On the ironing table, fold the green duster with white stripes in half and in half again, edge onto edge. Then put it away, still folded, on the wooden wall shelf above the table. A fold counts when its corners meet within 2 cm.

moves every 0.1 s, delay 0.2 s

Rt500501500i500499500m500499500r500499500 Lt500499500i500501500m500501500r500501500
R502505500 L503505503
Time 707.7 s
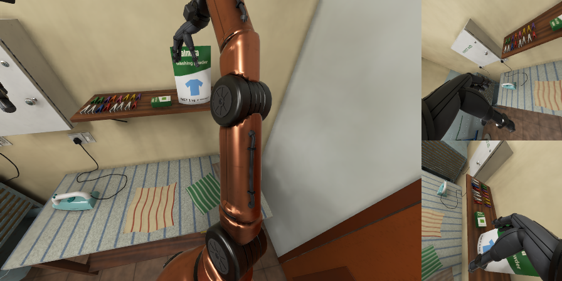C542 R479528384499600501418499557081t513490603i518589604m503590605r489590602e515531316 L416522303500600500582500442080t513510603i518411604m503411605r489410602e450526232

R505513501500501500500t500502501i500498501m500497500r500498500 L508514507500501500500t500498501i500502501m500503500r500503500
R510524501500502500500r500498500 L515525512500502500500m500502500
R514534501500503500500t500503501i500498501m500499500r500499500 L521536517500503500500t500497501i500502501r500501500
R515539501500503500500i500497501m500498500r500498500 L525542520500503500500i500503501m500502500r500502500
R514541502500503500500t500502500i500499500m500499500r500499500 L524543521500503500500t500498500i500501500m500501500r500501500
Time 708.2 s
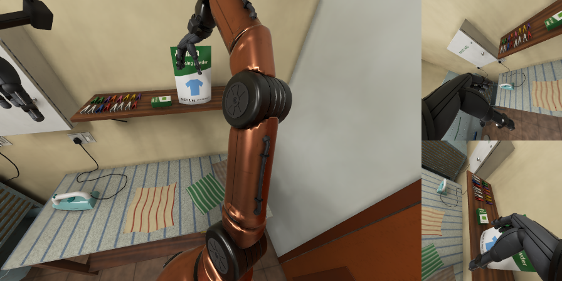C542 R481536385500600500419500559081t513492604i518587605m503587605r490587602e521528311 L421530308500600500581500441080t513508604i518413605m503413605r490413602e450524229

R514541503500504500500t500504501r500496500 L523544522500503500500t500496501r500504500
R514541502500504500500t500514502i500495501m500496500r500495500 L523544523500504500500t500486502i500505501m500504500r500505500
R514541502500503500500t500503500i500499499m500495500 L524543522501504500500t500497500i500501499m500505500
R514540502500503500500t500501499i500502499m500495500r500497500 L524543521501503499500t500499499i500498499m500505500r500503500
R515540502500503500500i500504498m500496500r500497500 L524542521500503499500i500496498m500504500r500502500
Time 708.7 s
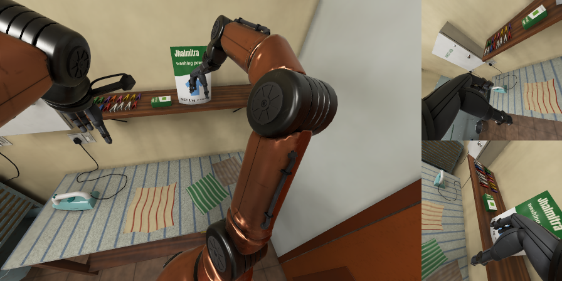C542 R489558386500600500423500564068t513501606i517579607m503584605r490582602e531524300 L434554320499600500577500436068t513499606i517421607m503416605r490418602e453523227

R515540502500503500500t500501499i500503498m500496500r500497500 L523543522500503500500t500499499i500497498m500504500r500503500
R514540502500503500500t500503500m500499500 L523543522500503500500t500498500m500501500
R514540502500503500500t500514501i500499500m500496500r500498500 L523543521500503500500t500486501i500501500m500504500r500502500
R514541502500503500500t500503500i500497498r500497500 L523543521500504500500t500497500i500503498r500503500
R514541502500503500500t500501500m500496500r500496500 L524543521501504500500t500499500m500504500r500504500
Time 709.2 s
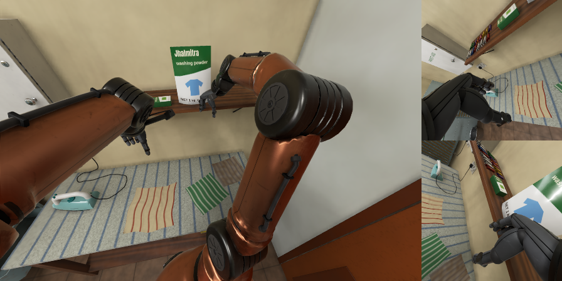C542 R497580387500600500427500568064t513502605i517578607m503578605r490579602e533524297 L447577332500600500573500432064t513498605i517422607m503422605r490422602e457526236

R514540502500504500500m500497500r500496500 L524543522501503500500t500502499m500503500r500504500
R514539502500504500500t500503500i500507499 L523542522500503500500t500497500i500493499
R514540502500503500500t500513499i500501501m500496500r500498500 L524542522500503500500t500487499i500500501m500505500r500503500
R513540502500503500500t500503500i500496500m500499500r500496500 L524543521500503500500t500495500i500504500m500501500r500504500
R514540503500503500500t500509499i500488500m500496500 L523543521500503500500t500490499i500511500m500504500
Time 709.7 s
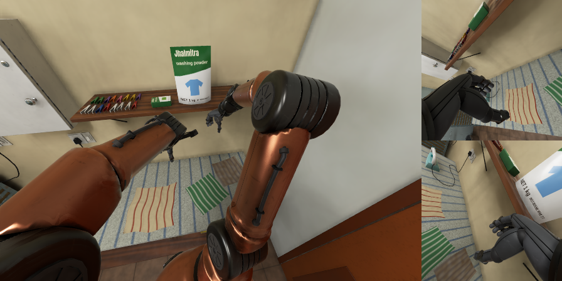C542 R506605388500600500432500573053t513510605i517579606m504573605r490573602e532526303 L461603345500600500568500427053t513490605i517422606m504427605r490427602e465536252

R514540503501503500500t500497500i500493499m500496500r500496500 L523543521501504500500t500503500i500507499m500503500r500504500
R514540502501503500500t500504500i500502500m500498500 L523543522501504500500t500497500i500498500
R514540502500503500500t501512498i500498500m500494499r500497500 L523543522500503500500t500503500i500501500r500501500
R512536503500503500500t500502500m500499500 L522539519500503499500t500498500i500503500r500502500
R510529502501503500500t500507499i500490499m500497500r500498500 L518532515t500492499i500508499m500502500r500503500
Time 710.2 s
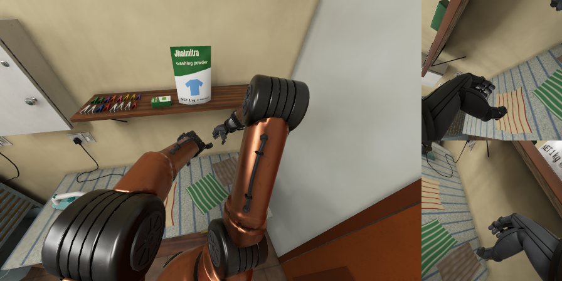C542 R513625390500600500436500577042t513515604i517571606m504569605r490569602e529529311 L472624356499600500564500423042t513485604i517429606m504431605r490432602e472548264

R508521501t499494501i500501500m500500501 L512523511501502500500t499500500i501500500m500501500
R505515500500501500500t500493501i501500500m500499500r500499500 L509516508t500495500i500503500m500504500r500501500
R503508500 L505509505t500505501i501500500m500502500
R501503500t500496500i500499500 Li500501500
Lt500505500
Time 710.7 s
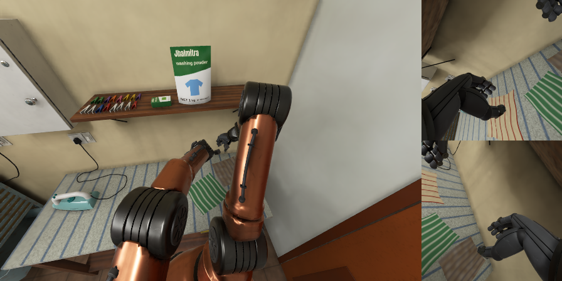C542 R517638390500600500439500579038t513515605i518567606m504566605r490566602e529535321 L480638363500600500561500421034t513481604i518434605m504434605r490434602e477562273

L500499499
R500499499
hold
hold
hold
R500499499
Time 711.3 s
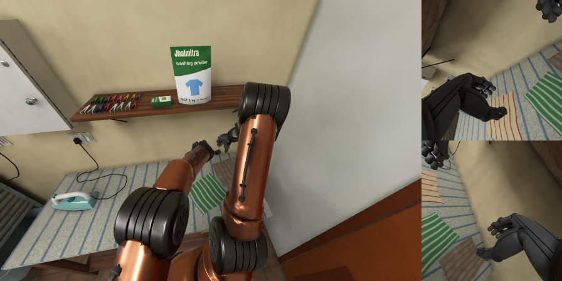C542 R518638390500600500439500579040t513513605i517566606m504565605r490566602e529535321 L480638363500600500561500421039t513487604i518434605m504435605r490434602e478563273

hold
hold
hold
R500501500 L500501500
R500503500e502504499 L500504500e497505501
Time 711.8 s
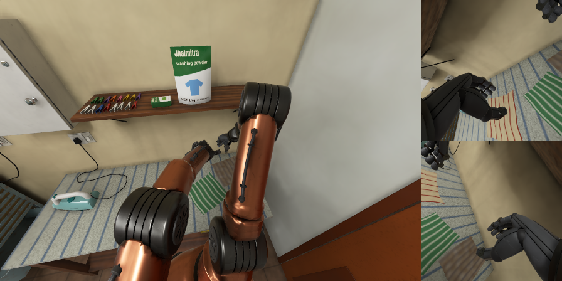C542 R518638390500600500439500579040t513513605i517566606m504565605r490566602e529535321 L480638363500600500561500421039t513487604i518434605m504435605r490434602e478563273

R500507500e502508499 L500508499e497509501
R500511500e501512499 L500512499e498512500
R499515500e500516500 L500514500e500516500
R500519499e500519500 L500519500e500520500
R500522499e500521501 L500522500e501522500
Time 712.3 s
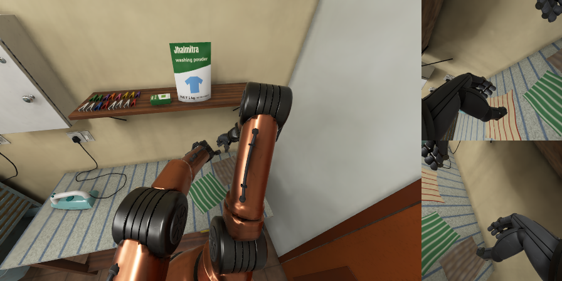C542 R518638390500600500439500579040t513513605i517566606m504565605r490566602e529535321 L480639363500600500561500421039t513487604i518434605m504435605r490434602e477562273

R500525500e500523503 L500525499e501523501
R500524500e500523502 L500524499e500522501
R500523500e500522501 L500522500e500522500
R500521499e500521500 L500520500e500521500
R500520499e500521500 L500520499e500521500
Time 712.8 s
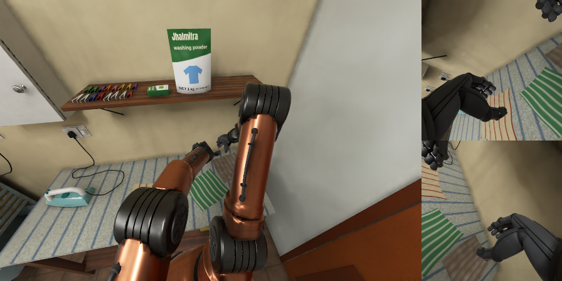C542 R518640390500600500439500579040t513513605i517566606m504565605r490566602e529535322 L480640363500600500561500421039t513487604i518434605m504435605r490434602e477562273

R500520500e500521499 L500520499e500521500
R500523500e500522501 L500523500e500523500
R500522500e500521500 L500522500e500522500
R500521499e500521500 L500521500e500521500
R500519499e500520499 L500519500e500521500
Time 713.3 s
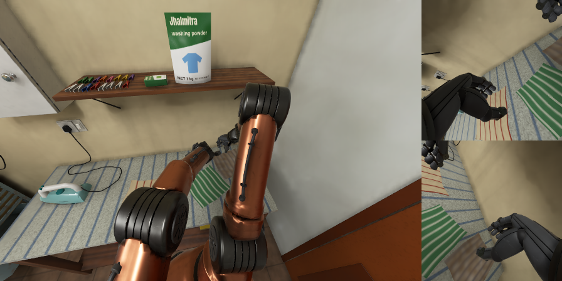C542 R518640390500600500439500579040t513513605i517566606m504565605r490566602e529535322 L480640363500600500561500421039t513487604i518434605m504435605r490434602e477562274

R500519499e500520499 L500519499e500521500
R500521500e500521500 L500521499e500521500
R500520500e500521500 L500520500e500521500
R500521500e500521500 L500521500e500522500
R500522500e500522501 L500522500e500522500
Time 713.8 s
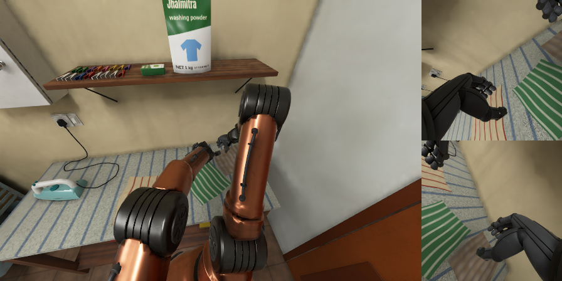C542 R518640390500600500439500579040t513513605i517566606m504565605r490566602e529535322 L480640363500600500561500421039t513487604i518434605m504435605r490434602e477562273

R500521500e500521500 L500521499e500521500
R500520500e500521500 L500521500e500521500
R499519499e500520499 L500520500e500521500
R500520499e500520500 L500520499e500521500
R500520500e500521500 L500520499e500520500
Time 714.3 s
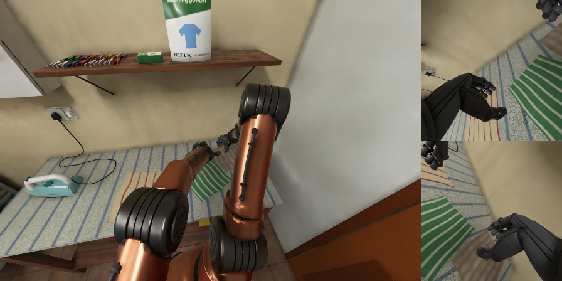C542 R518640390500600500439500579040t513513605i517566606m504565605r490566602e529535322 L480640363500600500561500421039t513487604i518434605m504435605r490434602e477562274

R500521500e500521500 L500520500e500521500
R500521500e500521500 L500521500e500521500
R500520499e500520500 L500520500e500521500
R500519499e500520500 L500519499e500520500
R500520500e500520500 L500520499e500520500
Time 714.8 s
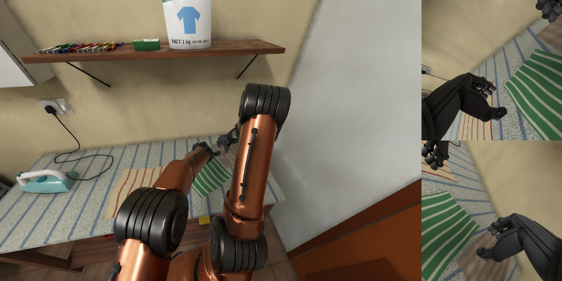C542 R518640390500600500439500579040t513513605i517566606m504565605r490566602e529536322 L480640363500600500561500421039t513487604i518434605m504435605r490434602e477564274

R500520500e500520500 L500520500e500521500
R500519500e500520499 L500519500e500521500
R500518500e500520498 L500518500e500520499
R500516499e500519497 L500516499e500519499
R500512499e500515497 L500512500e499515499
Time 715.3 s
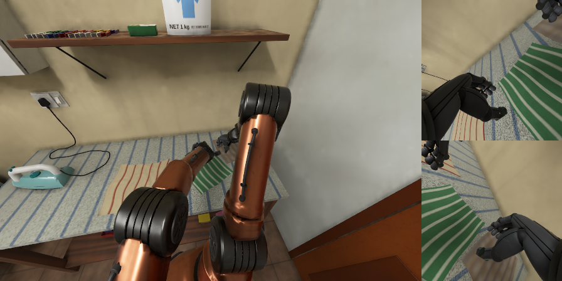C542 R518640390500600500439500579040t513513605i517566606m504565605r490566602e529535322 L480640363500600500561500421039t513487604i518434605m504435605r490434602e477562273

R500508500e500510499 L500508500e499510500
R500504500e500505500 L500504500e500505500
hold
hold
hold
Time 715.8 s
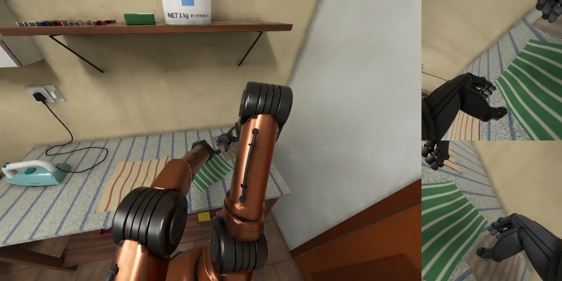C542 R518638390500600500439500579040t513513605i517566606m504565605r490566602e529535321 L480638363500600500561500421039t513487604i518434605m504435605r490434602e477562273

hold
R497511502500501500500 L496511502500501500500
R494523505500502500500 L492523505500502500500
R490537508501503500500 L487536508499503500500
R488545509501504500500 L485543509499504500500
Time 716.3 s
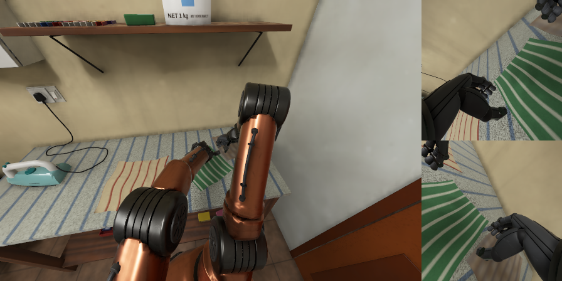C542 R517641391500600500440500580040t513513605i517566606m504565605r490566602e529536322 L479641364500600500560500420039t513487604i518434605m504435605r490434602e477564274

R492542506 L489541506500503500500
R496532503 L495532503
R499521501 L498522500
R500513501 L500514499
R500506500
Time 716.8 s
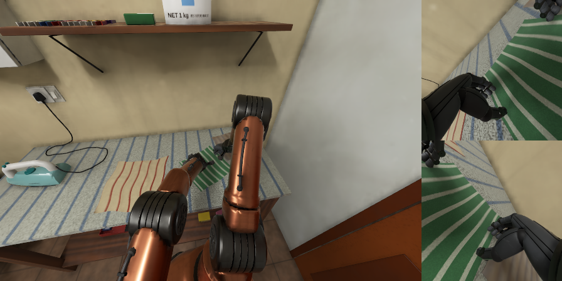C542 R513661394500600500443500582040t513513605i517566606m504565605r490566602e528548334 L474661367500600499557500418039t513487604i518434605m504435605r490434602e475577279

L500501500
R500500499
hold
hold
R500501500 L500501500
R500502500 L500503500
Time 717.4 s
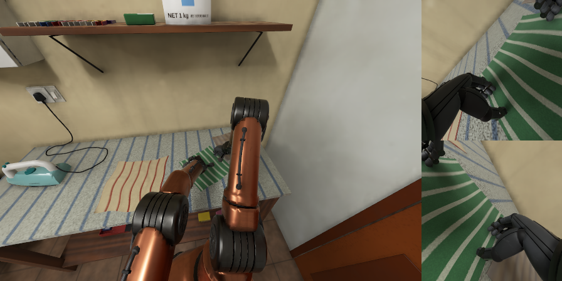C542 R513664394500600500443500582040t513513605i517566606m504565605r490566602e527551337 L474663367500600500557500418039t513487604i518435605m504435605r490434602e475579280

R500503500 L500504499
R500503500
R500503500
R500502500
hold
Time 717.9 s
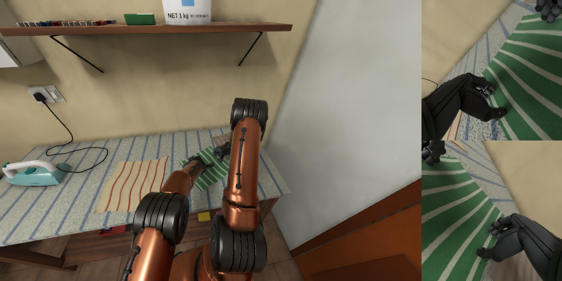C542 R513665394500600500443500582040t513513605i517566606m504565605r490566602e527552338 L474663367500600500557501418039t513487604i518435605m504435605r490434602e475579280

Li500499500m499499500
hold
hold
R500502500 Lm500499501
hold
hold
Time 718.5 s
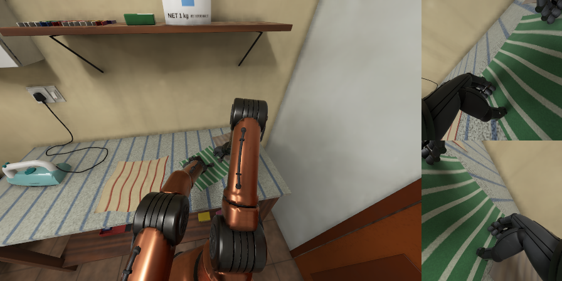C542 R513665394500600500443500582040t513513604i517566606m504565605r490566602e527552338 L474664367500600500557501418039t513487604i517435605m503435605r490434602e476579280

R500503500t500501500
L500504499
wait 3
Lm500498501
R500502500
Rt500505500i500494500m500495500r500495500 Lt500495500i500505500m500504500r500505500
L500504500m500505500
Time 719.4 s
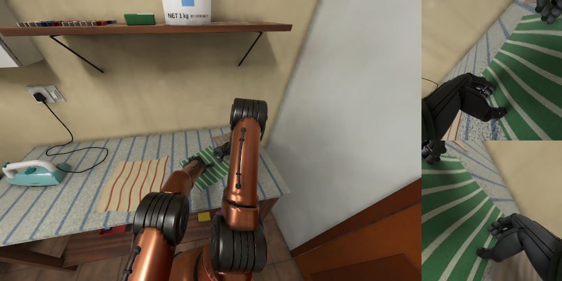C542 R513665394500600500443500582040t513513604i517566606m504565605r490566602e527552338 L474664367499600500557501418039t513487604i517435605m503435605r490434602e476579280

R499503500i500494500m500495500r500495500 Lr500505500
Rt500505500i500494500m500495500r500495500 Lt500496500i500505500m500505500r500505500
R500503500i500494500m500495500r500495500 Lt500496500m500505500r500505500
Rt501505500i500494500m500495500r500495500 Lt500496500i500505500r500505500
Rt501505500i500494500m500495500r500495500 Lt500496500i500505500m500504500r500505500
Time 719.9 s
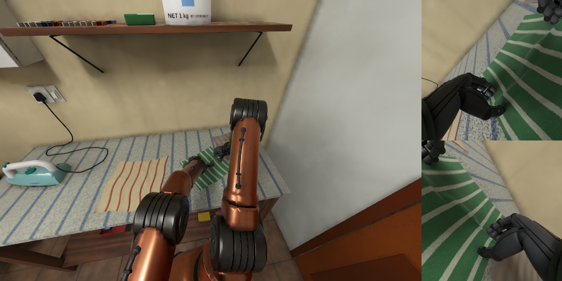C542 R512665394500600500443500582030t512516605i517558606m504558605r490559602e527552338 L474664367500600500557501418029t513482604i517440605m503441605r490441602e475580280

R500502500t500506500i500493500m500495500r500495500 Lt500495500i500505500m500504500r500505500
Rt500506500i500493500m500495500r500495500 Lt500495500i500505500m500504500r500505500
R500503500t500506500i500493499m500495500r500495500 Lt500495500i500505500m500504500r500505500
Rt500506500i500493499m500495500r500495500 Lt500495500i500505500m500504500r500505500
Rt500506500i500494500m500495500r500495500 Lt500495500i500505500m500505500r500505500
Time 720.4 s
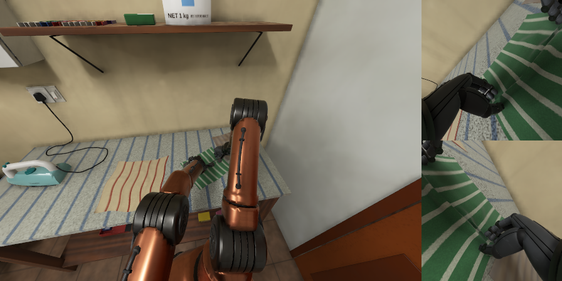C542 R512665394500600500443500582015t512522605i517549606m504551605r490551602e527552338 L474663367500600500557500418017t512477605i517447605m503447605r490449602e475580280

Rt500507500i500495500m500495500r500495500 Lt500494500i500505500m500505500r500505500
Rt500508500i500495499m500495500r500495500 Lt500494500i500505500m500505500r500505500
Rt500508499i500495498m500495500r500494500 L500504499t500494500i500505500m500505500r500505500
Rt501509499m500495500r500494500 Lt500493499i500506499m500505500r500505500
R500502501t501509498i500497499m500498499 Lt500493499i500506499m500505500r500505500
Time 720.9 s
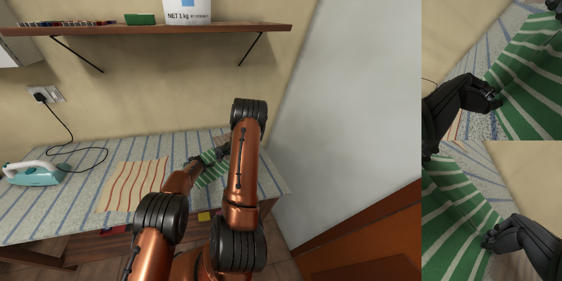C542 R512665394500600500443500582001t512528606i518541605m504543606r490544603e527552338 L474663367500600500557500418004t512470605i517454606m503454605r490457602e475580280

Rt502520493i499491496m500496497 Lt500494500i500506499m500505500
R500503500t504530486i498484492m501492495 Lt500497499m500505499
Rt504532483i497482491m501492495 L500504499t501484495i499508497m501505498
Lt503473488i498514494m501508496
Rt504530484 Lt504465482i498519491m501510494
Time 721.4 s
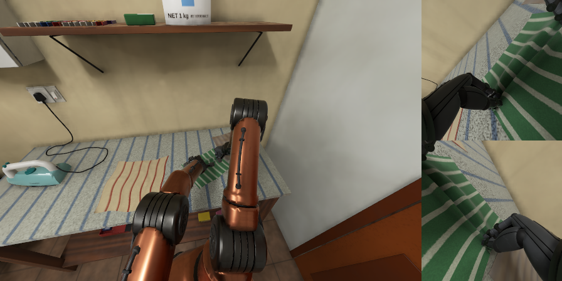C542 R512665394500600500443500582000t512532605i518541605m505541605r490539603e527552338 L474663367500600500557500418000t512469606i518458606m503459606r490462602e475579280

R500503500
Lt504465482m501510494
hold
hold
hold
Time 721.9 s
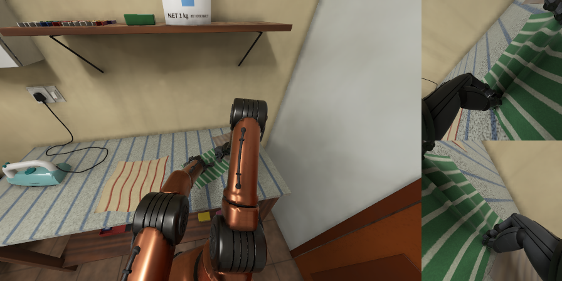C542 R512665394500600500443500582000t512533605i518541605m507542605r490539603e527552338 L474663367500600500557500418000t512468606i518459605m504459606r490462602e475579280

hold
hold
hold
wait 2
R501497498 L500498498
R502490496 L501491497
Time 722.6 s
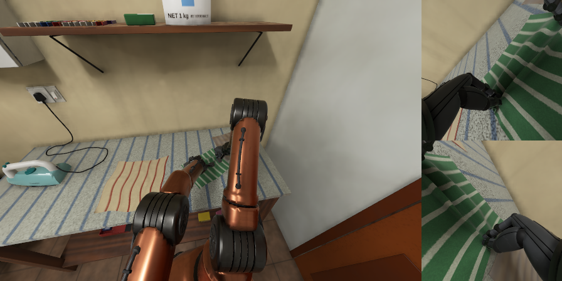C542 R512665394500600500443500582000t512533605i518540605m507542605r490539603e527552338 L474663367500600500557500418000t512468606i518458605m502459605r490462602e475579280

R503482494 L503482495
R505476491 L506474493
R508472486 L510471487
R512470481 L514470481
R516472475 L516471476
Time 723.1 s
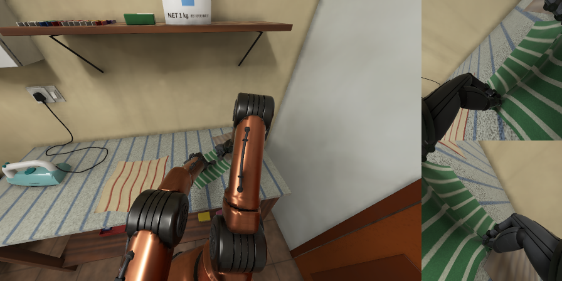C542 R514657391500600500443500582000t512533605i518539605m507542605r490539603e528546333 L476655364500600500557500418000t512468606i518458605m502459605r490462602e476573277

R518475473 L518474474
R518476473 L518475474
R518477474499500500500 L518476475
R515480477 L515480478
R511484482 L512484482
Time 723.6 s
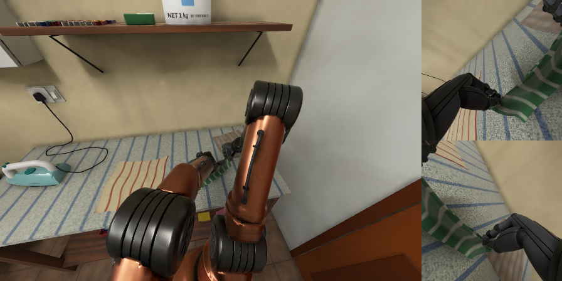C542 R523643377500600500443500582000t511533605i518539604m507542605r490539603e532534318 L485641351500600500557500418000t512468606i518458605m502459605r490462602e481555268

R508489487 L508488487
R506492491 L506491491
R503496495
L501499499
R500500500
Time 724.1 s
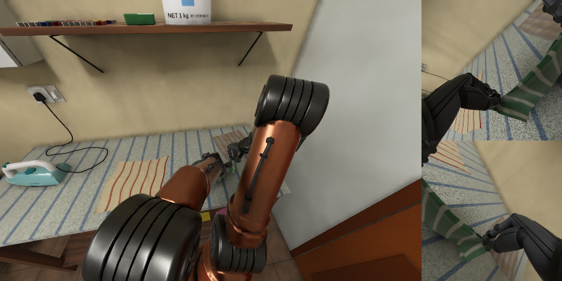C542 R528636370500600500443500582000t511533605i518539604m507542605r490539603e534528307 L490634344500600500557500418000t512468606i518458605m502459605r490462602e484546260

hold
hold
hold
hold
hold
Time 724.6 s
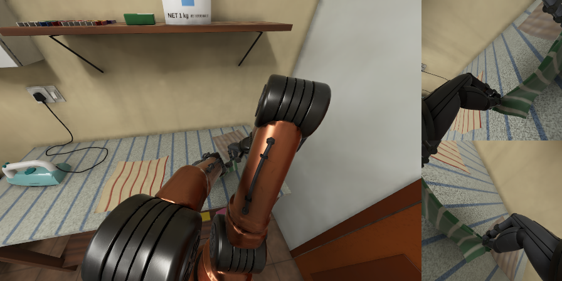C542 R528636370500600500443500582000t511533605i518539604m507542605r490539603e534528306 L490634344500600500557500418000t512468606i518458605m502459605r490462602e485546260

hold
hold
hold
hold
hold
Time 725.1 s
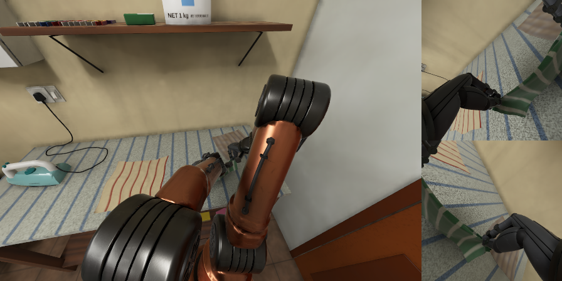C542 R528636370500600500443500582000t511533605i518539604m507542605r490539603e534528306 L490634344500600500557500418000t512468606i518458605m502459605r490462602e485546260

hold
hold
hold
hold
hold
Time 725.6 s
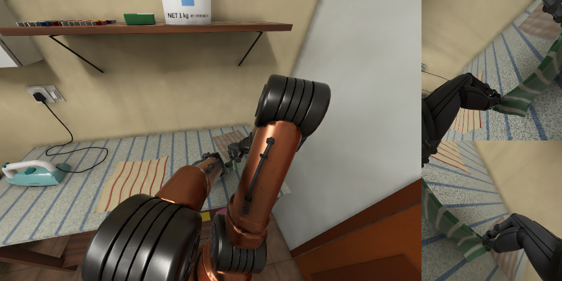C542 R528636370500600500443500582000t511533605i518539604m507542605r490539603e534528306 L490634344500600500557500418000t512468606i518458605m502459605r490462602e485546260

hold
hold
hold
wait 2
R498507504 L498507504500499500500
R495516510 L495516509
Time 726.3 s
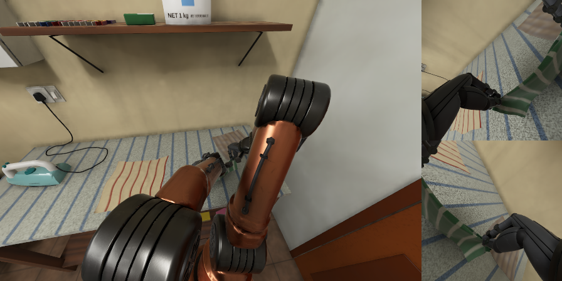C542 R528636370500600500443500582000t511533605i518539604m507542605r490539603e534528306 L490634344500600500557500418000t512467606i518458605m502459605r490462602e485546260

R489523519500500501500 L488523518
R483527526 L483527525
R480528529501500500500 L480528528
R480527529 L480528528
R480526529 L480528528501500499500
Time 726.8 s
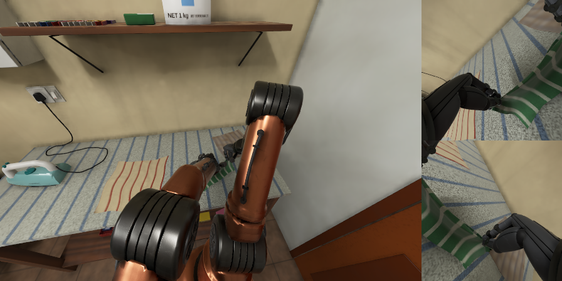C542 R523647379499600499443500582000t511533605i518539604m507542605r490539603e533534318 L485644352500600499557500418000t512467606i518458605m502459605r490462602e483555267

R481526528 L481527527
R483523524 L483523523
R487518519 L487519518
R491512513 L491514513
R494509509 L494509509
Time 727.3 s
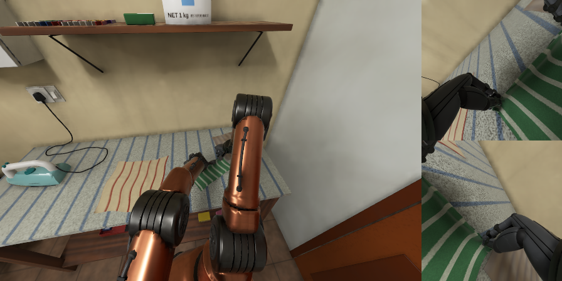C542 R513660393499600500443500582000t511533605i518539604m507542605r490539603e528547334 L475658366501600500557499418000t512468606i518458605m502459605r490462602e477574278

R497505505 L497504505
hold
hold
hold
hold
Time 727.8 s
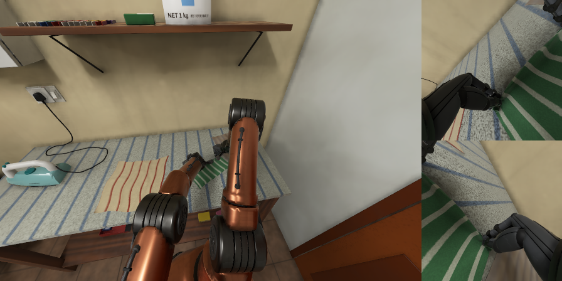C542 R510664396499600500443500582000t511533605i518539604m507542605r490539603e526552338 L473662370501600500557500418000t512468606i518458605m502459605r490462602e474582280

hold
hold
hold
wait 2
L499500500
R499499501t504525488i498489494m497494497r499503500 L499500501t504471486i498514493m502506496r499496500
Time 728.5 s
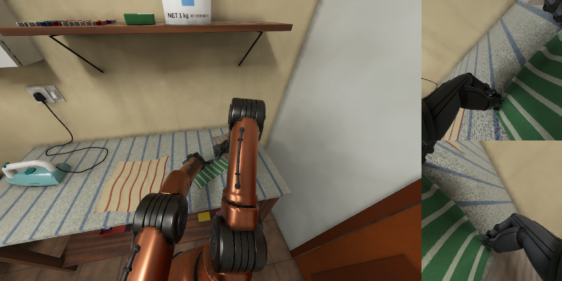C542 R510664396499600500443500582000t511533605i518539604m507542605r490539603e526552338 L473662370500600500557500418000t512468606i518458605m502460605r490462602e474581280

R498499502t502507496i500506501m497506500r499511501 L498500502t502491495i500499499m500492499r498485502
R498500503t501487500i500521501m499518501r499521501 L497500503t500512499i499484501m500482500r499477501
R497500505t502479501i500524501m499519501r499522501 L497500504t500521500i499478500m500479500r500480500
R496499505t501478501i499520500m499513500r501514499 L497499505t500523500i499480499r501489499
R496497505t500488500i499510499m499509499r501507499 L496497505t500512500i500489499m500491500r501493499
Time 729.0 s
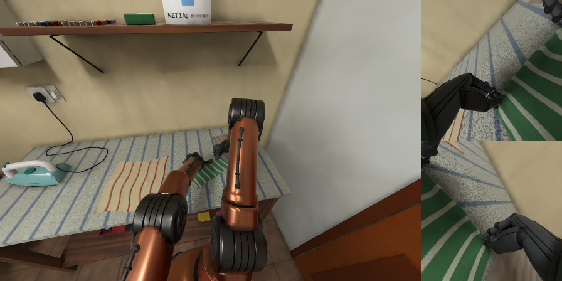C542 R510664397499600500443500582002t512533603i518546606m504549605r489549603e525552338 L472662371500600500557500418001t513467604i518454606m503451605r488449604e474583281

R496493505i500503499r501504499 L496493505i500496500m500496500r501495499
R497488504t500499500m500503500 L497488504
R499478501 L497478501
R501468497500499500500t500501500 L496468498500501500500t500499500i500501500
R501467494500496500500 L494465491
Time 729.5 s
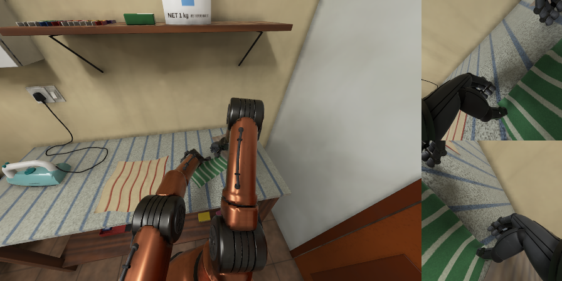C542 R508661400499600500443499582040t512512604i518565605m503566605r490565602e525551337 L470659373500600500557500418040t513487605i518434606m503435605r490434602e472585281

R500472493499492500500 L493469484500501500500e490462490
R500482492499487500500 L493478481500502500500
R499490492500483500500 L493487479
R499495492500482500500 L493491477
R500496492500482500500 L493491476
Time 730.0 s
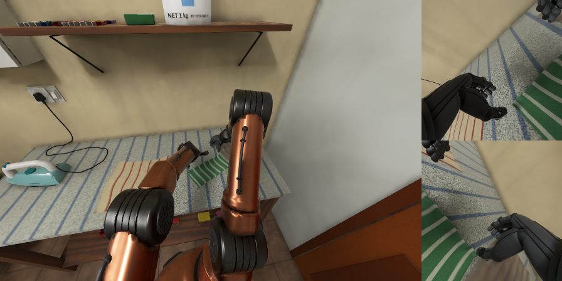C542 R508646397499600500431500573040t512513604i518565605m503566605r490566602e526543330 L466643367501600500555500417039t513487605i518435606m503434605r490434602e468564275

R500496491500483499500 L492491476500501500500
R499495491500483500500 L493492476
R498495492500482500500 L493492475
R498496492499482500500 L493492476499501500500
R498496492499482500500 L493492476
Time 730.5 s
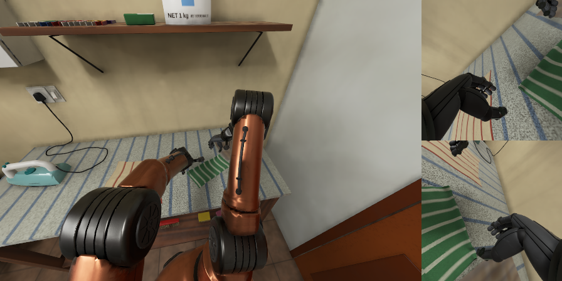C542 R508644393500600500413500549040t512513604i518565605m503566605r490566602e526543330 L463639355501600501554500416039t513487605i518435606m503434605r490434602e468553268

R498496492500482500500 L492492476
R499496492500483500500 L493491476500501501500
R499496492500483500500 L493492476
R499496491500482500500 L493492476
R499496492500482500500 L493492476
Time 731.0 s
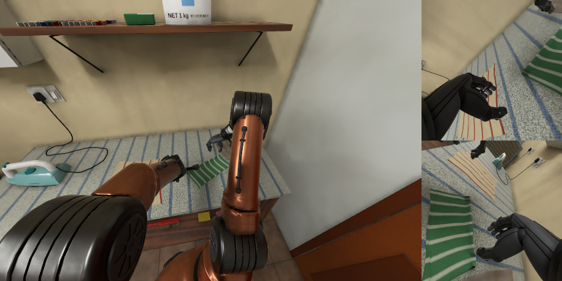C542 R507642389500600500402500518040t512513604i518565605m503566605r490566602e526545332 L459635342500600500553500415039t513487605i518435606m503434605r490434602e468542259

R499495492500482500500 L492492476500501500500
R498495492500482500500 L492492476
R498496492500483500500 L493491476499501500500
R498496492500483500500 L493492476499501500500
R498496492500482500500 L493492476500501500500e496487481
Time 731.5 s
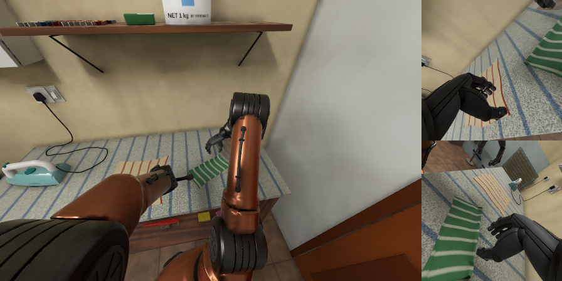C542 R506640385500600500401500484040t512513604i518565605m503566605r490566602e525546333 L455631329500600500552500415039t513487605i518435606m503434605r490434602e469534250

R499496492500482500500 L493492476e496488480
R499496492500482500500 L493492476500501500500e497489480
R499496492500483499500 L493493476e498490480
R499496493500486499500 L494493480e498491483
R499497494499488500500 L495495484
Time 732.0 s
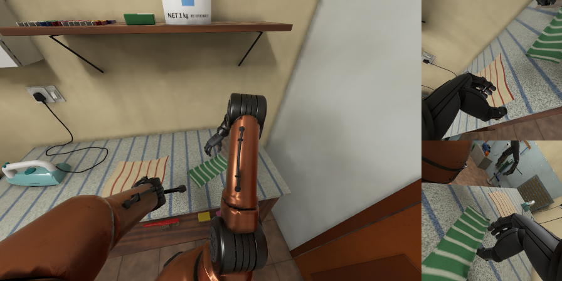C542 R505638380500600500412500452040t512513604i518565605m503566605r490566602e524547334 L451627316500600500550500414039t513487605i518435606m503434605r490434602e468527239

R499498496499491500500 L497496488
R499499498500494500500 L498497492
L498499495
R500499499
L500500500500501500500
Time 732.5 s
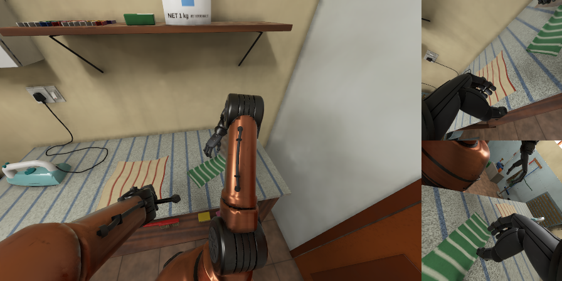C542 R504637378500600500424500435040t512513604i518565605m503566605r490566602e522547335 L449624308500600500550500414039t513487605i518435606m503434605r490434602e467524232

hold
hold
R498508499500499500500
R495518498
R492528496500498500500
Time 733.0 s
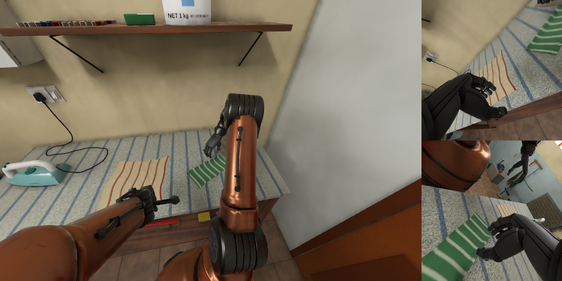C542 R504637378500600500424500435040t512513604i518565605m503566605r490566602e522548335 L449624308500600500549500413039t513487605i518435606m503434605r490434602e467524232

R491535496500498500500
R490538496500498500500
R491538497500498500500
R495532498
R499524499501499500500
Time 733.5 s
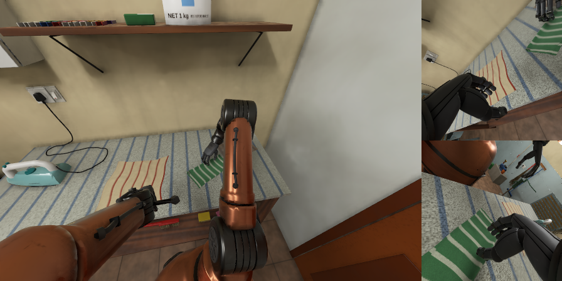C542 R500654376500600500427500432040t512513604i518565605m503566605r490566602e519557342 L449624308500600500549500413039t513487605i518435606m503434605r490434602e467524232

R500516500
R500510500
R500504500
R500501499
hold
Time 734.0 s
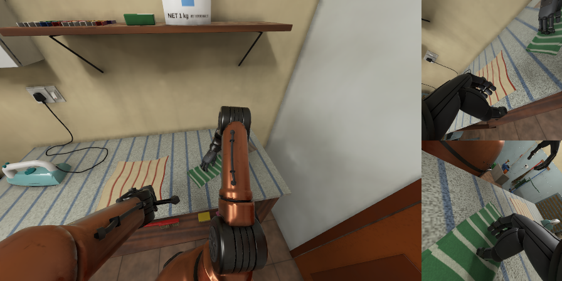C542 R499664375500600500427500431040t512513604i518565605m503566605r490566602e519562345 L449624308500600500549500413039t513487605i518435606m503434605r490434602e467524232

hold
hold
R500501500
R500502500
R500502500
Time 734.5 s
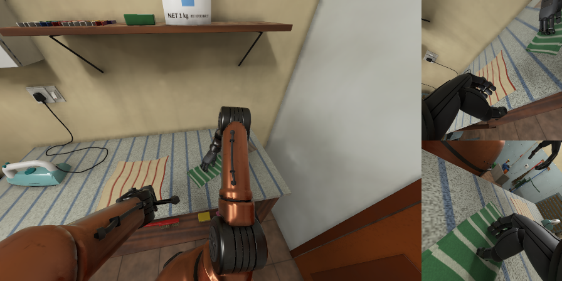C542 R499665375500600500427500431040t512513604i518565605m503566605r490566602e519562345 L449624308500600500549500413039t513487605i518435606m503434605r490434602e467524232

R500502500
R500503500
Rt500505500i500495500m500495500r500495500
hold
Rr500495500
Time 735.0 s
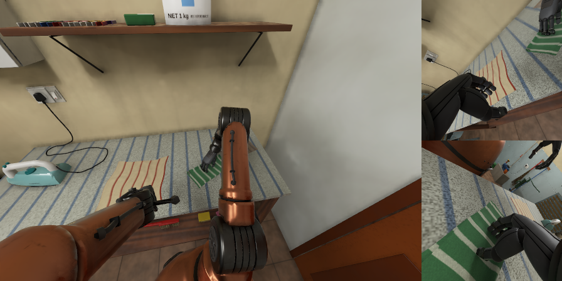C542 R499665375500600500427500431040t513513604i518565605m504565605r490566602e519563345 L449624308500600500549500413039t513487605i518435606m503434605r490434602e467524232

Rt500505500i500496500m500496500r500494500
R500502500m500496500r500494500
Rt500505500i500496501m500496501r500494500
Rt500505500i500496501m500496501r500494500
Rt500505500i500495500m500495500r500494500
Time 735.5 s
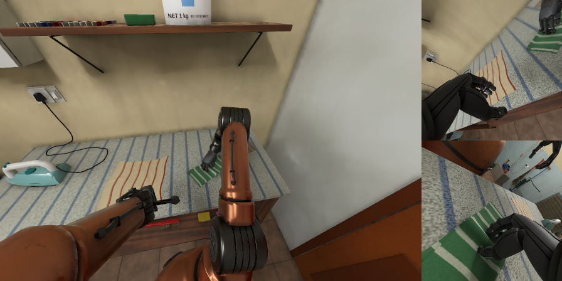C542 R499665376500600501427501431029t513517605i518559605m504559605r490557602e519563345 L449624308500600500549500413039t513487605i518435606m503434605r490434602e467524232

Rt500506500i500493500m500494500r500494500
Rt500506500i500493500m500495500r500494500
Rt500506500i500494500m500495500r500494500
Rt500506500i500493500m500495500r500494500
Rt500506500i500493500m500495500r500494499
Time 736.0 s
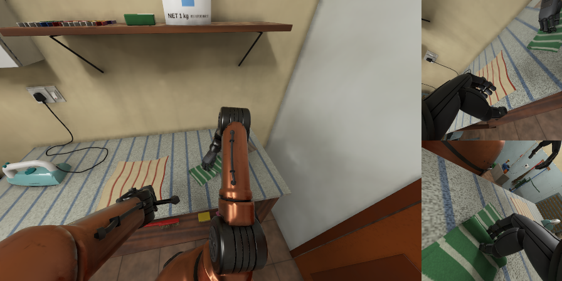C542 R499665376500600500427500431016t513523605i518552606m504552605r490548603e519563345 L449624308500600500549500413039t513487605i518435606m503434605r490434602e467524232

Rt500507500i500493499m500495500r500494499
Rt500507500i500492498m500495500
Rt500508499m500495500
Rt500503499m500494500
Rt500505498i499496498m500495499
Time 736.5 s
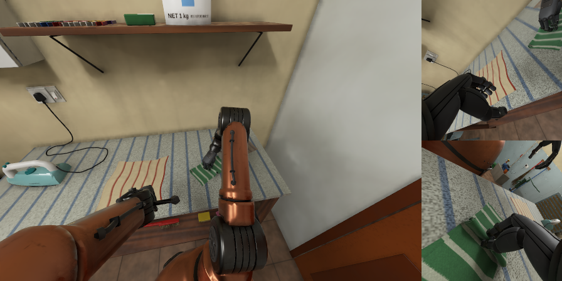C542 R499665376500600500427500431002t512530606i518544606m504545606r489539602e519563345 L449624308500600500549500413039t513487605i518435606m503434605r490434602e467524232

R501502500t501518494i498490496m500496497
Rt503529488i497485493m500494495
Rt504537482i497481490m501492494
R500502499m501491495
hold
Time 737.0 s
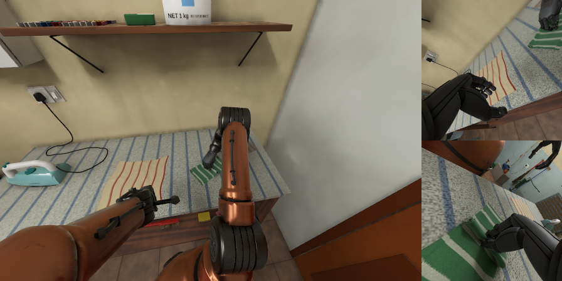C542 R499665376500600500427500431000t512530606i519542605m503543605r489538602e519562345 L449624308500600500549500413039t513487605i518435606m503434605r490434602e467524232

R500502499
hold
hold
R501495501i497479490
R503489501
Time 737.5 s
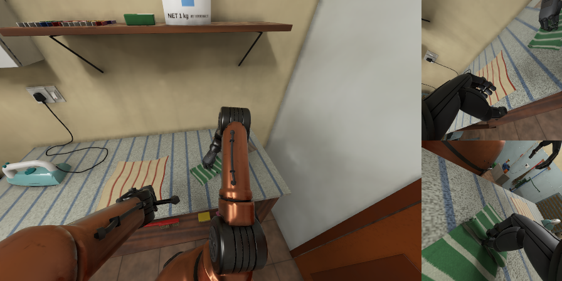C542 R499665376500600500427501431000t512532605i518544606m501543605r489538602e519562345 L449624308500600500549500413039t513487605i518435606m503434605r490434602e467524232

R505481503t504533483
R508473505
R513468509500498500500
R518466512499496500500
R521466516499494501500
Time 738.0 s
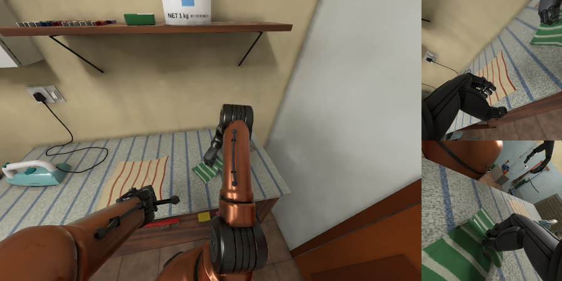C542 R501658377500600500427500431000t512532605i519543606m502542605r489538602e520558343 L449624308500600500549500413039t513487605i518435606m503434605r490434602e467524232

R522467517500494501500
R519473514500494500500
R515479510500495500500
R511485508500497500500
R507489506500498500500
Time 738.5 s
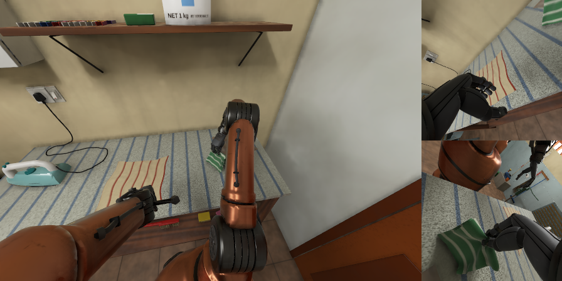C542 R511640385499600500435499424000t512532605i519543606m502542605r489538602e524557341 L449624308500600500549500413039t513487605i518435606m503434605r490434602e467524232

R504494503
hold
hold
hold
hold
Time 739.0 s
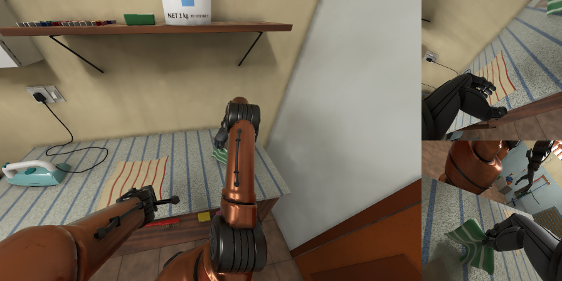C542 R515635388499600500437499422000t512532605i519543606m502541605r489538602e525557342 L449624308500600500549500413039t513487605i518435606m503434605r490434602e467524232

hold
hold
hold
hold
hold
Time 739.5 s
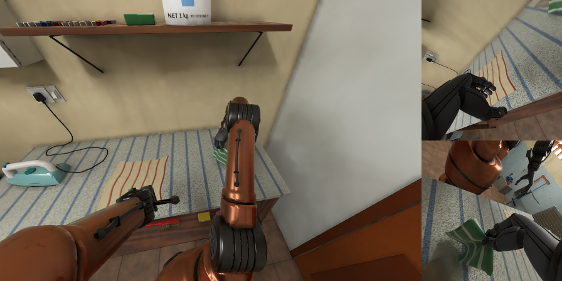C542 R515636388499600500437499422000t512533605i519543606m502541605r489538602e524557342 L449624308500600500549500413039t513487605i518435606m503434605r490434602e467524232

hold
hold
hold
hold
hold
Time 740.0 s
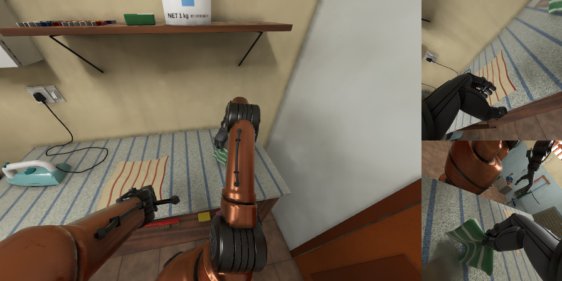C542 R515636388499600500437499422000t512533605i519543606m502541605r489538602e524557342 L449624308500600500549500413039t513487605i518435606m503434605r490434602e467524232

hold
hold
hold
hold
hold
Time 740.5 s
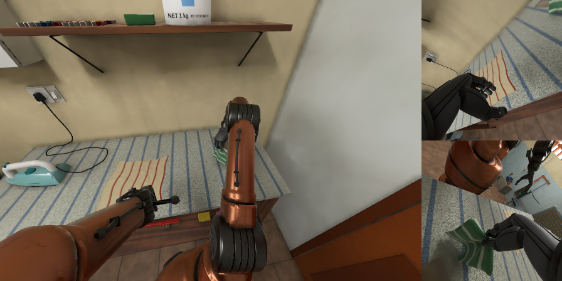C542 R515636388499600500437499422000t512533605i519543606m502541605r489538602e524557342 L449624308500600500549500413039t513487605i518435606m503434605r490434602e467524232

hold
hold
hold
hold
hold
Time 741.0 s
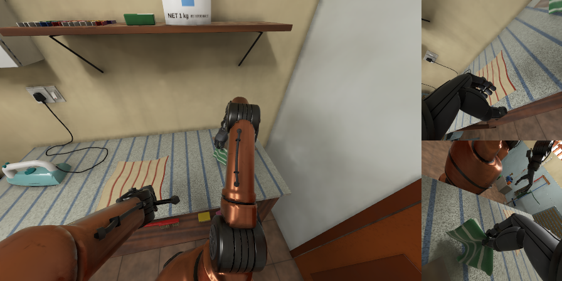C542 R515636388499600500437499422000t512533605i519543606m502541605r489538602e524557342 L449624308500600500549500413039t513487605i518435606m503434605r490434602e467524232

hold
hold
hold
hold
hold
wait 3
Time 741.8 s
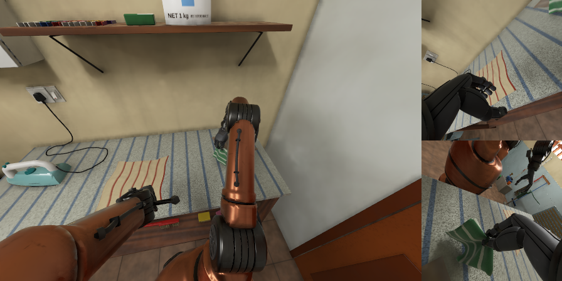C542 R515636388499600500437499422000t512533605i519543606m502541605r489538602e524557342 L449624308500600500549500413039t513487605i518435606m503434605r490434602e467524232

hold
hold
hold
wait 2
R496507497
R490516493
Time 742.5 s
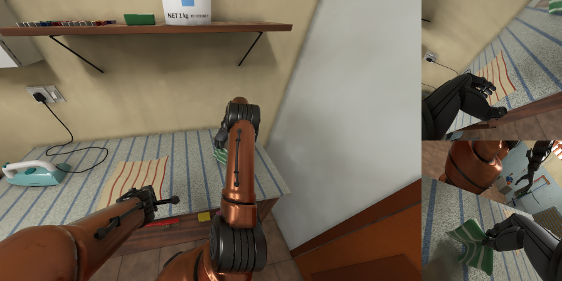C542 R515636388499600500437499422000t512533605i519543606m502541605r489538602e524557342 L449624308500600500549500413039t513487605i518435606m503434605r490434602e467524232

R482523487
R476527482
R473528479
R472528478
R472527478
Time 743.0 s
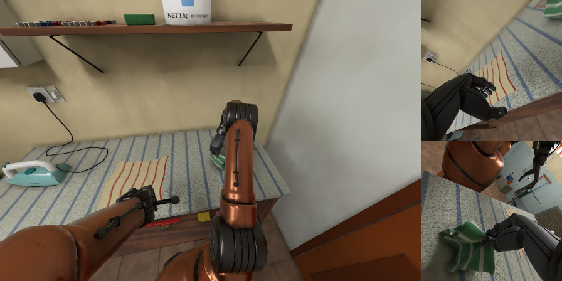C542 R508645382499600500437499422000t513533605i519543606m502541605r489538602e522557342 L449624308500600500549500413039t513487605i518435606m503434605r490434602e467524232

R473526479e486502502
R477523482
R482519486
R487513490
R491509493
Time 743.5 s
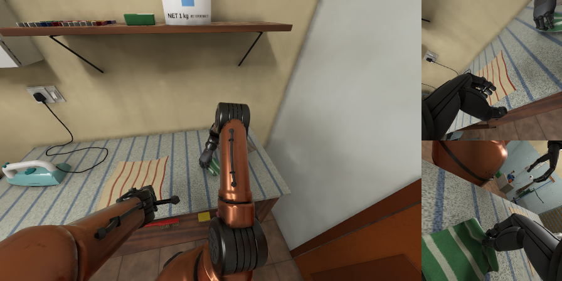C542 R494659371499600500437499422000t513533605i519543606m502541605r489538602e516558342 L449625308500600500549500413039t513487605i518435606m503434605r490434602e468524232

R496505496
hold
R500500500
hold
hold
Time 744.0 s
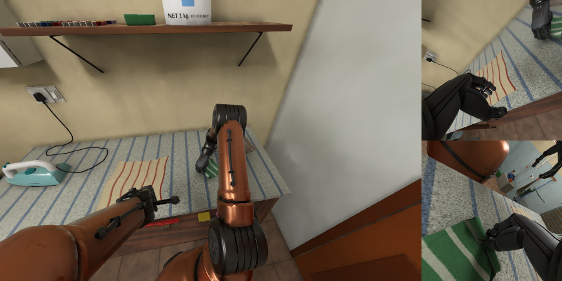C542 R490664368499600500437500422000t513533605i519543606m502541605r489538602e515559343 L449625308500600500549500413039t513487605i518435606m503434605r490434602e468524232

hold
hold
hold
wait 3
R500500500
hold
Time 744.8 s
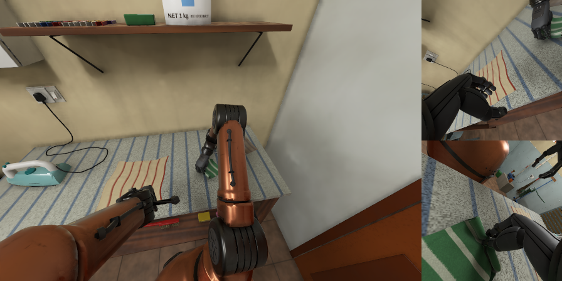C542 R490664368499600500437499422000t513533605i519543606m502541605r489538602e515559343 L449625308500600500549500413039t513487605i518435606m503434605r490434602e467524232

Rt504532484i497481491m502493496r500501501
R499500499t502517492i499494497m501501498r499508502
R497500498t500494499i499511500m501516501r499517502
R496500497t500481499i499518499m501522501r499523501
R495500497t500477500i499520499m501516500r500519499
R495498496t500484500m501511499r501512498
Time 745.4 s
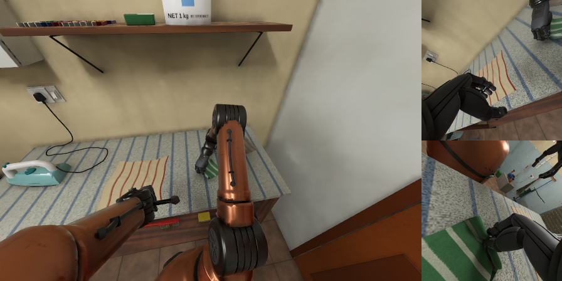C542 R489664368499600500437499422000t513534604i519547606m502546605r489546604e514559343 L449625308500600500549500413039t513487605i518435606m503434605r490434602e467524232

R495496495t500494500i500506500m501505500
R495493496i500501500
R496488497
R500482500
R504477503
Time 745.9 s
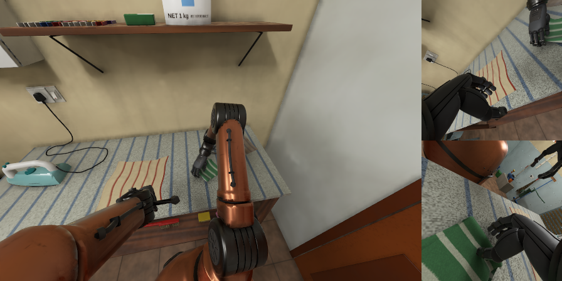C542 R486663366499600500437499422040t513513604i518566605m504566605r489566602e514557342 L449625308500600500549500413039t513487605i518435606m503434605r490434602e467524232

R509471509
R513469516
R517474524
R518481527
R516487524
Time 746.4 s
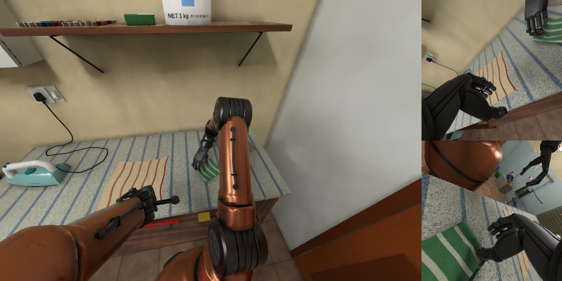C542 R489649369499600500437500422040t513513604i518566605m504566605r489566602e516551338 L449625308500600500549500413039t513487605i518435606m503434605r490434602e467524232

R513490519
R509492513
R506494509
hold
R501500501
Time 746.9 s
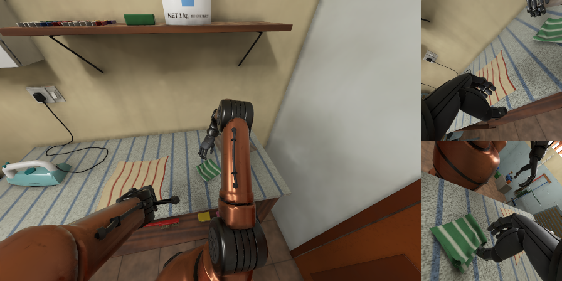C542 R497642381499600500437499422040t513513605i518566605m504566605r489566602e518555340 L449625308500600500549500413039t513487605i518435606m503434605r490434602e467524232

hold
hold
R497508501
R495519501
R494530502
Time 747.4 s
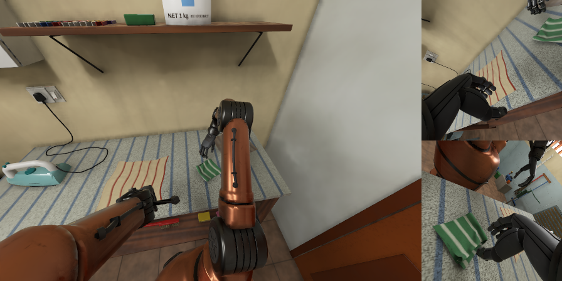C542 R498642382499600500437499422040t513513605i518566605m504566605r489566602e518555341 L449625308500600500549500413039t513487605i518435606m503434605r490434602e467524232

R495537501
R497535500
R499528500
R500521500
R500514500
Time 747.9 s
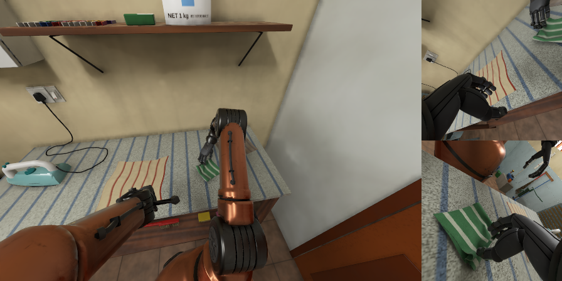C542 R495659383499600499437499422040t513513605i518566605m504566605r489566602e517564346 L449625308500600500549500413039t513487605i518435606m503434605r490434602e467524232

R500507500
hold
hold
hold
R500490500500501499500t500505500i500497500m500498500r500494500
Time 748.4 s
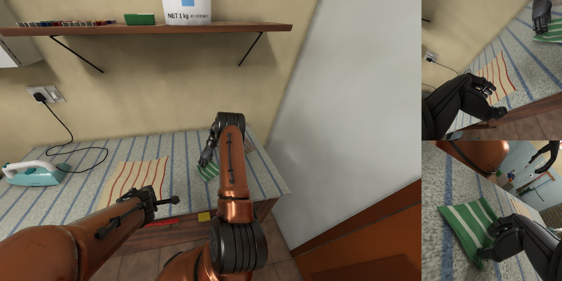C542 R495664383499600500437499422040t513513605i518566605m504566605r489566602e516569348 L449625308500600500549500413039t513487605i518435606m503434605r490434602e467524232

R499481497500503499500t501514498i500493499m500496499e497484493
R493479485500506500500t502524494i500487498m500493498r500495500
R487484472500508500500t502524492i500486497m500491498r500496500
R485493466500507500500t499490502i500504501m500501501r500502500
R490499478500504500500
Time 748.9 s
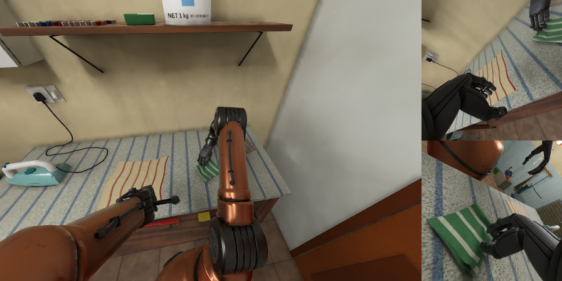C542 R493657379500600500432500426015t514531601i518556604m504560604r489560602e516562345 L449624308500600500549500413039t513487605i518435606m503434605r490434602e467524232

R497501493
hold
R500500500
hold
R497502495500501500500
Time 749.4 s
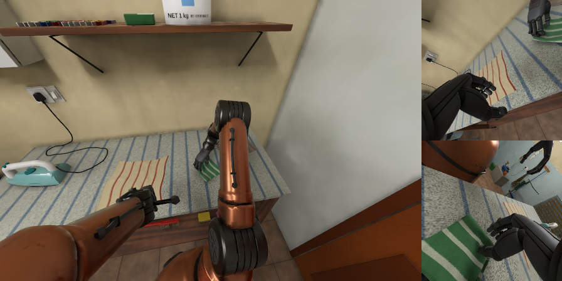C542 R490657371500600500429500430033t512517605i518562605m504562605r489562602e516555340 L449624308500600500549500413039t513487605i518435606m503434605r490434602e467524232

R494506489500502500500
R494511488500502500500
R496516491
R498516495
R499512499
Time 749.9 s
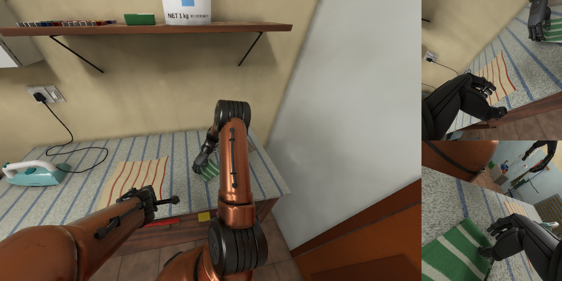C542 R488660367500600500427500432033t512516605i518562605m504562605r489562602e516555340 L449624308500600500549500413039t513487605i518435606m503434605r490434602e467524232

R500506500
R500502500
hold
hold
hold
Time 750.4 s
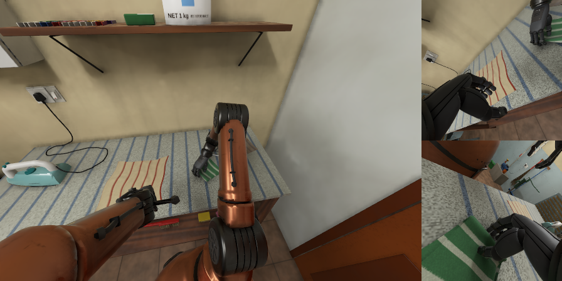C542 R488665367500600500427500432033t512516605i518562605m504562605r489562602e516558342 L449624308500600500549500413039t513487605i518435606m503434605r490434602e467524232

R500500500
R500501500
R500502500
R500502500
R500503500
Rt500504500i500497500m500497500r500498500
Rt500506500i500495500m500495500r500495500
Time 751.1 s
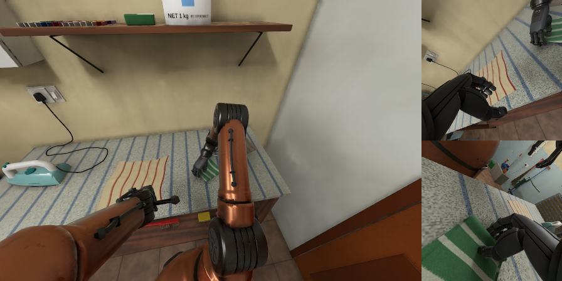C542 R487665367500600500427500432033t513516605i518562605m504562605r489562602e516558343 L449624308500600500549500413039t513487605i518435606m503434605r490434602e467524232

R500502499i500495500m500495500
Rt500506500i500495500m500495500r500495500
Rt500506500i500495500m500495500r500495500
Rt500506500i500495500m500495500r500495500
Rt500506500i500494500m500495500r500495500
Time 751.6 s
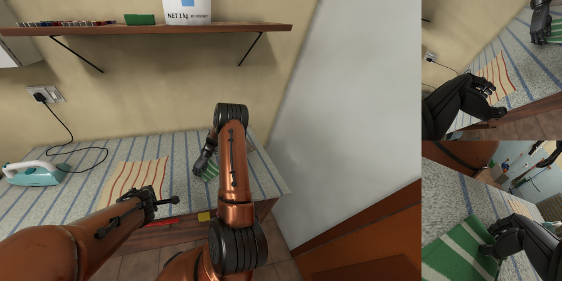C542 R488665367501600500427501432022t513520605i518555605m504555605r489556602e516558343 L449624308500600500549500413039t513487605i518435606m503434605r490434602e467524232

Rt500507500i500494500m500495500r500495500
Rt500508500i500494500m500495500r500495500
Rt500508499i500494500m500494500r500495500
Rt500509499i500494500m500494500r500495500
R500502499t501503499i500493499m500494500r500495500
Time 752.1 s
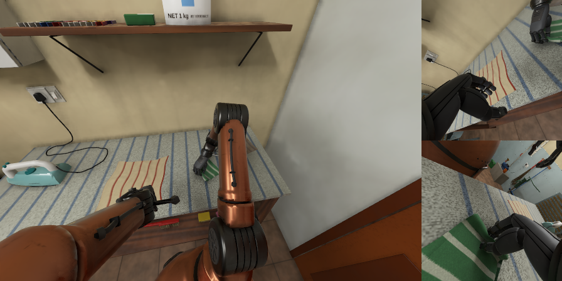C542 R488665367501600500427501432010t512526606i518547606m504548606r489549602e515558343 L449624308500600500549500413039t513487605i518435606m503434605r490434602e467524232

Ri500492498m500493499r500495500
Rm500493499r500494500
Rt501513497i499494498m500497498r500495500
R500502500t502524491i498490495m500496496
R500503500t504533485i498484492m501493495
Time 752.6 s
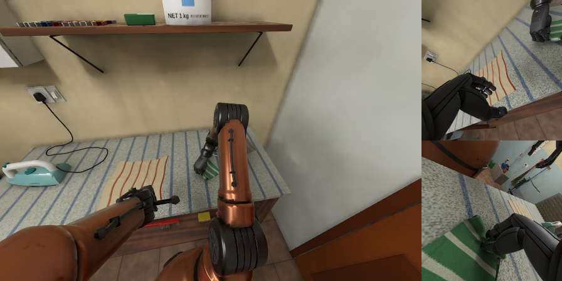C542 R488665367500600500427500432001t512527605i518541605m504541606r489541603e516558342 L449624308500600500549500413039t513487605i518435606m503434605r490434602e467524232

Rt504533484i499482491
Rm500491495
hold
hold
hold
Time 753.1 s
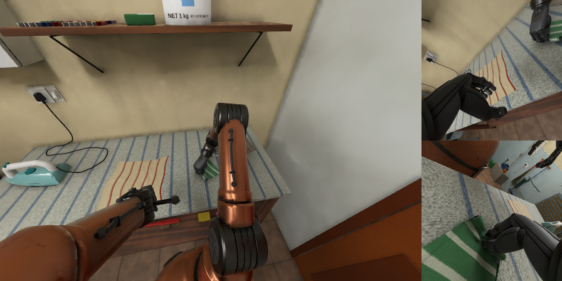C542 R488665367500600500427500432000t512530605i517542605m503543606r489539602e516558343 L449624308500600500549500413039t513487605i518435606m503434605r490434602e467524232

hold
R500501499 L500499500
R500499499e501498501 L500496500e500496500
R500495499e501494501 L500493500e500493500
R500490500e500490501 L500489500e501489501
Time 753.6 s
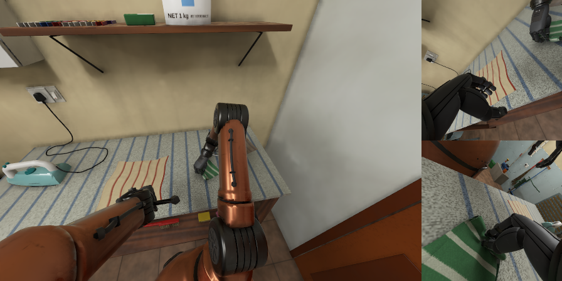C542 R488665367500600500427500432000t512531605i517542606m501542605r489538602e516558343 L449624308500600500549500413039t513487605i518435606m503434605r490434602e467524232

R500486500e500486500 L500486500e501486501
R500483500e500483500 L500483500e501483501
R500481499e500481500 L500481500e500481500
R500478499e500478499 L500477500e497479498
R500474500e500476498 L500474500e494478496
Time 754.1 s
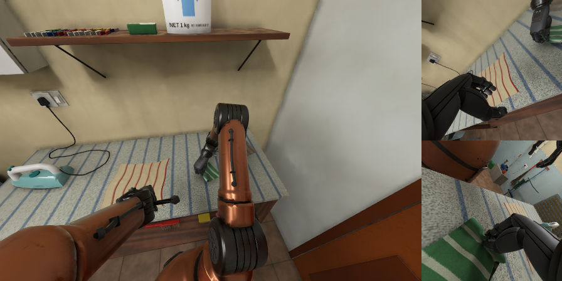C542 R488666367500600500427500432000t512531605i518542606m501542605r489538602e516559343 L449624308500600500549500413039t513487605i518435606m503434605r490434602e467525232

R500474500e500476498 L500475499e495478496
R500477500e500478499 L500477499e498479498
R500480500e500480500 L500479500e500480500
R500480500e500480500 L500480500e500480501
R500480500e500479500 L500480500e500480501
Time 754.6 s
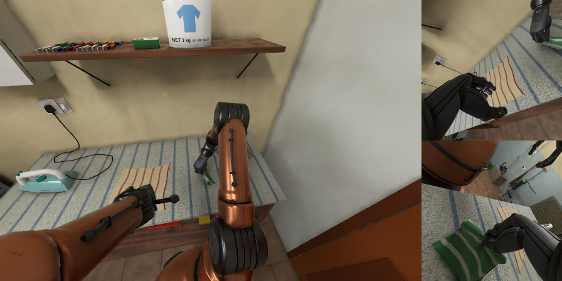C542 R488664367500600500427500432000t512531605i518542606m501542605r489538602e516558342 L449623308500600500549500413039t513487605i518435606m503434605r490434602e465524230

R500479500e500479500 L500479500e500479500
R500479500e500479500 L500479500e500479500
R500479500e500479500 L500480500e501479501
R500479500e500479500 L500479500e501479500
R500480500e500479500 L500479499e501479500
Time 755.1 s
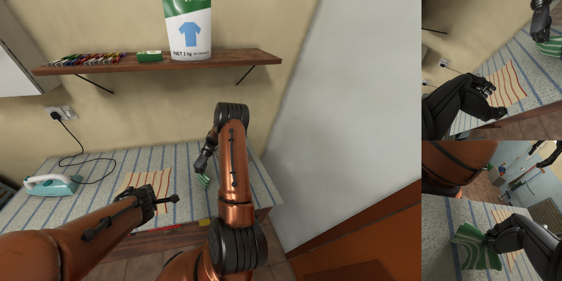C542 R488664367500600500427500432000t512531605i518542606m501542605r489538602e516558342 L449623308500600500549500413039t513487605i518435606m503434605r490434602e465524230

R500478499e500478500 L500478499e500479499
R500479499e501479500 L500479500e500479500
R500480500e500479500 L500480500e500480501
R500479500e500479500 L500479500e499479500
R500478500e500478499 L500478500e500479500
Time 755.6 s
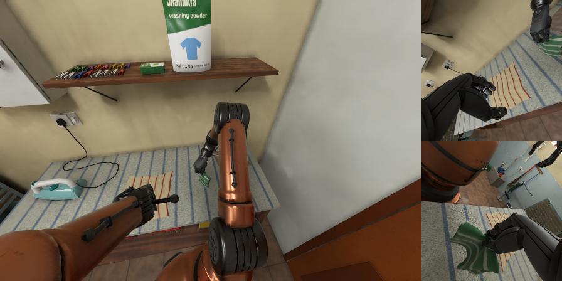C542 R488664367500600500427500432000t512531605i518542606m501542605r489538602e516558342 L449623308500600500549500413039t513487605i518435606m503434605r490434602e465524230

R500479499e500479500 L500479500e501479500
R500480499e500479500 L501480499e501480501
R500478500e500478499 L500478500e499479499
R500478500e500478499 L500478500e499479499
R500479500e500479500 L500480500e500480500
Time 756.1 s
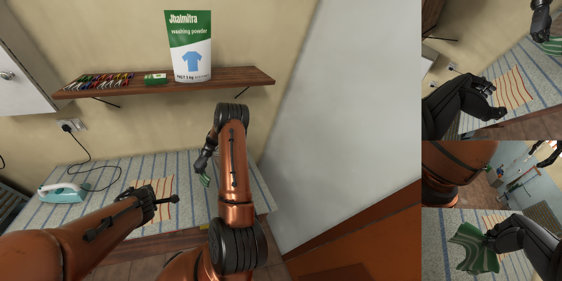C542 R487664367500600500427500432000t512531605i518542606m501542605r489538602e516559342 L449623308500600500549500413039t513487605i518435606m503434605r490434602e465524231

R500481500e500480500 L500481499e501480501
R500479500e500479500 L500479500e500479500
R500479500e500479500 L500479500e501479500
R500478500e500478500 L500478500e500479500
R500478500e500478500 L500478499e500479500
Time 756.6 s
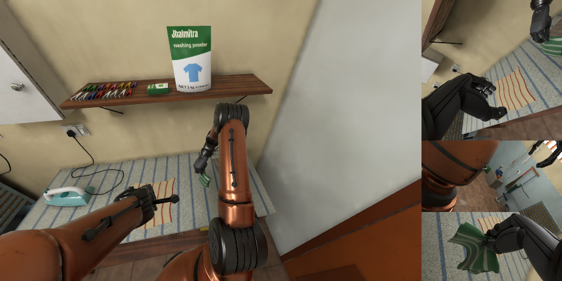C542 R487664367500600500427500432000t512531605i518542606m501542605r489538602e516559342 L449623308500600500549500413039t513487605i518435606m503434605r490434602e465524230

R500478500e500478500 L500478499e500479500
R500479499e500479500 L500479500e500479500
R500480499e500479500 L500480500e500480501
R500479500e500479500 L500479500e500479500
R500478500e500478500 L500478499e500479499
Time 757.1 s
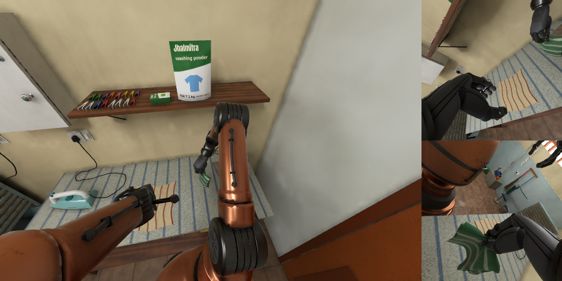C542 R487664367500600500427500432000t512531605i518542606m501542605r489538602e516558342 L449623308500600500549500413039t513487605i518435606m503434605r490434602e465524230

R501478500e501478500 L500478500e500479500
R501479499e501479500 L500479500e500479500
R500479500e500479500 L501479500e500480500
R499479500e499479500 L501480499e500480500
R500480500e500479500 L500480499e501479500
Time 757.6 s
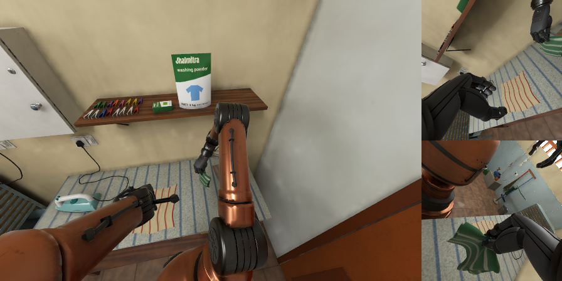C542 R488664367500600500427500432000t512531605i518542606m501542605r489538602e516558342 L449623308500600500549500413039t513487605i518435606m503434605r490434602e465524231

R500482499e500481501 L499481500e503480502
R500484500e500482502 L500484500e506481504
R500487500e499486502 L501488500e506485504
R500491500e500490501 L500491500e503489502
R500494499e500494500 L500494499e500494500
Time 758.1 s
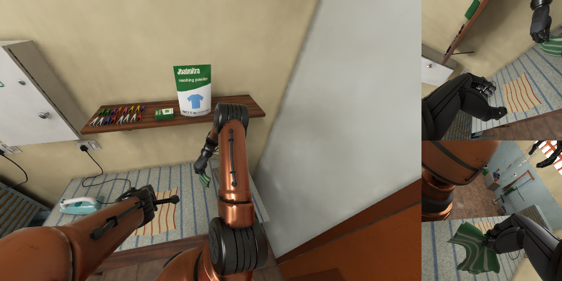C542 R488666367500600500427500432000t512531605i518542606m501542605r489538602e516559343 L449624308500600500549500413039t513487605i518435606m503434605r490434602e467524232

L500497499e499498499
Le499500499
hold
hold
hold
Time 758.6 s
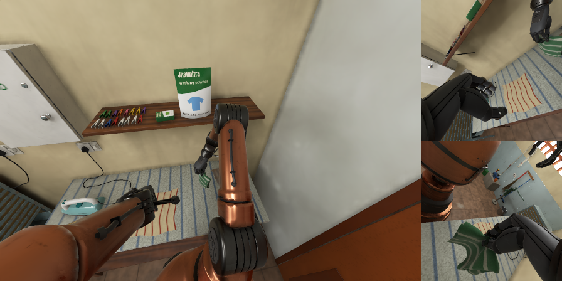C542 R488666367500600500427500432000t512531605i518542606m501542605r489538602e516559343 L449625308500600500549500413039t513487605i518435606m503434605r490434602e467524232

R500499500
hold
hold
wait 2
R500499500 L500499500
R500495500e500495500 L500495500e500495500
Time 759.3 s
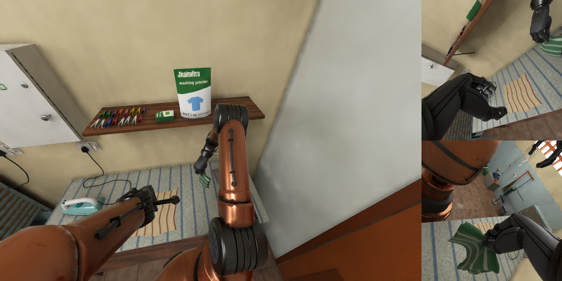C542 R487666367500600500427500432000t512531605i518542606m501542605r489538602e516559343 L449625308500600500549500413039t513487605i518435606m503434605r490434602e467524232

R500487500e500487500 L500487499e500488500
R500479499e500480499 L500479499e499480499
R500474499e501475498 L500474499e495477497
R500472499e501474498 L500472500e494477496
R500477500e500477499 L500477500e498479499
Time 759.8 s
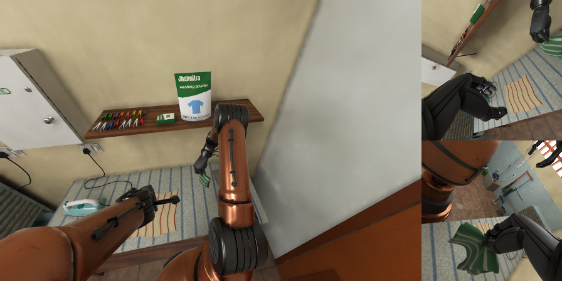C542 R487665367500600500427500432000t512531605i518542606m501542605r489538602e516559342 L449624308500600500549500413039t513487605i518435606m503434605r490434602e467525231

R500479500e500479500 L500479500e500480500
R500480500e500480500 L500480500e500480500
R501481500e500480500 L500480500e501480501
R500485500e499483502 L500485499e506481505
R500492500e499490502 L500492499e507489505
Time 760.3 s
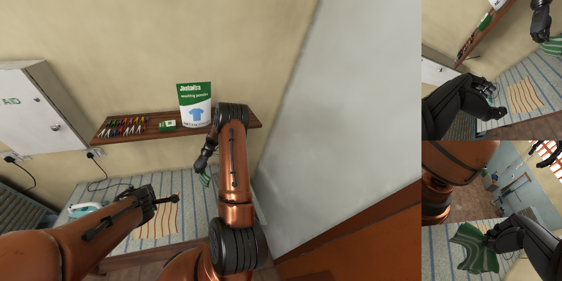C542 R487664367500600500427500432000t512531605i518542606m501542605r489538602e516558342 L449623308500600500549500413039t513487605i518435606m503434605r490434602e465524230

hold
hold
hold
hold
hold
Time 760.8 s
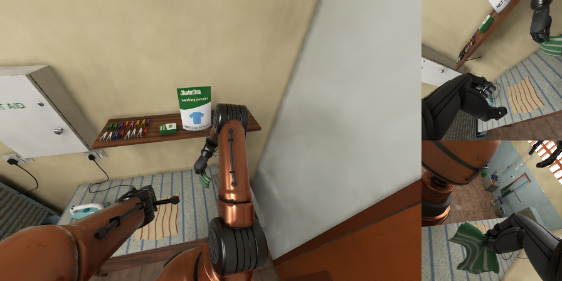C542 R488666367500600500427500432000t512531605i518542606m501542605r489538602e516559343 L449624308500600500549500413039t513487605i518435606m503434605r490434602e467524232

hold
hold
hold
hold
hold
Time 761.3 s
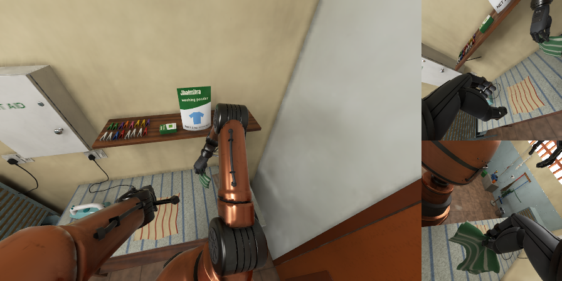C542 R488666367500600500427500432000t512531605i518542606m501542605r489538602e516558343 L449624308500600500549500413039t513487605i518435606m503434605r490434602e467524232

hold
R504495501500504501500
R508490504501509501500
R514484506501513502500
R517480507500516502500
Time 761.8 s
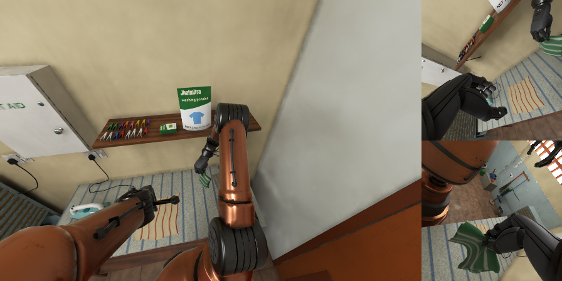C542 R489664367499600500424500435000t512531605i518542606m501542605r489538602e517558342 L449624308500600500549500413039t513487605i518435606m503434605r490434602e468524232

R518478508501517502500
R518478508501518502500
R519478509500518502500 L500500500
R518479509500518502500
R518479509501518502500
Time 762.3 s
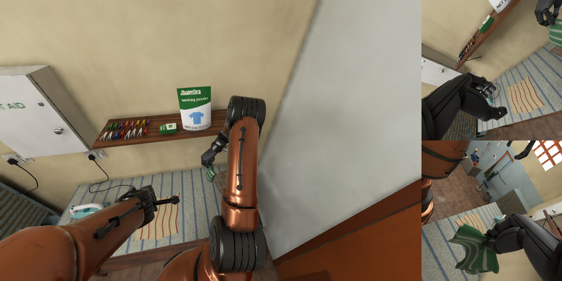C542 R498654372496600502408497461000t511531605i518542606m501542605r489538602e524550336 L449624308500600500549500413039t513487605i518435606m503434605r490434602e467524232

R519478509501518503500
R518478508501517503500
R518478508501517502500
R518479508500518502500
R518479508500518502500
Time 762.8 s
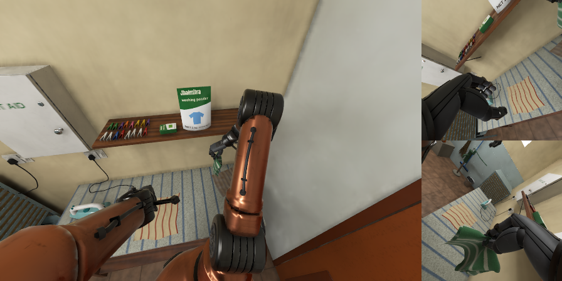C542 R507642377493600505400493493000t511532605i518542605m501542605r489538602e531543329 L449624308500600500549500413039t513487605i518435606m503434605r490434602e467524232

R518479509501518502500
R518478509501518502500
R518478508501517502500
R518478508501517502500
R518479508501518502500
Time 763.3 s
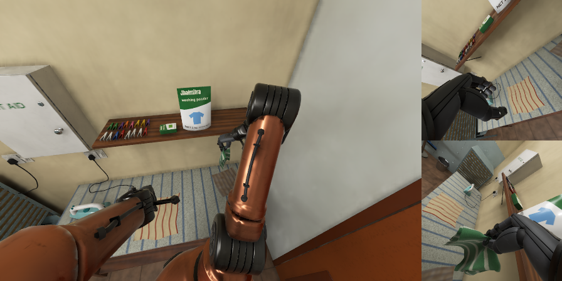C542 R517631382492599509404490527000t511532604i518542605m501542605r489538602e534536320 L449624308500600500549500413039t513487605i518435606m503434605r490434602e467524232

R517478509500518502500
R515477508500518503500
R514477508501518502500
R512476506501518502500
R509475506501517502500
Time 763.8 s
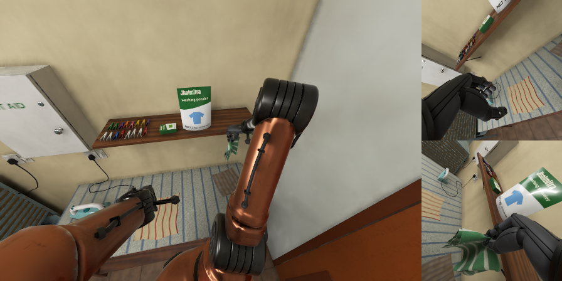C542 R527619387491599512419485557000t510532604i518542605m501542605r489538602e535531312 L449624308500600500549500413039t513487605i518435606m503434605r490434602e467524232

R506474505501517502500
R504473505500518502500
R503472505500518502500
R501472505501518502500
R500472504501518502500
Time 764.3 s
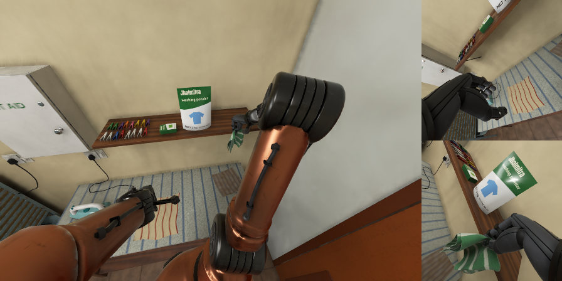C542 R531605390492598516443482580000t510532604i518541605m501542605r489538602e534526301 L449624308500600500549500413039t513487605i518435606m503434605r490434602e467524232

R499472503500517502500
R499475503500515502500i498482491
R499481503500512501500m503490495
R500486502500509501500
R500490501500506501500
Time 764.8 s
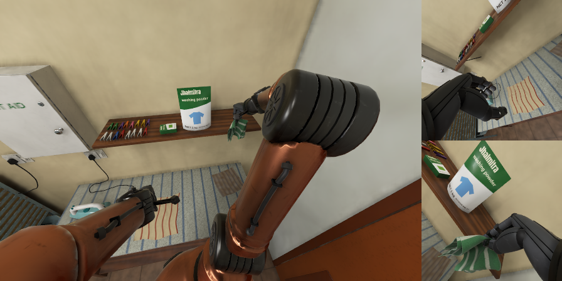C542 R531590392494598520470479593000t509532604i518541605m501543605r489538602e533522291 L449624308500600500549500413039t513487605i518435606m503434605r490434602e468524232

hold
R500498500
hold
hold
hold
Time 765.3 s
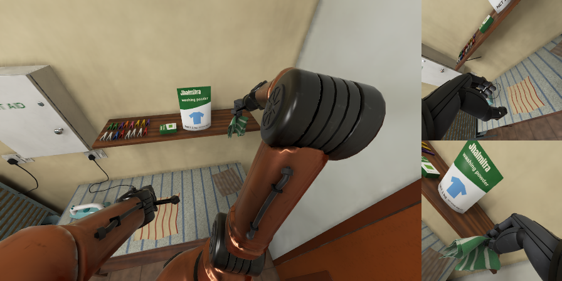C542 R531587393495598520477479595000t509532604i518541605m502543606r489538602e531521289 L449624308500600500549500413039t513487605i518435606m503434605r490434602e467524232

hold
hold
R500503509
R501506520
R500511532
R500515541500500499500
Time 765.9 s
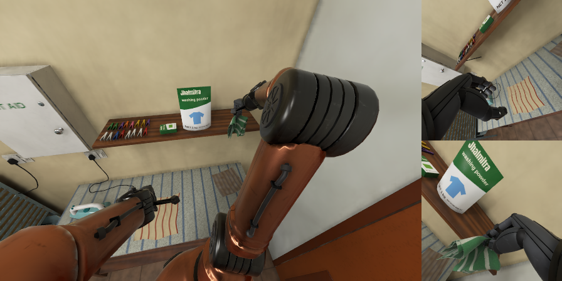C542 R531588396495598520477479595000t509532604i518541605m502543606r489538602e532522291 L449624308500600500549500413039t513487605i518435606m503434605r490434602e468524232

R500521543
R500525540
R500527537
R500527536
R500528536
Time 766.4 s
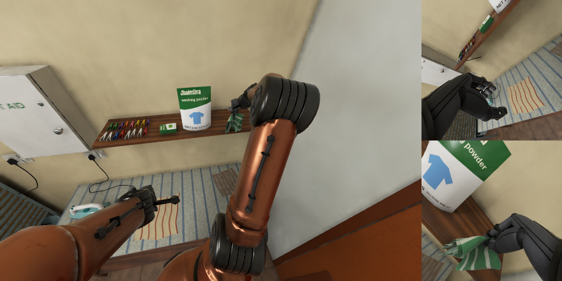C542 R531599416495598520476480595000t509532604i518541605m502543606r489538602e533530310 L449624308500600500549500413039t513487605i518435606m503434605r490434602e468524231

R500529537
R500529538
R500527537
R500523530
R500519523
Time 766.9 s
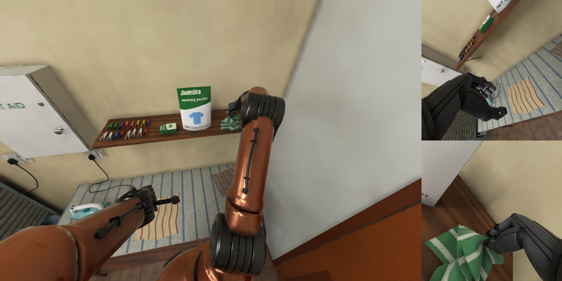C542 R531614437495598520476480595000t509532604i518541605m502543606r489538602e533545331 L449624308500600500549500413039t513487605i518435606m503434605r490434602e468524232

R500513516
R500509511
R500505506
hold
hold
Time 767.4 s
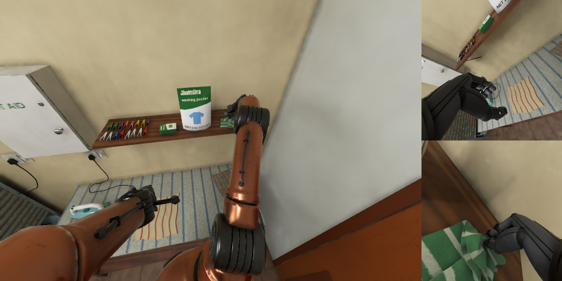C542 R531623447495598520477479595000t509532604i518541605m502543606r489538602e532560342 L449624308500600500549500413039t513487605i518435606m503434605r490434602e467524232

hold
R500499501t506526487i498486493m502493496r500502500
R500499503t504509496i500501500m501504499r499509501
R500499504t503489500i500519502m500516500r499522501
R500499505t503481501i500525501m501519501r499525501
R500497506t502478501i499521499m501515500r501514499
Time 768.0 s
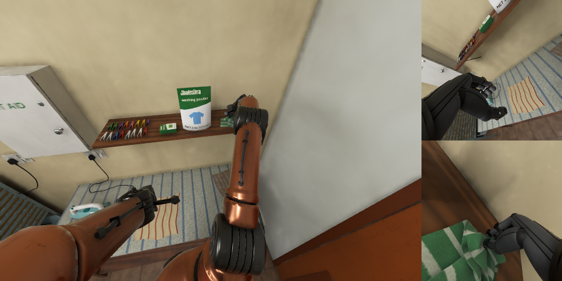C542 R531623448495598520477479595002t511533603i518546606m503549605r488548603e531561343 L449624308500600500549500413039t513487605i518435606m503434605r490434602e467524232

R500496506t500487500i499510498m501509499r502507498
R500492506r501503499
R500488505t500499500
R500480500r500502500
R501472492t500501500
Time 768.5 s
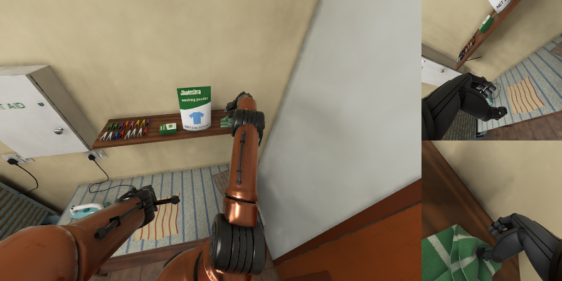C542 R531620451495598520477479595040t512512604i517566605m503565605r489565602e530564344 L449624308500600500549500413039t513487605i518435606m503434605r490434602e467524232

R504467478
R508469464
R511475454
R512482450
R512486449
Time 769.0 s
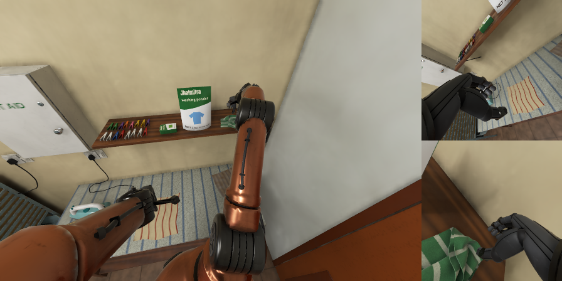C542 R533606441495598521477479595040t513513604i517566605m503565605r490566602e531552336 L449624308500600500549500413039t513487605i518435606m503434605r490434602e468524232

R511487451
R510488458
R508491466
R505494475
R504495483
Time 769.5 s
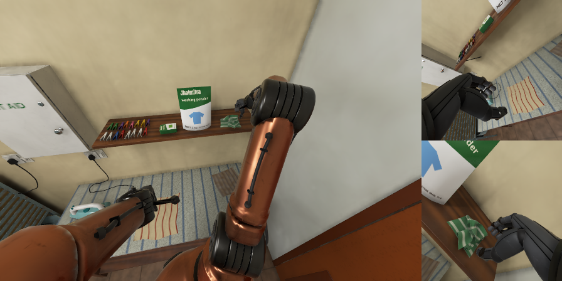C542 R539598416496598521477479595040t513513604i517566605m503565605r490566602e535532314 L449624308500600500549500413039t513487605i518435606m503434605r490434602e467524232

R503497492
hold
hold
R500500500
R500500501t500496500i500504500m500504500r500504500
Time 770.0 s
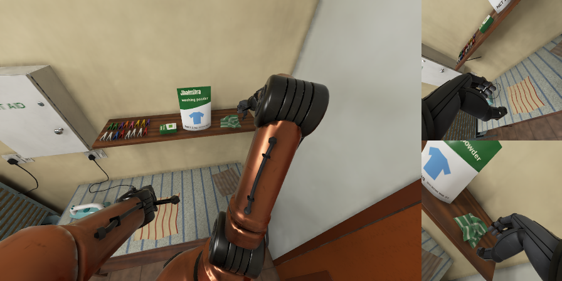C542 R541597410495598520477479595040t513513604i517566605m503565605r490566602e535528308 L449624308500600500549500413039t513487605i518435606m503434605r490434602e467524232

R499504508
R499508518501501501500t500494500i500505500m500506500r500505500
R498513530502501501500t500491500i500509500m500509500r500509500
R497517539502501500500t500495500i500505500m500505500r500505500
R497519543502501500500t500487500i500510501m500513500r500513500
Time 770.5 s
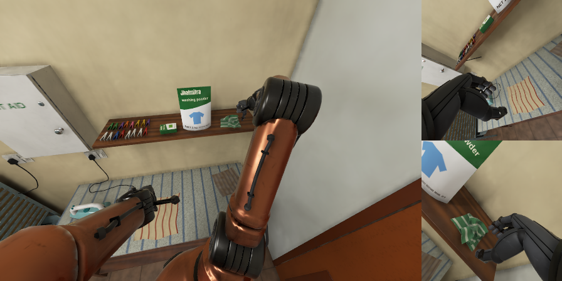C542 R540599415495598521478478595050t512508604i517571605m503571605r489571602e535531312 L449624308500600500549500413039t513487605i518435606m503434605r490434602e468524232

R497518541503501501500t500495500i500504500m500504500r500504500
R497515534t500488499i500512499m500512500r500511500
R498510526502501500500r500508500
R499505514
R500501504501501500500
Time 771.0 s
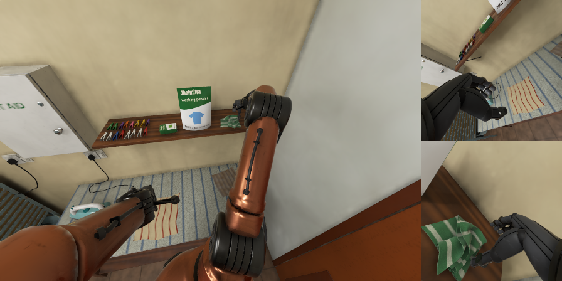C542 R539609436494597524479475595080t512493604i517586605m503585605r489585603e536544328 L449624308500600500549500413039t513487605i518435606m503434605r490434602e467524231

Rm500501500
hold
R500500499
hold
hold
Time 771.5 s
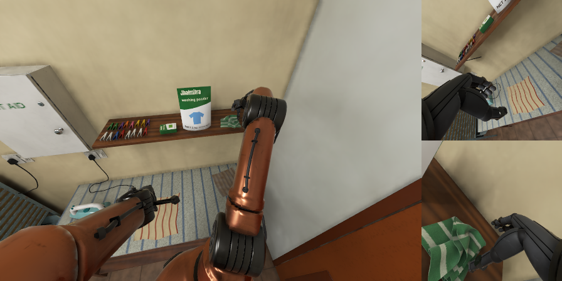C542 R538609438494597525480474594081t512490603i517588605m503589605r489589603e535547332 L449624308500600500549500413039t513487605i518435606m503434605r490434602e467524232

hold
hold
hold
hold
hold
hold
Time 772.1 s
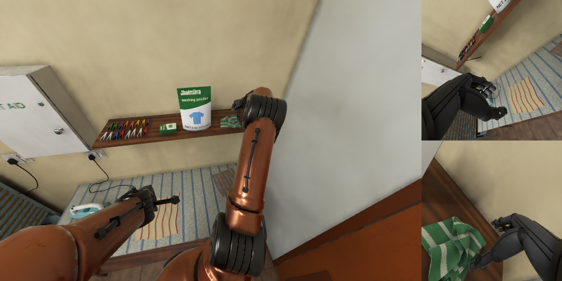C542 R538610438494597525480474594081t512490603i517588605m503589605r489589603e535547332 L449624308500600500549500413039t513487605i518435606m503434605r490434602e467524232

hold
hold
hold
hold
hold
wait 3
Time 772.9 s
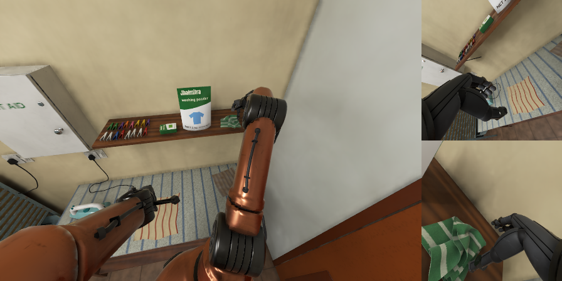C542 R538610438494597525480474594081t512490603i517588605m503589605r489589603e535547332 L449624308500600500549500413039t513487605i518435606m503434605r490434602e467524232

hold
hold
hold
hold
hold
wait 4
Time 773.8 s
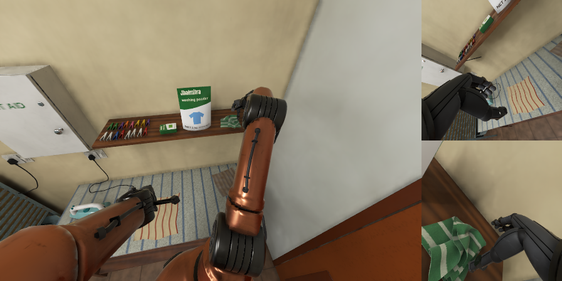C542 R538610438494597525480474594081t512490603i517588605m503589605r489589603e535547332 L449624308500600500549500413039t513487605i518435606m503434605r490434602e467524232

hold
hold
hold
hold
hold
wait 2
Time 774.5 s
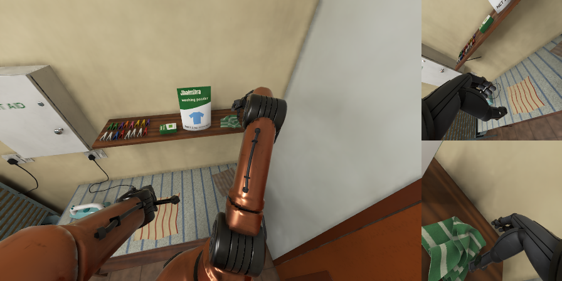C542 R538610438494597525480474594081t512490603i517588605m503589605r489589603e535547332 L449624308500600500549500413039t513487605i518435606m503434605r490434602e467524232

hold
hold
hold
hold
hold
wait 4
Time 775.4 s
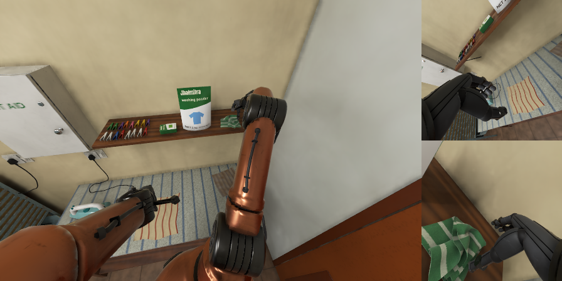C542 R538610438494597525480474594081t512490603i517588605m503589605r489589603e535547332 L449624308500600500549500413039t513487605i518435606m503434605r490434602e467524232

hold
hold
hold
hold
hold
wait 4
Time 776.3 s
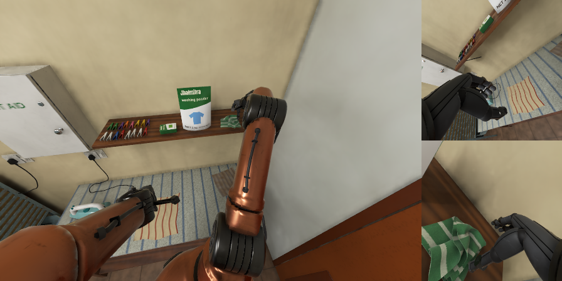C542 R538610438494597525480474594081t512490603i517588605m503589605r489589603e535547332 L449624308500600500549500413039t513487605i518435606m503434605r490434602e467524232

hold
hold
hold
hold
hold
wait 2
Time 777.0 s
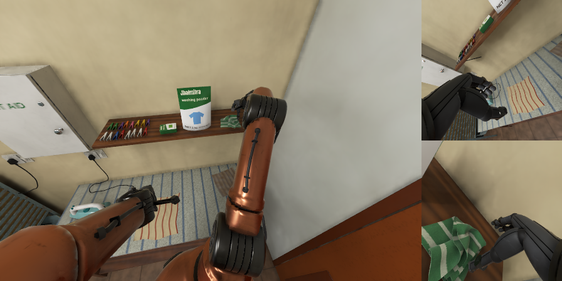C542 R538610438494597525480474594081t512490603i517588605m503589605r489589603e535547332 L449624308500600500549500413039t513487605i518435606m503434605r490434602e467524232

hold
hold
hold
hold
hold
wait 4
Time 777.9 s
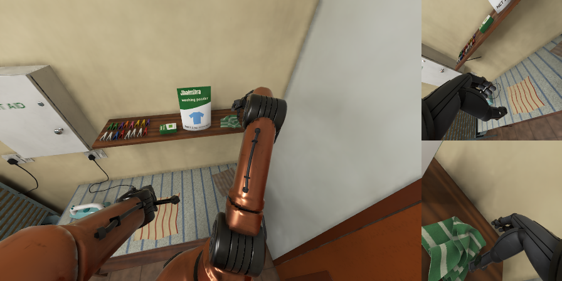C542 R538610438494597525480474594081t512490603i517588605m503589605r489589603e535547332 L449624308500600500549500413039t513487605i518435606m503434605r490434602e467524232

hold
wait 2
R499502504500498500500
R498504508500495500500
R497508513500492500500
R496511516500491500500
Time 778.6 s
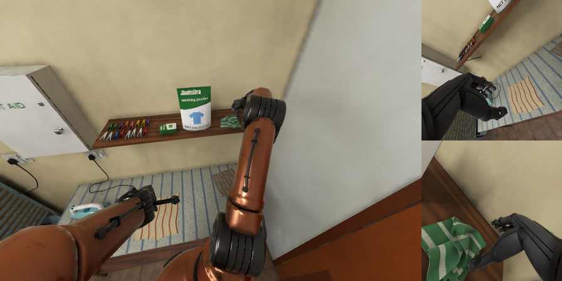C542 R538610440494597525477474594081t512490603i517588605m503589605r489589603e536550334 L449624308500600500549500413039t513487605i518435606m503434605r490434602e468524232

R496514512500494500500
R498514505
R499511500
R499507499
R497504498
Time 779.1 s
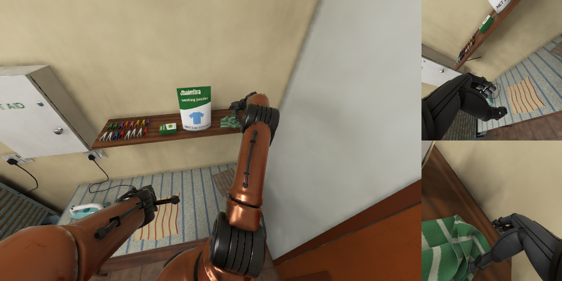C542 R537617445491597524469474591081t512490603i517588605m503589605r489589603e537557338 L449624308500600500549500413039t513487605i518435606m503434605r490434602e467524231

R494502498
R491500497
R487499497
R485499497
R484500498
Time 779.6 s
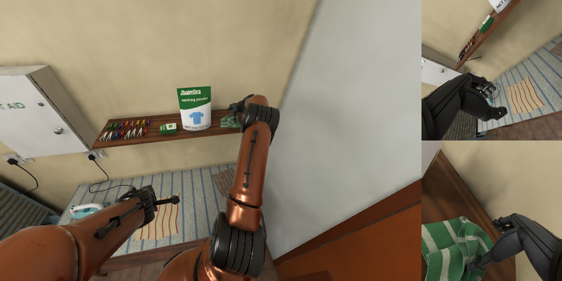C542 R534619444491597524469474591081t512490603i517588605m503589605r489589603e536557338 L449624308500600500549500413039t513487605i518435606m503434605r490434602e467524232

R485499500
R487499501
R492500501
hold
hold
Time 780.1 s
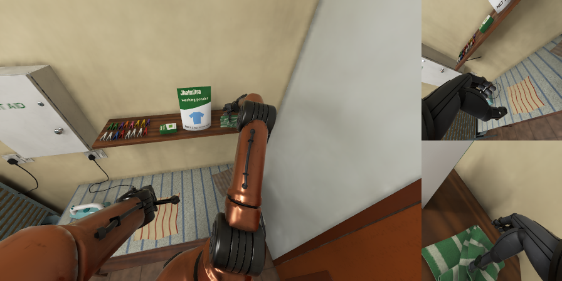C542 R526618444492597524469474591081t512490603i517588605m503589605r489589603e533555338 L449624308500600500549500413039t513487605i518435606m503434605r490434602e468524232

hold
hold
hold
hold
hold
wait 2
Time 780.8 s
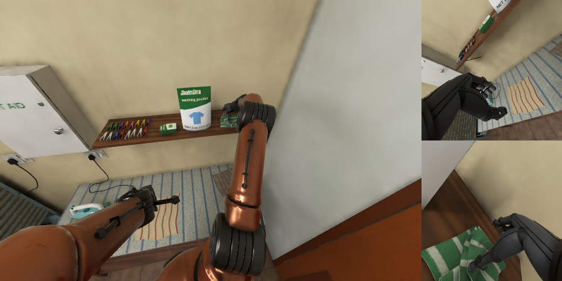C542 R526619444492597524469474591081t512490603i517588605m503589605r489589603e533555338 L449624308500600500549500413039t513487605i518435606m503434605r490434602e468524232

hold
hold
hold
hold
hold
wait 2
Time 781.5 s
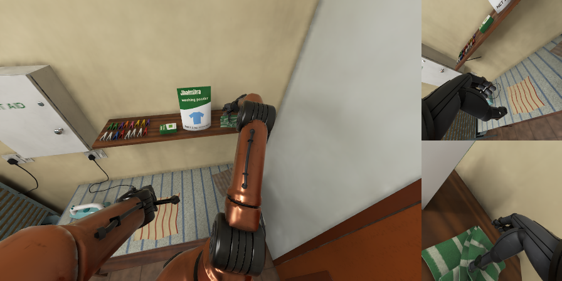C542 R526619444492597524469474591081t512490603i517588605m503589605r489589603e533555338 L449624308500600500549500413039t513487605i518435606m503434605r490434602e467524232

hold
hold
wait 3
R494499498500498500500
R487499497500496500500
R485500497
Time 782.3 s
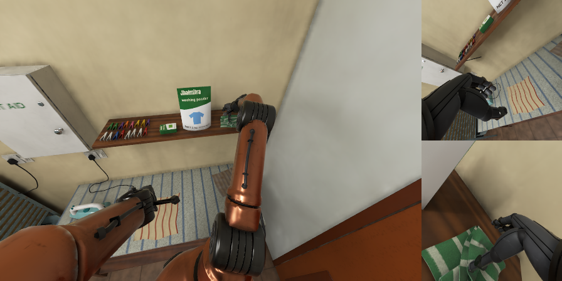C542 R526619444492597524469474591081t512490603i517588605m503589605r489589603e533555338 L449624308500600500549500413039t513487605i518435606m503434605r490434602e467524232

R486500497
R486500497
R487499498
R488498499
R491495498
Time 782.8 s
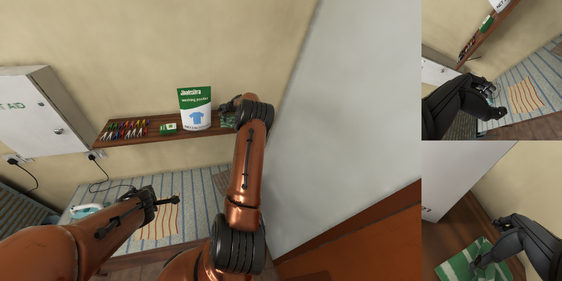C542 R517618442491597524466474590081t512490603i517588605m503589605r489589603e531553338 L449624308500600500549500413039t513487605i518435606m503434605r490434602e468524232

R496489494
R502482491
R512481487
R520484486
R524489486
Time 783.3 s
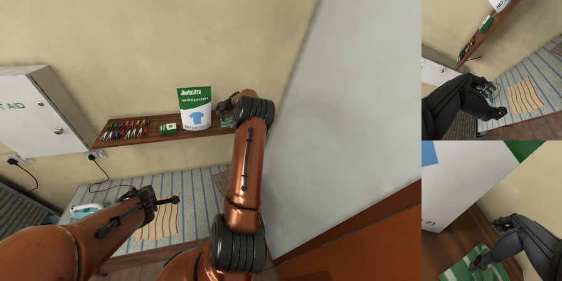C542 R516613440491597524466474590081t512490603i517588605m503589605r489589603e530549335 L449624308500600500549500413039t513487605i518435606m503434605r490434602e468524232

R523492489
R515496494
R505498498
hold
hold
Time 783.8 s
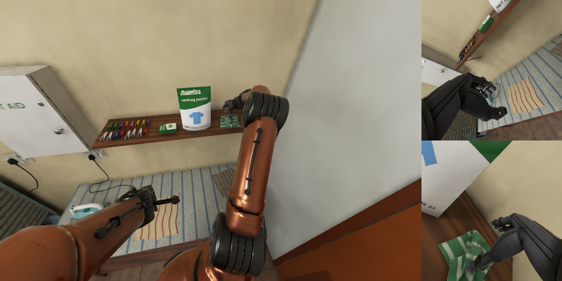C542 R526608434491597524466474590081t512490603i517588605m503589605r489589603e534544330 L449624308500600500549500413039t513487605i518435606m503434605r490434602e467524232

hold
hold
hold
hold
hold
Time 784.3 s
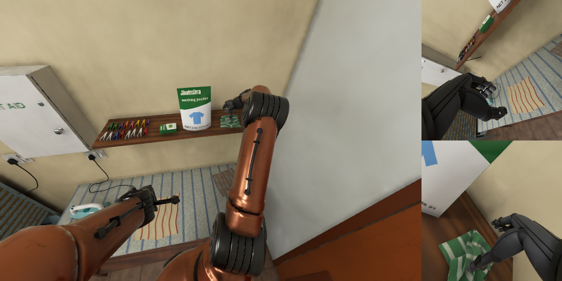C542 R526608434491597524466474590081t512490603i517588605m503589605r489589603e534544330 L449624308500600500549500413039t513487605i518435606m503434605r490434602e467524232

hold
hold
hold
hold
hold
hold
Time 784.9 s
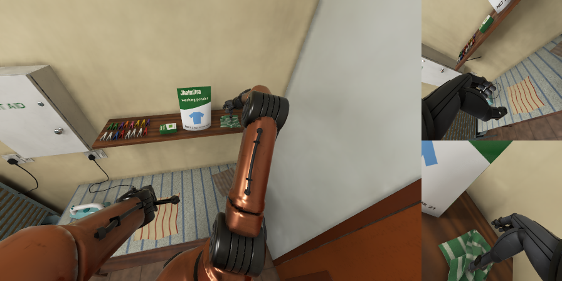C542 R526608434491597524466474590081t512490603i517588605m503589605r489589603e534544330 L449624308500600500549500413039t513487605i518435606m503434605r490434602e467524232

hold
hold
hold
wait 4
R510502502
R520505505500501500500
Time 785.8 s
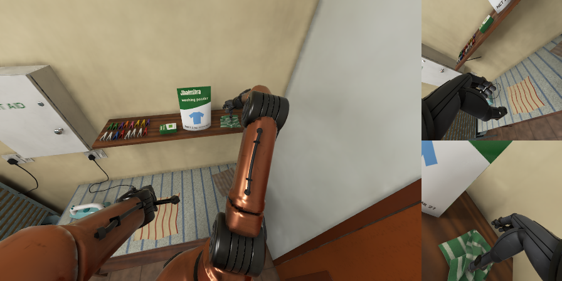C542 R526608434491597524466474590081t512490603i517588605m503589605r489589603e534544330 L449624308500600500549500413039t513487605i518435606m503434605r490434602e467524232

R526506507500503500500
R525506507
R516503504
R505501501
hold
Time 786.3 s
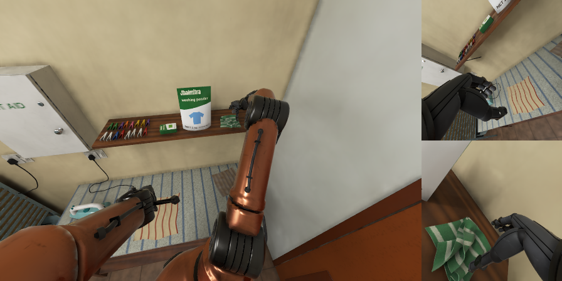C542 R536611437491597524468474591081t512490603i517588605m503589605r489589603e537549332 L449624308500600500549500413039t513487605i518435606m503434605r490434602e467524232

hold
hold
hold
hold
hold
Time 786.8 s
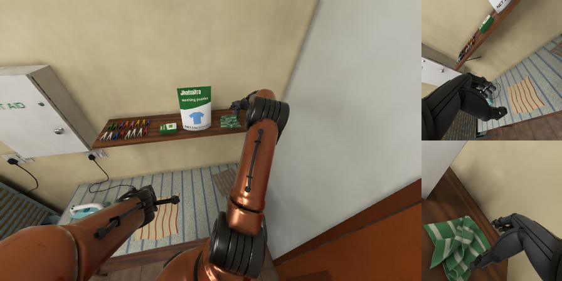C542 R537611437491597524468474591081t512490603i517588605m503589605r489589603e538549333 L449624308500600500549500413039t513487605i518435606m503434605r490434602e468524232

hold
hold
hold
hold
hold
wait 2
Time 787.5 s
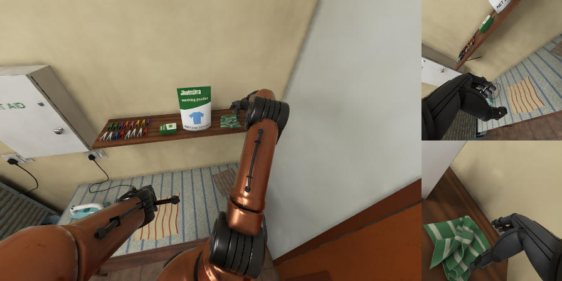C542 R537611437491597524468474591081t512490603i517588605m503589605r489589603e538549333 L449624308500600500549500413039t513487605i518435606m503434605r490434602e468524232

hold
hold
hold
hold
hold
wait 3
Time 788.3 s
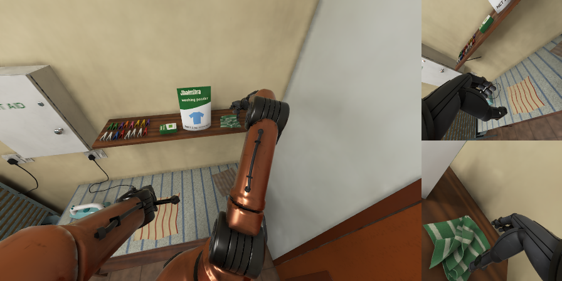C542 R537611437491597524468474591081t512490603i517588605m503589605r489589603e538549333 L449624308500600500549500413039t513487605i518435606m503434605r490434602e467524232

hold
hold
hold
hold
hold
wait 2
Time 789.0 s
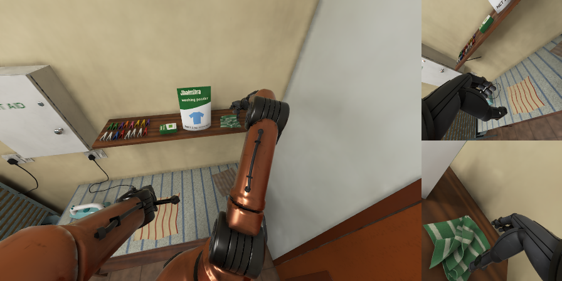C542 R537611437491597524468474591081t512490603i517588605m503589605r489589603e538549333 L449624308500600500549500413039t513487605i518435606m503434605r490434602e467524232

hold
hold
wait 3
R500506502
R499512503
R499514504
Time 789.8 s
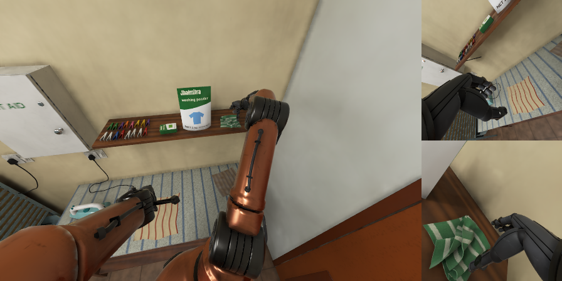C542 R537611438491597524468474591081t512490603i517588605m503589605r489589603e538549333 L449624308500600500549500413039t513487605i518435606m503434605r490434602e467524232

R499512504
R499508502
R498505501
R495503500
R491500500
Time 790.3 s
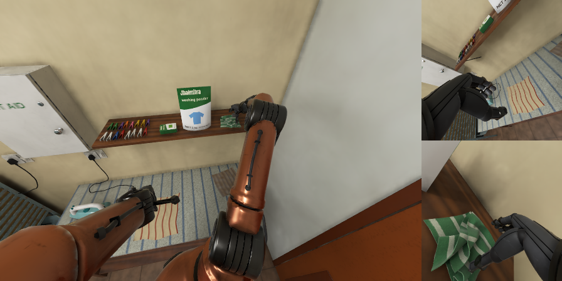C542 R536618439491597524468474591081t512490603i517588605m503589605r489589603e538553335 L449624308500600500549500413039t513487605i518435606m503434605r490434602e467524232

R488499499
R486500499
R485500499
R484499498
R484499498
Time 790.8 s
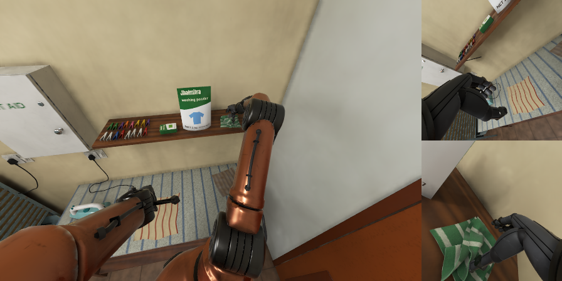C542 R530618439491597524468474591081t512490603i517588605m503589605r489589603e537552335 L449624308500600500549500413039t513487605i518435606m503434605r490434602e468524232

R484500499
R484500499
R484500499
R484500500
R485501501
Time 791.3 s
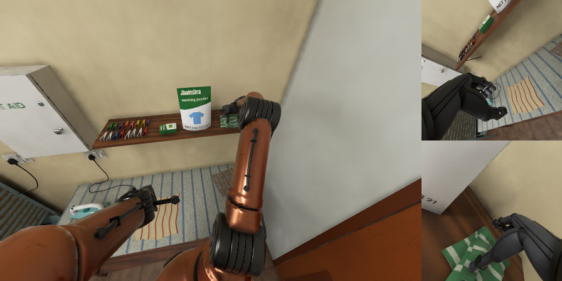C542 R522618439491597524468474591081t512490603i517588605m503589605r489589603e534550335 L449624308500600500549500413039t513487605i518435606m503434605r490434602e467524232

R485500501
R485499501
R487496500
R490492499
R497485497
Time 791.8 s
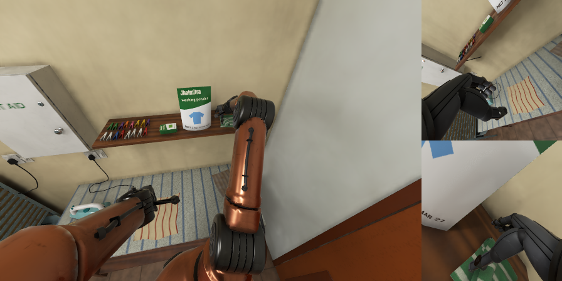C542 R513618439491597524468474591081t512490603i517588605m503589605r489589603e530550335 L449624308500600500549500413039t513487605i518435606m503434605r490434602e467524232

R504480494
R512479492
R518482491
R514489494
hold
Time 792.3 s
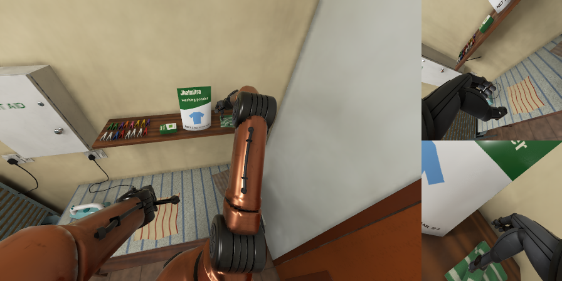C542 R515610437491597524468474591081t512490603i517588605m503589605r489589603e528546332 L449624308500600500549500413039t513487605i518435606m503434605r490434602e468524232

hold
hold
hold
hold
hold
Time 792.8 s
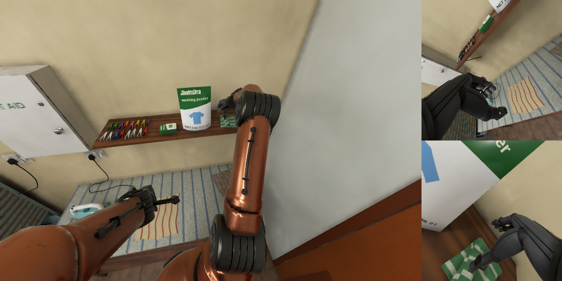C542 R517608436491597524468474591081t512490603i517588605m503589605r489589603e530544330 L449624308500600500549500413039t513487605i518435606m503434605r490434602e468524232

hold
hold
R500500500
hold
hold
hold
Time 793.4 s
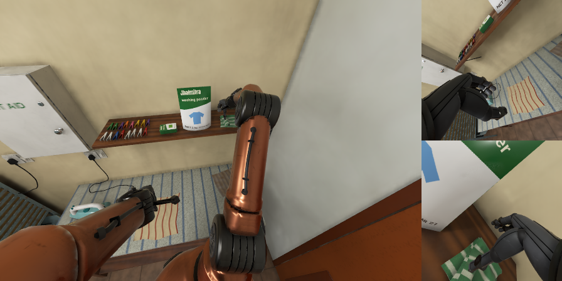C542 R517608436491597524468474591081t512490603i517588605m503589605r489589603e530544330 L449624308500600500549500413039t513487605i518435606m503434605r490434602e468524232

hold
hold
hold
hold
hold
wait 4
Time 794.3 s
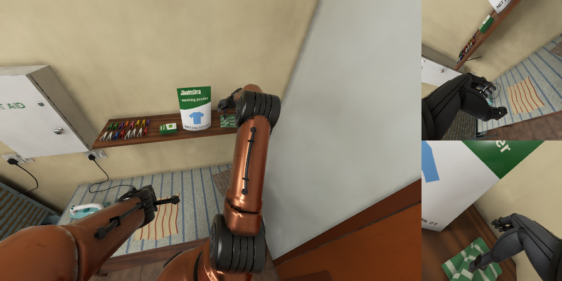C542 R517608436491597524468474591081t512490603i517588605m503589605r489589603e530544330 L449624308500600500549500413039t513487605i518435606m503434605r490434602e467524232

hold
R506501500
R513503501
R521505501500499500500
R526506502
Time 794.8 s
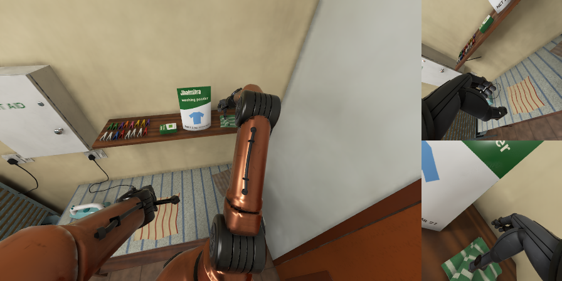C542 R518608436492597524468474591081t512490603i517588605m503589605r489589603e530544331 L449624308500600500549500413039t513487605i518435606m503434605r490434602e468524232

R525507502
R519505501
R510502500
hold
hold
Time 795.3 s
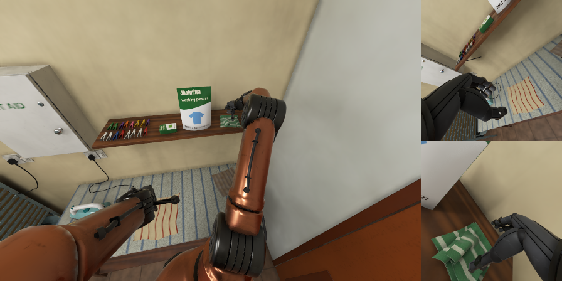C542 R530612437491597524467474591081t512490603i517588605m503589605r489589603e535548332 L449624308500600500549500413039t513487605i518435606m503434605r490434602e467524232

hold
hold
hold
hold
hold
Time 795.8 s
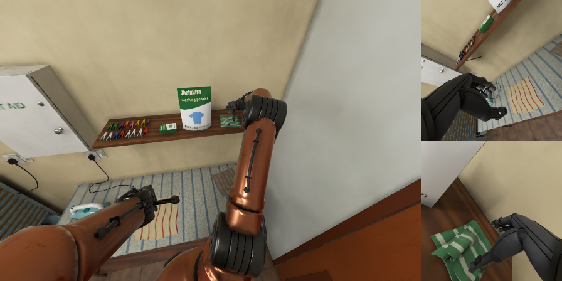C542 R531612437491597524467474591081t512490603i517588605m503589605r489589603e536548332 L449624308500600500549500413039t513487605i518435606m503434605r490434602e468524232

hold
hold
hold
hold
hold
hold
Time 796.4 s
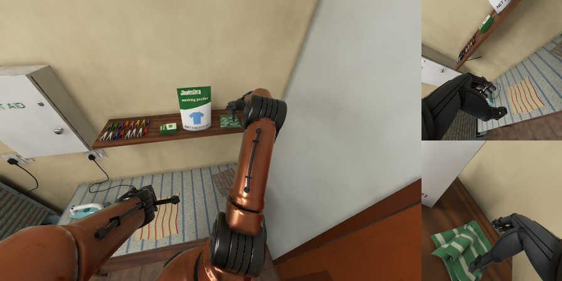C542 R531612437491597524467474591081t512490603i517588605m503589605r489589603e536548332 L449624308500600500549500413039t513487605i518435606m503434605r490434602e467524232

hold
hold
hold
hold
hold
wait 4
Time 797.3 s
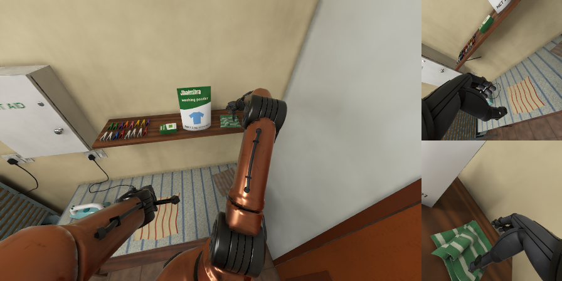C542 R531612437491597524467474591081t512490603i517588605m503589605r489589603e536548332 L449624308500600500549500413039t513487605i518435606m503434605r490434602e467524232

hold
hold
hold
hold
hold
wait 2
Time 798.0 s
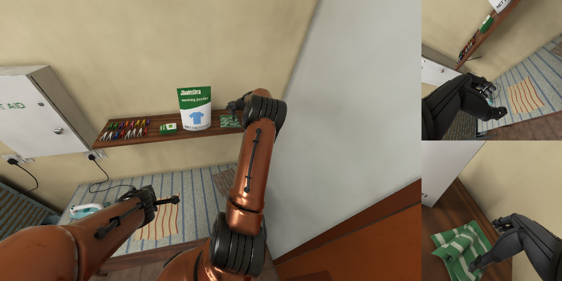C542 R531612437491597524467474591081t512490603i517588605m503589605r489589603e536548332 L449624308500600500549500413039t513487605i518435606m503434605r490434602e467524232

hold
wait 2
R500506501
R499512501501500500500
R497515502
R497513502
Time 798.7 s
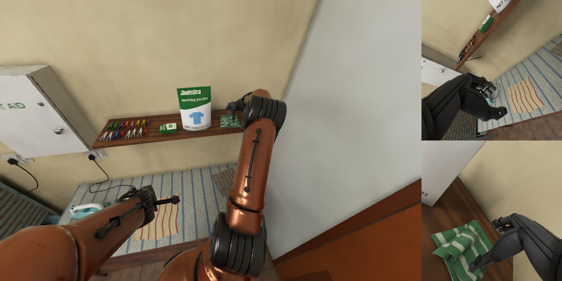C542 R531614437491597524467474591081t512490603i517588605m503589605r489589603e536549333 L449624308500600500549500413039t513487605i518435606m503434605r490434602e468524232

R497509502
R497506501
R495503500
R493501499
R490500500
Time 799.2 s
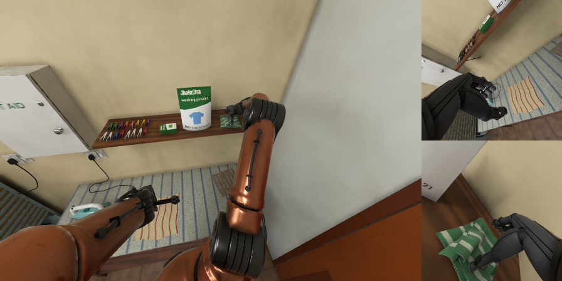C542 R529619438491596525467474591081t512490603i517588605m503589605r489589603e537551334 L449624308500600500549500413039t513487605i518435606m503434605r490434602e467524232

R489499500
R489500500
R489499500
R488500501
R490500501
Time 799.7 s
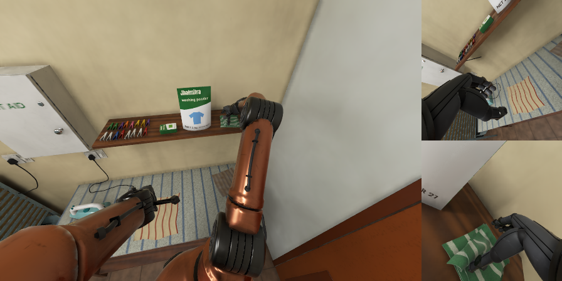C542 R523619438491596525467474591081t512490603i517588605m503589605r489589603e534551335 L449624308500600500549500413039t513487605i518435606m503434605r490434602e468524232

R493500500
hold
hold
hold
hold
hold
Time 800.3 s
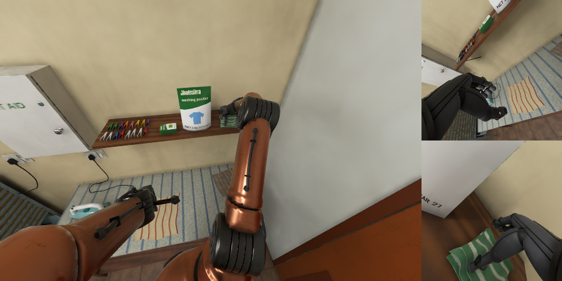C542 R520620439491596525467474591081t512490603i517588605m503589605r489589603e533550335 L449624308500600500549500413039t513487605i518435606m503434605r490434602e468524232

hold
hold
hold
hold
hold
hold
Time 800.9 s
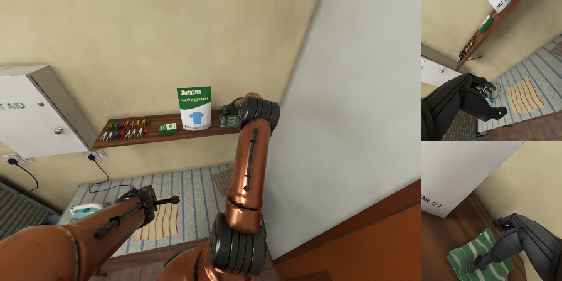C542 R520619439491596525467474591081t512490603i517588605m503589605r489589603e533550335 L449624308500600500549500413039t513487605i518435606m503434605r490434602e468524232

hold
hold
hold
hold
hold
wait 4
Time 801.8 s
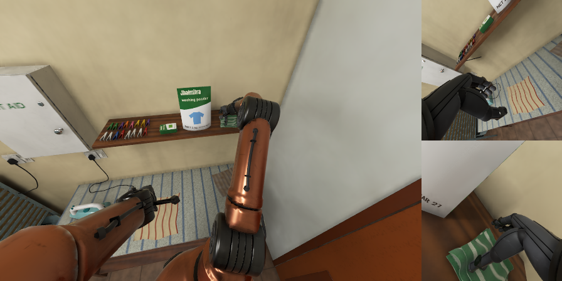C542 R520619439491596525467474591081t512490603i517588605m503589605r489589603e533550335 L449624308500600500549500413039t513487605i518435606m503434605r490434602e467524232

hold
R500494499
R500489499
R502484498499499500500
R506482496
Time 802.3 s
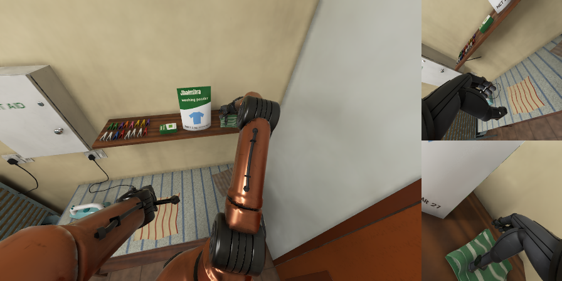C542 R520618439491596525467474591081t512490603i517588605m503589605r489589603e533550335 L449624308500600500549500413039t513487605i518435606m503434605r490434602e467524232

R516483495500500500500
R525486496
R530492496
R529496497
R521498499
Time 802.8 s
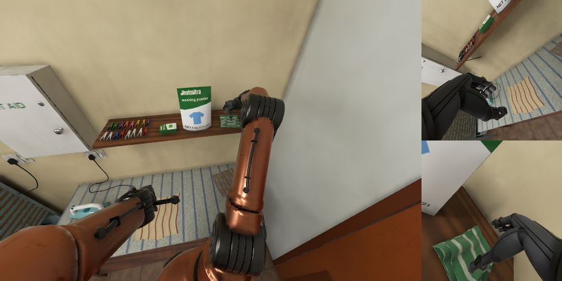C542 R528610437491597524467474591081t512490603i517588605m503589605r489589603e534547332 L449624308500600500549500413039t513487605i518435606m503434605r490434602e468524232

R512499500
R505500499
R501500499
hold
hold
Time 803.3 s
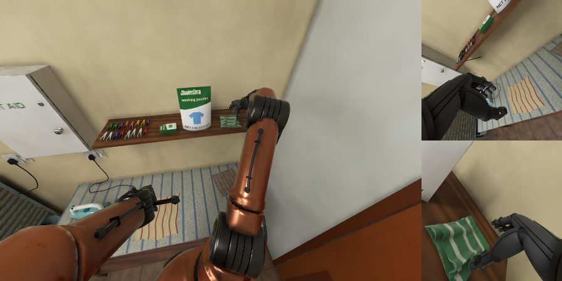C542 R536610436491597524467474591081t512490603i517588605m503589605r489589603e537548332 L449624308500600500549500413039t513487605i518435606m503434605r490434602e468524232

hold
hold
hold
hold
hold
hold
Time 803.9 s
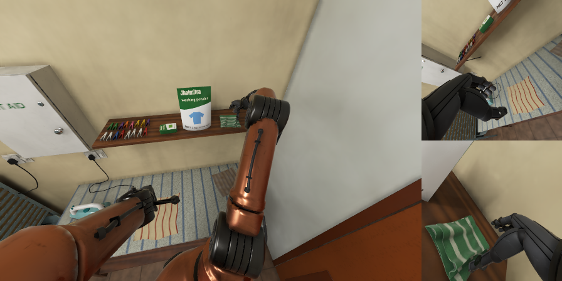C542 R536610436491597524467474591081t512490603i517588605m503589605r489589603e537548332 L449624308500600500549500413039t513487605i518435606m503434605r490434602e467524232

hold
hold
hold
hold
hold
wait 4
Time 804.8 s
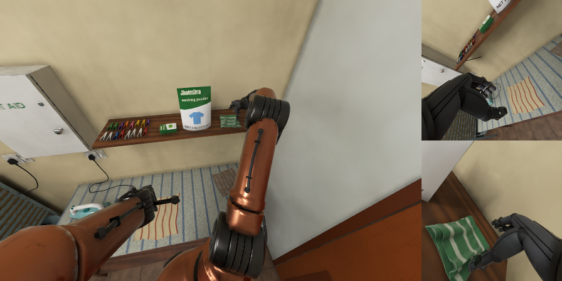C542 R536610436491597524467474591081t512490603i517588605m503589605r489589603e537548332 L449624308500600500549500413039t513487605i518435606m503434605r490434602e467524232

hold
hold
hold
hold
hold
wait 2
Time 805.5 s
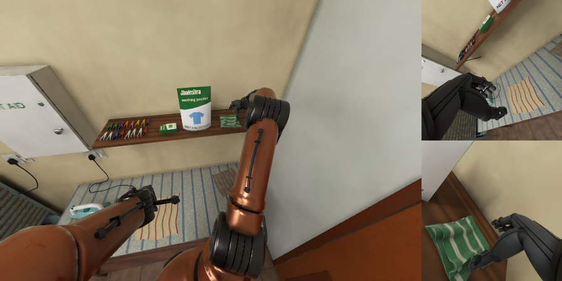C542 R536610436491597524467474591081t512490603i517588605m503589605r489589603e537548332 L449624308500600500549500413039t513487605i518435606m503434605r490434602e467524232

hold
hold
hold
hold
hold
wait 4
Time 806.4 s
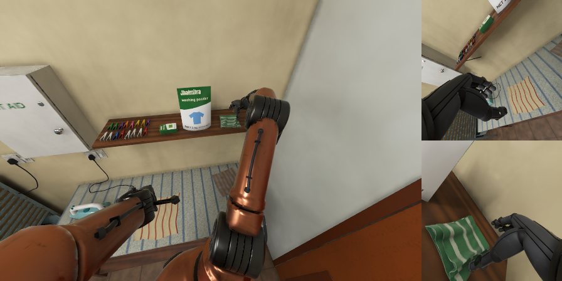C542 R536610436491597524467474591081t512490603i517588605m503589605r489589603e537548332 L449624308500600500549500413039t513487605i518435606m503434605r490434602e467524232

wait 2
R493505502
R487512504
R486516504
R489515503
R494513503
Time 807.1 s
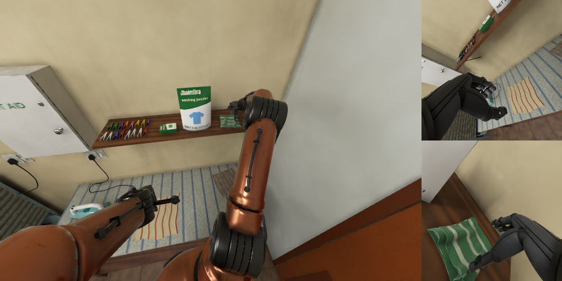C542 R532613438491597524467474591081t512490603i517588605m503589605r489589603e537549333 L449624308500600500549500413039t513487605i518435606m503434605r490434602e467524232

R499511502
R505507501
R507503500
R508501499
R510500499
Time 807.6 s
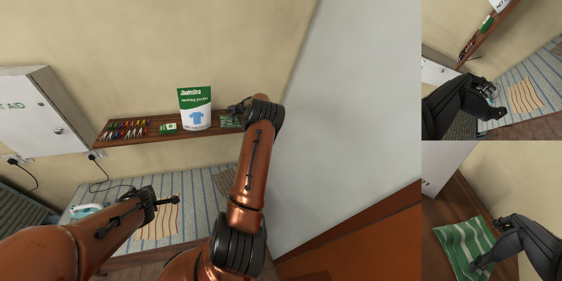C542 R532619439491597524467474591081t512490603i517588605m503589605r489589603e537552335 L449624308500600500549500413039t513487605i518435606m503434605r490434602e467524232

R511499500
R510499500
hold
R502500499
hold
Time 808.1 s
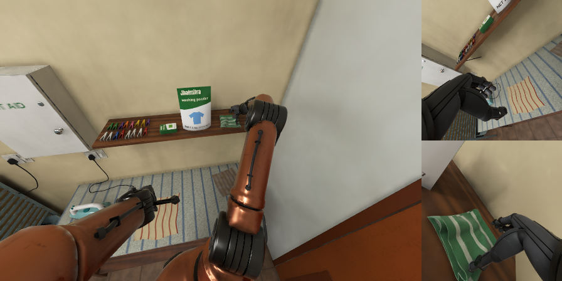C542 R537619439491597524467474591081t512490603i517588605m503589605r489589603e539553335 L449624308500600500549500413039t513487605i518435606m503434605r490434602e467524232

hold
hold
hold
hold
hold
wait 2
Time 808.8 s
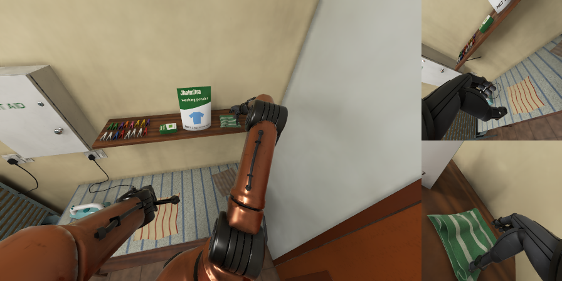C542 R537619439491597524467474591081t512490603i517588605m503589605r489589603e539553335 L449624308500600500549500413039t513487605i518435606m503434605r490434602e467524232

hold
hold
hold
hold
hold
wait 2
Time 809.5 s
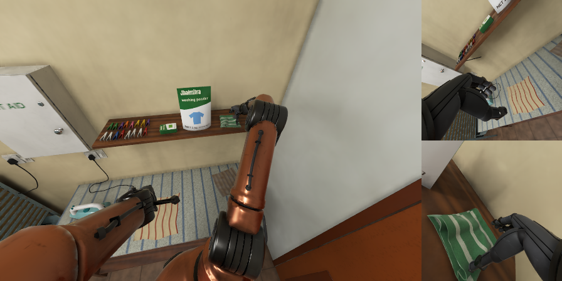C542 R537619439491597524467474591081t512490603i517588605m503589605r489589603e539553335 L449624308500600500549500413039t513487605i518435606m503434605r490434602e467524232

hold
hold
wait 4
R501500500500501501500
hold
R501497500
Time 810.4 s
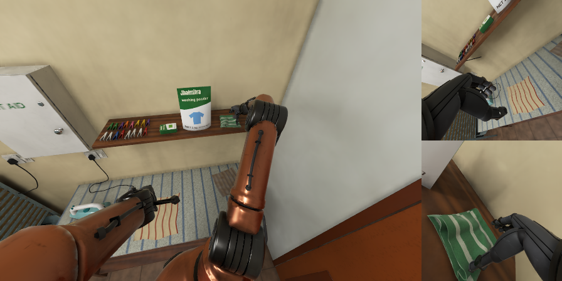C542 R537619439491597524467474591081t512490603i517588605m503589605r489589603e539553335 L449624308500600500549500413039t513487605i518435606m503434605r490434602e467524232

R500492500
R498485498
R494480496
R489479494
R485482493
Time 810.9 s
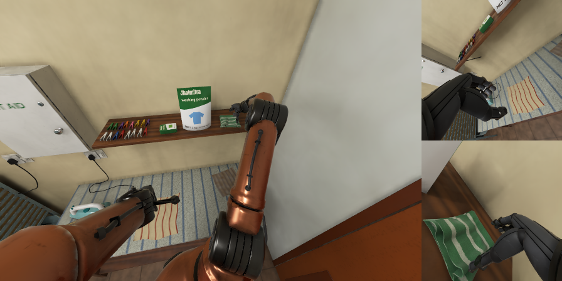C542 R536615438491597524468474591081t512490603i517588605m503589605r489589603e539552334 L449624308500600500549500413039t513487605i518435606m503434605r490434602e467524232

R490490496
R496497498
hold
hold
R501500500
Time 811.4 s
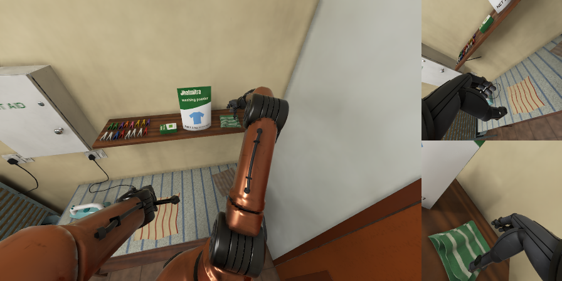C542 R532609436491597524468474591081t512490603i517588605m503589605r489589603e536547331 L449624308500600500549500413039t513487605i518435606m503434605r490434602e468524232

hold
hold
hold
hold
hold
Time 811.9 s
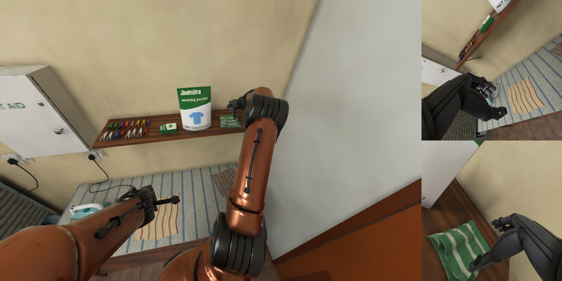C542 R532609436491597524468474591081t512490603i517588605m503589605r489589603e536547331 L449624308500600500549500413039t513487605i518435606m503434605r490434602e468524232

hold
hold
hold
hold
hold
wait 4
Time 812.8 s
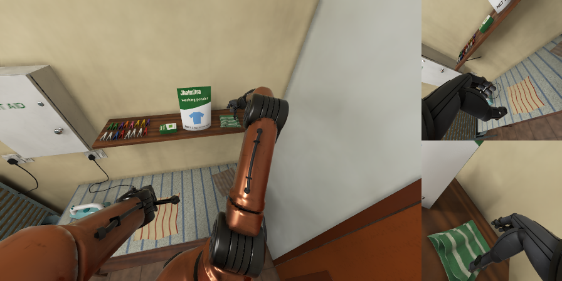C542 R532609436491597524468474591081t512490603i517588605m503589605r489589603e536547331 L449624308500600500549500413039t513487605i518435606m503434605r490434602e467524232

hold
hold
hold
hold
hold
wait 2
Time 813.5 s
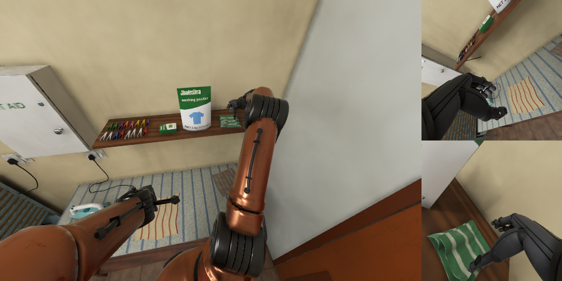C542 R532609436491597524468474591081t512490603i517588605m503589605r489589603e536547331 L449624308500600500549500413039t513487605i518435606m503434605r490434602e467524232

hold
hold
hold
hold
hold
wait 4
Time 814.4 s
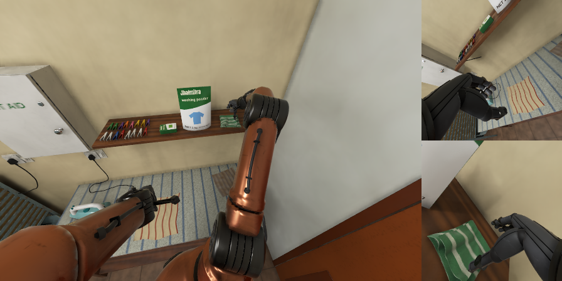C542 R532609436491597524468474591081t512490603i517588605m503589605r489589603e536547331 L449624308500600500549500413039t513487605i518435606m503434605r490434602e467524232

hold
hold
hold
hold
hold
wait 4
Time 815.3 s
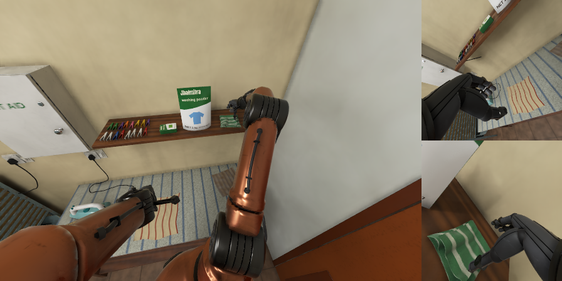C542 R532609436491597524468474591081t512490603i517588605m503589605r489589603e536547331 L449624308500600500549500413039t513487605i518435606m503434605r490434602e467524232

hold
hold
hold
hold
hold
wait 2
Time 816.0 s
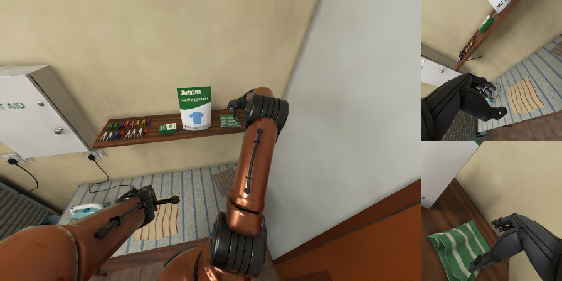C542 R532609436491597524468474591081t512490603i517588605m503589605r489589603e536547331 L449624308500600500549500413039t513487605i518435606m503434605r490434602e467524232

hold
hold
hold
hold
hold
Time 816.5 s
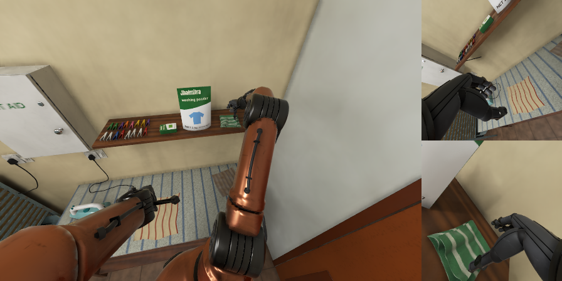C542 R532609436491597524468474591081t512490603i517588605m503589605r489589603e536547331 L449624308500600500549500413039t513487605i518435606m503434605r490434602e467524232

hold
hold
hold
hold
hold
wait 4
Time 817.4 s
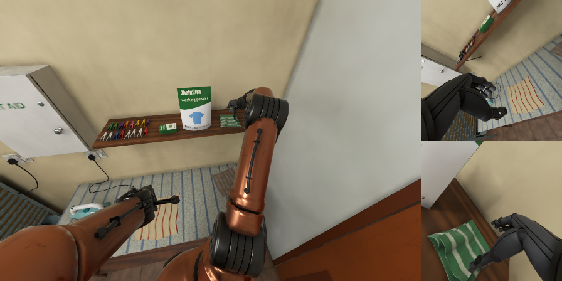C542 R532609436491597524468474591081t512490603i517588605m503589605r489589603e536547331 L449624308500600500549500413039t513487605i518435606m503434605r490434602e467524232

hold
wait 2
R505497494
R510494487
R516490478
R521487472
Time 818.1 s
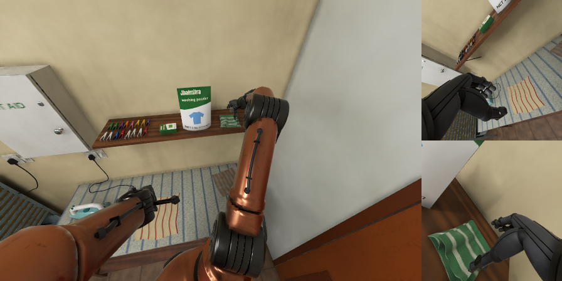C542 R533609436491597524468474591081t512490603i517588605m503589605r489589603e536546330 L449624308500600500549500413039t513487605i518435606m503434605r490434602e468524232

R524486470500500499500
R523487471
R518489475
R515492481
R511494487
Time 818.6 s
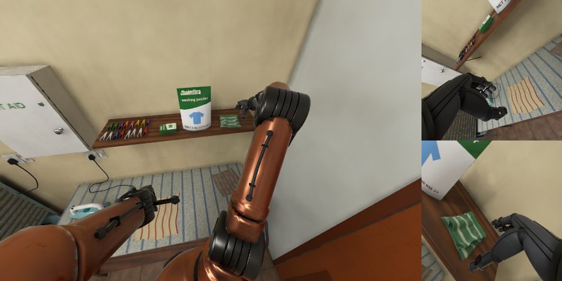C542 R544602422492597525467474591081t512490603i517588605m503589605r489589603e539537320 L449624308500600500549500413039t513487605i518435606m503434605r490434602e467524232

R508495490
hold
R502499498
hold
hold
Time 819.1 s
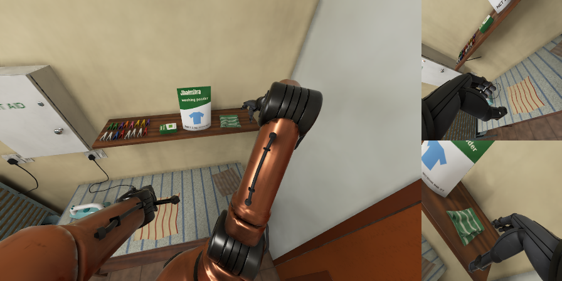C542 R549599415492597524467474591081t512490603i517588605m503589605r489589603e539534315 L449624308500600500549500413039t513487605i518435606m503434605r490434602e467524232

hold
hold
hold
hold
hold
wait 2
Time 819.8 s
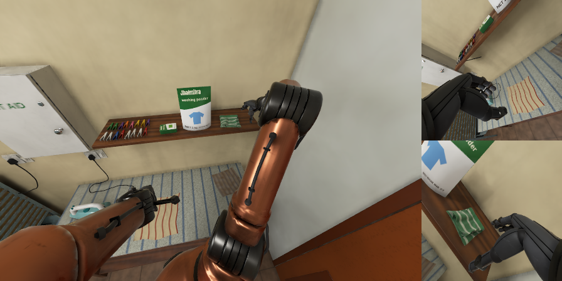C542 R549599415492597524467474591081t512490603i517588605m503589605r489589603e539534315 L449624308500600500549500413039t513487605i518435606m503434605r490434602e467524232

hold
hold
hold
hold
hold
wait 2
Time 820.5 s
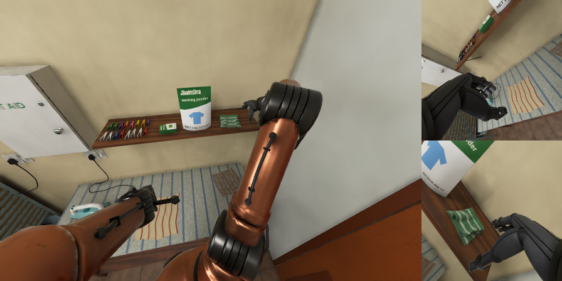C542 R549599415492597524467474591081t512490603i517588605m503589605r489589603e539534315 L449624308500600500549500413039t513487605i518435606m503434605r490434602e467524232

hold
hold
hold
hold
hold
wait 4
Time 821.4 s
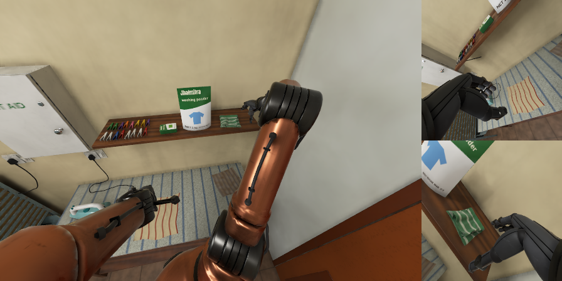C542 R549599415492597524467474591081t512490603i517588605m503589605r489589603e539534315 L449624308500600500549500413039t513487605i518435606m503434605r490434602e467524232

hold
hold
hold
hold
hold
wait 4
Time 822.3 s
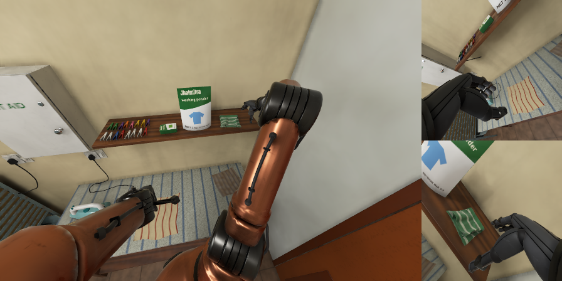C542 R549599415492597524467474591081t512490603i517588605m503589605r489589603e539534315 L449624308500600500549500413039t513487605i518435606m503434605r490434602e467524232

hold
hold
hold
hold
hold
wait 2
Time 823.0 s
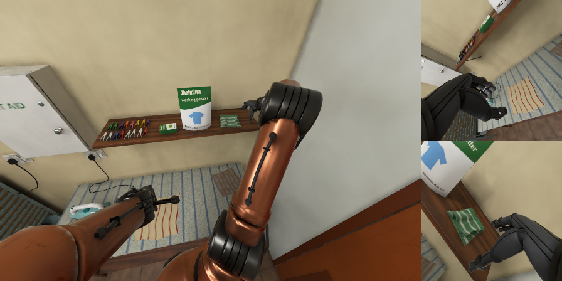C542 R549599415492597524467474591081t512490603i517588605m503589605r489589603e539534315 L449624308500600500549500413039t513487605i518435606m503434605r490434602e467524232

hold
hold
hold
hold
hold
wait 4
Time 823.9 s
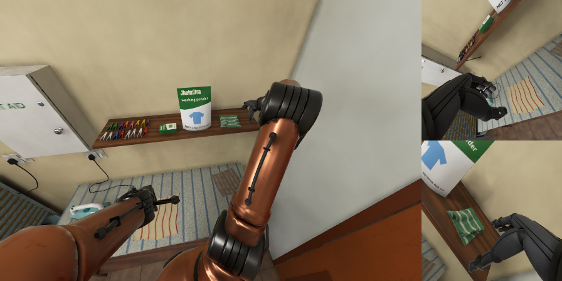C542 R549599415492597524467474591081t512490603i517588605m503589605r489589603e539534315 L449624308500600500549500413039t513487605i518435606m503434605r490434602e467524232

hold
hold
hold
hold
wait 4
R492502505
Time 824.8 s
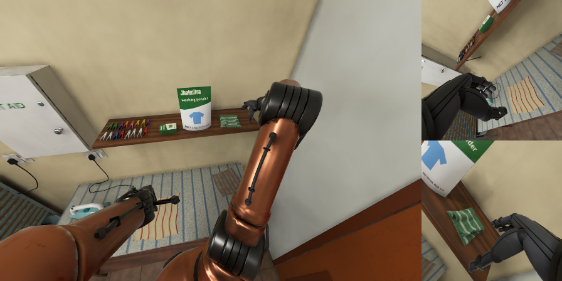C542 R549599415492597524467474591081t512490603i517588605m503589605r489589603e539534315 L449624308500600500549500413039t513487605i518435606m503434605r490434602e467524232

R484504512
R475507520
R468510525
R465511527500499500500
R466511527
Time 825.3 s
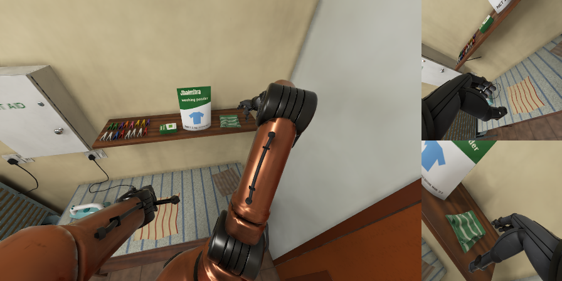C542 R543601420492597524467474591081t512490603i517588605m503589605r489589603e539536318 L449624308500600500549500413039t513487605i518435606m503434605r490434602e467524232

R466511527
R468512525
R476516519
R485518512
R493515507
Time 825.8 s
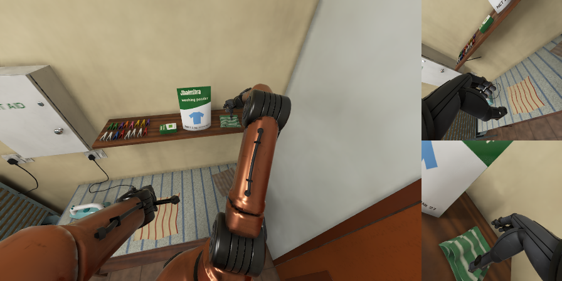C542 R525608434491597524467474591081t512490603i517588605m503589605r489589603e534544329 L449624308500600500549500413039t513487605i518435606m503434605r490434602e468524232

R496511503
R498509501
R498507500
R497505500
R496503500
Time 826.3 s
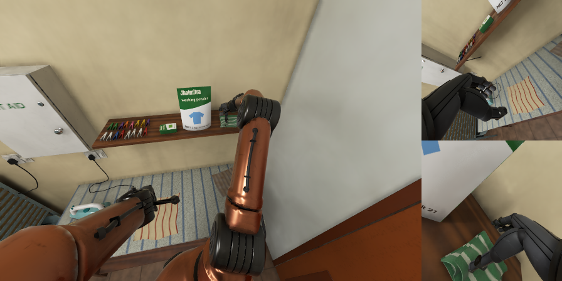C542 R520616438491597524467474591081t512490603i517588605m503589605r489589603e532549334 L449624308500600500549500413039t513487605i518435606m503434605r490434602e467524232

R496502499
R497502499
R499502499
R501504500
R503505500
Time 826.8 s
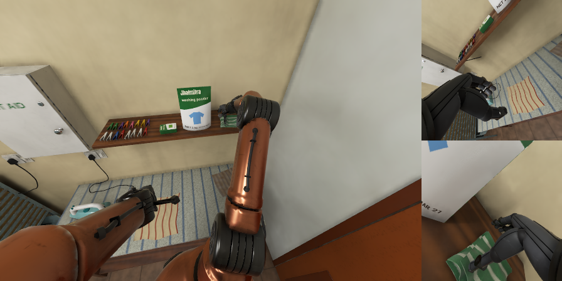C542 R518618438491597524467474591081t512490603i517588605m503589605r489589603e532549334 L449624308500600500549500413039t513487605i518435606m503434605r490434602e468524232

R504504500
R504502500
R503501499
R501500499
hold
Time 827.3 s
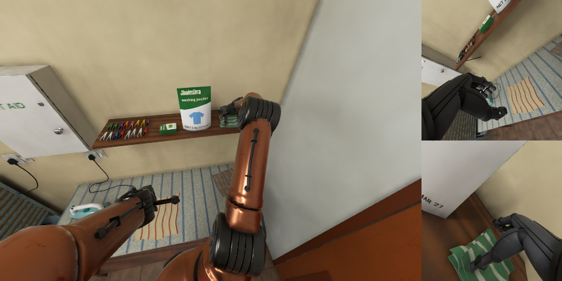C542 R520620438491597524467474591081t512490603i517588605m503589605r489589603e533551335 L449624308500600500549500413039t513487605i518435606m503434605r490434602e467524232

hold
hold
hold
hold
hold
hold
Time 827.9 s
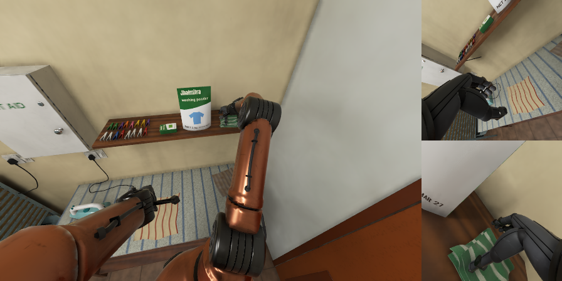C542 R520620438491597524467474591081t512490603i517588605m503589605r489589603e534551335 L449624308500600500549500413039t513487605i518435606m503434605r490434602e467524232

hold
hold
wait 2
R500496500
R501492500
R502487499
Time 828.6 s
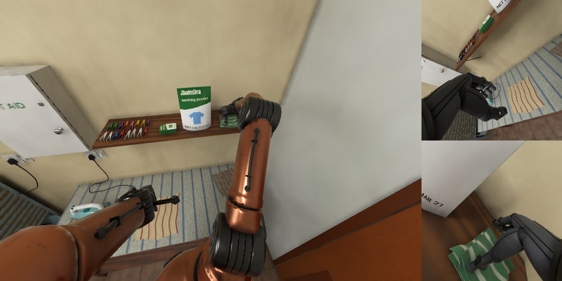C542 R520619438491597524467474591081t512490603i517588605m503589605r489589603e534551335 L449624308500600500549500413039t513487605i518435606m503434605r490434602e467524232

R505484498
R511483498
R517485498
R519490499
R515496499e501500500
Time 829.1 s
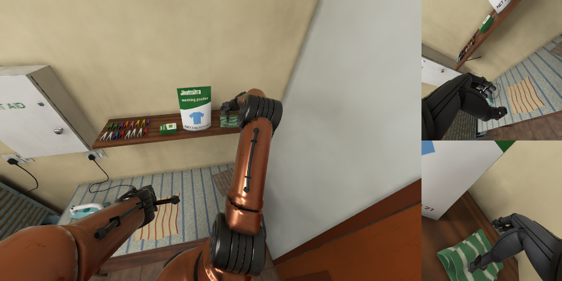C542 R523612438491597524467474591081t512490603i517588605m503589605r489589603e533548333 L449624308500600500549500413039t513487605i518435606m503434605r490434602e468524232

R508499500
hold
hold
hold
hold
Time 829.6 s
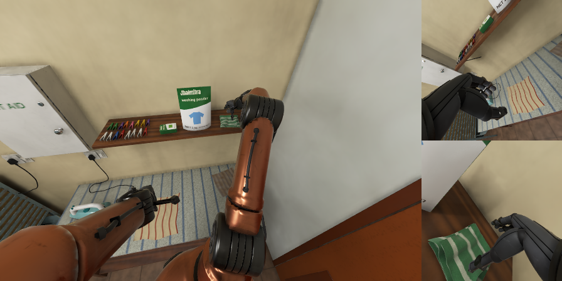C542 R528611438491597524467474591081t512490603i517588605m503589605r489589603e534548333 L449624308500600500549500413039t513487605i518435606m503434605r490434602e468524232

hold
hold
hold
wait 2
R500499499
hold
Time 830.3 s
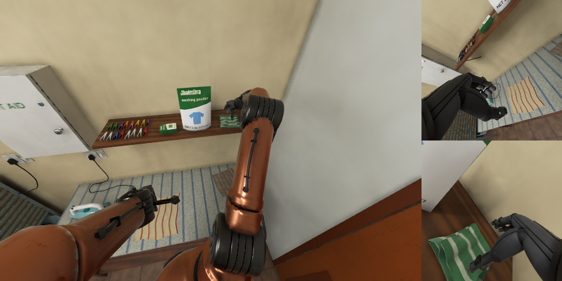C542 R528611438491597524467474591081t512490603i517588605m503589605r489589603e534548333 L449624308500600500549500413039t513487605i518435606m503434605r490434602e468524232

hold
hold
hold
hold
hold
hold
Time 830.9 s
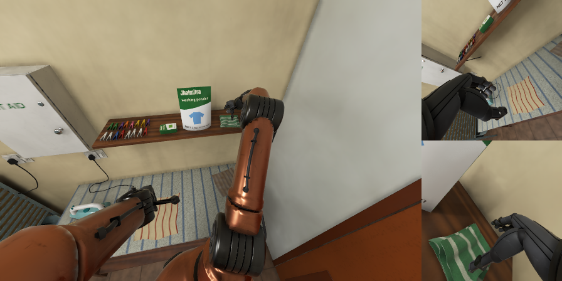C542 R528611438491597524467474591081t512490603i517588605m503589605r489589603e534548333 L449624308500600500549500413039t513487605i518435606m503434605r490434602e468524232

hold
hold
hold
hold
hold
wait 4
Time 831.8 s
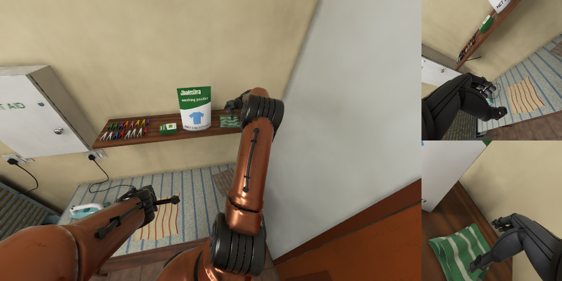C542 R528611438491597524467474591081t512490603i517588605m503589605r489589603e534548333 L449624308500600500549500413039t513487605i518435606m503434605r490434602e468524232

hold
hold
hold
hold
hold
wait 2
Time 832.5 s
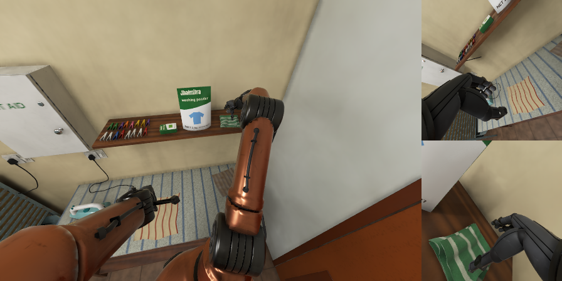C542 R528611438491597524467474591081t512490603i517588605m503589605r489589603e534548333 L449624308500600500549500413039t513487605i518435606m503434605r490434602e468524232

hold
hold
hold
hold
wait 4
R497507501500501501500
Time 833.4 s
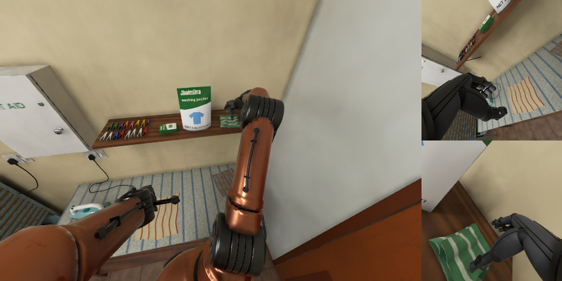C542 R528611438491597524467474591081t512490603i517588605m503589605r489589603e534548333 L449624308500600500549500413039t513487605i518435606m503434605r490434602e468524232

R494515501
R493518501
R494515501
R495512501
R496507500
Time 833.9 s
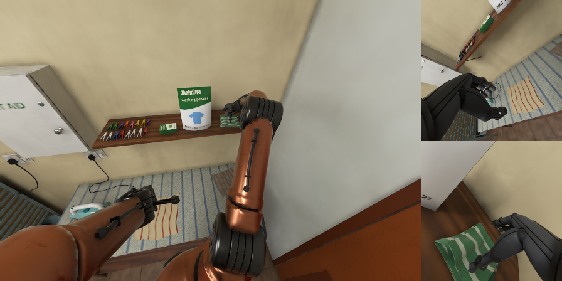C542 R526617438491597524468474591081t512490603i517588605m503589605r489589603e534550334 L449624308500600500549500413039t513487605i518435606m503434605r490434602e468524232

R495503500
R493501499
R491500499
R491499500
R494498500
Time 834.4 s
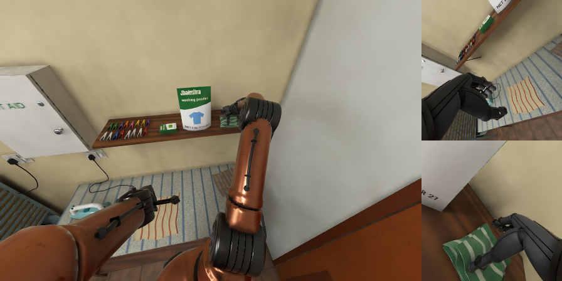C542 R523620438491597524468474591081t512490603i517588605m503589605r489589603e534551335 L449624308500600500549500413039t513487605i518435606m503434605r490434602e467524232

R497498500
R499498499
hold
hold
hold
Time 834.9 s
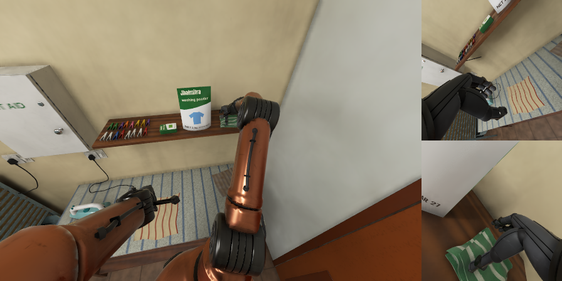C542 R521619438491597524468474591081t512490603i517588605m503589605r489589603e533550335 L449624308500600500549500413039t513487605i518435606m503434605r490434602e468524232

hold
hold
hold
hold
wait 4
R500494500
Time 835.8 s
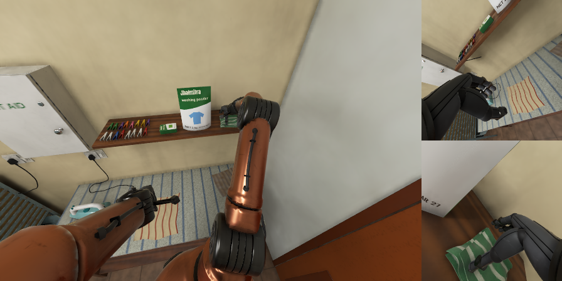C542 R521619438491597524468474591081t512490603i517588605m503589605r489589603e533550335 L449624308500600500549500413039t513487605i518435606m503434605r490434602e468524232

R500488500500500499500
R499483499
R500482498
R502485498
R505489498
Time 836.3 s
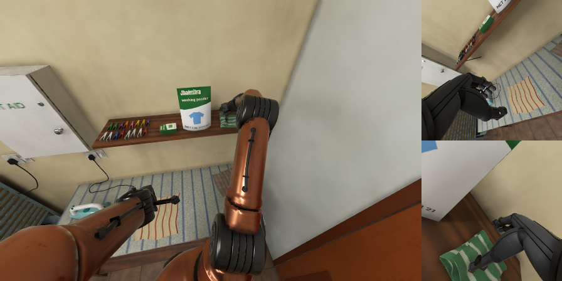C542 R520614438491597524467474591081t512490603i517588605m503589605r489589603e531549334 L449624308500600500549500413039t513487605i518435606m503434605r490434602e468524232

R504494499
hold
hold
hold
hold
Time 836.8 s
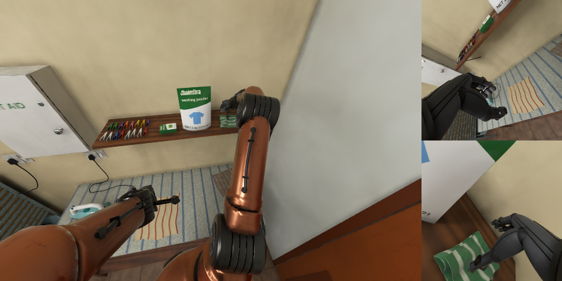C542 R522610438491597524467474591081t512490603i517588605m503589605r489589603e531547332 L449624308500600500549500413039t513487605i518435606m503434605r490434602e467524232

hold
hold
hold
hold
hold
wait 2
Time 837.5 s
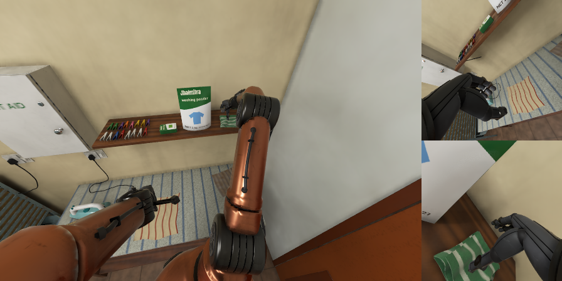C542 R522610438491597524467474591081t512490603i517588605m503589605r489589603e531547332 L449624308500600500549500413039t513487605i518435606m503434605r490434602e467524232

hold
hold
hold
hold
hold
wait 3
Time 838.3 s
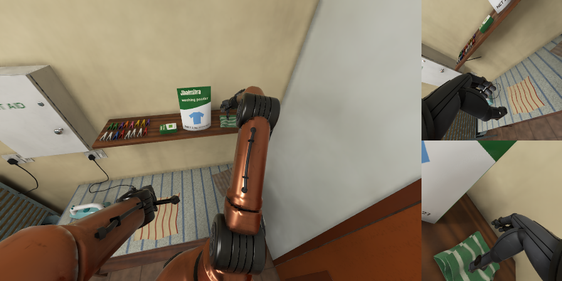C542 R522610438491597524467474591081t512490603i517588605m503589605r489589603e531547332 L449624308500600500549500413039t513487605i518435606m503434605r490434602e468524232

hold
hold
hold
hold
hold
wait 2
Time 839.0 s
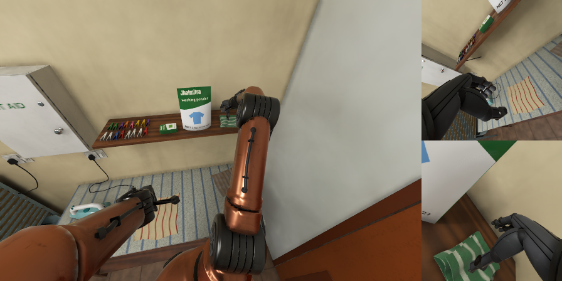C542 R522610438491597524467474591081t512490603i517588605m503589605r489589603e531547332 L449624308500600500549500413039t513487605i518435606m503434605r490434602e468524232

hold
hold
hold
hold
hold
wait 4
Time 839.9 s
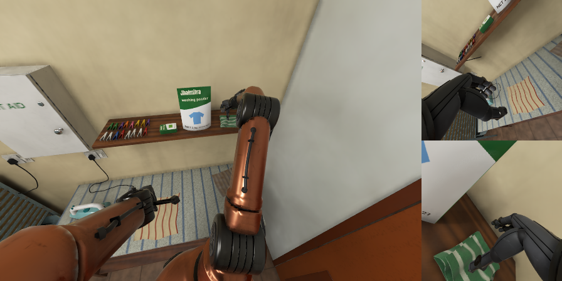C542 R522610438491597524467474591081t512490603i517588605m503589605r489589603e531547332 L449624308500600500549500413039t513487605i518435606m503434605r490434602e468524232

hold
hold
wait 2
R492504500
R484508500500499500500
R482511500
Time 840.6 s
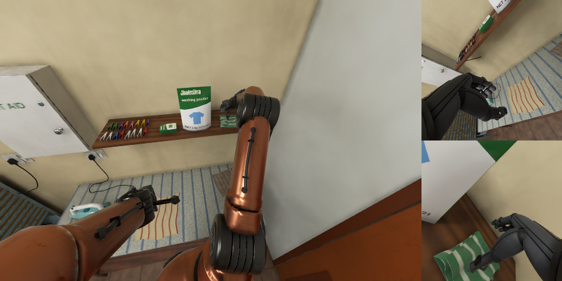C542 R522610438492597524468474591081t512490603i517588605m503589605r489589603e531547332 L449624308500600500549500413039t513487605i518435606m503434605r490434602e468524232

R486513501
R492513500
R498510500
R502507500
R503505500
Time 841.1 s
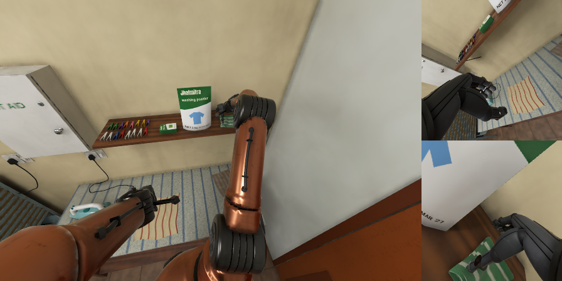C542 R515617438491597524467474591081t512490603i517588605m503589605r489589603e530548334 L449624308500600500549500413039t513487605i518435606m503434605r490434602e468524232

R503505499
R503504499
R504502500
R505500500
R507499500
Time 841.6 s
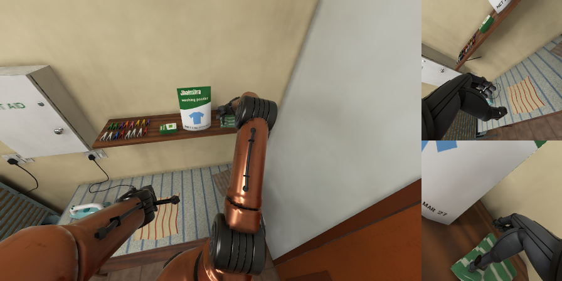C542 R516620438491597524467474591081t512490603i517588605m503589605r489589603e531550335 L449624308500600500549500413039t513487605i518435606m503434605r490434602e468524232

R507499499
hold
hold
R500499500
hold
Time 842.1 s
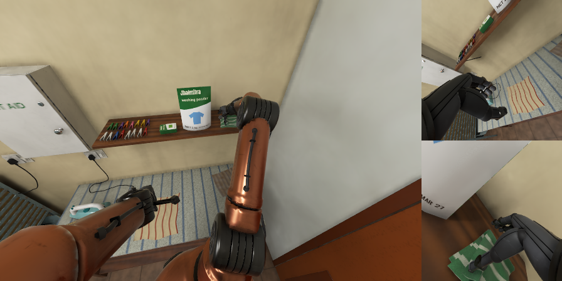C542 R519620438491597524467474591081t512490603i517588605m503589605r489589603e532550335 L449624308500600500549500413039t513487605i518435606m503434605r490434602e467524232

hold
hold
hold
hold
hold
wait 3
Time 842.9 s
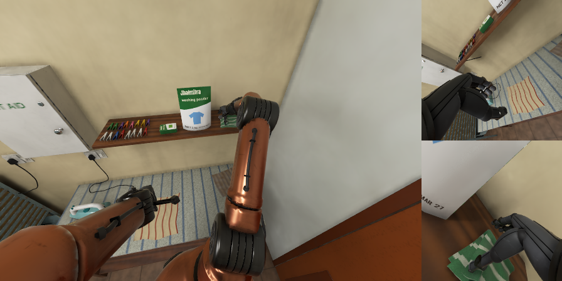C542 R519620438491597524467474591081t512490603i517588605m503589605r489589603e532550335 L449624308500600500549500413039t513487605i518435606m503434605r490434602e468524232

hold
hold
hold
hold
hold
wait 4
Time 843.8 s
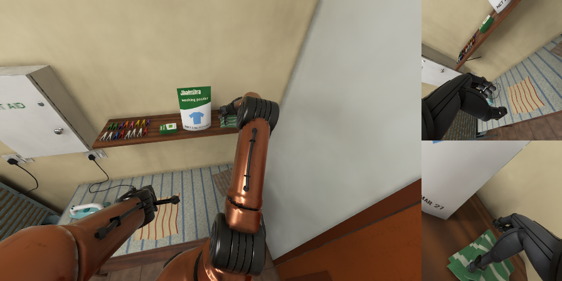C542 R519620438491597524467474591081t512490603i517588605m503589605r489589603e532550335 L449624308500600500549500413039t513487605i518435606m503434605r490434602e468524232

hold
hold
hold
hold
hold
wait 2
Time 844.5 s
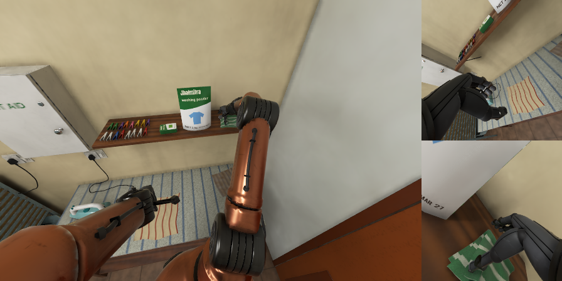C542 R519620438491597524467474591081t512490603i517588605m503589605r489589603e532550335 L449624308500600500549500413039t513487605i518435606m503434605r490434602e468524232

hold
hold
hold
hold
hold
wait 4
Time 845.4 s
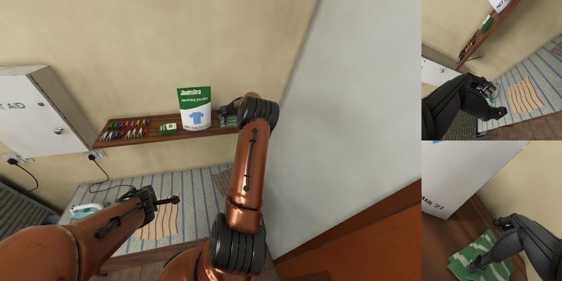C542 R519620438491597524467474591081t512490603i517588605m503589605r489589603e532550335 L449624308500600500549500413039t513487605i518435606m503434605r490434602e468524232

R498500501
R495500501
R494500501
R494500501
R493500501
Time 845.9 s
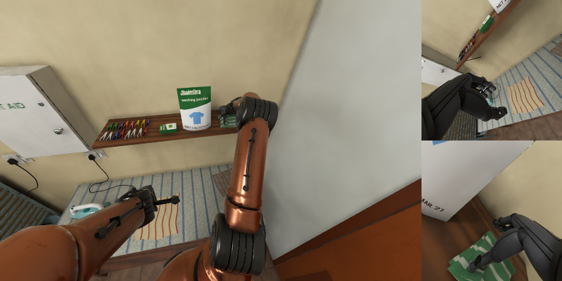C542 R517620439491597524467474591081t512490603i517588605m503589605r489589603e532550335 L449624308500600500549500413039t513487605i518435606m503434605r490434602e467524232

R493500501
R496500500
hold
hold
hold
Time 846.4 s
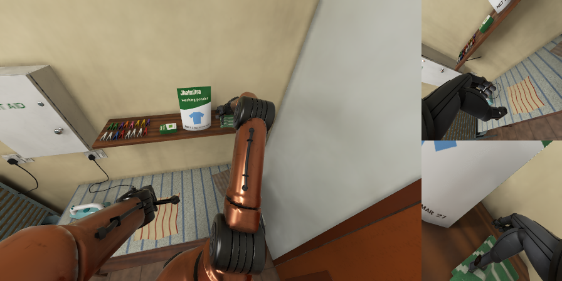C542 R515620439491597524467474591081t512490603i517588605m503589605r489589603e530551336 L449624308500600500549500413039t513487605i518435606m503434605r490434602e468524232

hold
hold
hold
hold
hold
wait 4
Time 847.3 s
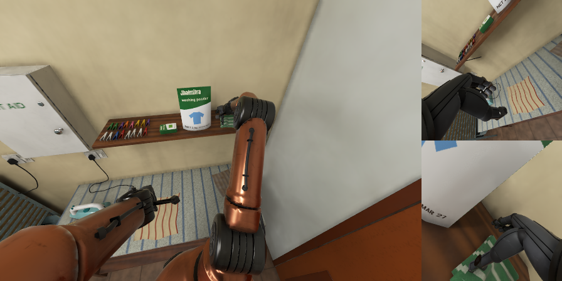C542 R515620439491597524467474591081t512490603i517588605m503589605r489589603e530551336 L449624308500600500549500413039t513487605i518435606m503434605r490434602e468524232

hold
hold
hold
hold
hold
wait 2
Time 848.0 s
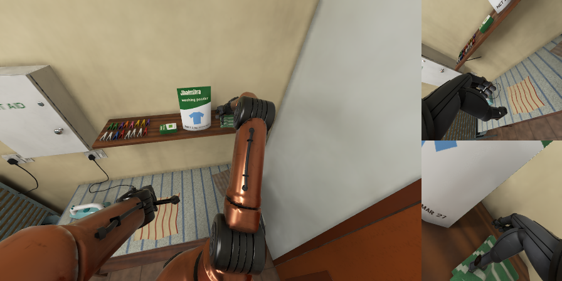C542 R515620439491597524467474591081t512490603i517588605m503589605r489589603e530551336 L449624308500600500549500413039t513487605i518435606m503434605r490434602e468524232

hold
hold
hold
hold
hold
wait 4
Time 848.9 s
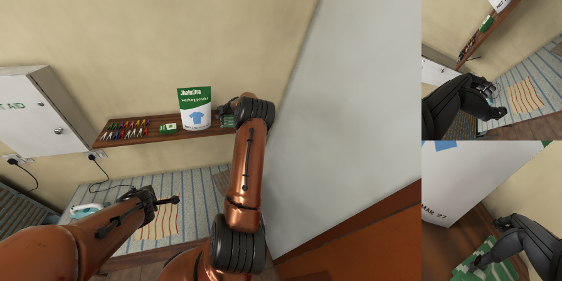C542 R515620439491597524467474591081t512490603i517588605m503589605r489589603e530551336 L449624308500600500549500413039t513487605i518435606m503434605r490434602e468524232

hold
hold
hold
hold
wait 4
R499499500
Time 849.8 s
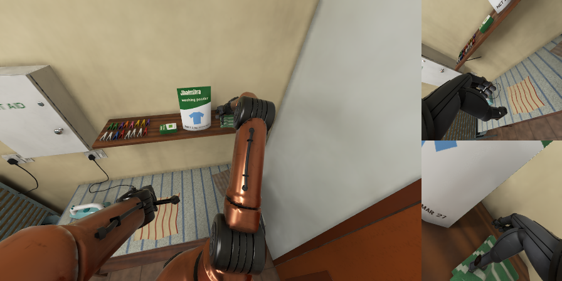C542 R515620439491597524467474591081t512490603i517588605m503589605r489589603e530551336 L449624308500600500549500413039t513487605i518435606m503434605r490434602e468524232

R499498500501501500500
R499495499
R500491499
R503485499
R507482498
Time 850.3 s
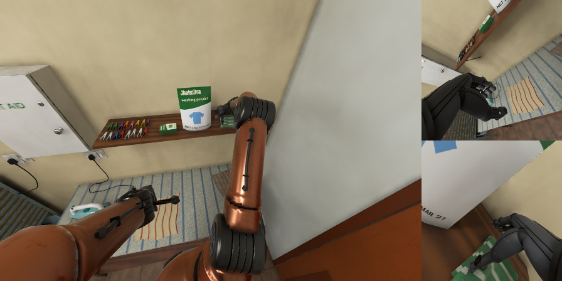C542 R514619439491596525468474591081t512490603i517588605m503589605r489589603e530550335 L449624308500600500549500413039t513487605i518435606m503434605r490434602e468524232

R515482496
R522485495
R527491496
R526495497
R520498498
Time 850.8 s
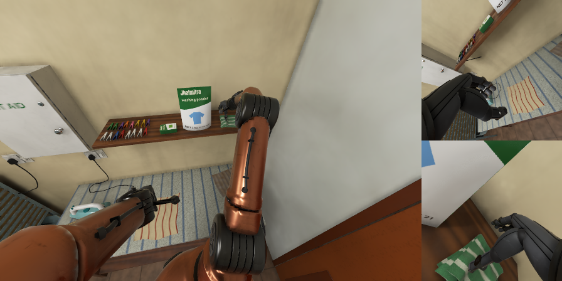C542 R520611438492596525467474591081t512490603i517588605m503589605r489589603e531547332 L449624308500600500549500413039t513487605i518435606m503434605r490434602e468524232

R512499499
R505500500
hold
hold
hold
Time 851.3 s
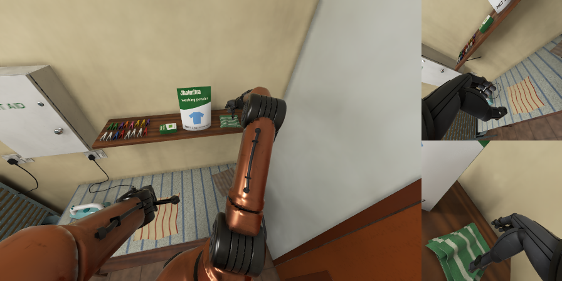C542 R529610437491596525467473591081t512490603i517588605m503589605r489589603e535547332 L449624308500600500549500413039t513487605i518435606m503434605r490434602e467524232

hold
hold
hold
hold
hold
hold
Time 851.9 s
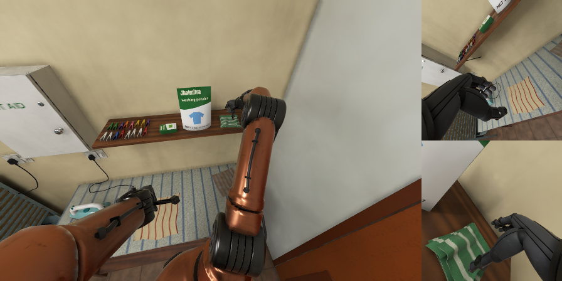C542 R529610437491596525467474591081t512490603i517588605m503589605r489589603e535547332 L449624308500600500549500413039t513487605i518435606m503434605r490434602e468524232

hold
hold
hold
hold
hold
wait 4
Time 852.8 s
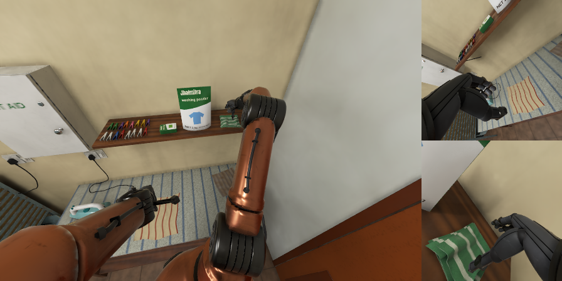C542 R529610437491596525467474591081t512490603i517588605m503589605r489589603e535547332 L449624308500600500549500413039t513487605i518435606m503434605r490434602e468524232

hold
hold
hold
hold
hold
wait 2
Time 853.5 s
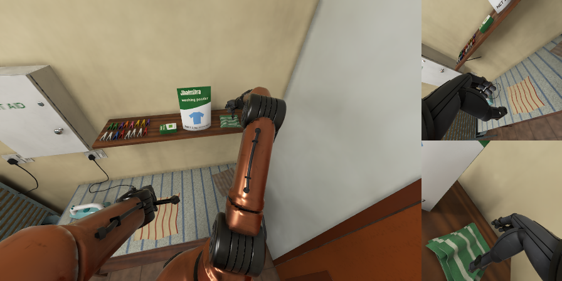C542 R529610437491596525467474591081t512490603i517588605m503589605r489589603e535547332 L449624308500600500549500413039t513487605i518435606m503434605r490434602e468524232

hold
hold
hold
hold
hold
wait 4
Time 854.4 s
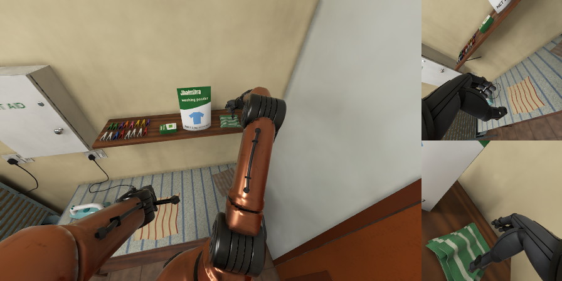C542 R529610437491596525467474591081t512490603i517588605m503589605r489589603e535547332 L449624308500600500549500413039t513487605i518435606m503434605r490434602e468524232

hold
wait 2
R503507497499499501500
R505514495
R505518495
R503517497
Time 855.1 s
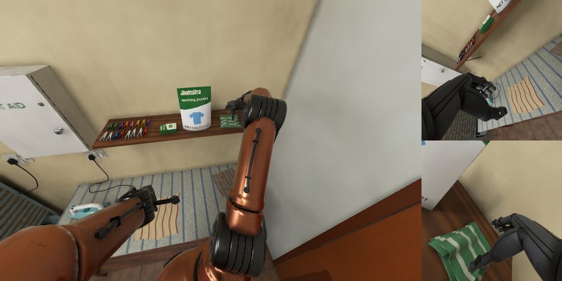C542 R530612437491597524467474591081t512490603i517588605m503589605r489589603e535547332 L449624308500600500549500413039t513487605i518435606m503434605r490434602e468524232

R502514498
R501511499
R501507499
R502504500
R505501500
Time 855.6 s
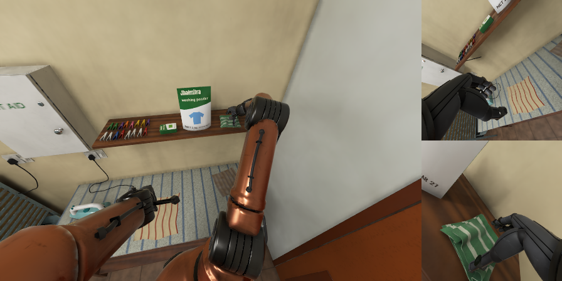C542 R531620435490597524467474591081t512490603i517588605m503589605r489589603e538550333 L449624308500600500549500413039t513487605i518435606m503434605r490434602e468524232

R507500499
R507500499
R507500500
R507500500
R507500499
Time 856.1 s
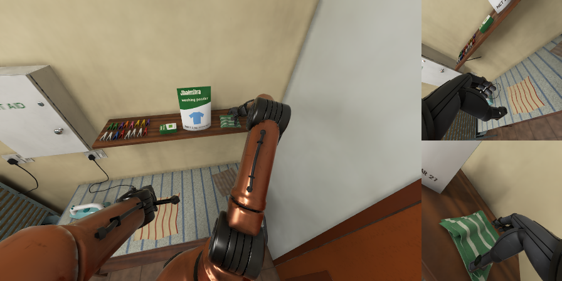C542 R534620435490597524467474591081t512490603i517588605m503589605r489589603e539551333 L449624308500600500549500413039t513487605i518435606m503434605r490434602e467524232

hold
R502499500
hold
hold
hold
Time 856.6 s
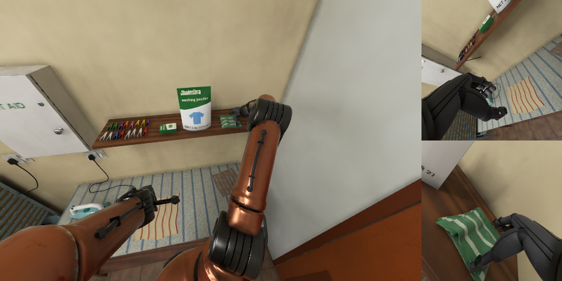C542 R537620435490597524467474591081t512490603i517588605m503589605r489589603e540551333 L449624308500600500549500413039t513487605i518435606m503434605r490434602e468524232

hold
hold
hold
R499496500500500499500
R499491500
R499484499
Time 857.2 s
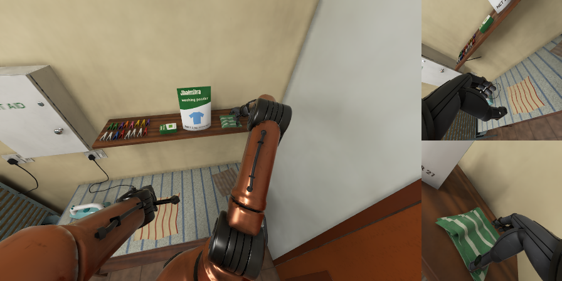C542 R537620435490597524467474591081t512490603i517588605m503589605r489589603e540551333 L449624308500600500549500413039t513487605i518435606m503434605r490434602e468524232

R498480499
R491479500
R486482501
R489489500
hold
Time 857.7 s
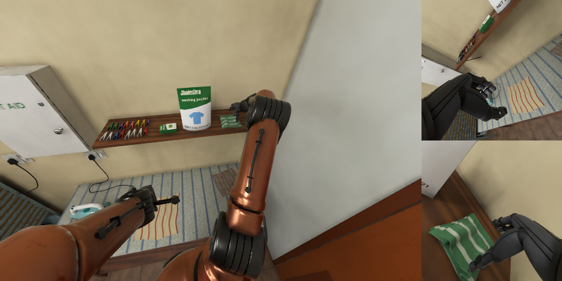C542 R535612436491597524467474591081t512490603i517588605m503589605r489589603e537548332 L449624308500600500549500413039t513487605i518435606m503434605r490434602e467524232

hold
hold
R501500500
R500500500500501500500t500501501i501500500m500499500r500499500
R501500499500504500500
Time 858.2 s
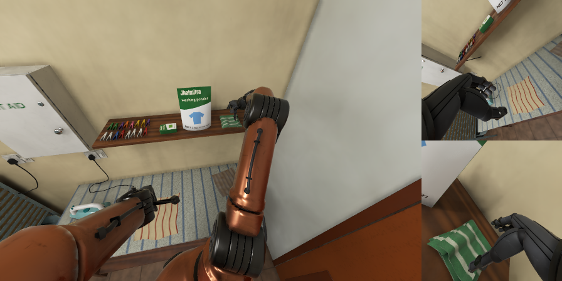C542 R532610436491597524467474591081t512490603i517588605m503589605r489589603e536547331 L449624308500600500549500413039t513487605i518435606m503434605r490434602e468524232

R503499498499508501500t500504501i500498500m500496500r500497500
R504499497497512502500t500510503i500498501m500498501
R505500496497516503500t500504501i500498500m500496500r500497500
R506500495497518503500t500502500i500499499m500496500r500496500
R507500495496518503500t500502499i500498499
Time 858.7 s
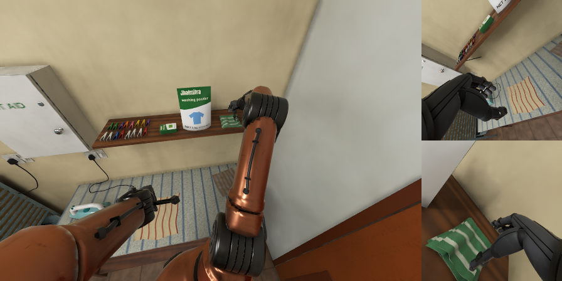C542 R533610435492597523477476594079t512494604i518584606m503587606r489587603e534545330 L449624308500600500549500413039t513487605i518435606m503434605r490434602e468524232

R507500496496517503500t500501500i500497500m500496500r500496500
R507500496497518504500t500502499i500495500m500496500r500496500
R507500496497518504500t500502499m500495500r500496500
R506500496496518503500t500503500i500496500m500495500r500496500
R506500496496518503500t500505500i500496500m500495500r500496500
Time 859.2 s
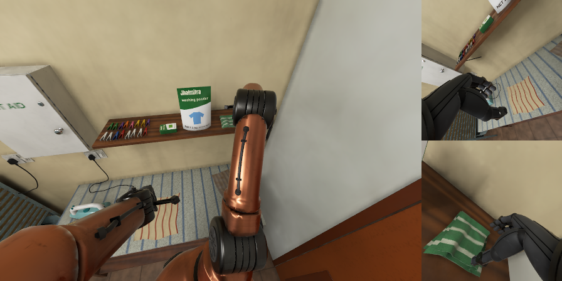C542 R537610433493598519511481598070t512498605i518580605m503581605r489581603e526542329 L449624308500600500549500413039t513487605i518435606m503434605r490434602e468524232

R506500496497518503500t500505500i500495500m500495500r500496500
R507500496497518503500i500495500m500495500r500496500e472506506
R507500496497518503500t500504500i500495500m500495500r500496500
R506499496497518503500t500504500i500496500m500495500r500496500
R507500496496518503500t500504500i500495500m500495500r500495500
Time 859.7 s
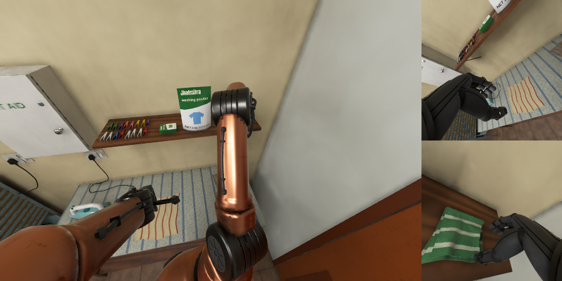C542 R540610431493599516543489590056t512504605i518572605m503573605r490575603e513543331 L449624308500600500549500413039t513487605i518435606m503434605r490434602e468524232

R506501496496518503500t500504500i500496500m500495500r500495500
R504502497497517503500t500504500i500495500m500495500r500495500
R503503497497517503500t500504500i500496500m500495500r500495500
R502504497497518503500t500510500i500495500m500495500r500495500
R501505497496518503500t500504500i500495500m500496500r500494500
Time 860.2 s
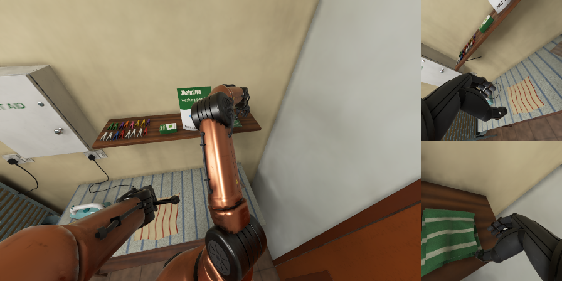C542 R543611429491599512570498571043t512510605i518565605m504565606r490567603e502549335 L449625308500600500549500413039t513487605i518435606m503434605r490434602e468524232

R501506497496517503500t500504500i500495500m500495500r500494500
R501506498497515502500t500504500
R500505498498513502500t500505500i500497500m500497500r500496500
R500503498498510502500t500505500
R501502498499507501500t500505499i500496499m500497499
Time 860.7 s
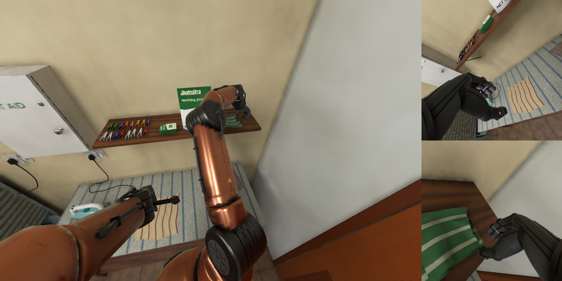C542 R544614427489599509589506546028t513517605i518558605m504558606r490559603e497558340 L449625308500600500549500413039t513487605i518435606m503434605r490434602e468524232

R500501499499504501500t501512497i500493498m500496499
Rt500501500i500501500m499500500
R500500500500500500500i500503501m500501501
hold
R500501499m500501500
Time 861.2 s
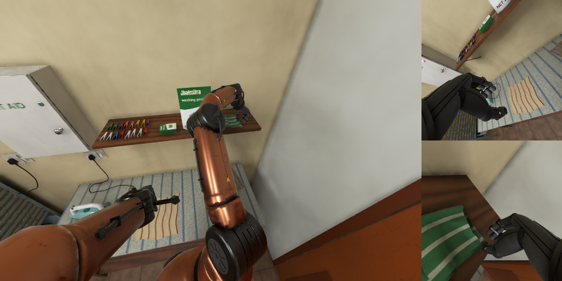C542 R543615427488599508593509535014t513527603i518553604m503554605r490557603e497561342 L449625308500600500549500413039t513487605i518435606m503434605r490434602e468524232

R498507501
R496513502
R496515503
R498513502
R499509501
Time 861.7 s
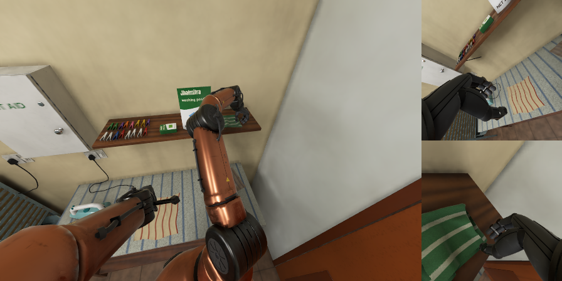C542 R543618427488599508593509535021t513523604i518556605m503556605r490557603e496562342 L449624308500600500549500413039t513487605i518435606m503434605r490434602e468524232

R500505500
R500502499
hold
hold
hold
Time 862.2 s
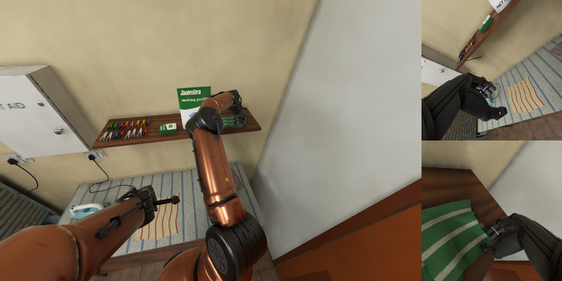C542 R542623428488599508593509535021t513523604i518556605m503556605r490557603e496564343 L449625308500600500549500413039t513487605i518435606m503434605r490434602e468524232

R499499500t500503500i500498500m500499500r500494500
R498499500t501510497i500494498m500497499
R498499499t500505500i500495500m500495500r500494500
R498500499i500496500m500495500r500494499
Rt500500501i500498501m500496500r500494500
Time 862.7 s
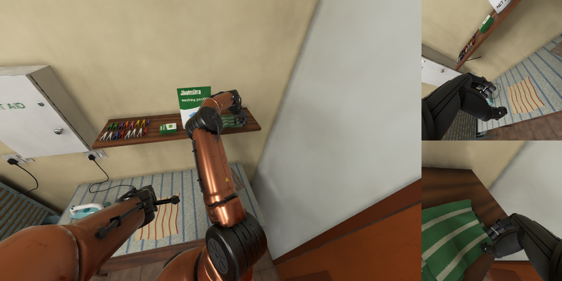C542 R542623428488599508593509535016t513526604i518554605m503555605r490552603e495564343 L449625308500600500549500413039t513487605i518435606m503434605r490434602e468524232

Rt500503500i500496500m500495500r500494500
Rt500504500i500495500m500495500r500495500
Ri500495500m500495500r500494500
R500499499t500504500i500495500m500495500r500494500
Rt500504500i500495500m500495500
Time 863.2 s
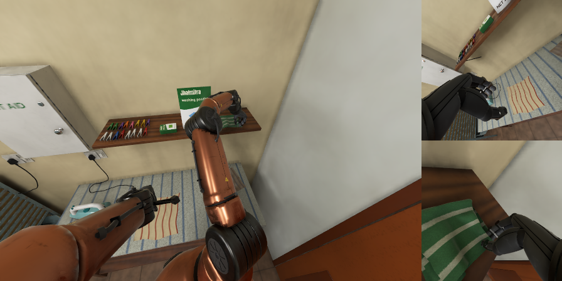C542 R541623428488599508593509535004t513531604i518548605m503548605r490544603e495564343 L449625308500600500549500413039t513487605i518435606m503434605r490434602e468524232

Rt500505500i500494499m500495500
Rt500507500i500493498m500494500
Rt500508498i500495498m501497498
Rt501520492i498488495m501493496
Rt503531486i497482492m501490495
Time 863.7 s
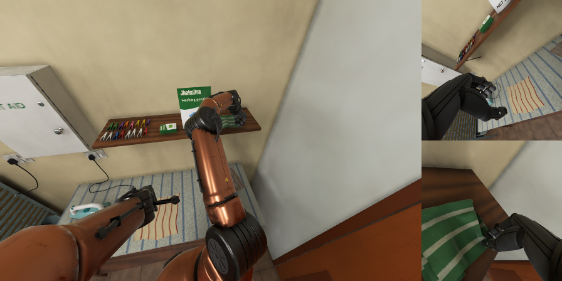C542 R541623428488599508593509535000t513532606i518543606m503542606r490538603e495564343 L449625308500600500549500413039t513487605i518435606m503434605r490434602e468524232

Rt504535482i498481490m501489495
hold
hold
hold
hold
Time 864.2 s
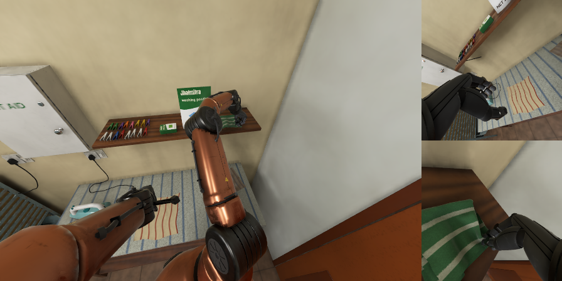C542 R541623428488599508593509535000t513533606i518542605m504540606r490538603e495564343 L449625308500600500549500413039t513487605i518435606m503434605r490434602e468524232

hold
R501499499
R500497499500499500500
R499495499
R499493500
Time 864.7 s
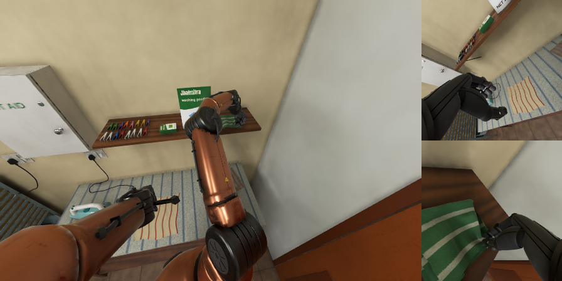C542 R541623428488599508593509535000t513533606i518542606m504540606r490538603e495564343 L449625308500600500549500413039t513487605i518435606m503434605r490434602e468524232

R500492500
R500493500
R500494500
hold
hold
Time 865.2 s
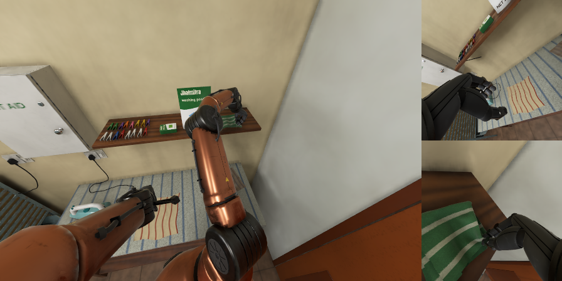C542 R541620428488599508593509536000t513533606i518542606m504540606r490538603e495563342 L449625308500600500549500413039t513487605i518435606m503434605r490434602e468524232

hold
R502501499
R504503499500501501500
R505504500
R504504500
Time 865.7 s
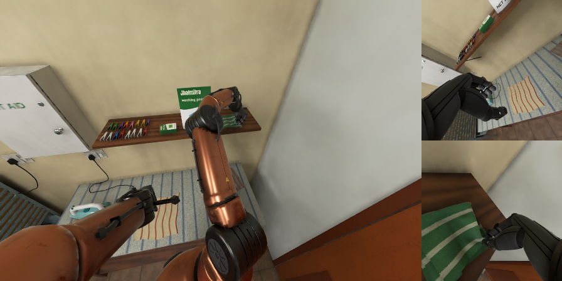C542 R541619428488599508593509536000t513533606i518542606m504540606r490538603e496562342 L449625308500600500549500413039t513487605i518435606m503434605r490434602e468524232

R503504500
R502504500t504533483r500501500
R502502500t503524489i498488494m500496496r499505500
Rt501505496i500502499m499509500r499512500
R502500500t500491499i499512500m500513500r500515501
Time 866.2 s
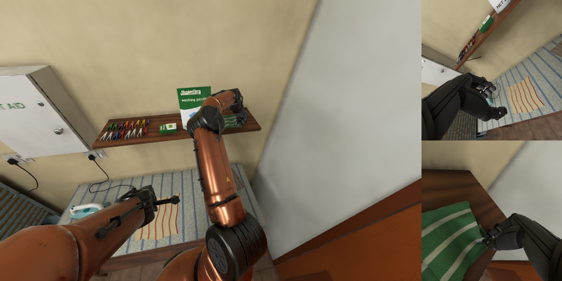C542 R543621428487599508593509535000t513533606i518542606m504540606r490538602e497563343 L449625308500600500549500413039t513487605i518435606m503434605r490434602e468524232

R503500500t500487500i499513500m500516501r500514501
R503499501t500486500i499512499m500510499r501507499
R504499501t500494500i500505500m500504499r501504499
R504499500t500499500i500501500
R504499500r500501500
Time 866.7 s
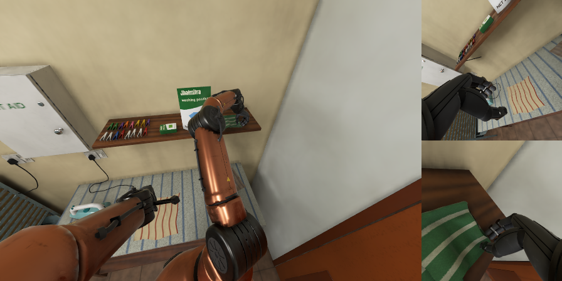C542 R544622428487599508593509535020t513523605i518555605m503556606r489555603e498564343 L449625308500600500549500413039t513487605i518435606m503434605r490434602e468524232

R504499500
R504498500
R502494500
R501490500
R498487497
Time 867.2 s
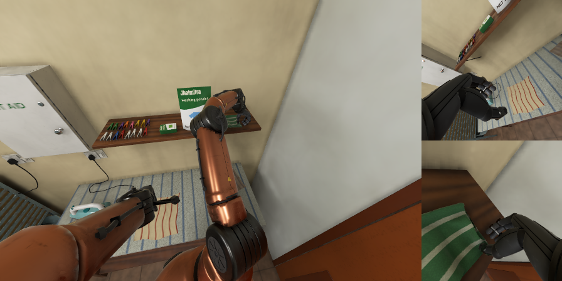C542 R546621428487599508593509535022t513522605i518557605m503556605r490557602e499564344 L449625308500600500549500413039t513487605i518435606m503434605r490434602e468524232

R495486495
R492489495
R493493496
R496497497
R499499499
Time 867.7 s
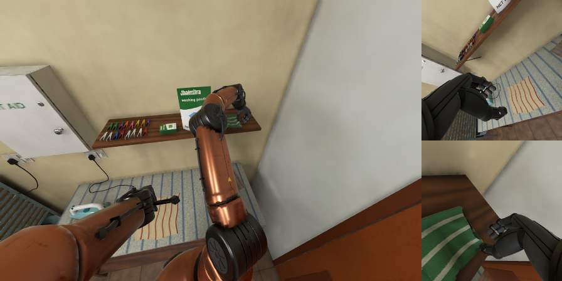C542 R545615427487599508593509535022t513522605i518557605m503556605r490557602e498561342 L449625308500600500549500413039t513487605i518435606m503434605r490434602e468524232

hold
hold
R499499499501497499500t500499500i500501500m500501500r500502500
R497497498502492498500t500496500i500504500m500504500r500504500
R494495498503487498500r500504500e493487490
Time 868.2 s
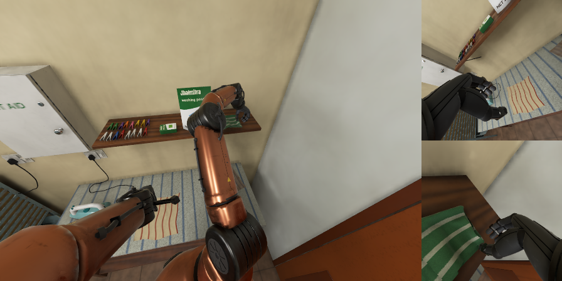C542 R543615427487599508593509535022t513522605i518557605m503556605r490557602e497560341 L449625308500600500549500413039t513487605i518435606m503434605r490434602e468524232

R492495497503484497500t500495500i500505500m500505500r500505500
R493496498503483496500t500496500i500504500m500504500r500504500
R492497499503483497500t500495500i500505500m500505500r500505500
R493497500503483497500t500495500i500504500m500504500r500504500
R492498501504482497500t500495500i500504500m500505500r500505500
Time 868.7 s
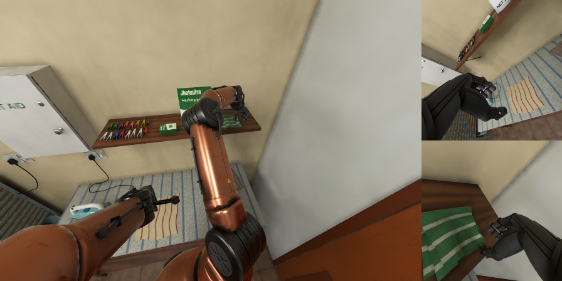C542 R541613426490599510583503556033t513517605i518562605m503562605r490563602e495553336 L449625308500600500549500413039t513487605i518435606m503434605r490434602e468524232

R492500502504482497500t500495500i500504500m500504500r500504500
R492501502503483497500t500495500i500505500m500505500r500505500
R492502503503483497500t500495500i500505500m500504500r500504500
R492502503503482497500t500495500i500505500m500505500r500505500
R492502503503482497500t500495500i500504500m500504500r500504500
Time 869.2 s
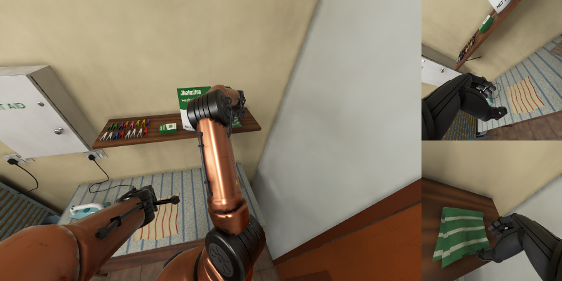C542 R536612427492599514560494580047t512510605i518569605m503569605r490569602e501544331 L449625308500600500549500413039t513487605i518435606m503434605r490434602e468524232

R492502503504482497500t500495500i500505500m500505500r500505500
R492501504504482497500t500496500i500504500m500504500r500504500
R492501503503483497500t500494500i500505500m500506500r500506500
R491501503503483497500i500504500
R490501504504482497500t500494500i500506500m500506500r500506500
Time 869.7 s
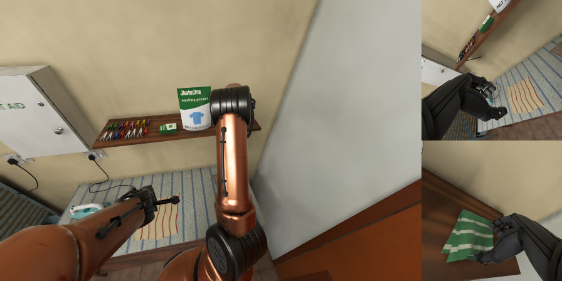C542 R532613429493598517530486594061t512503605i518576605m503576605r489577602e515540328 L449625308500600500549500413039t513487605i518435606m503434605r490434602e468524232

R491501504504482496500
R491500504504482497500t500495499i500505499m500506500r500505500
R490501503503482497500m500504500
R491501503503482497500t500496499i500504499m500504500r500504500
R491501503503484497500
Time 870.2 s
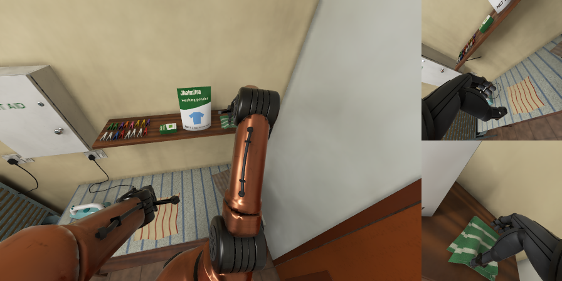C542 R527614431493597521498479598077t512495605i518584605m503584605r489585602e529541328 L449625308500600500549500413039t513487605i518435606m503434605r490434602e468524232

R493501503503487498500t501497499i500503500m500503500r500503500
R494501502502489499500
R496501501502492499500
R497500500
R499499500500499500500
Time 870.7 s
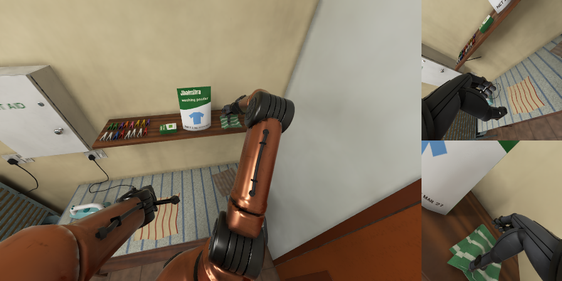C542 R524615433492597524471475592081t513490603i518589604m503589605r489590602e538545329 L449625308500600500549500413039t513487605i518435606m503434605r490434602e468524232

hold
hold
hold
hold
hold
hold
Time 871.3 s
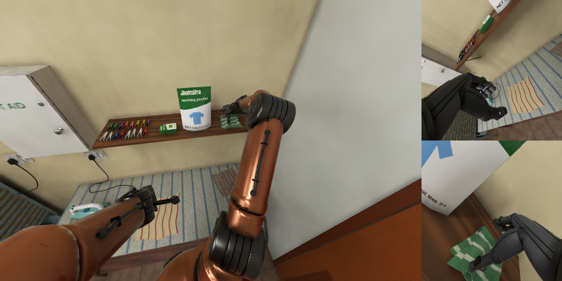C542 R523615433492597524467474591081t513489603i518589604m503590605r489590602e538546329 L449625308500600500549500413039t513487605i518435606m503434605r490434602e468524232

hold
hold
hold
hold
hold
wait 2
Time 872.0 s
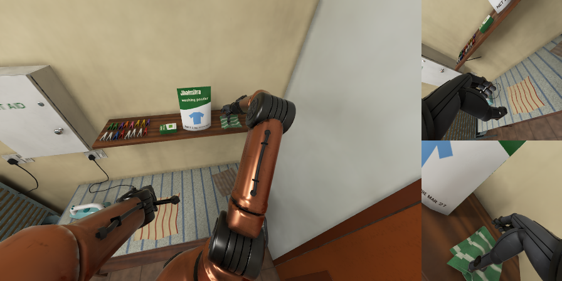C542 R523615433492597524467474591081t513489603i518589604m503590605r489590602e538546329 L449625308500600500549500413039t513487605i518435606m503434605r490434602e468524232

hold
hold
hold
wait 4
R505505505
R509510510
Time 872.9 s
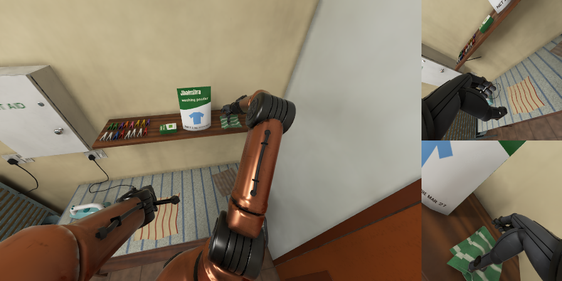C542 R523615433492597524467474591081t513489603i518589604m503590605r489590602e538546329 L449625308500600500549500413039t513487605i518435606m503434605r490434602e468524232

R508511509
R505509506
R501505503
R498502501
R495500500
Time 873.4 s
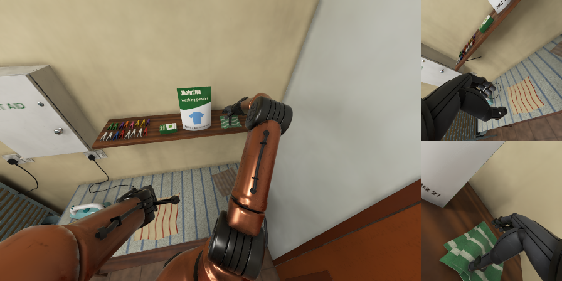C542 R526619437492597524467474591081t513489603i518589604m503590605r489590602e539550333 L449625308500600500549500413039t513487605i518435606m503434605r490434602e468524232

R493500501
R493500502
R493500503
R494500502
R495500501
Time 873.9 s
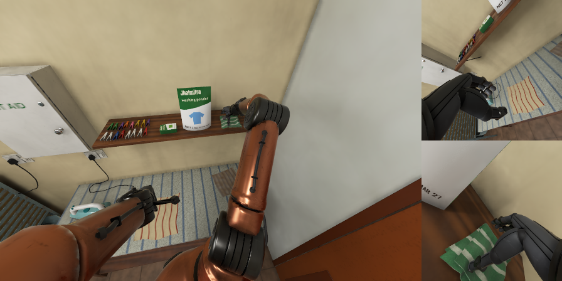C542 R523620438492597524467474591081t513489603i518589604m503590605r489590602e538551334 L449625308500600500549500413039t513487605i518435606m503434605r490434602e468524232

R497499500
hold
hold
hold
hold
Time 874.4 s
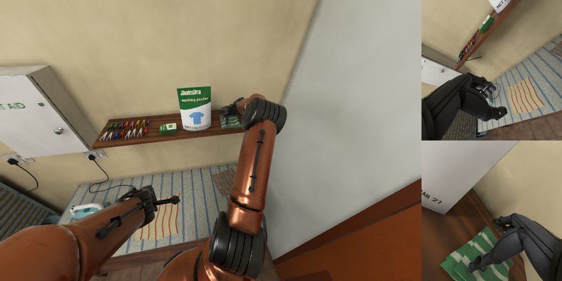C542 R521620438492597524467474591081t513489603i518589604m503590605r489590602e537551335 L449625308500600500549500413039t513487605i518435606m503434605r490434602e468524232

hold
hold
hold
hold
hold
hold
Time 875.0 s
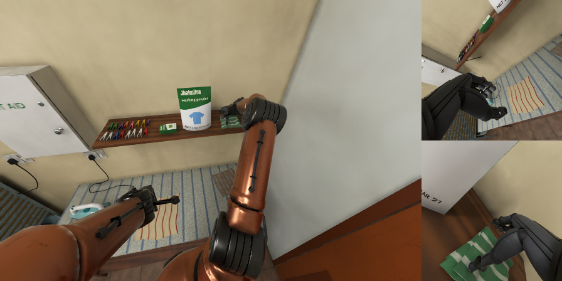C542 R521620438492597524467474591081t513489603i518589604m503590605r489590602e537551335 L449625308500600500549500413039t513487605i518435606m503434605r490434602e468524232

hold
hold
hold
hold
hold
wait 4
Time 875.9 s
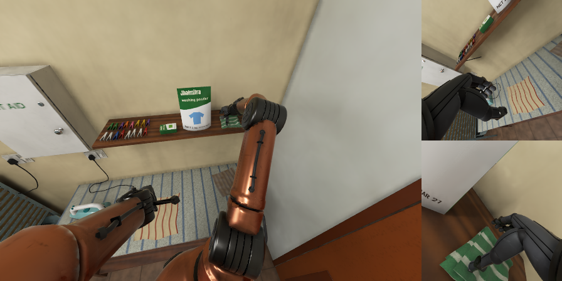C542 R521620438492597524467474591081t513489603i518589604m503590605r489590602e537551335 L449625308500600500549500413039t513487605i518435606m503434605r490434602e468524232

hold
hold
R500501500500499500500
hold
R498501500
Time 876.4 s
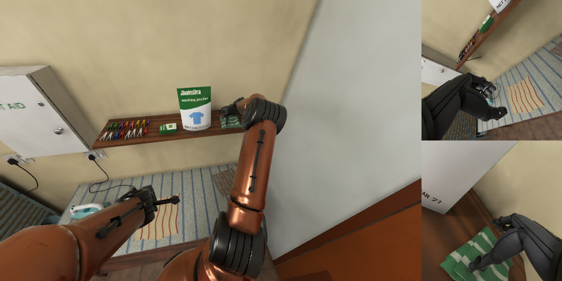C542 R521620438492597524467474591081t513489603i518589604m503590605r489590602e537551335 L449625308500600500549500413039t513487605i518435606m503434605r490434602e468524232

R496500500500500501500
R496500500
R496500500
hold
hold
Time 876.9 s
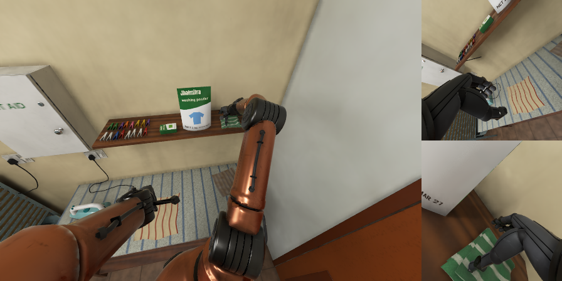C542 R520620439491597524467474591081t513489603i518589604m503590605r489590602e537552335 L449625308500600500549500413039t513487605i518435606m503434605r490434602e468524232

hold
hold
hold
hold
hold
hold
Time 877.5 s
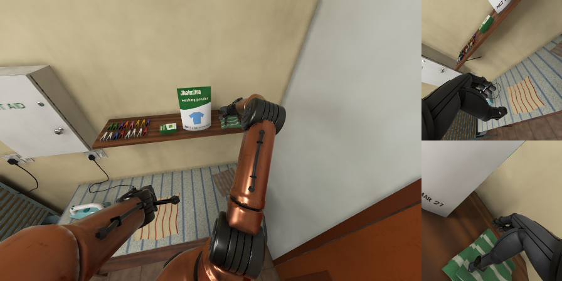C542 R520621439491597524467474591081t513489603i518589604m503590605r489590602e537552335 L449625308500600500549500413039t513487605i518435606m503434605r490434602e468524232

hold
hold
hold
hold
hold
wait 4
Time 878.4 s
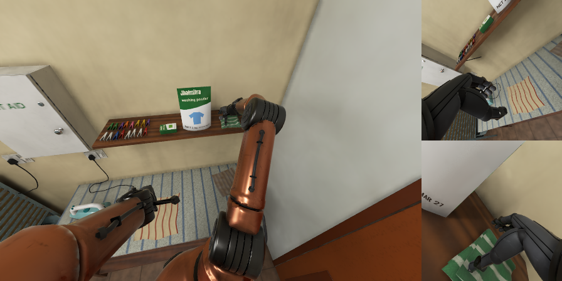C542 R520621439491597524467474591081t513489603i518589604m503590605r489590602e537552335 L449625308500600500549500413039t513487605i518435606m503434605r490434602e468524232

hold
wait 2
R500496499
R500491499500500499500
R502486498
R506481496
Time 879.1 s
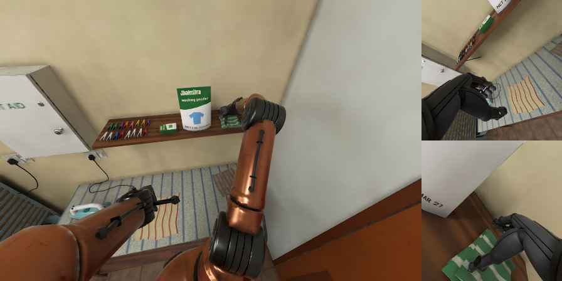C542 R520620438491597524467474591081t513489603i518589604m503590605r489590602e537552335 L449625308500600500549500413039t513487605i518435606m503434605r490434602e468524232

R515481493
R524483491
R526488491
R523493493
R513497496
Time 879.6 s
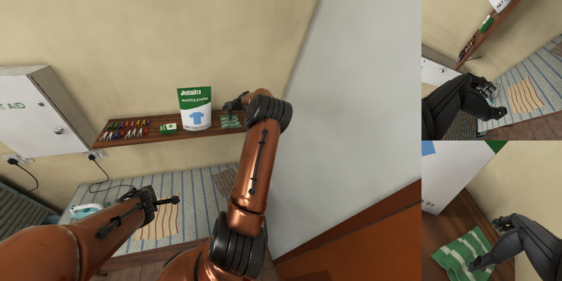C542 R528610435492597525467474591081t513489603i518589604m503590605r489590602e539547330 L449625308500600500549500413039t513487605i518435606m503434605r490434602e468524232

R504499499
hold
hold
hold
hold
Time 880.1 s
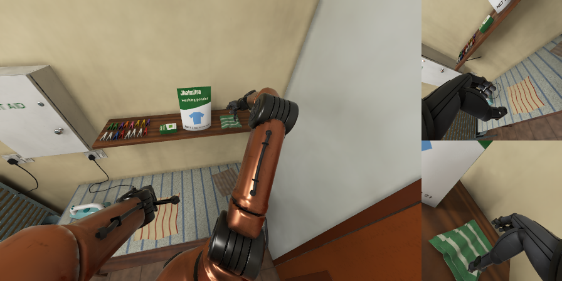C542 R532610434491597524467474591081t513489603i518589604m503590605r489590602e540546329 L449625308500600500549500413039t513487605i518435606m503434605r490434602e468524232

hold
hold
hold
hold
hold
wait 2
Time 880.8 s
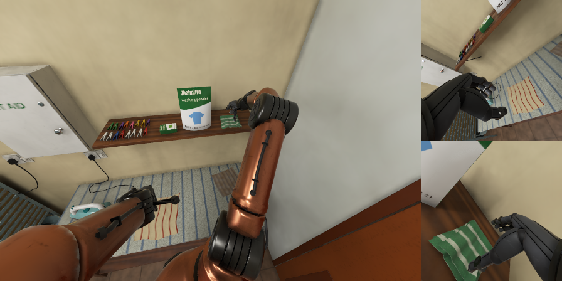C542 R532610434491597524467474591081t513489603i518589604m503590605r489590602e540546329 L449625308500600500549500413039t513487605i518435606m503434605r490434602e468524232

hold
hold
hold
hold
hold
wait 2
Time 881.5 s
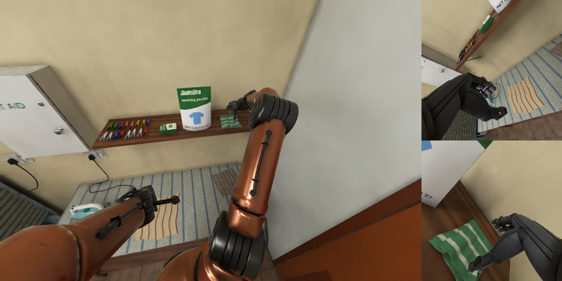C542 R532610434491597524467474591081t513489603i518589604m503590605r489590602e540546329 L449625308500600500549500413039t513487605i518435606m503434605r490434602e468524232

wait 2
R499510504
R497521507500501500500
R495523508
R494519506
R494512503
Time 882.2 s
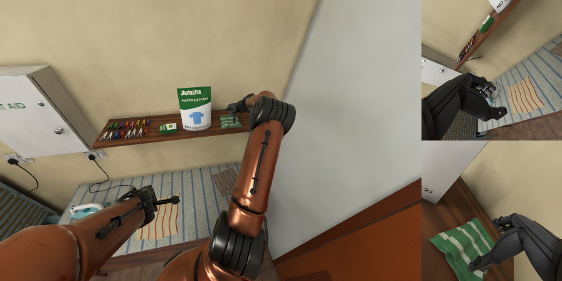C542 R531615436492597524467474591081t513489603i518589604m503590605r489590602e540549331 L449625308500600500549500413039t513487605i518435606m503434605r490434602e468524232

R494507500
R493502499
R492501500
R492500501
R492500501
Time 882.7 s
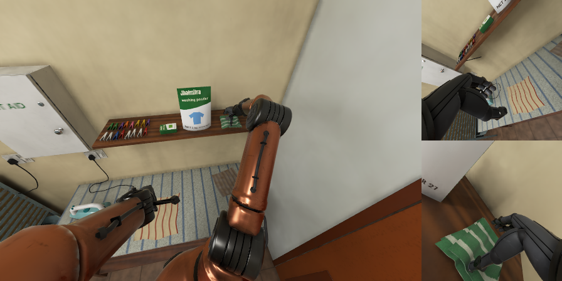C542 R527620438492597524467474591081t513489603i518589604m503590605r489590602e540552334 L449625308500600500549500413039t513487605i518435606m503434605r490434602e468524232

R492500500
R492500500
hold
hold
hold
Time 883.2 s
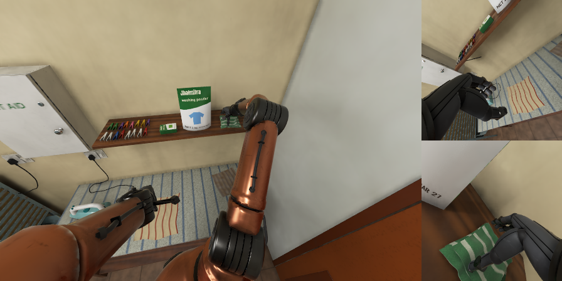C542 R523621438492597524467474591081t513489603i518589604m503590605r489590602e538552334 L449625308500600500549500413039t513487605i518435606m503434605r490434602e468524232

hold
hold
hold
hold
hold
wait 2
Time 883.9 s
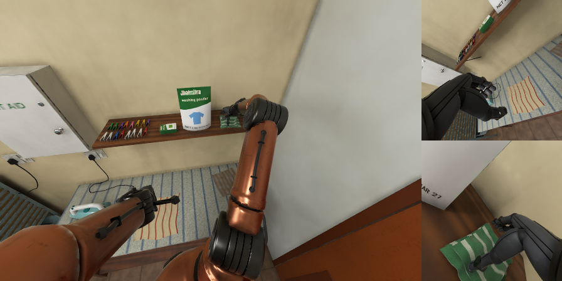C542 R523621438492597524467474591081t513489603i518589604m503590605r489590602e538552334 L449625308500600500549500413039t513487605i518435606m503434605r490434602e468524232

hold
hold
hold
hold
hold
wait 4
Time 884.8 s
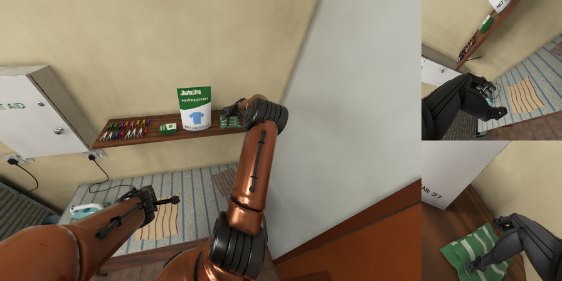C542 R523621438492597524467474591081t513489603i518589604m503590605r489590602e538552334 L449625308500600500549500413039t513487605i518435606m503434605r490434602e468524232

hold
R500496499
R500491499500499501500
R501485498
R504482497
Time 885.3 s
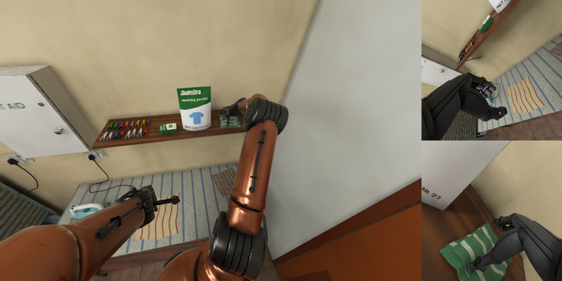C542 R523620438491597524467474591081t513489603i518589604m503590605r489590602e538551334 L449625308500600500549500413039t513487605i518435606m503434605r490434602e468524232

R510481495
R515483493
R517488493
R515493493
R509496496
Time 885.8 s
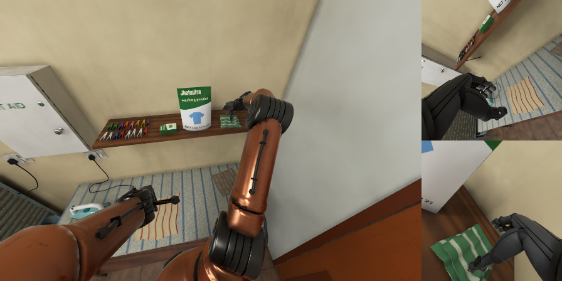C542 R528611436491597524467474591081t513489603i518589604m503590605r489590602e538548331 L449625308500600500549500413039t513487605i518435606m503434605r490434602e468524232

hold
R500500500
hold
hold
hold
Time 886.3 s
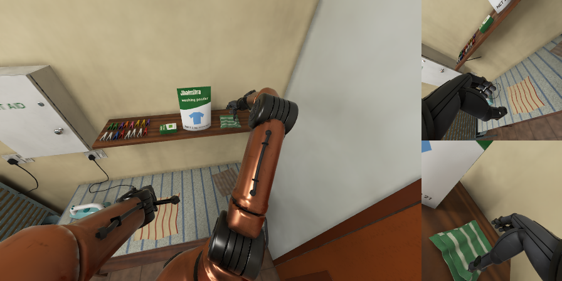C542 R531610434491597524467474591081t513489603i518589604m503590605r489590602e540546329 L449625308500600500549500413039t513487605i518435606m503434605r490434602e468524232

hold
hold
hold
hold
hold
hold
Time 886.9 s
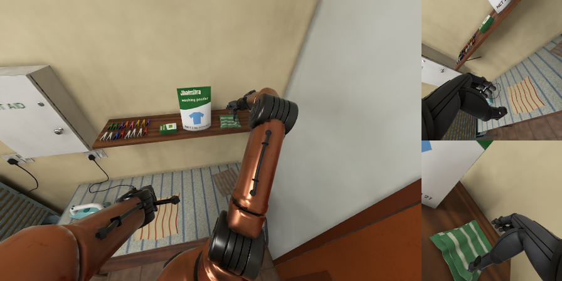C542 R531610434491597524467474591081t513489603i518589604m503590605r489590602e540546329 L449625308500600500549500413039t513487605i518435606m503434605r490434602e468524232

hold
hold
hold
hold
hold
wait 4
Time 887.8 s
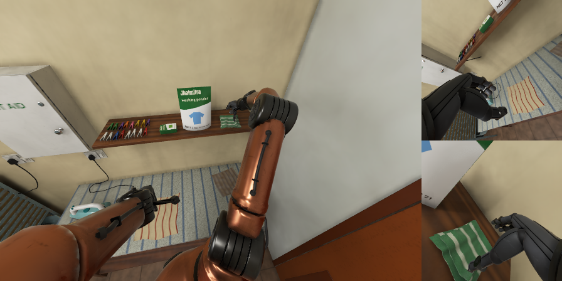C542 R531610434491597524467474591081t513489603i518589604m503590605r489590602e540546329 L449625308500600500549500413039t513487605i518435606m503434605r490434602e468524232

hold
R505496492
R511493483
R517489474
R522487467
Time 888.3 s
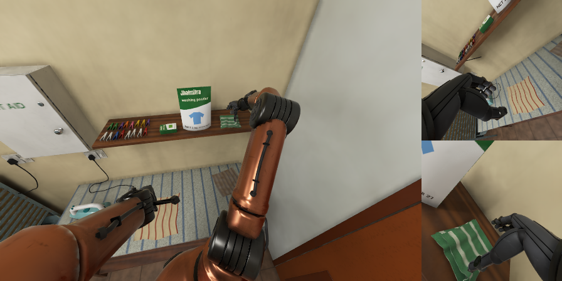C542 R533609432491597524467474591081t513489603i518589604m503590605r489590602e540545328 L449625308500600500549500413039t513487605i518435606m503434605r490434602e468524232

R524486464
R523486465
R519488471500500500500
R515491477
R511494483
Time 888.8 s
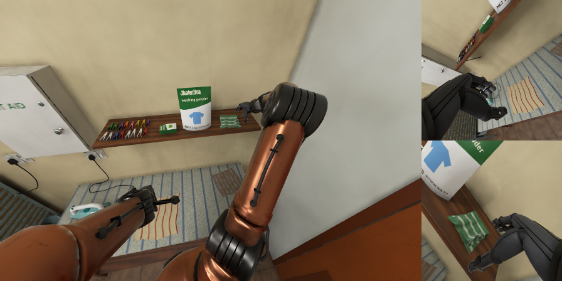C542 R544602415491596525467474591081t513489603i518589604m503590605r489590602e542535315 L449625308500600500549500413039t513487605i518435606m503434605r490434602e468524232

R508496488
R504498494
R501499498
hold
R500499500
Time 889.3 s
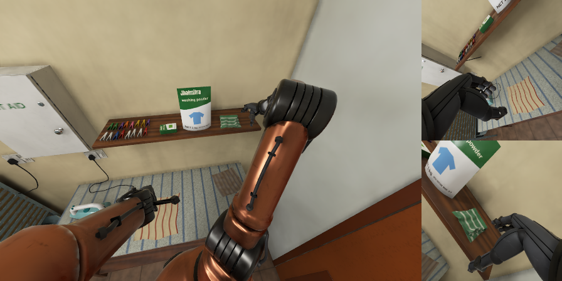C542 R549600409491597525467474591081t513489603i518589604m503590605r489590602e540531309 L449625308500600500549500413039t513487605i518435606m503434605r490434602e468524232

hold
hold
hold
hold
hold
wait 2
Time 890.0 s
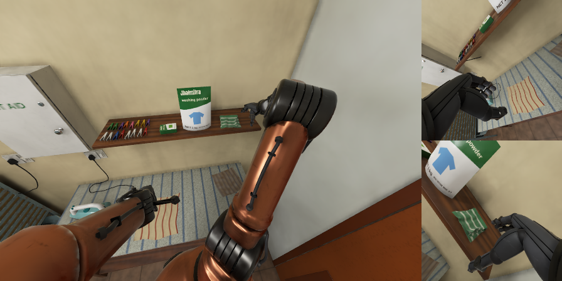C542 R549600408491597524467474591081t513489603i518589604m503590605r489590602e540531309 L449625308500600500549500413039t513487605i518435606m503434605r490434602e468524232

hold
hold
hold
hold
hold
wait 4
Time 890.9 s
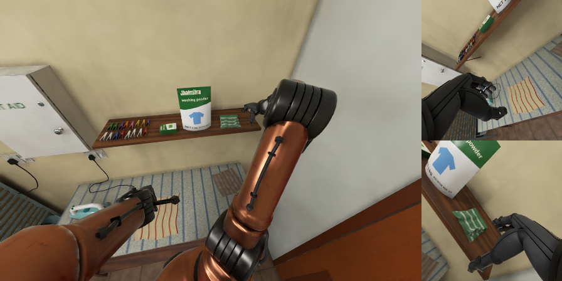C542 R549600408491597524467474591081t513489603i518589604m503590605r489590602e540531309 L449625308500600500549500413039t513487605i518435606m503434605r490434602e468524232

hold
hold
hold
hold
hold
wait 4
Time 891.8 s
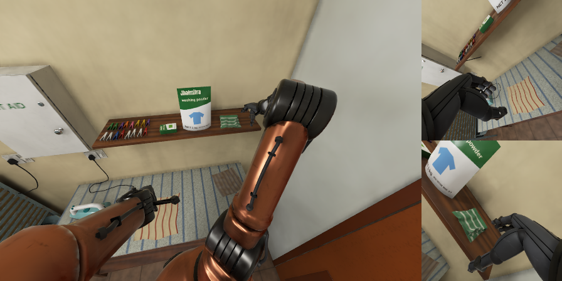C542 R549600408491597524467474591081t513489603i518589604m503590605r489590602e540531309 L449625308500600500549500413039t513487605i518435606m503434605r490434602e468524232

hold
hold
hold
hold
hold
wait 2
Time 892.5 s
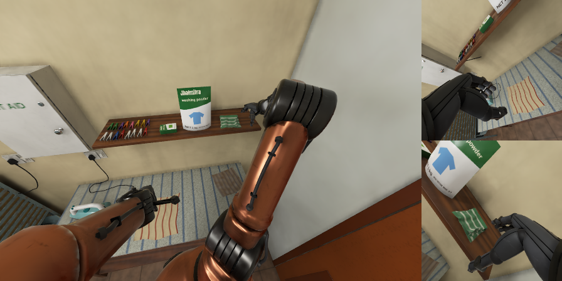C542 R549600408491597524467474591081t513489603i518589604m503590605r489590602e540531309 L449625308500600500549500413039t513487605i518435606m503434605r490434602e468524232

hold
hold
hold
hold
hold
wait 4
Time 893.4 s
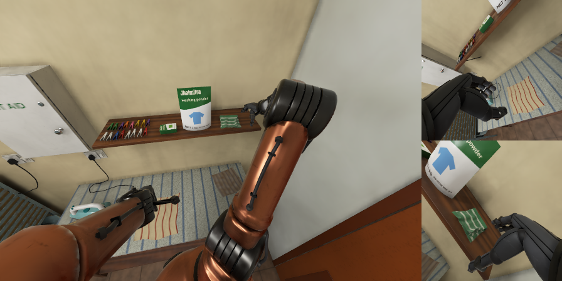C542 R549600408491597524467474591081t513489603i518589604m503590605r489590602e540531309 L449625308500600500549500413039t513487605i518435606m503434605r490434602e468524232

hold
hold
hold
hold
hold
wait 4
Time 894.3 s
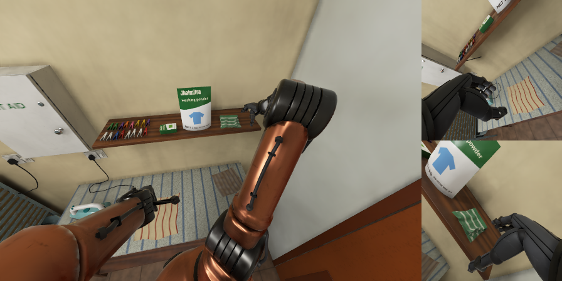C542 R549600408491597524467474591081t513489603i518589604m503590605r489590602e540531309 L449625308500600500549500413039t513487605i518435606m503434605r490434602e468524232

hold
hold
hold
hold
hold
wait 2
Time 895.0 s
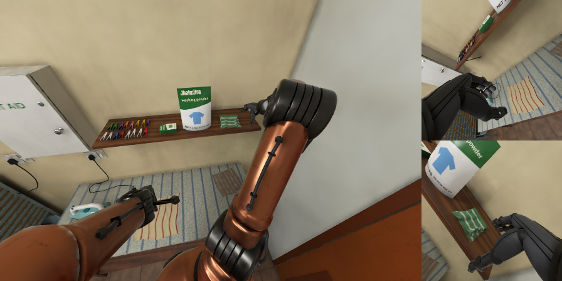C542 R549600408491597524467474591081t513489603i518589604m503590605r489590602e540531309 L449625308500600500549500413039t513487605i518435606m503434605r490434602e468524232

hold
hold
hold
hold
hold
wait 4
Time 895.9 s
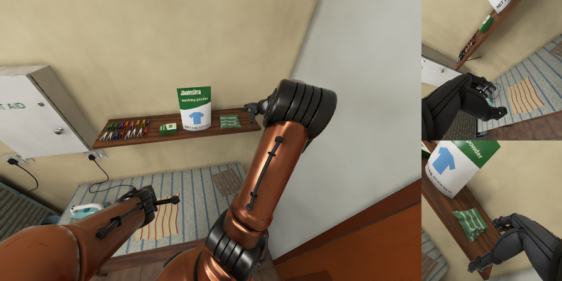C542 R549600408491597524467474591081t513489603i518589604m503590605r489590602e540531309 L449625308500600500549500413039t513487605i518435606m503434605r490434602e468524232

hold
hold
hold
hold
hold
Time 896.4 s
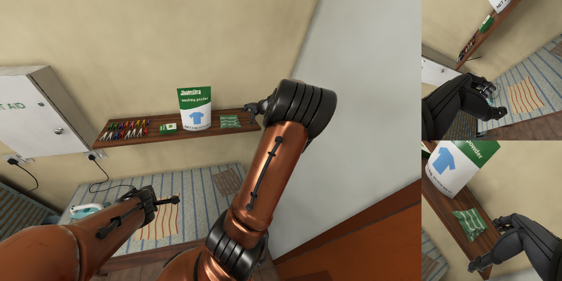C542 R549600408491597524467474591081t513489603i518589604m503590605r489590602e540531309 L449625308500600500549500413039t513487605i518435606m503434605r490434602e468524232

done
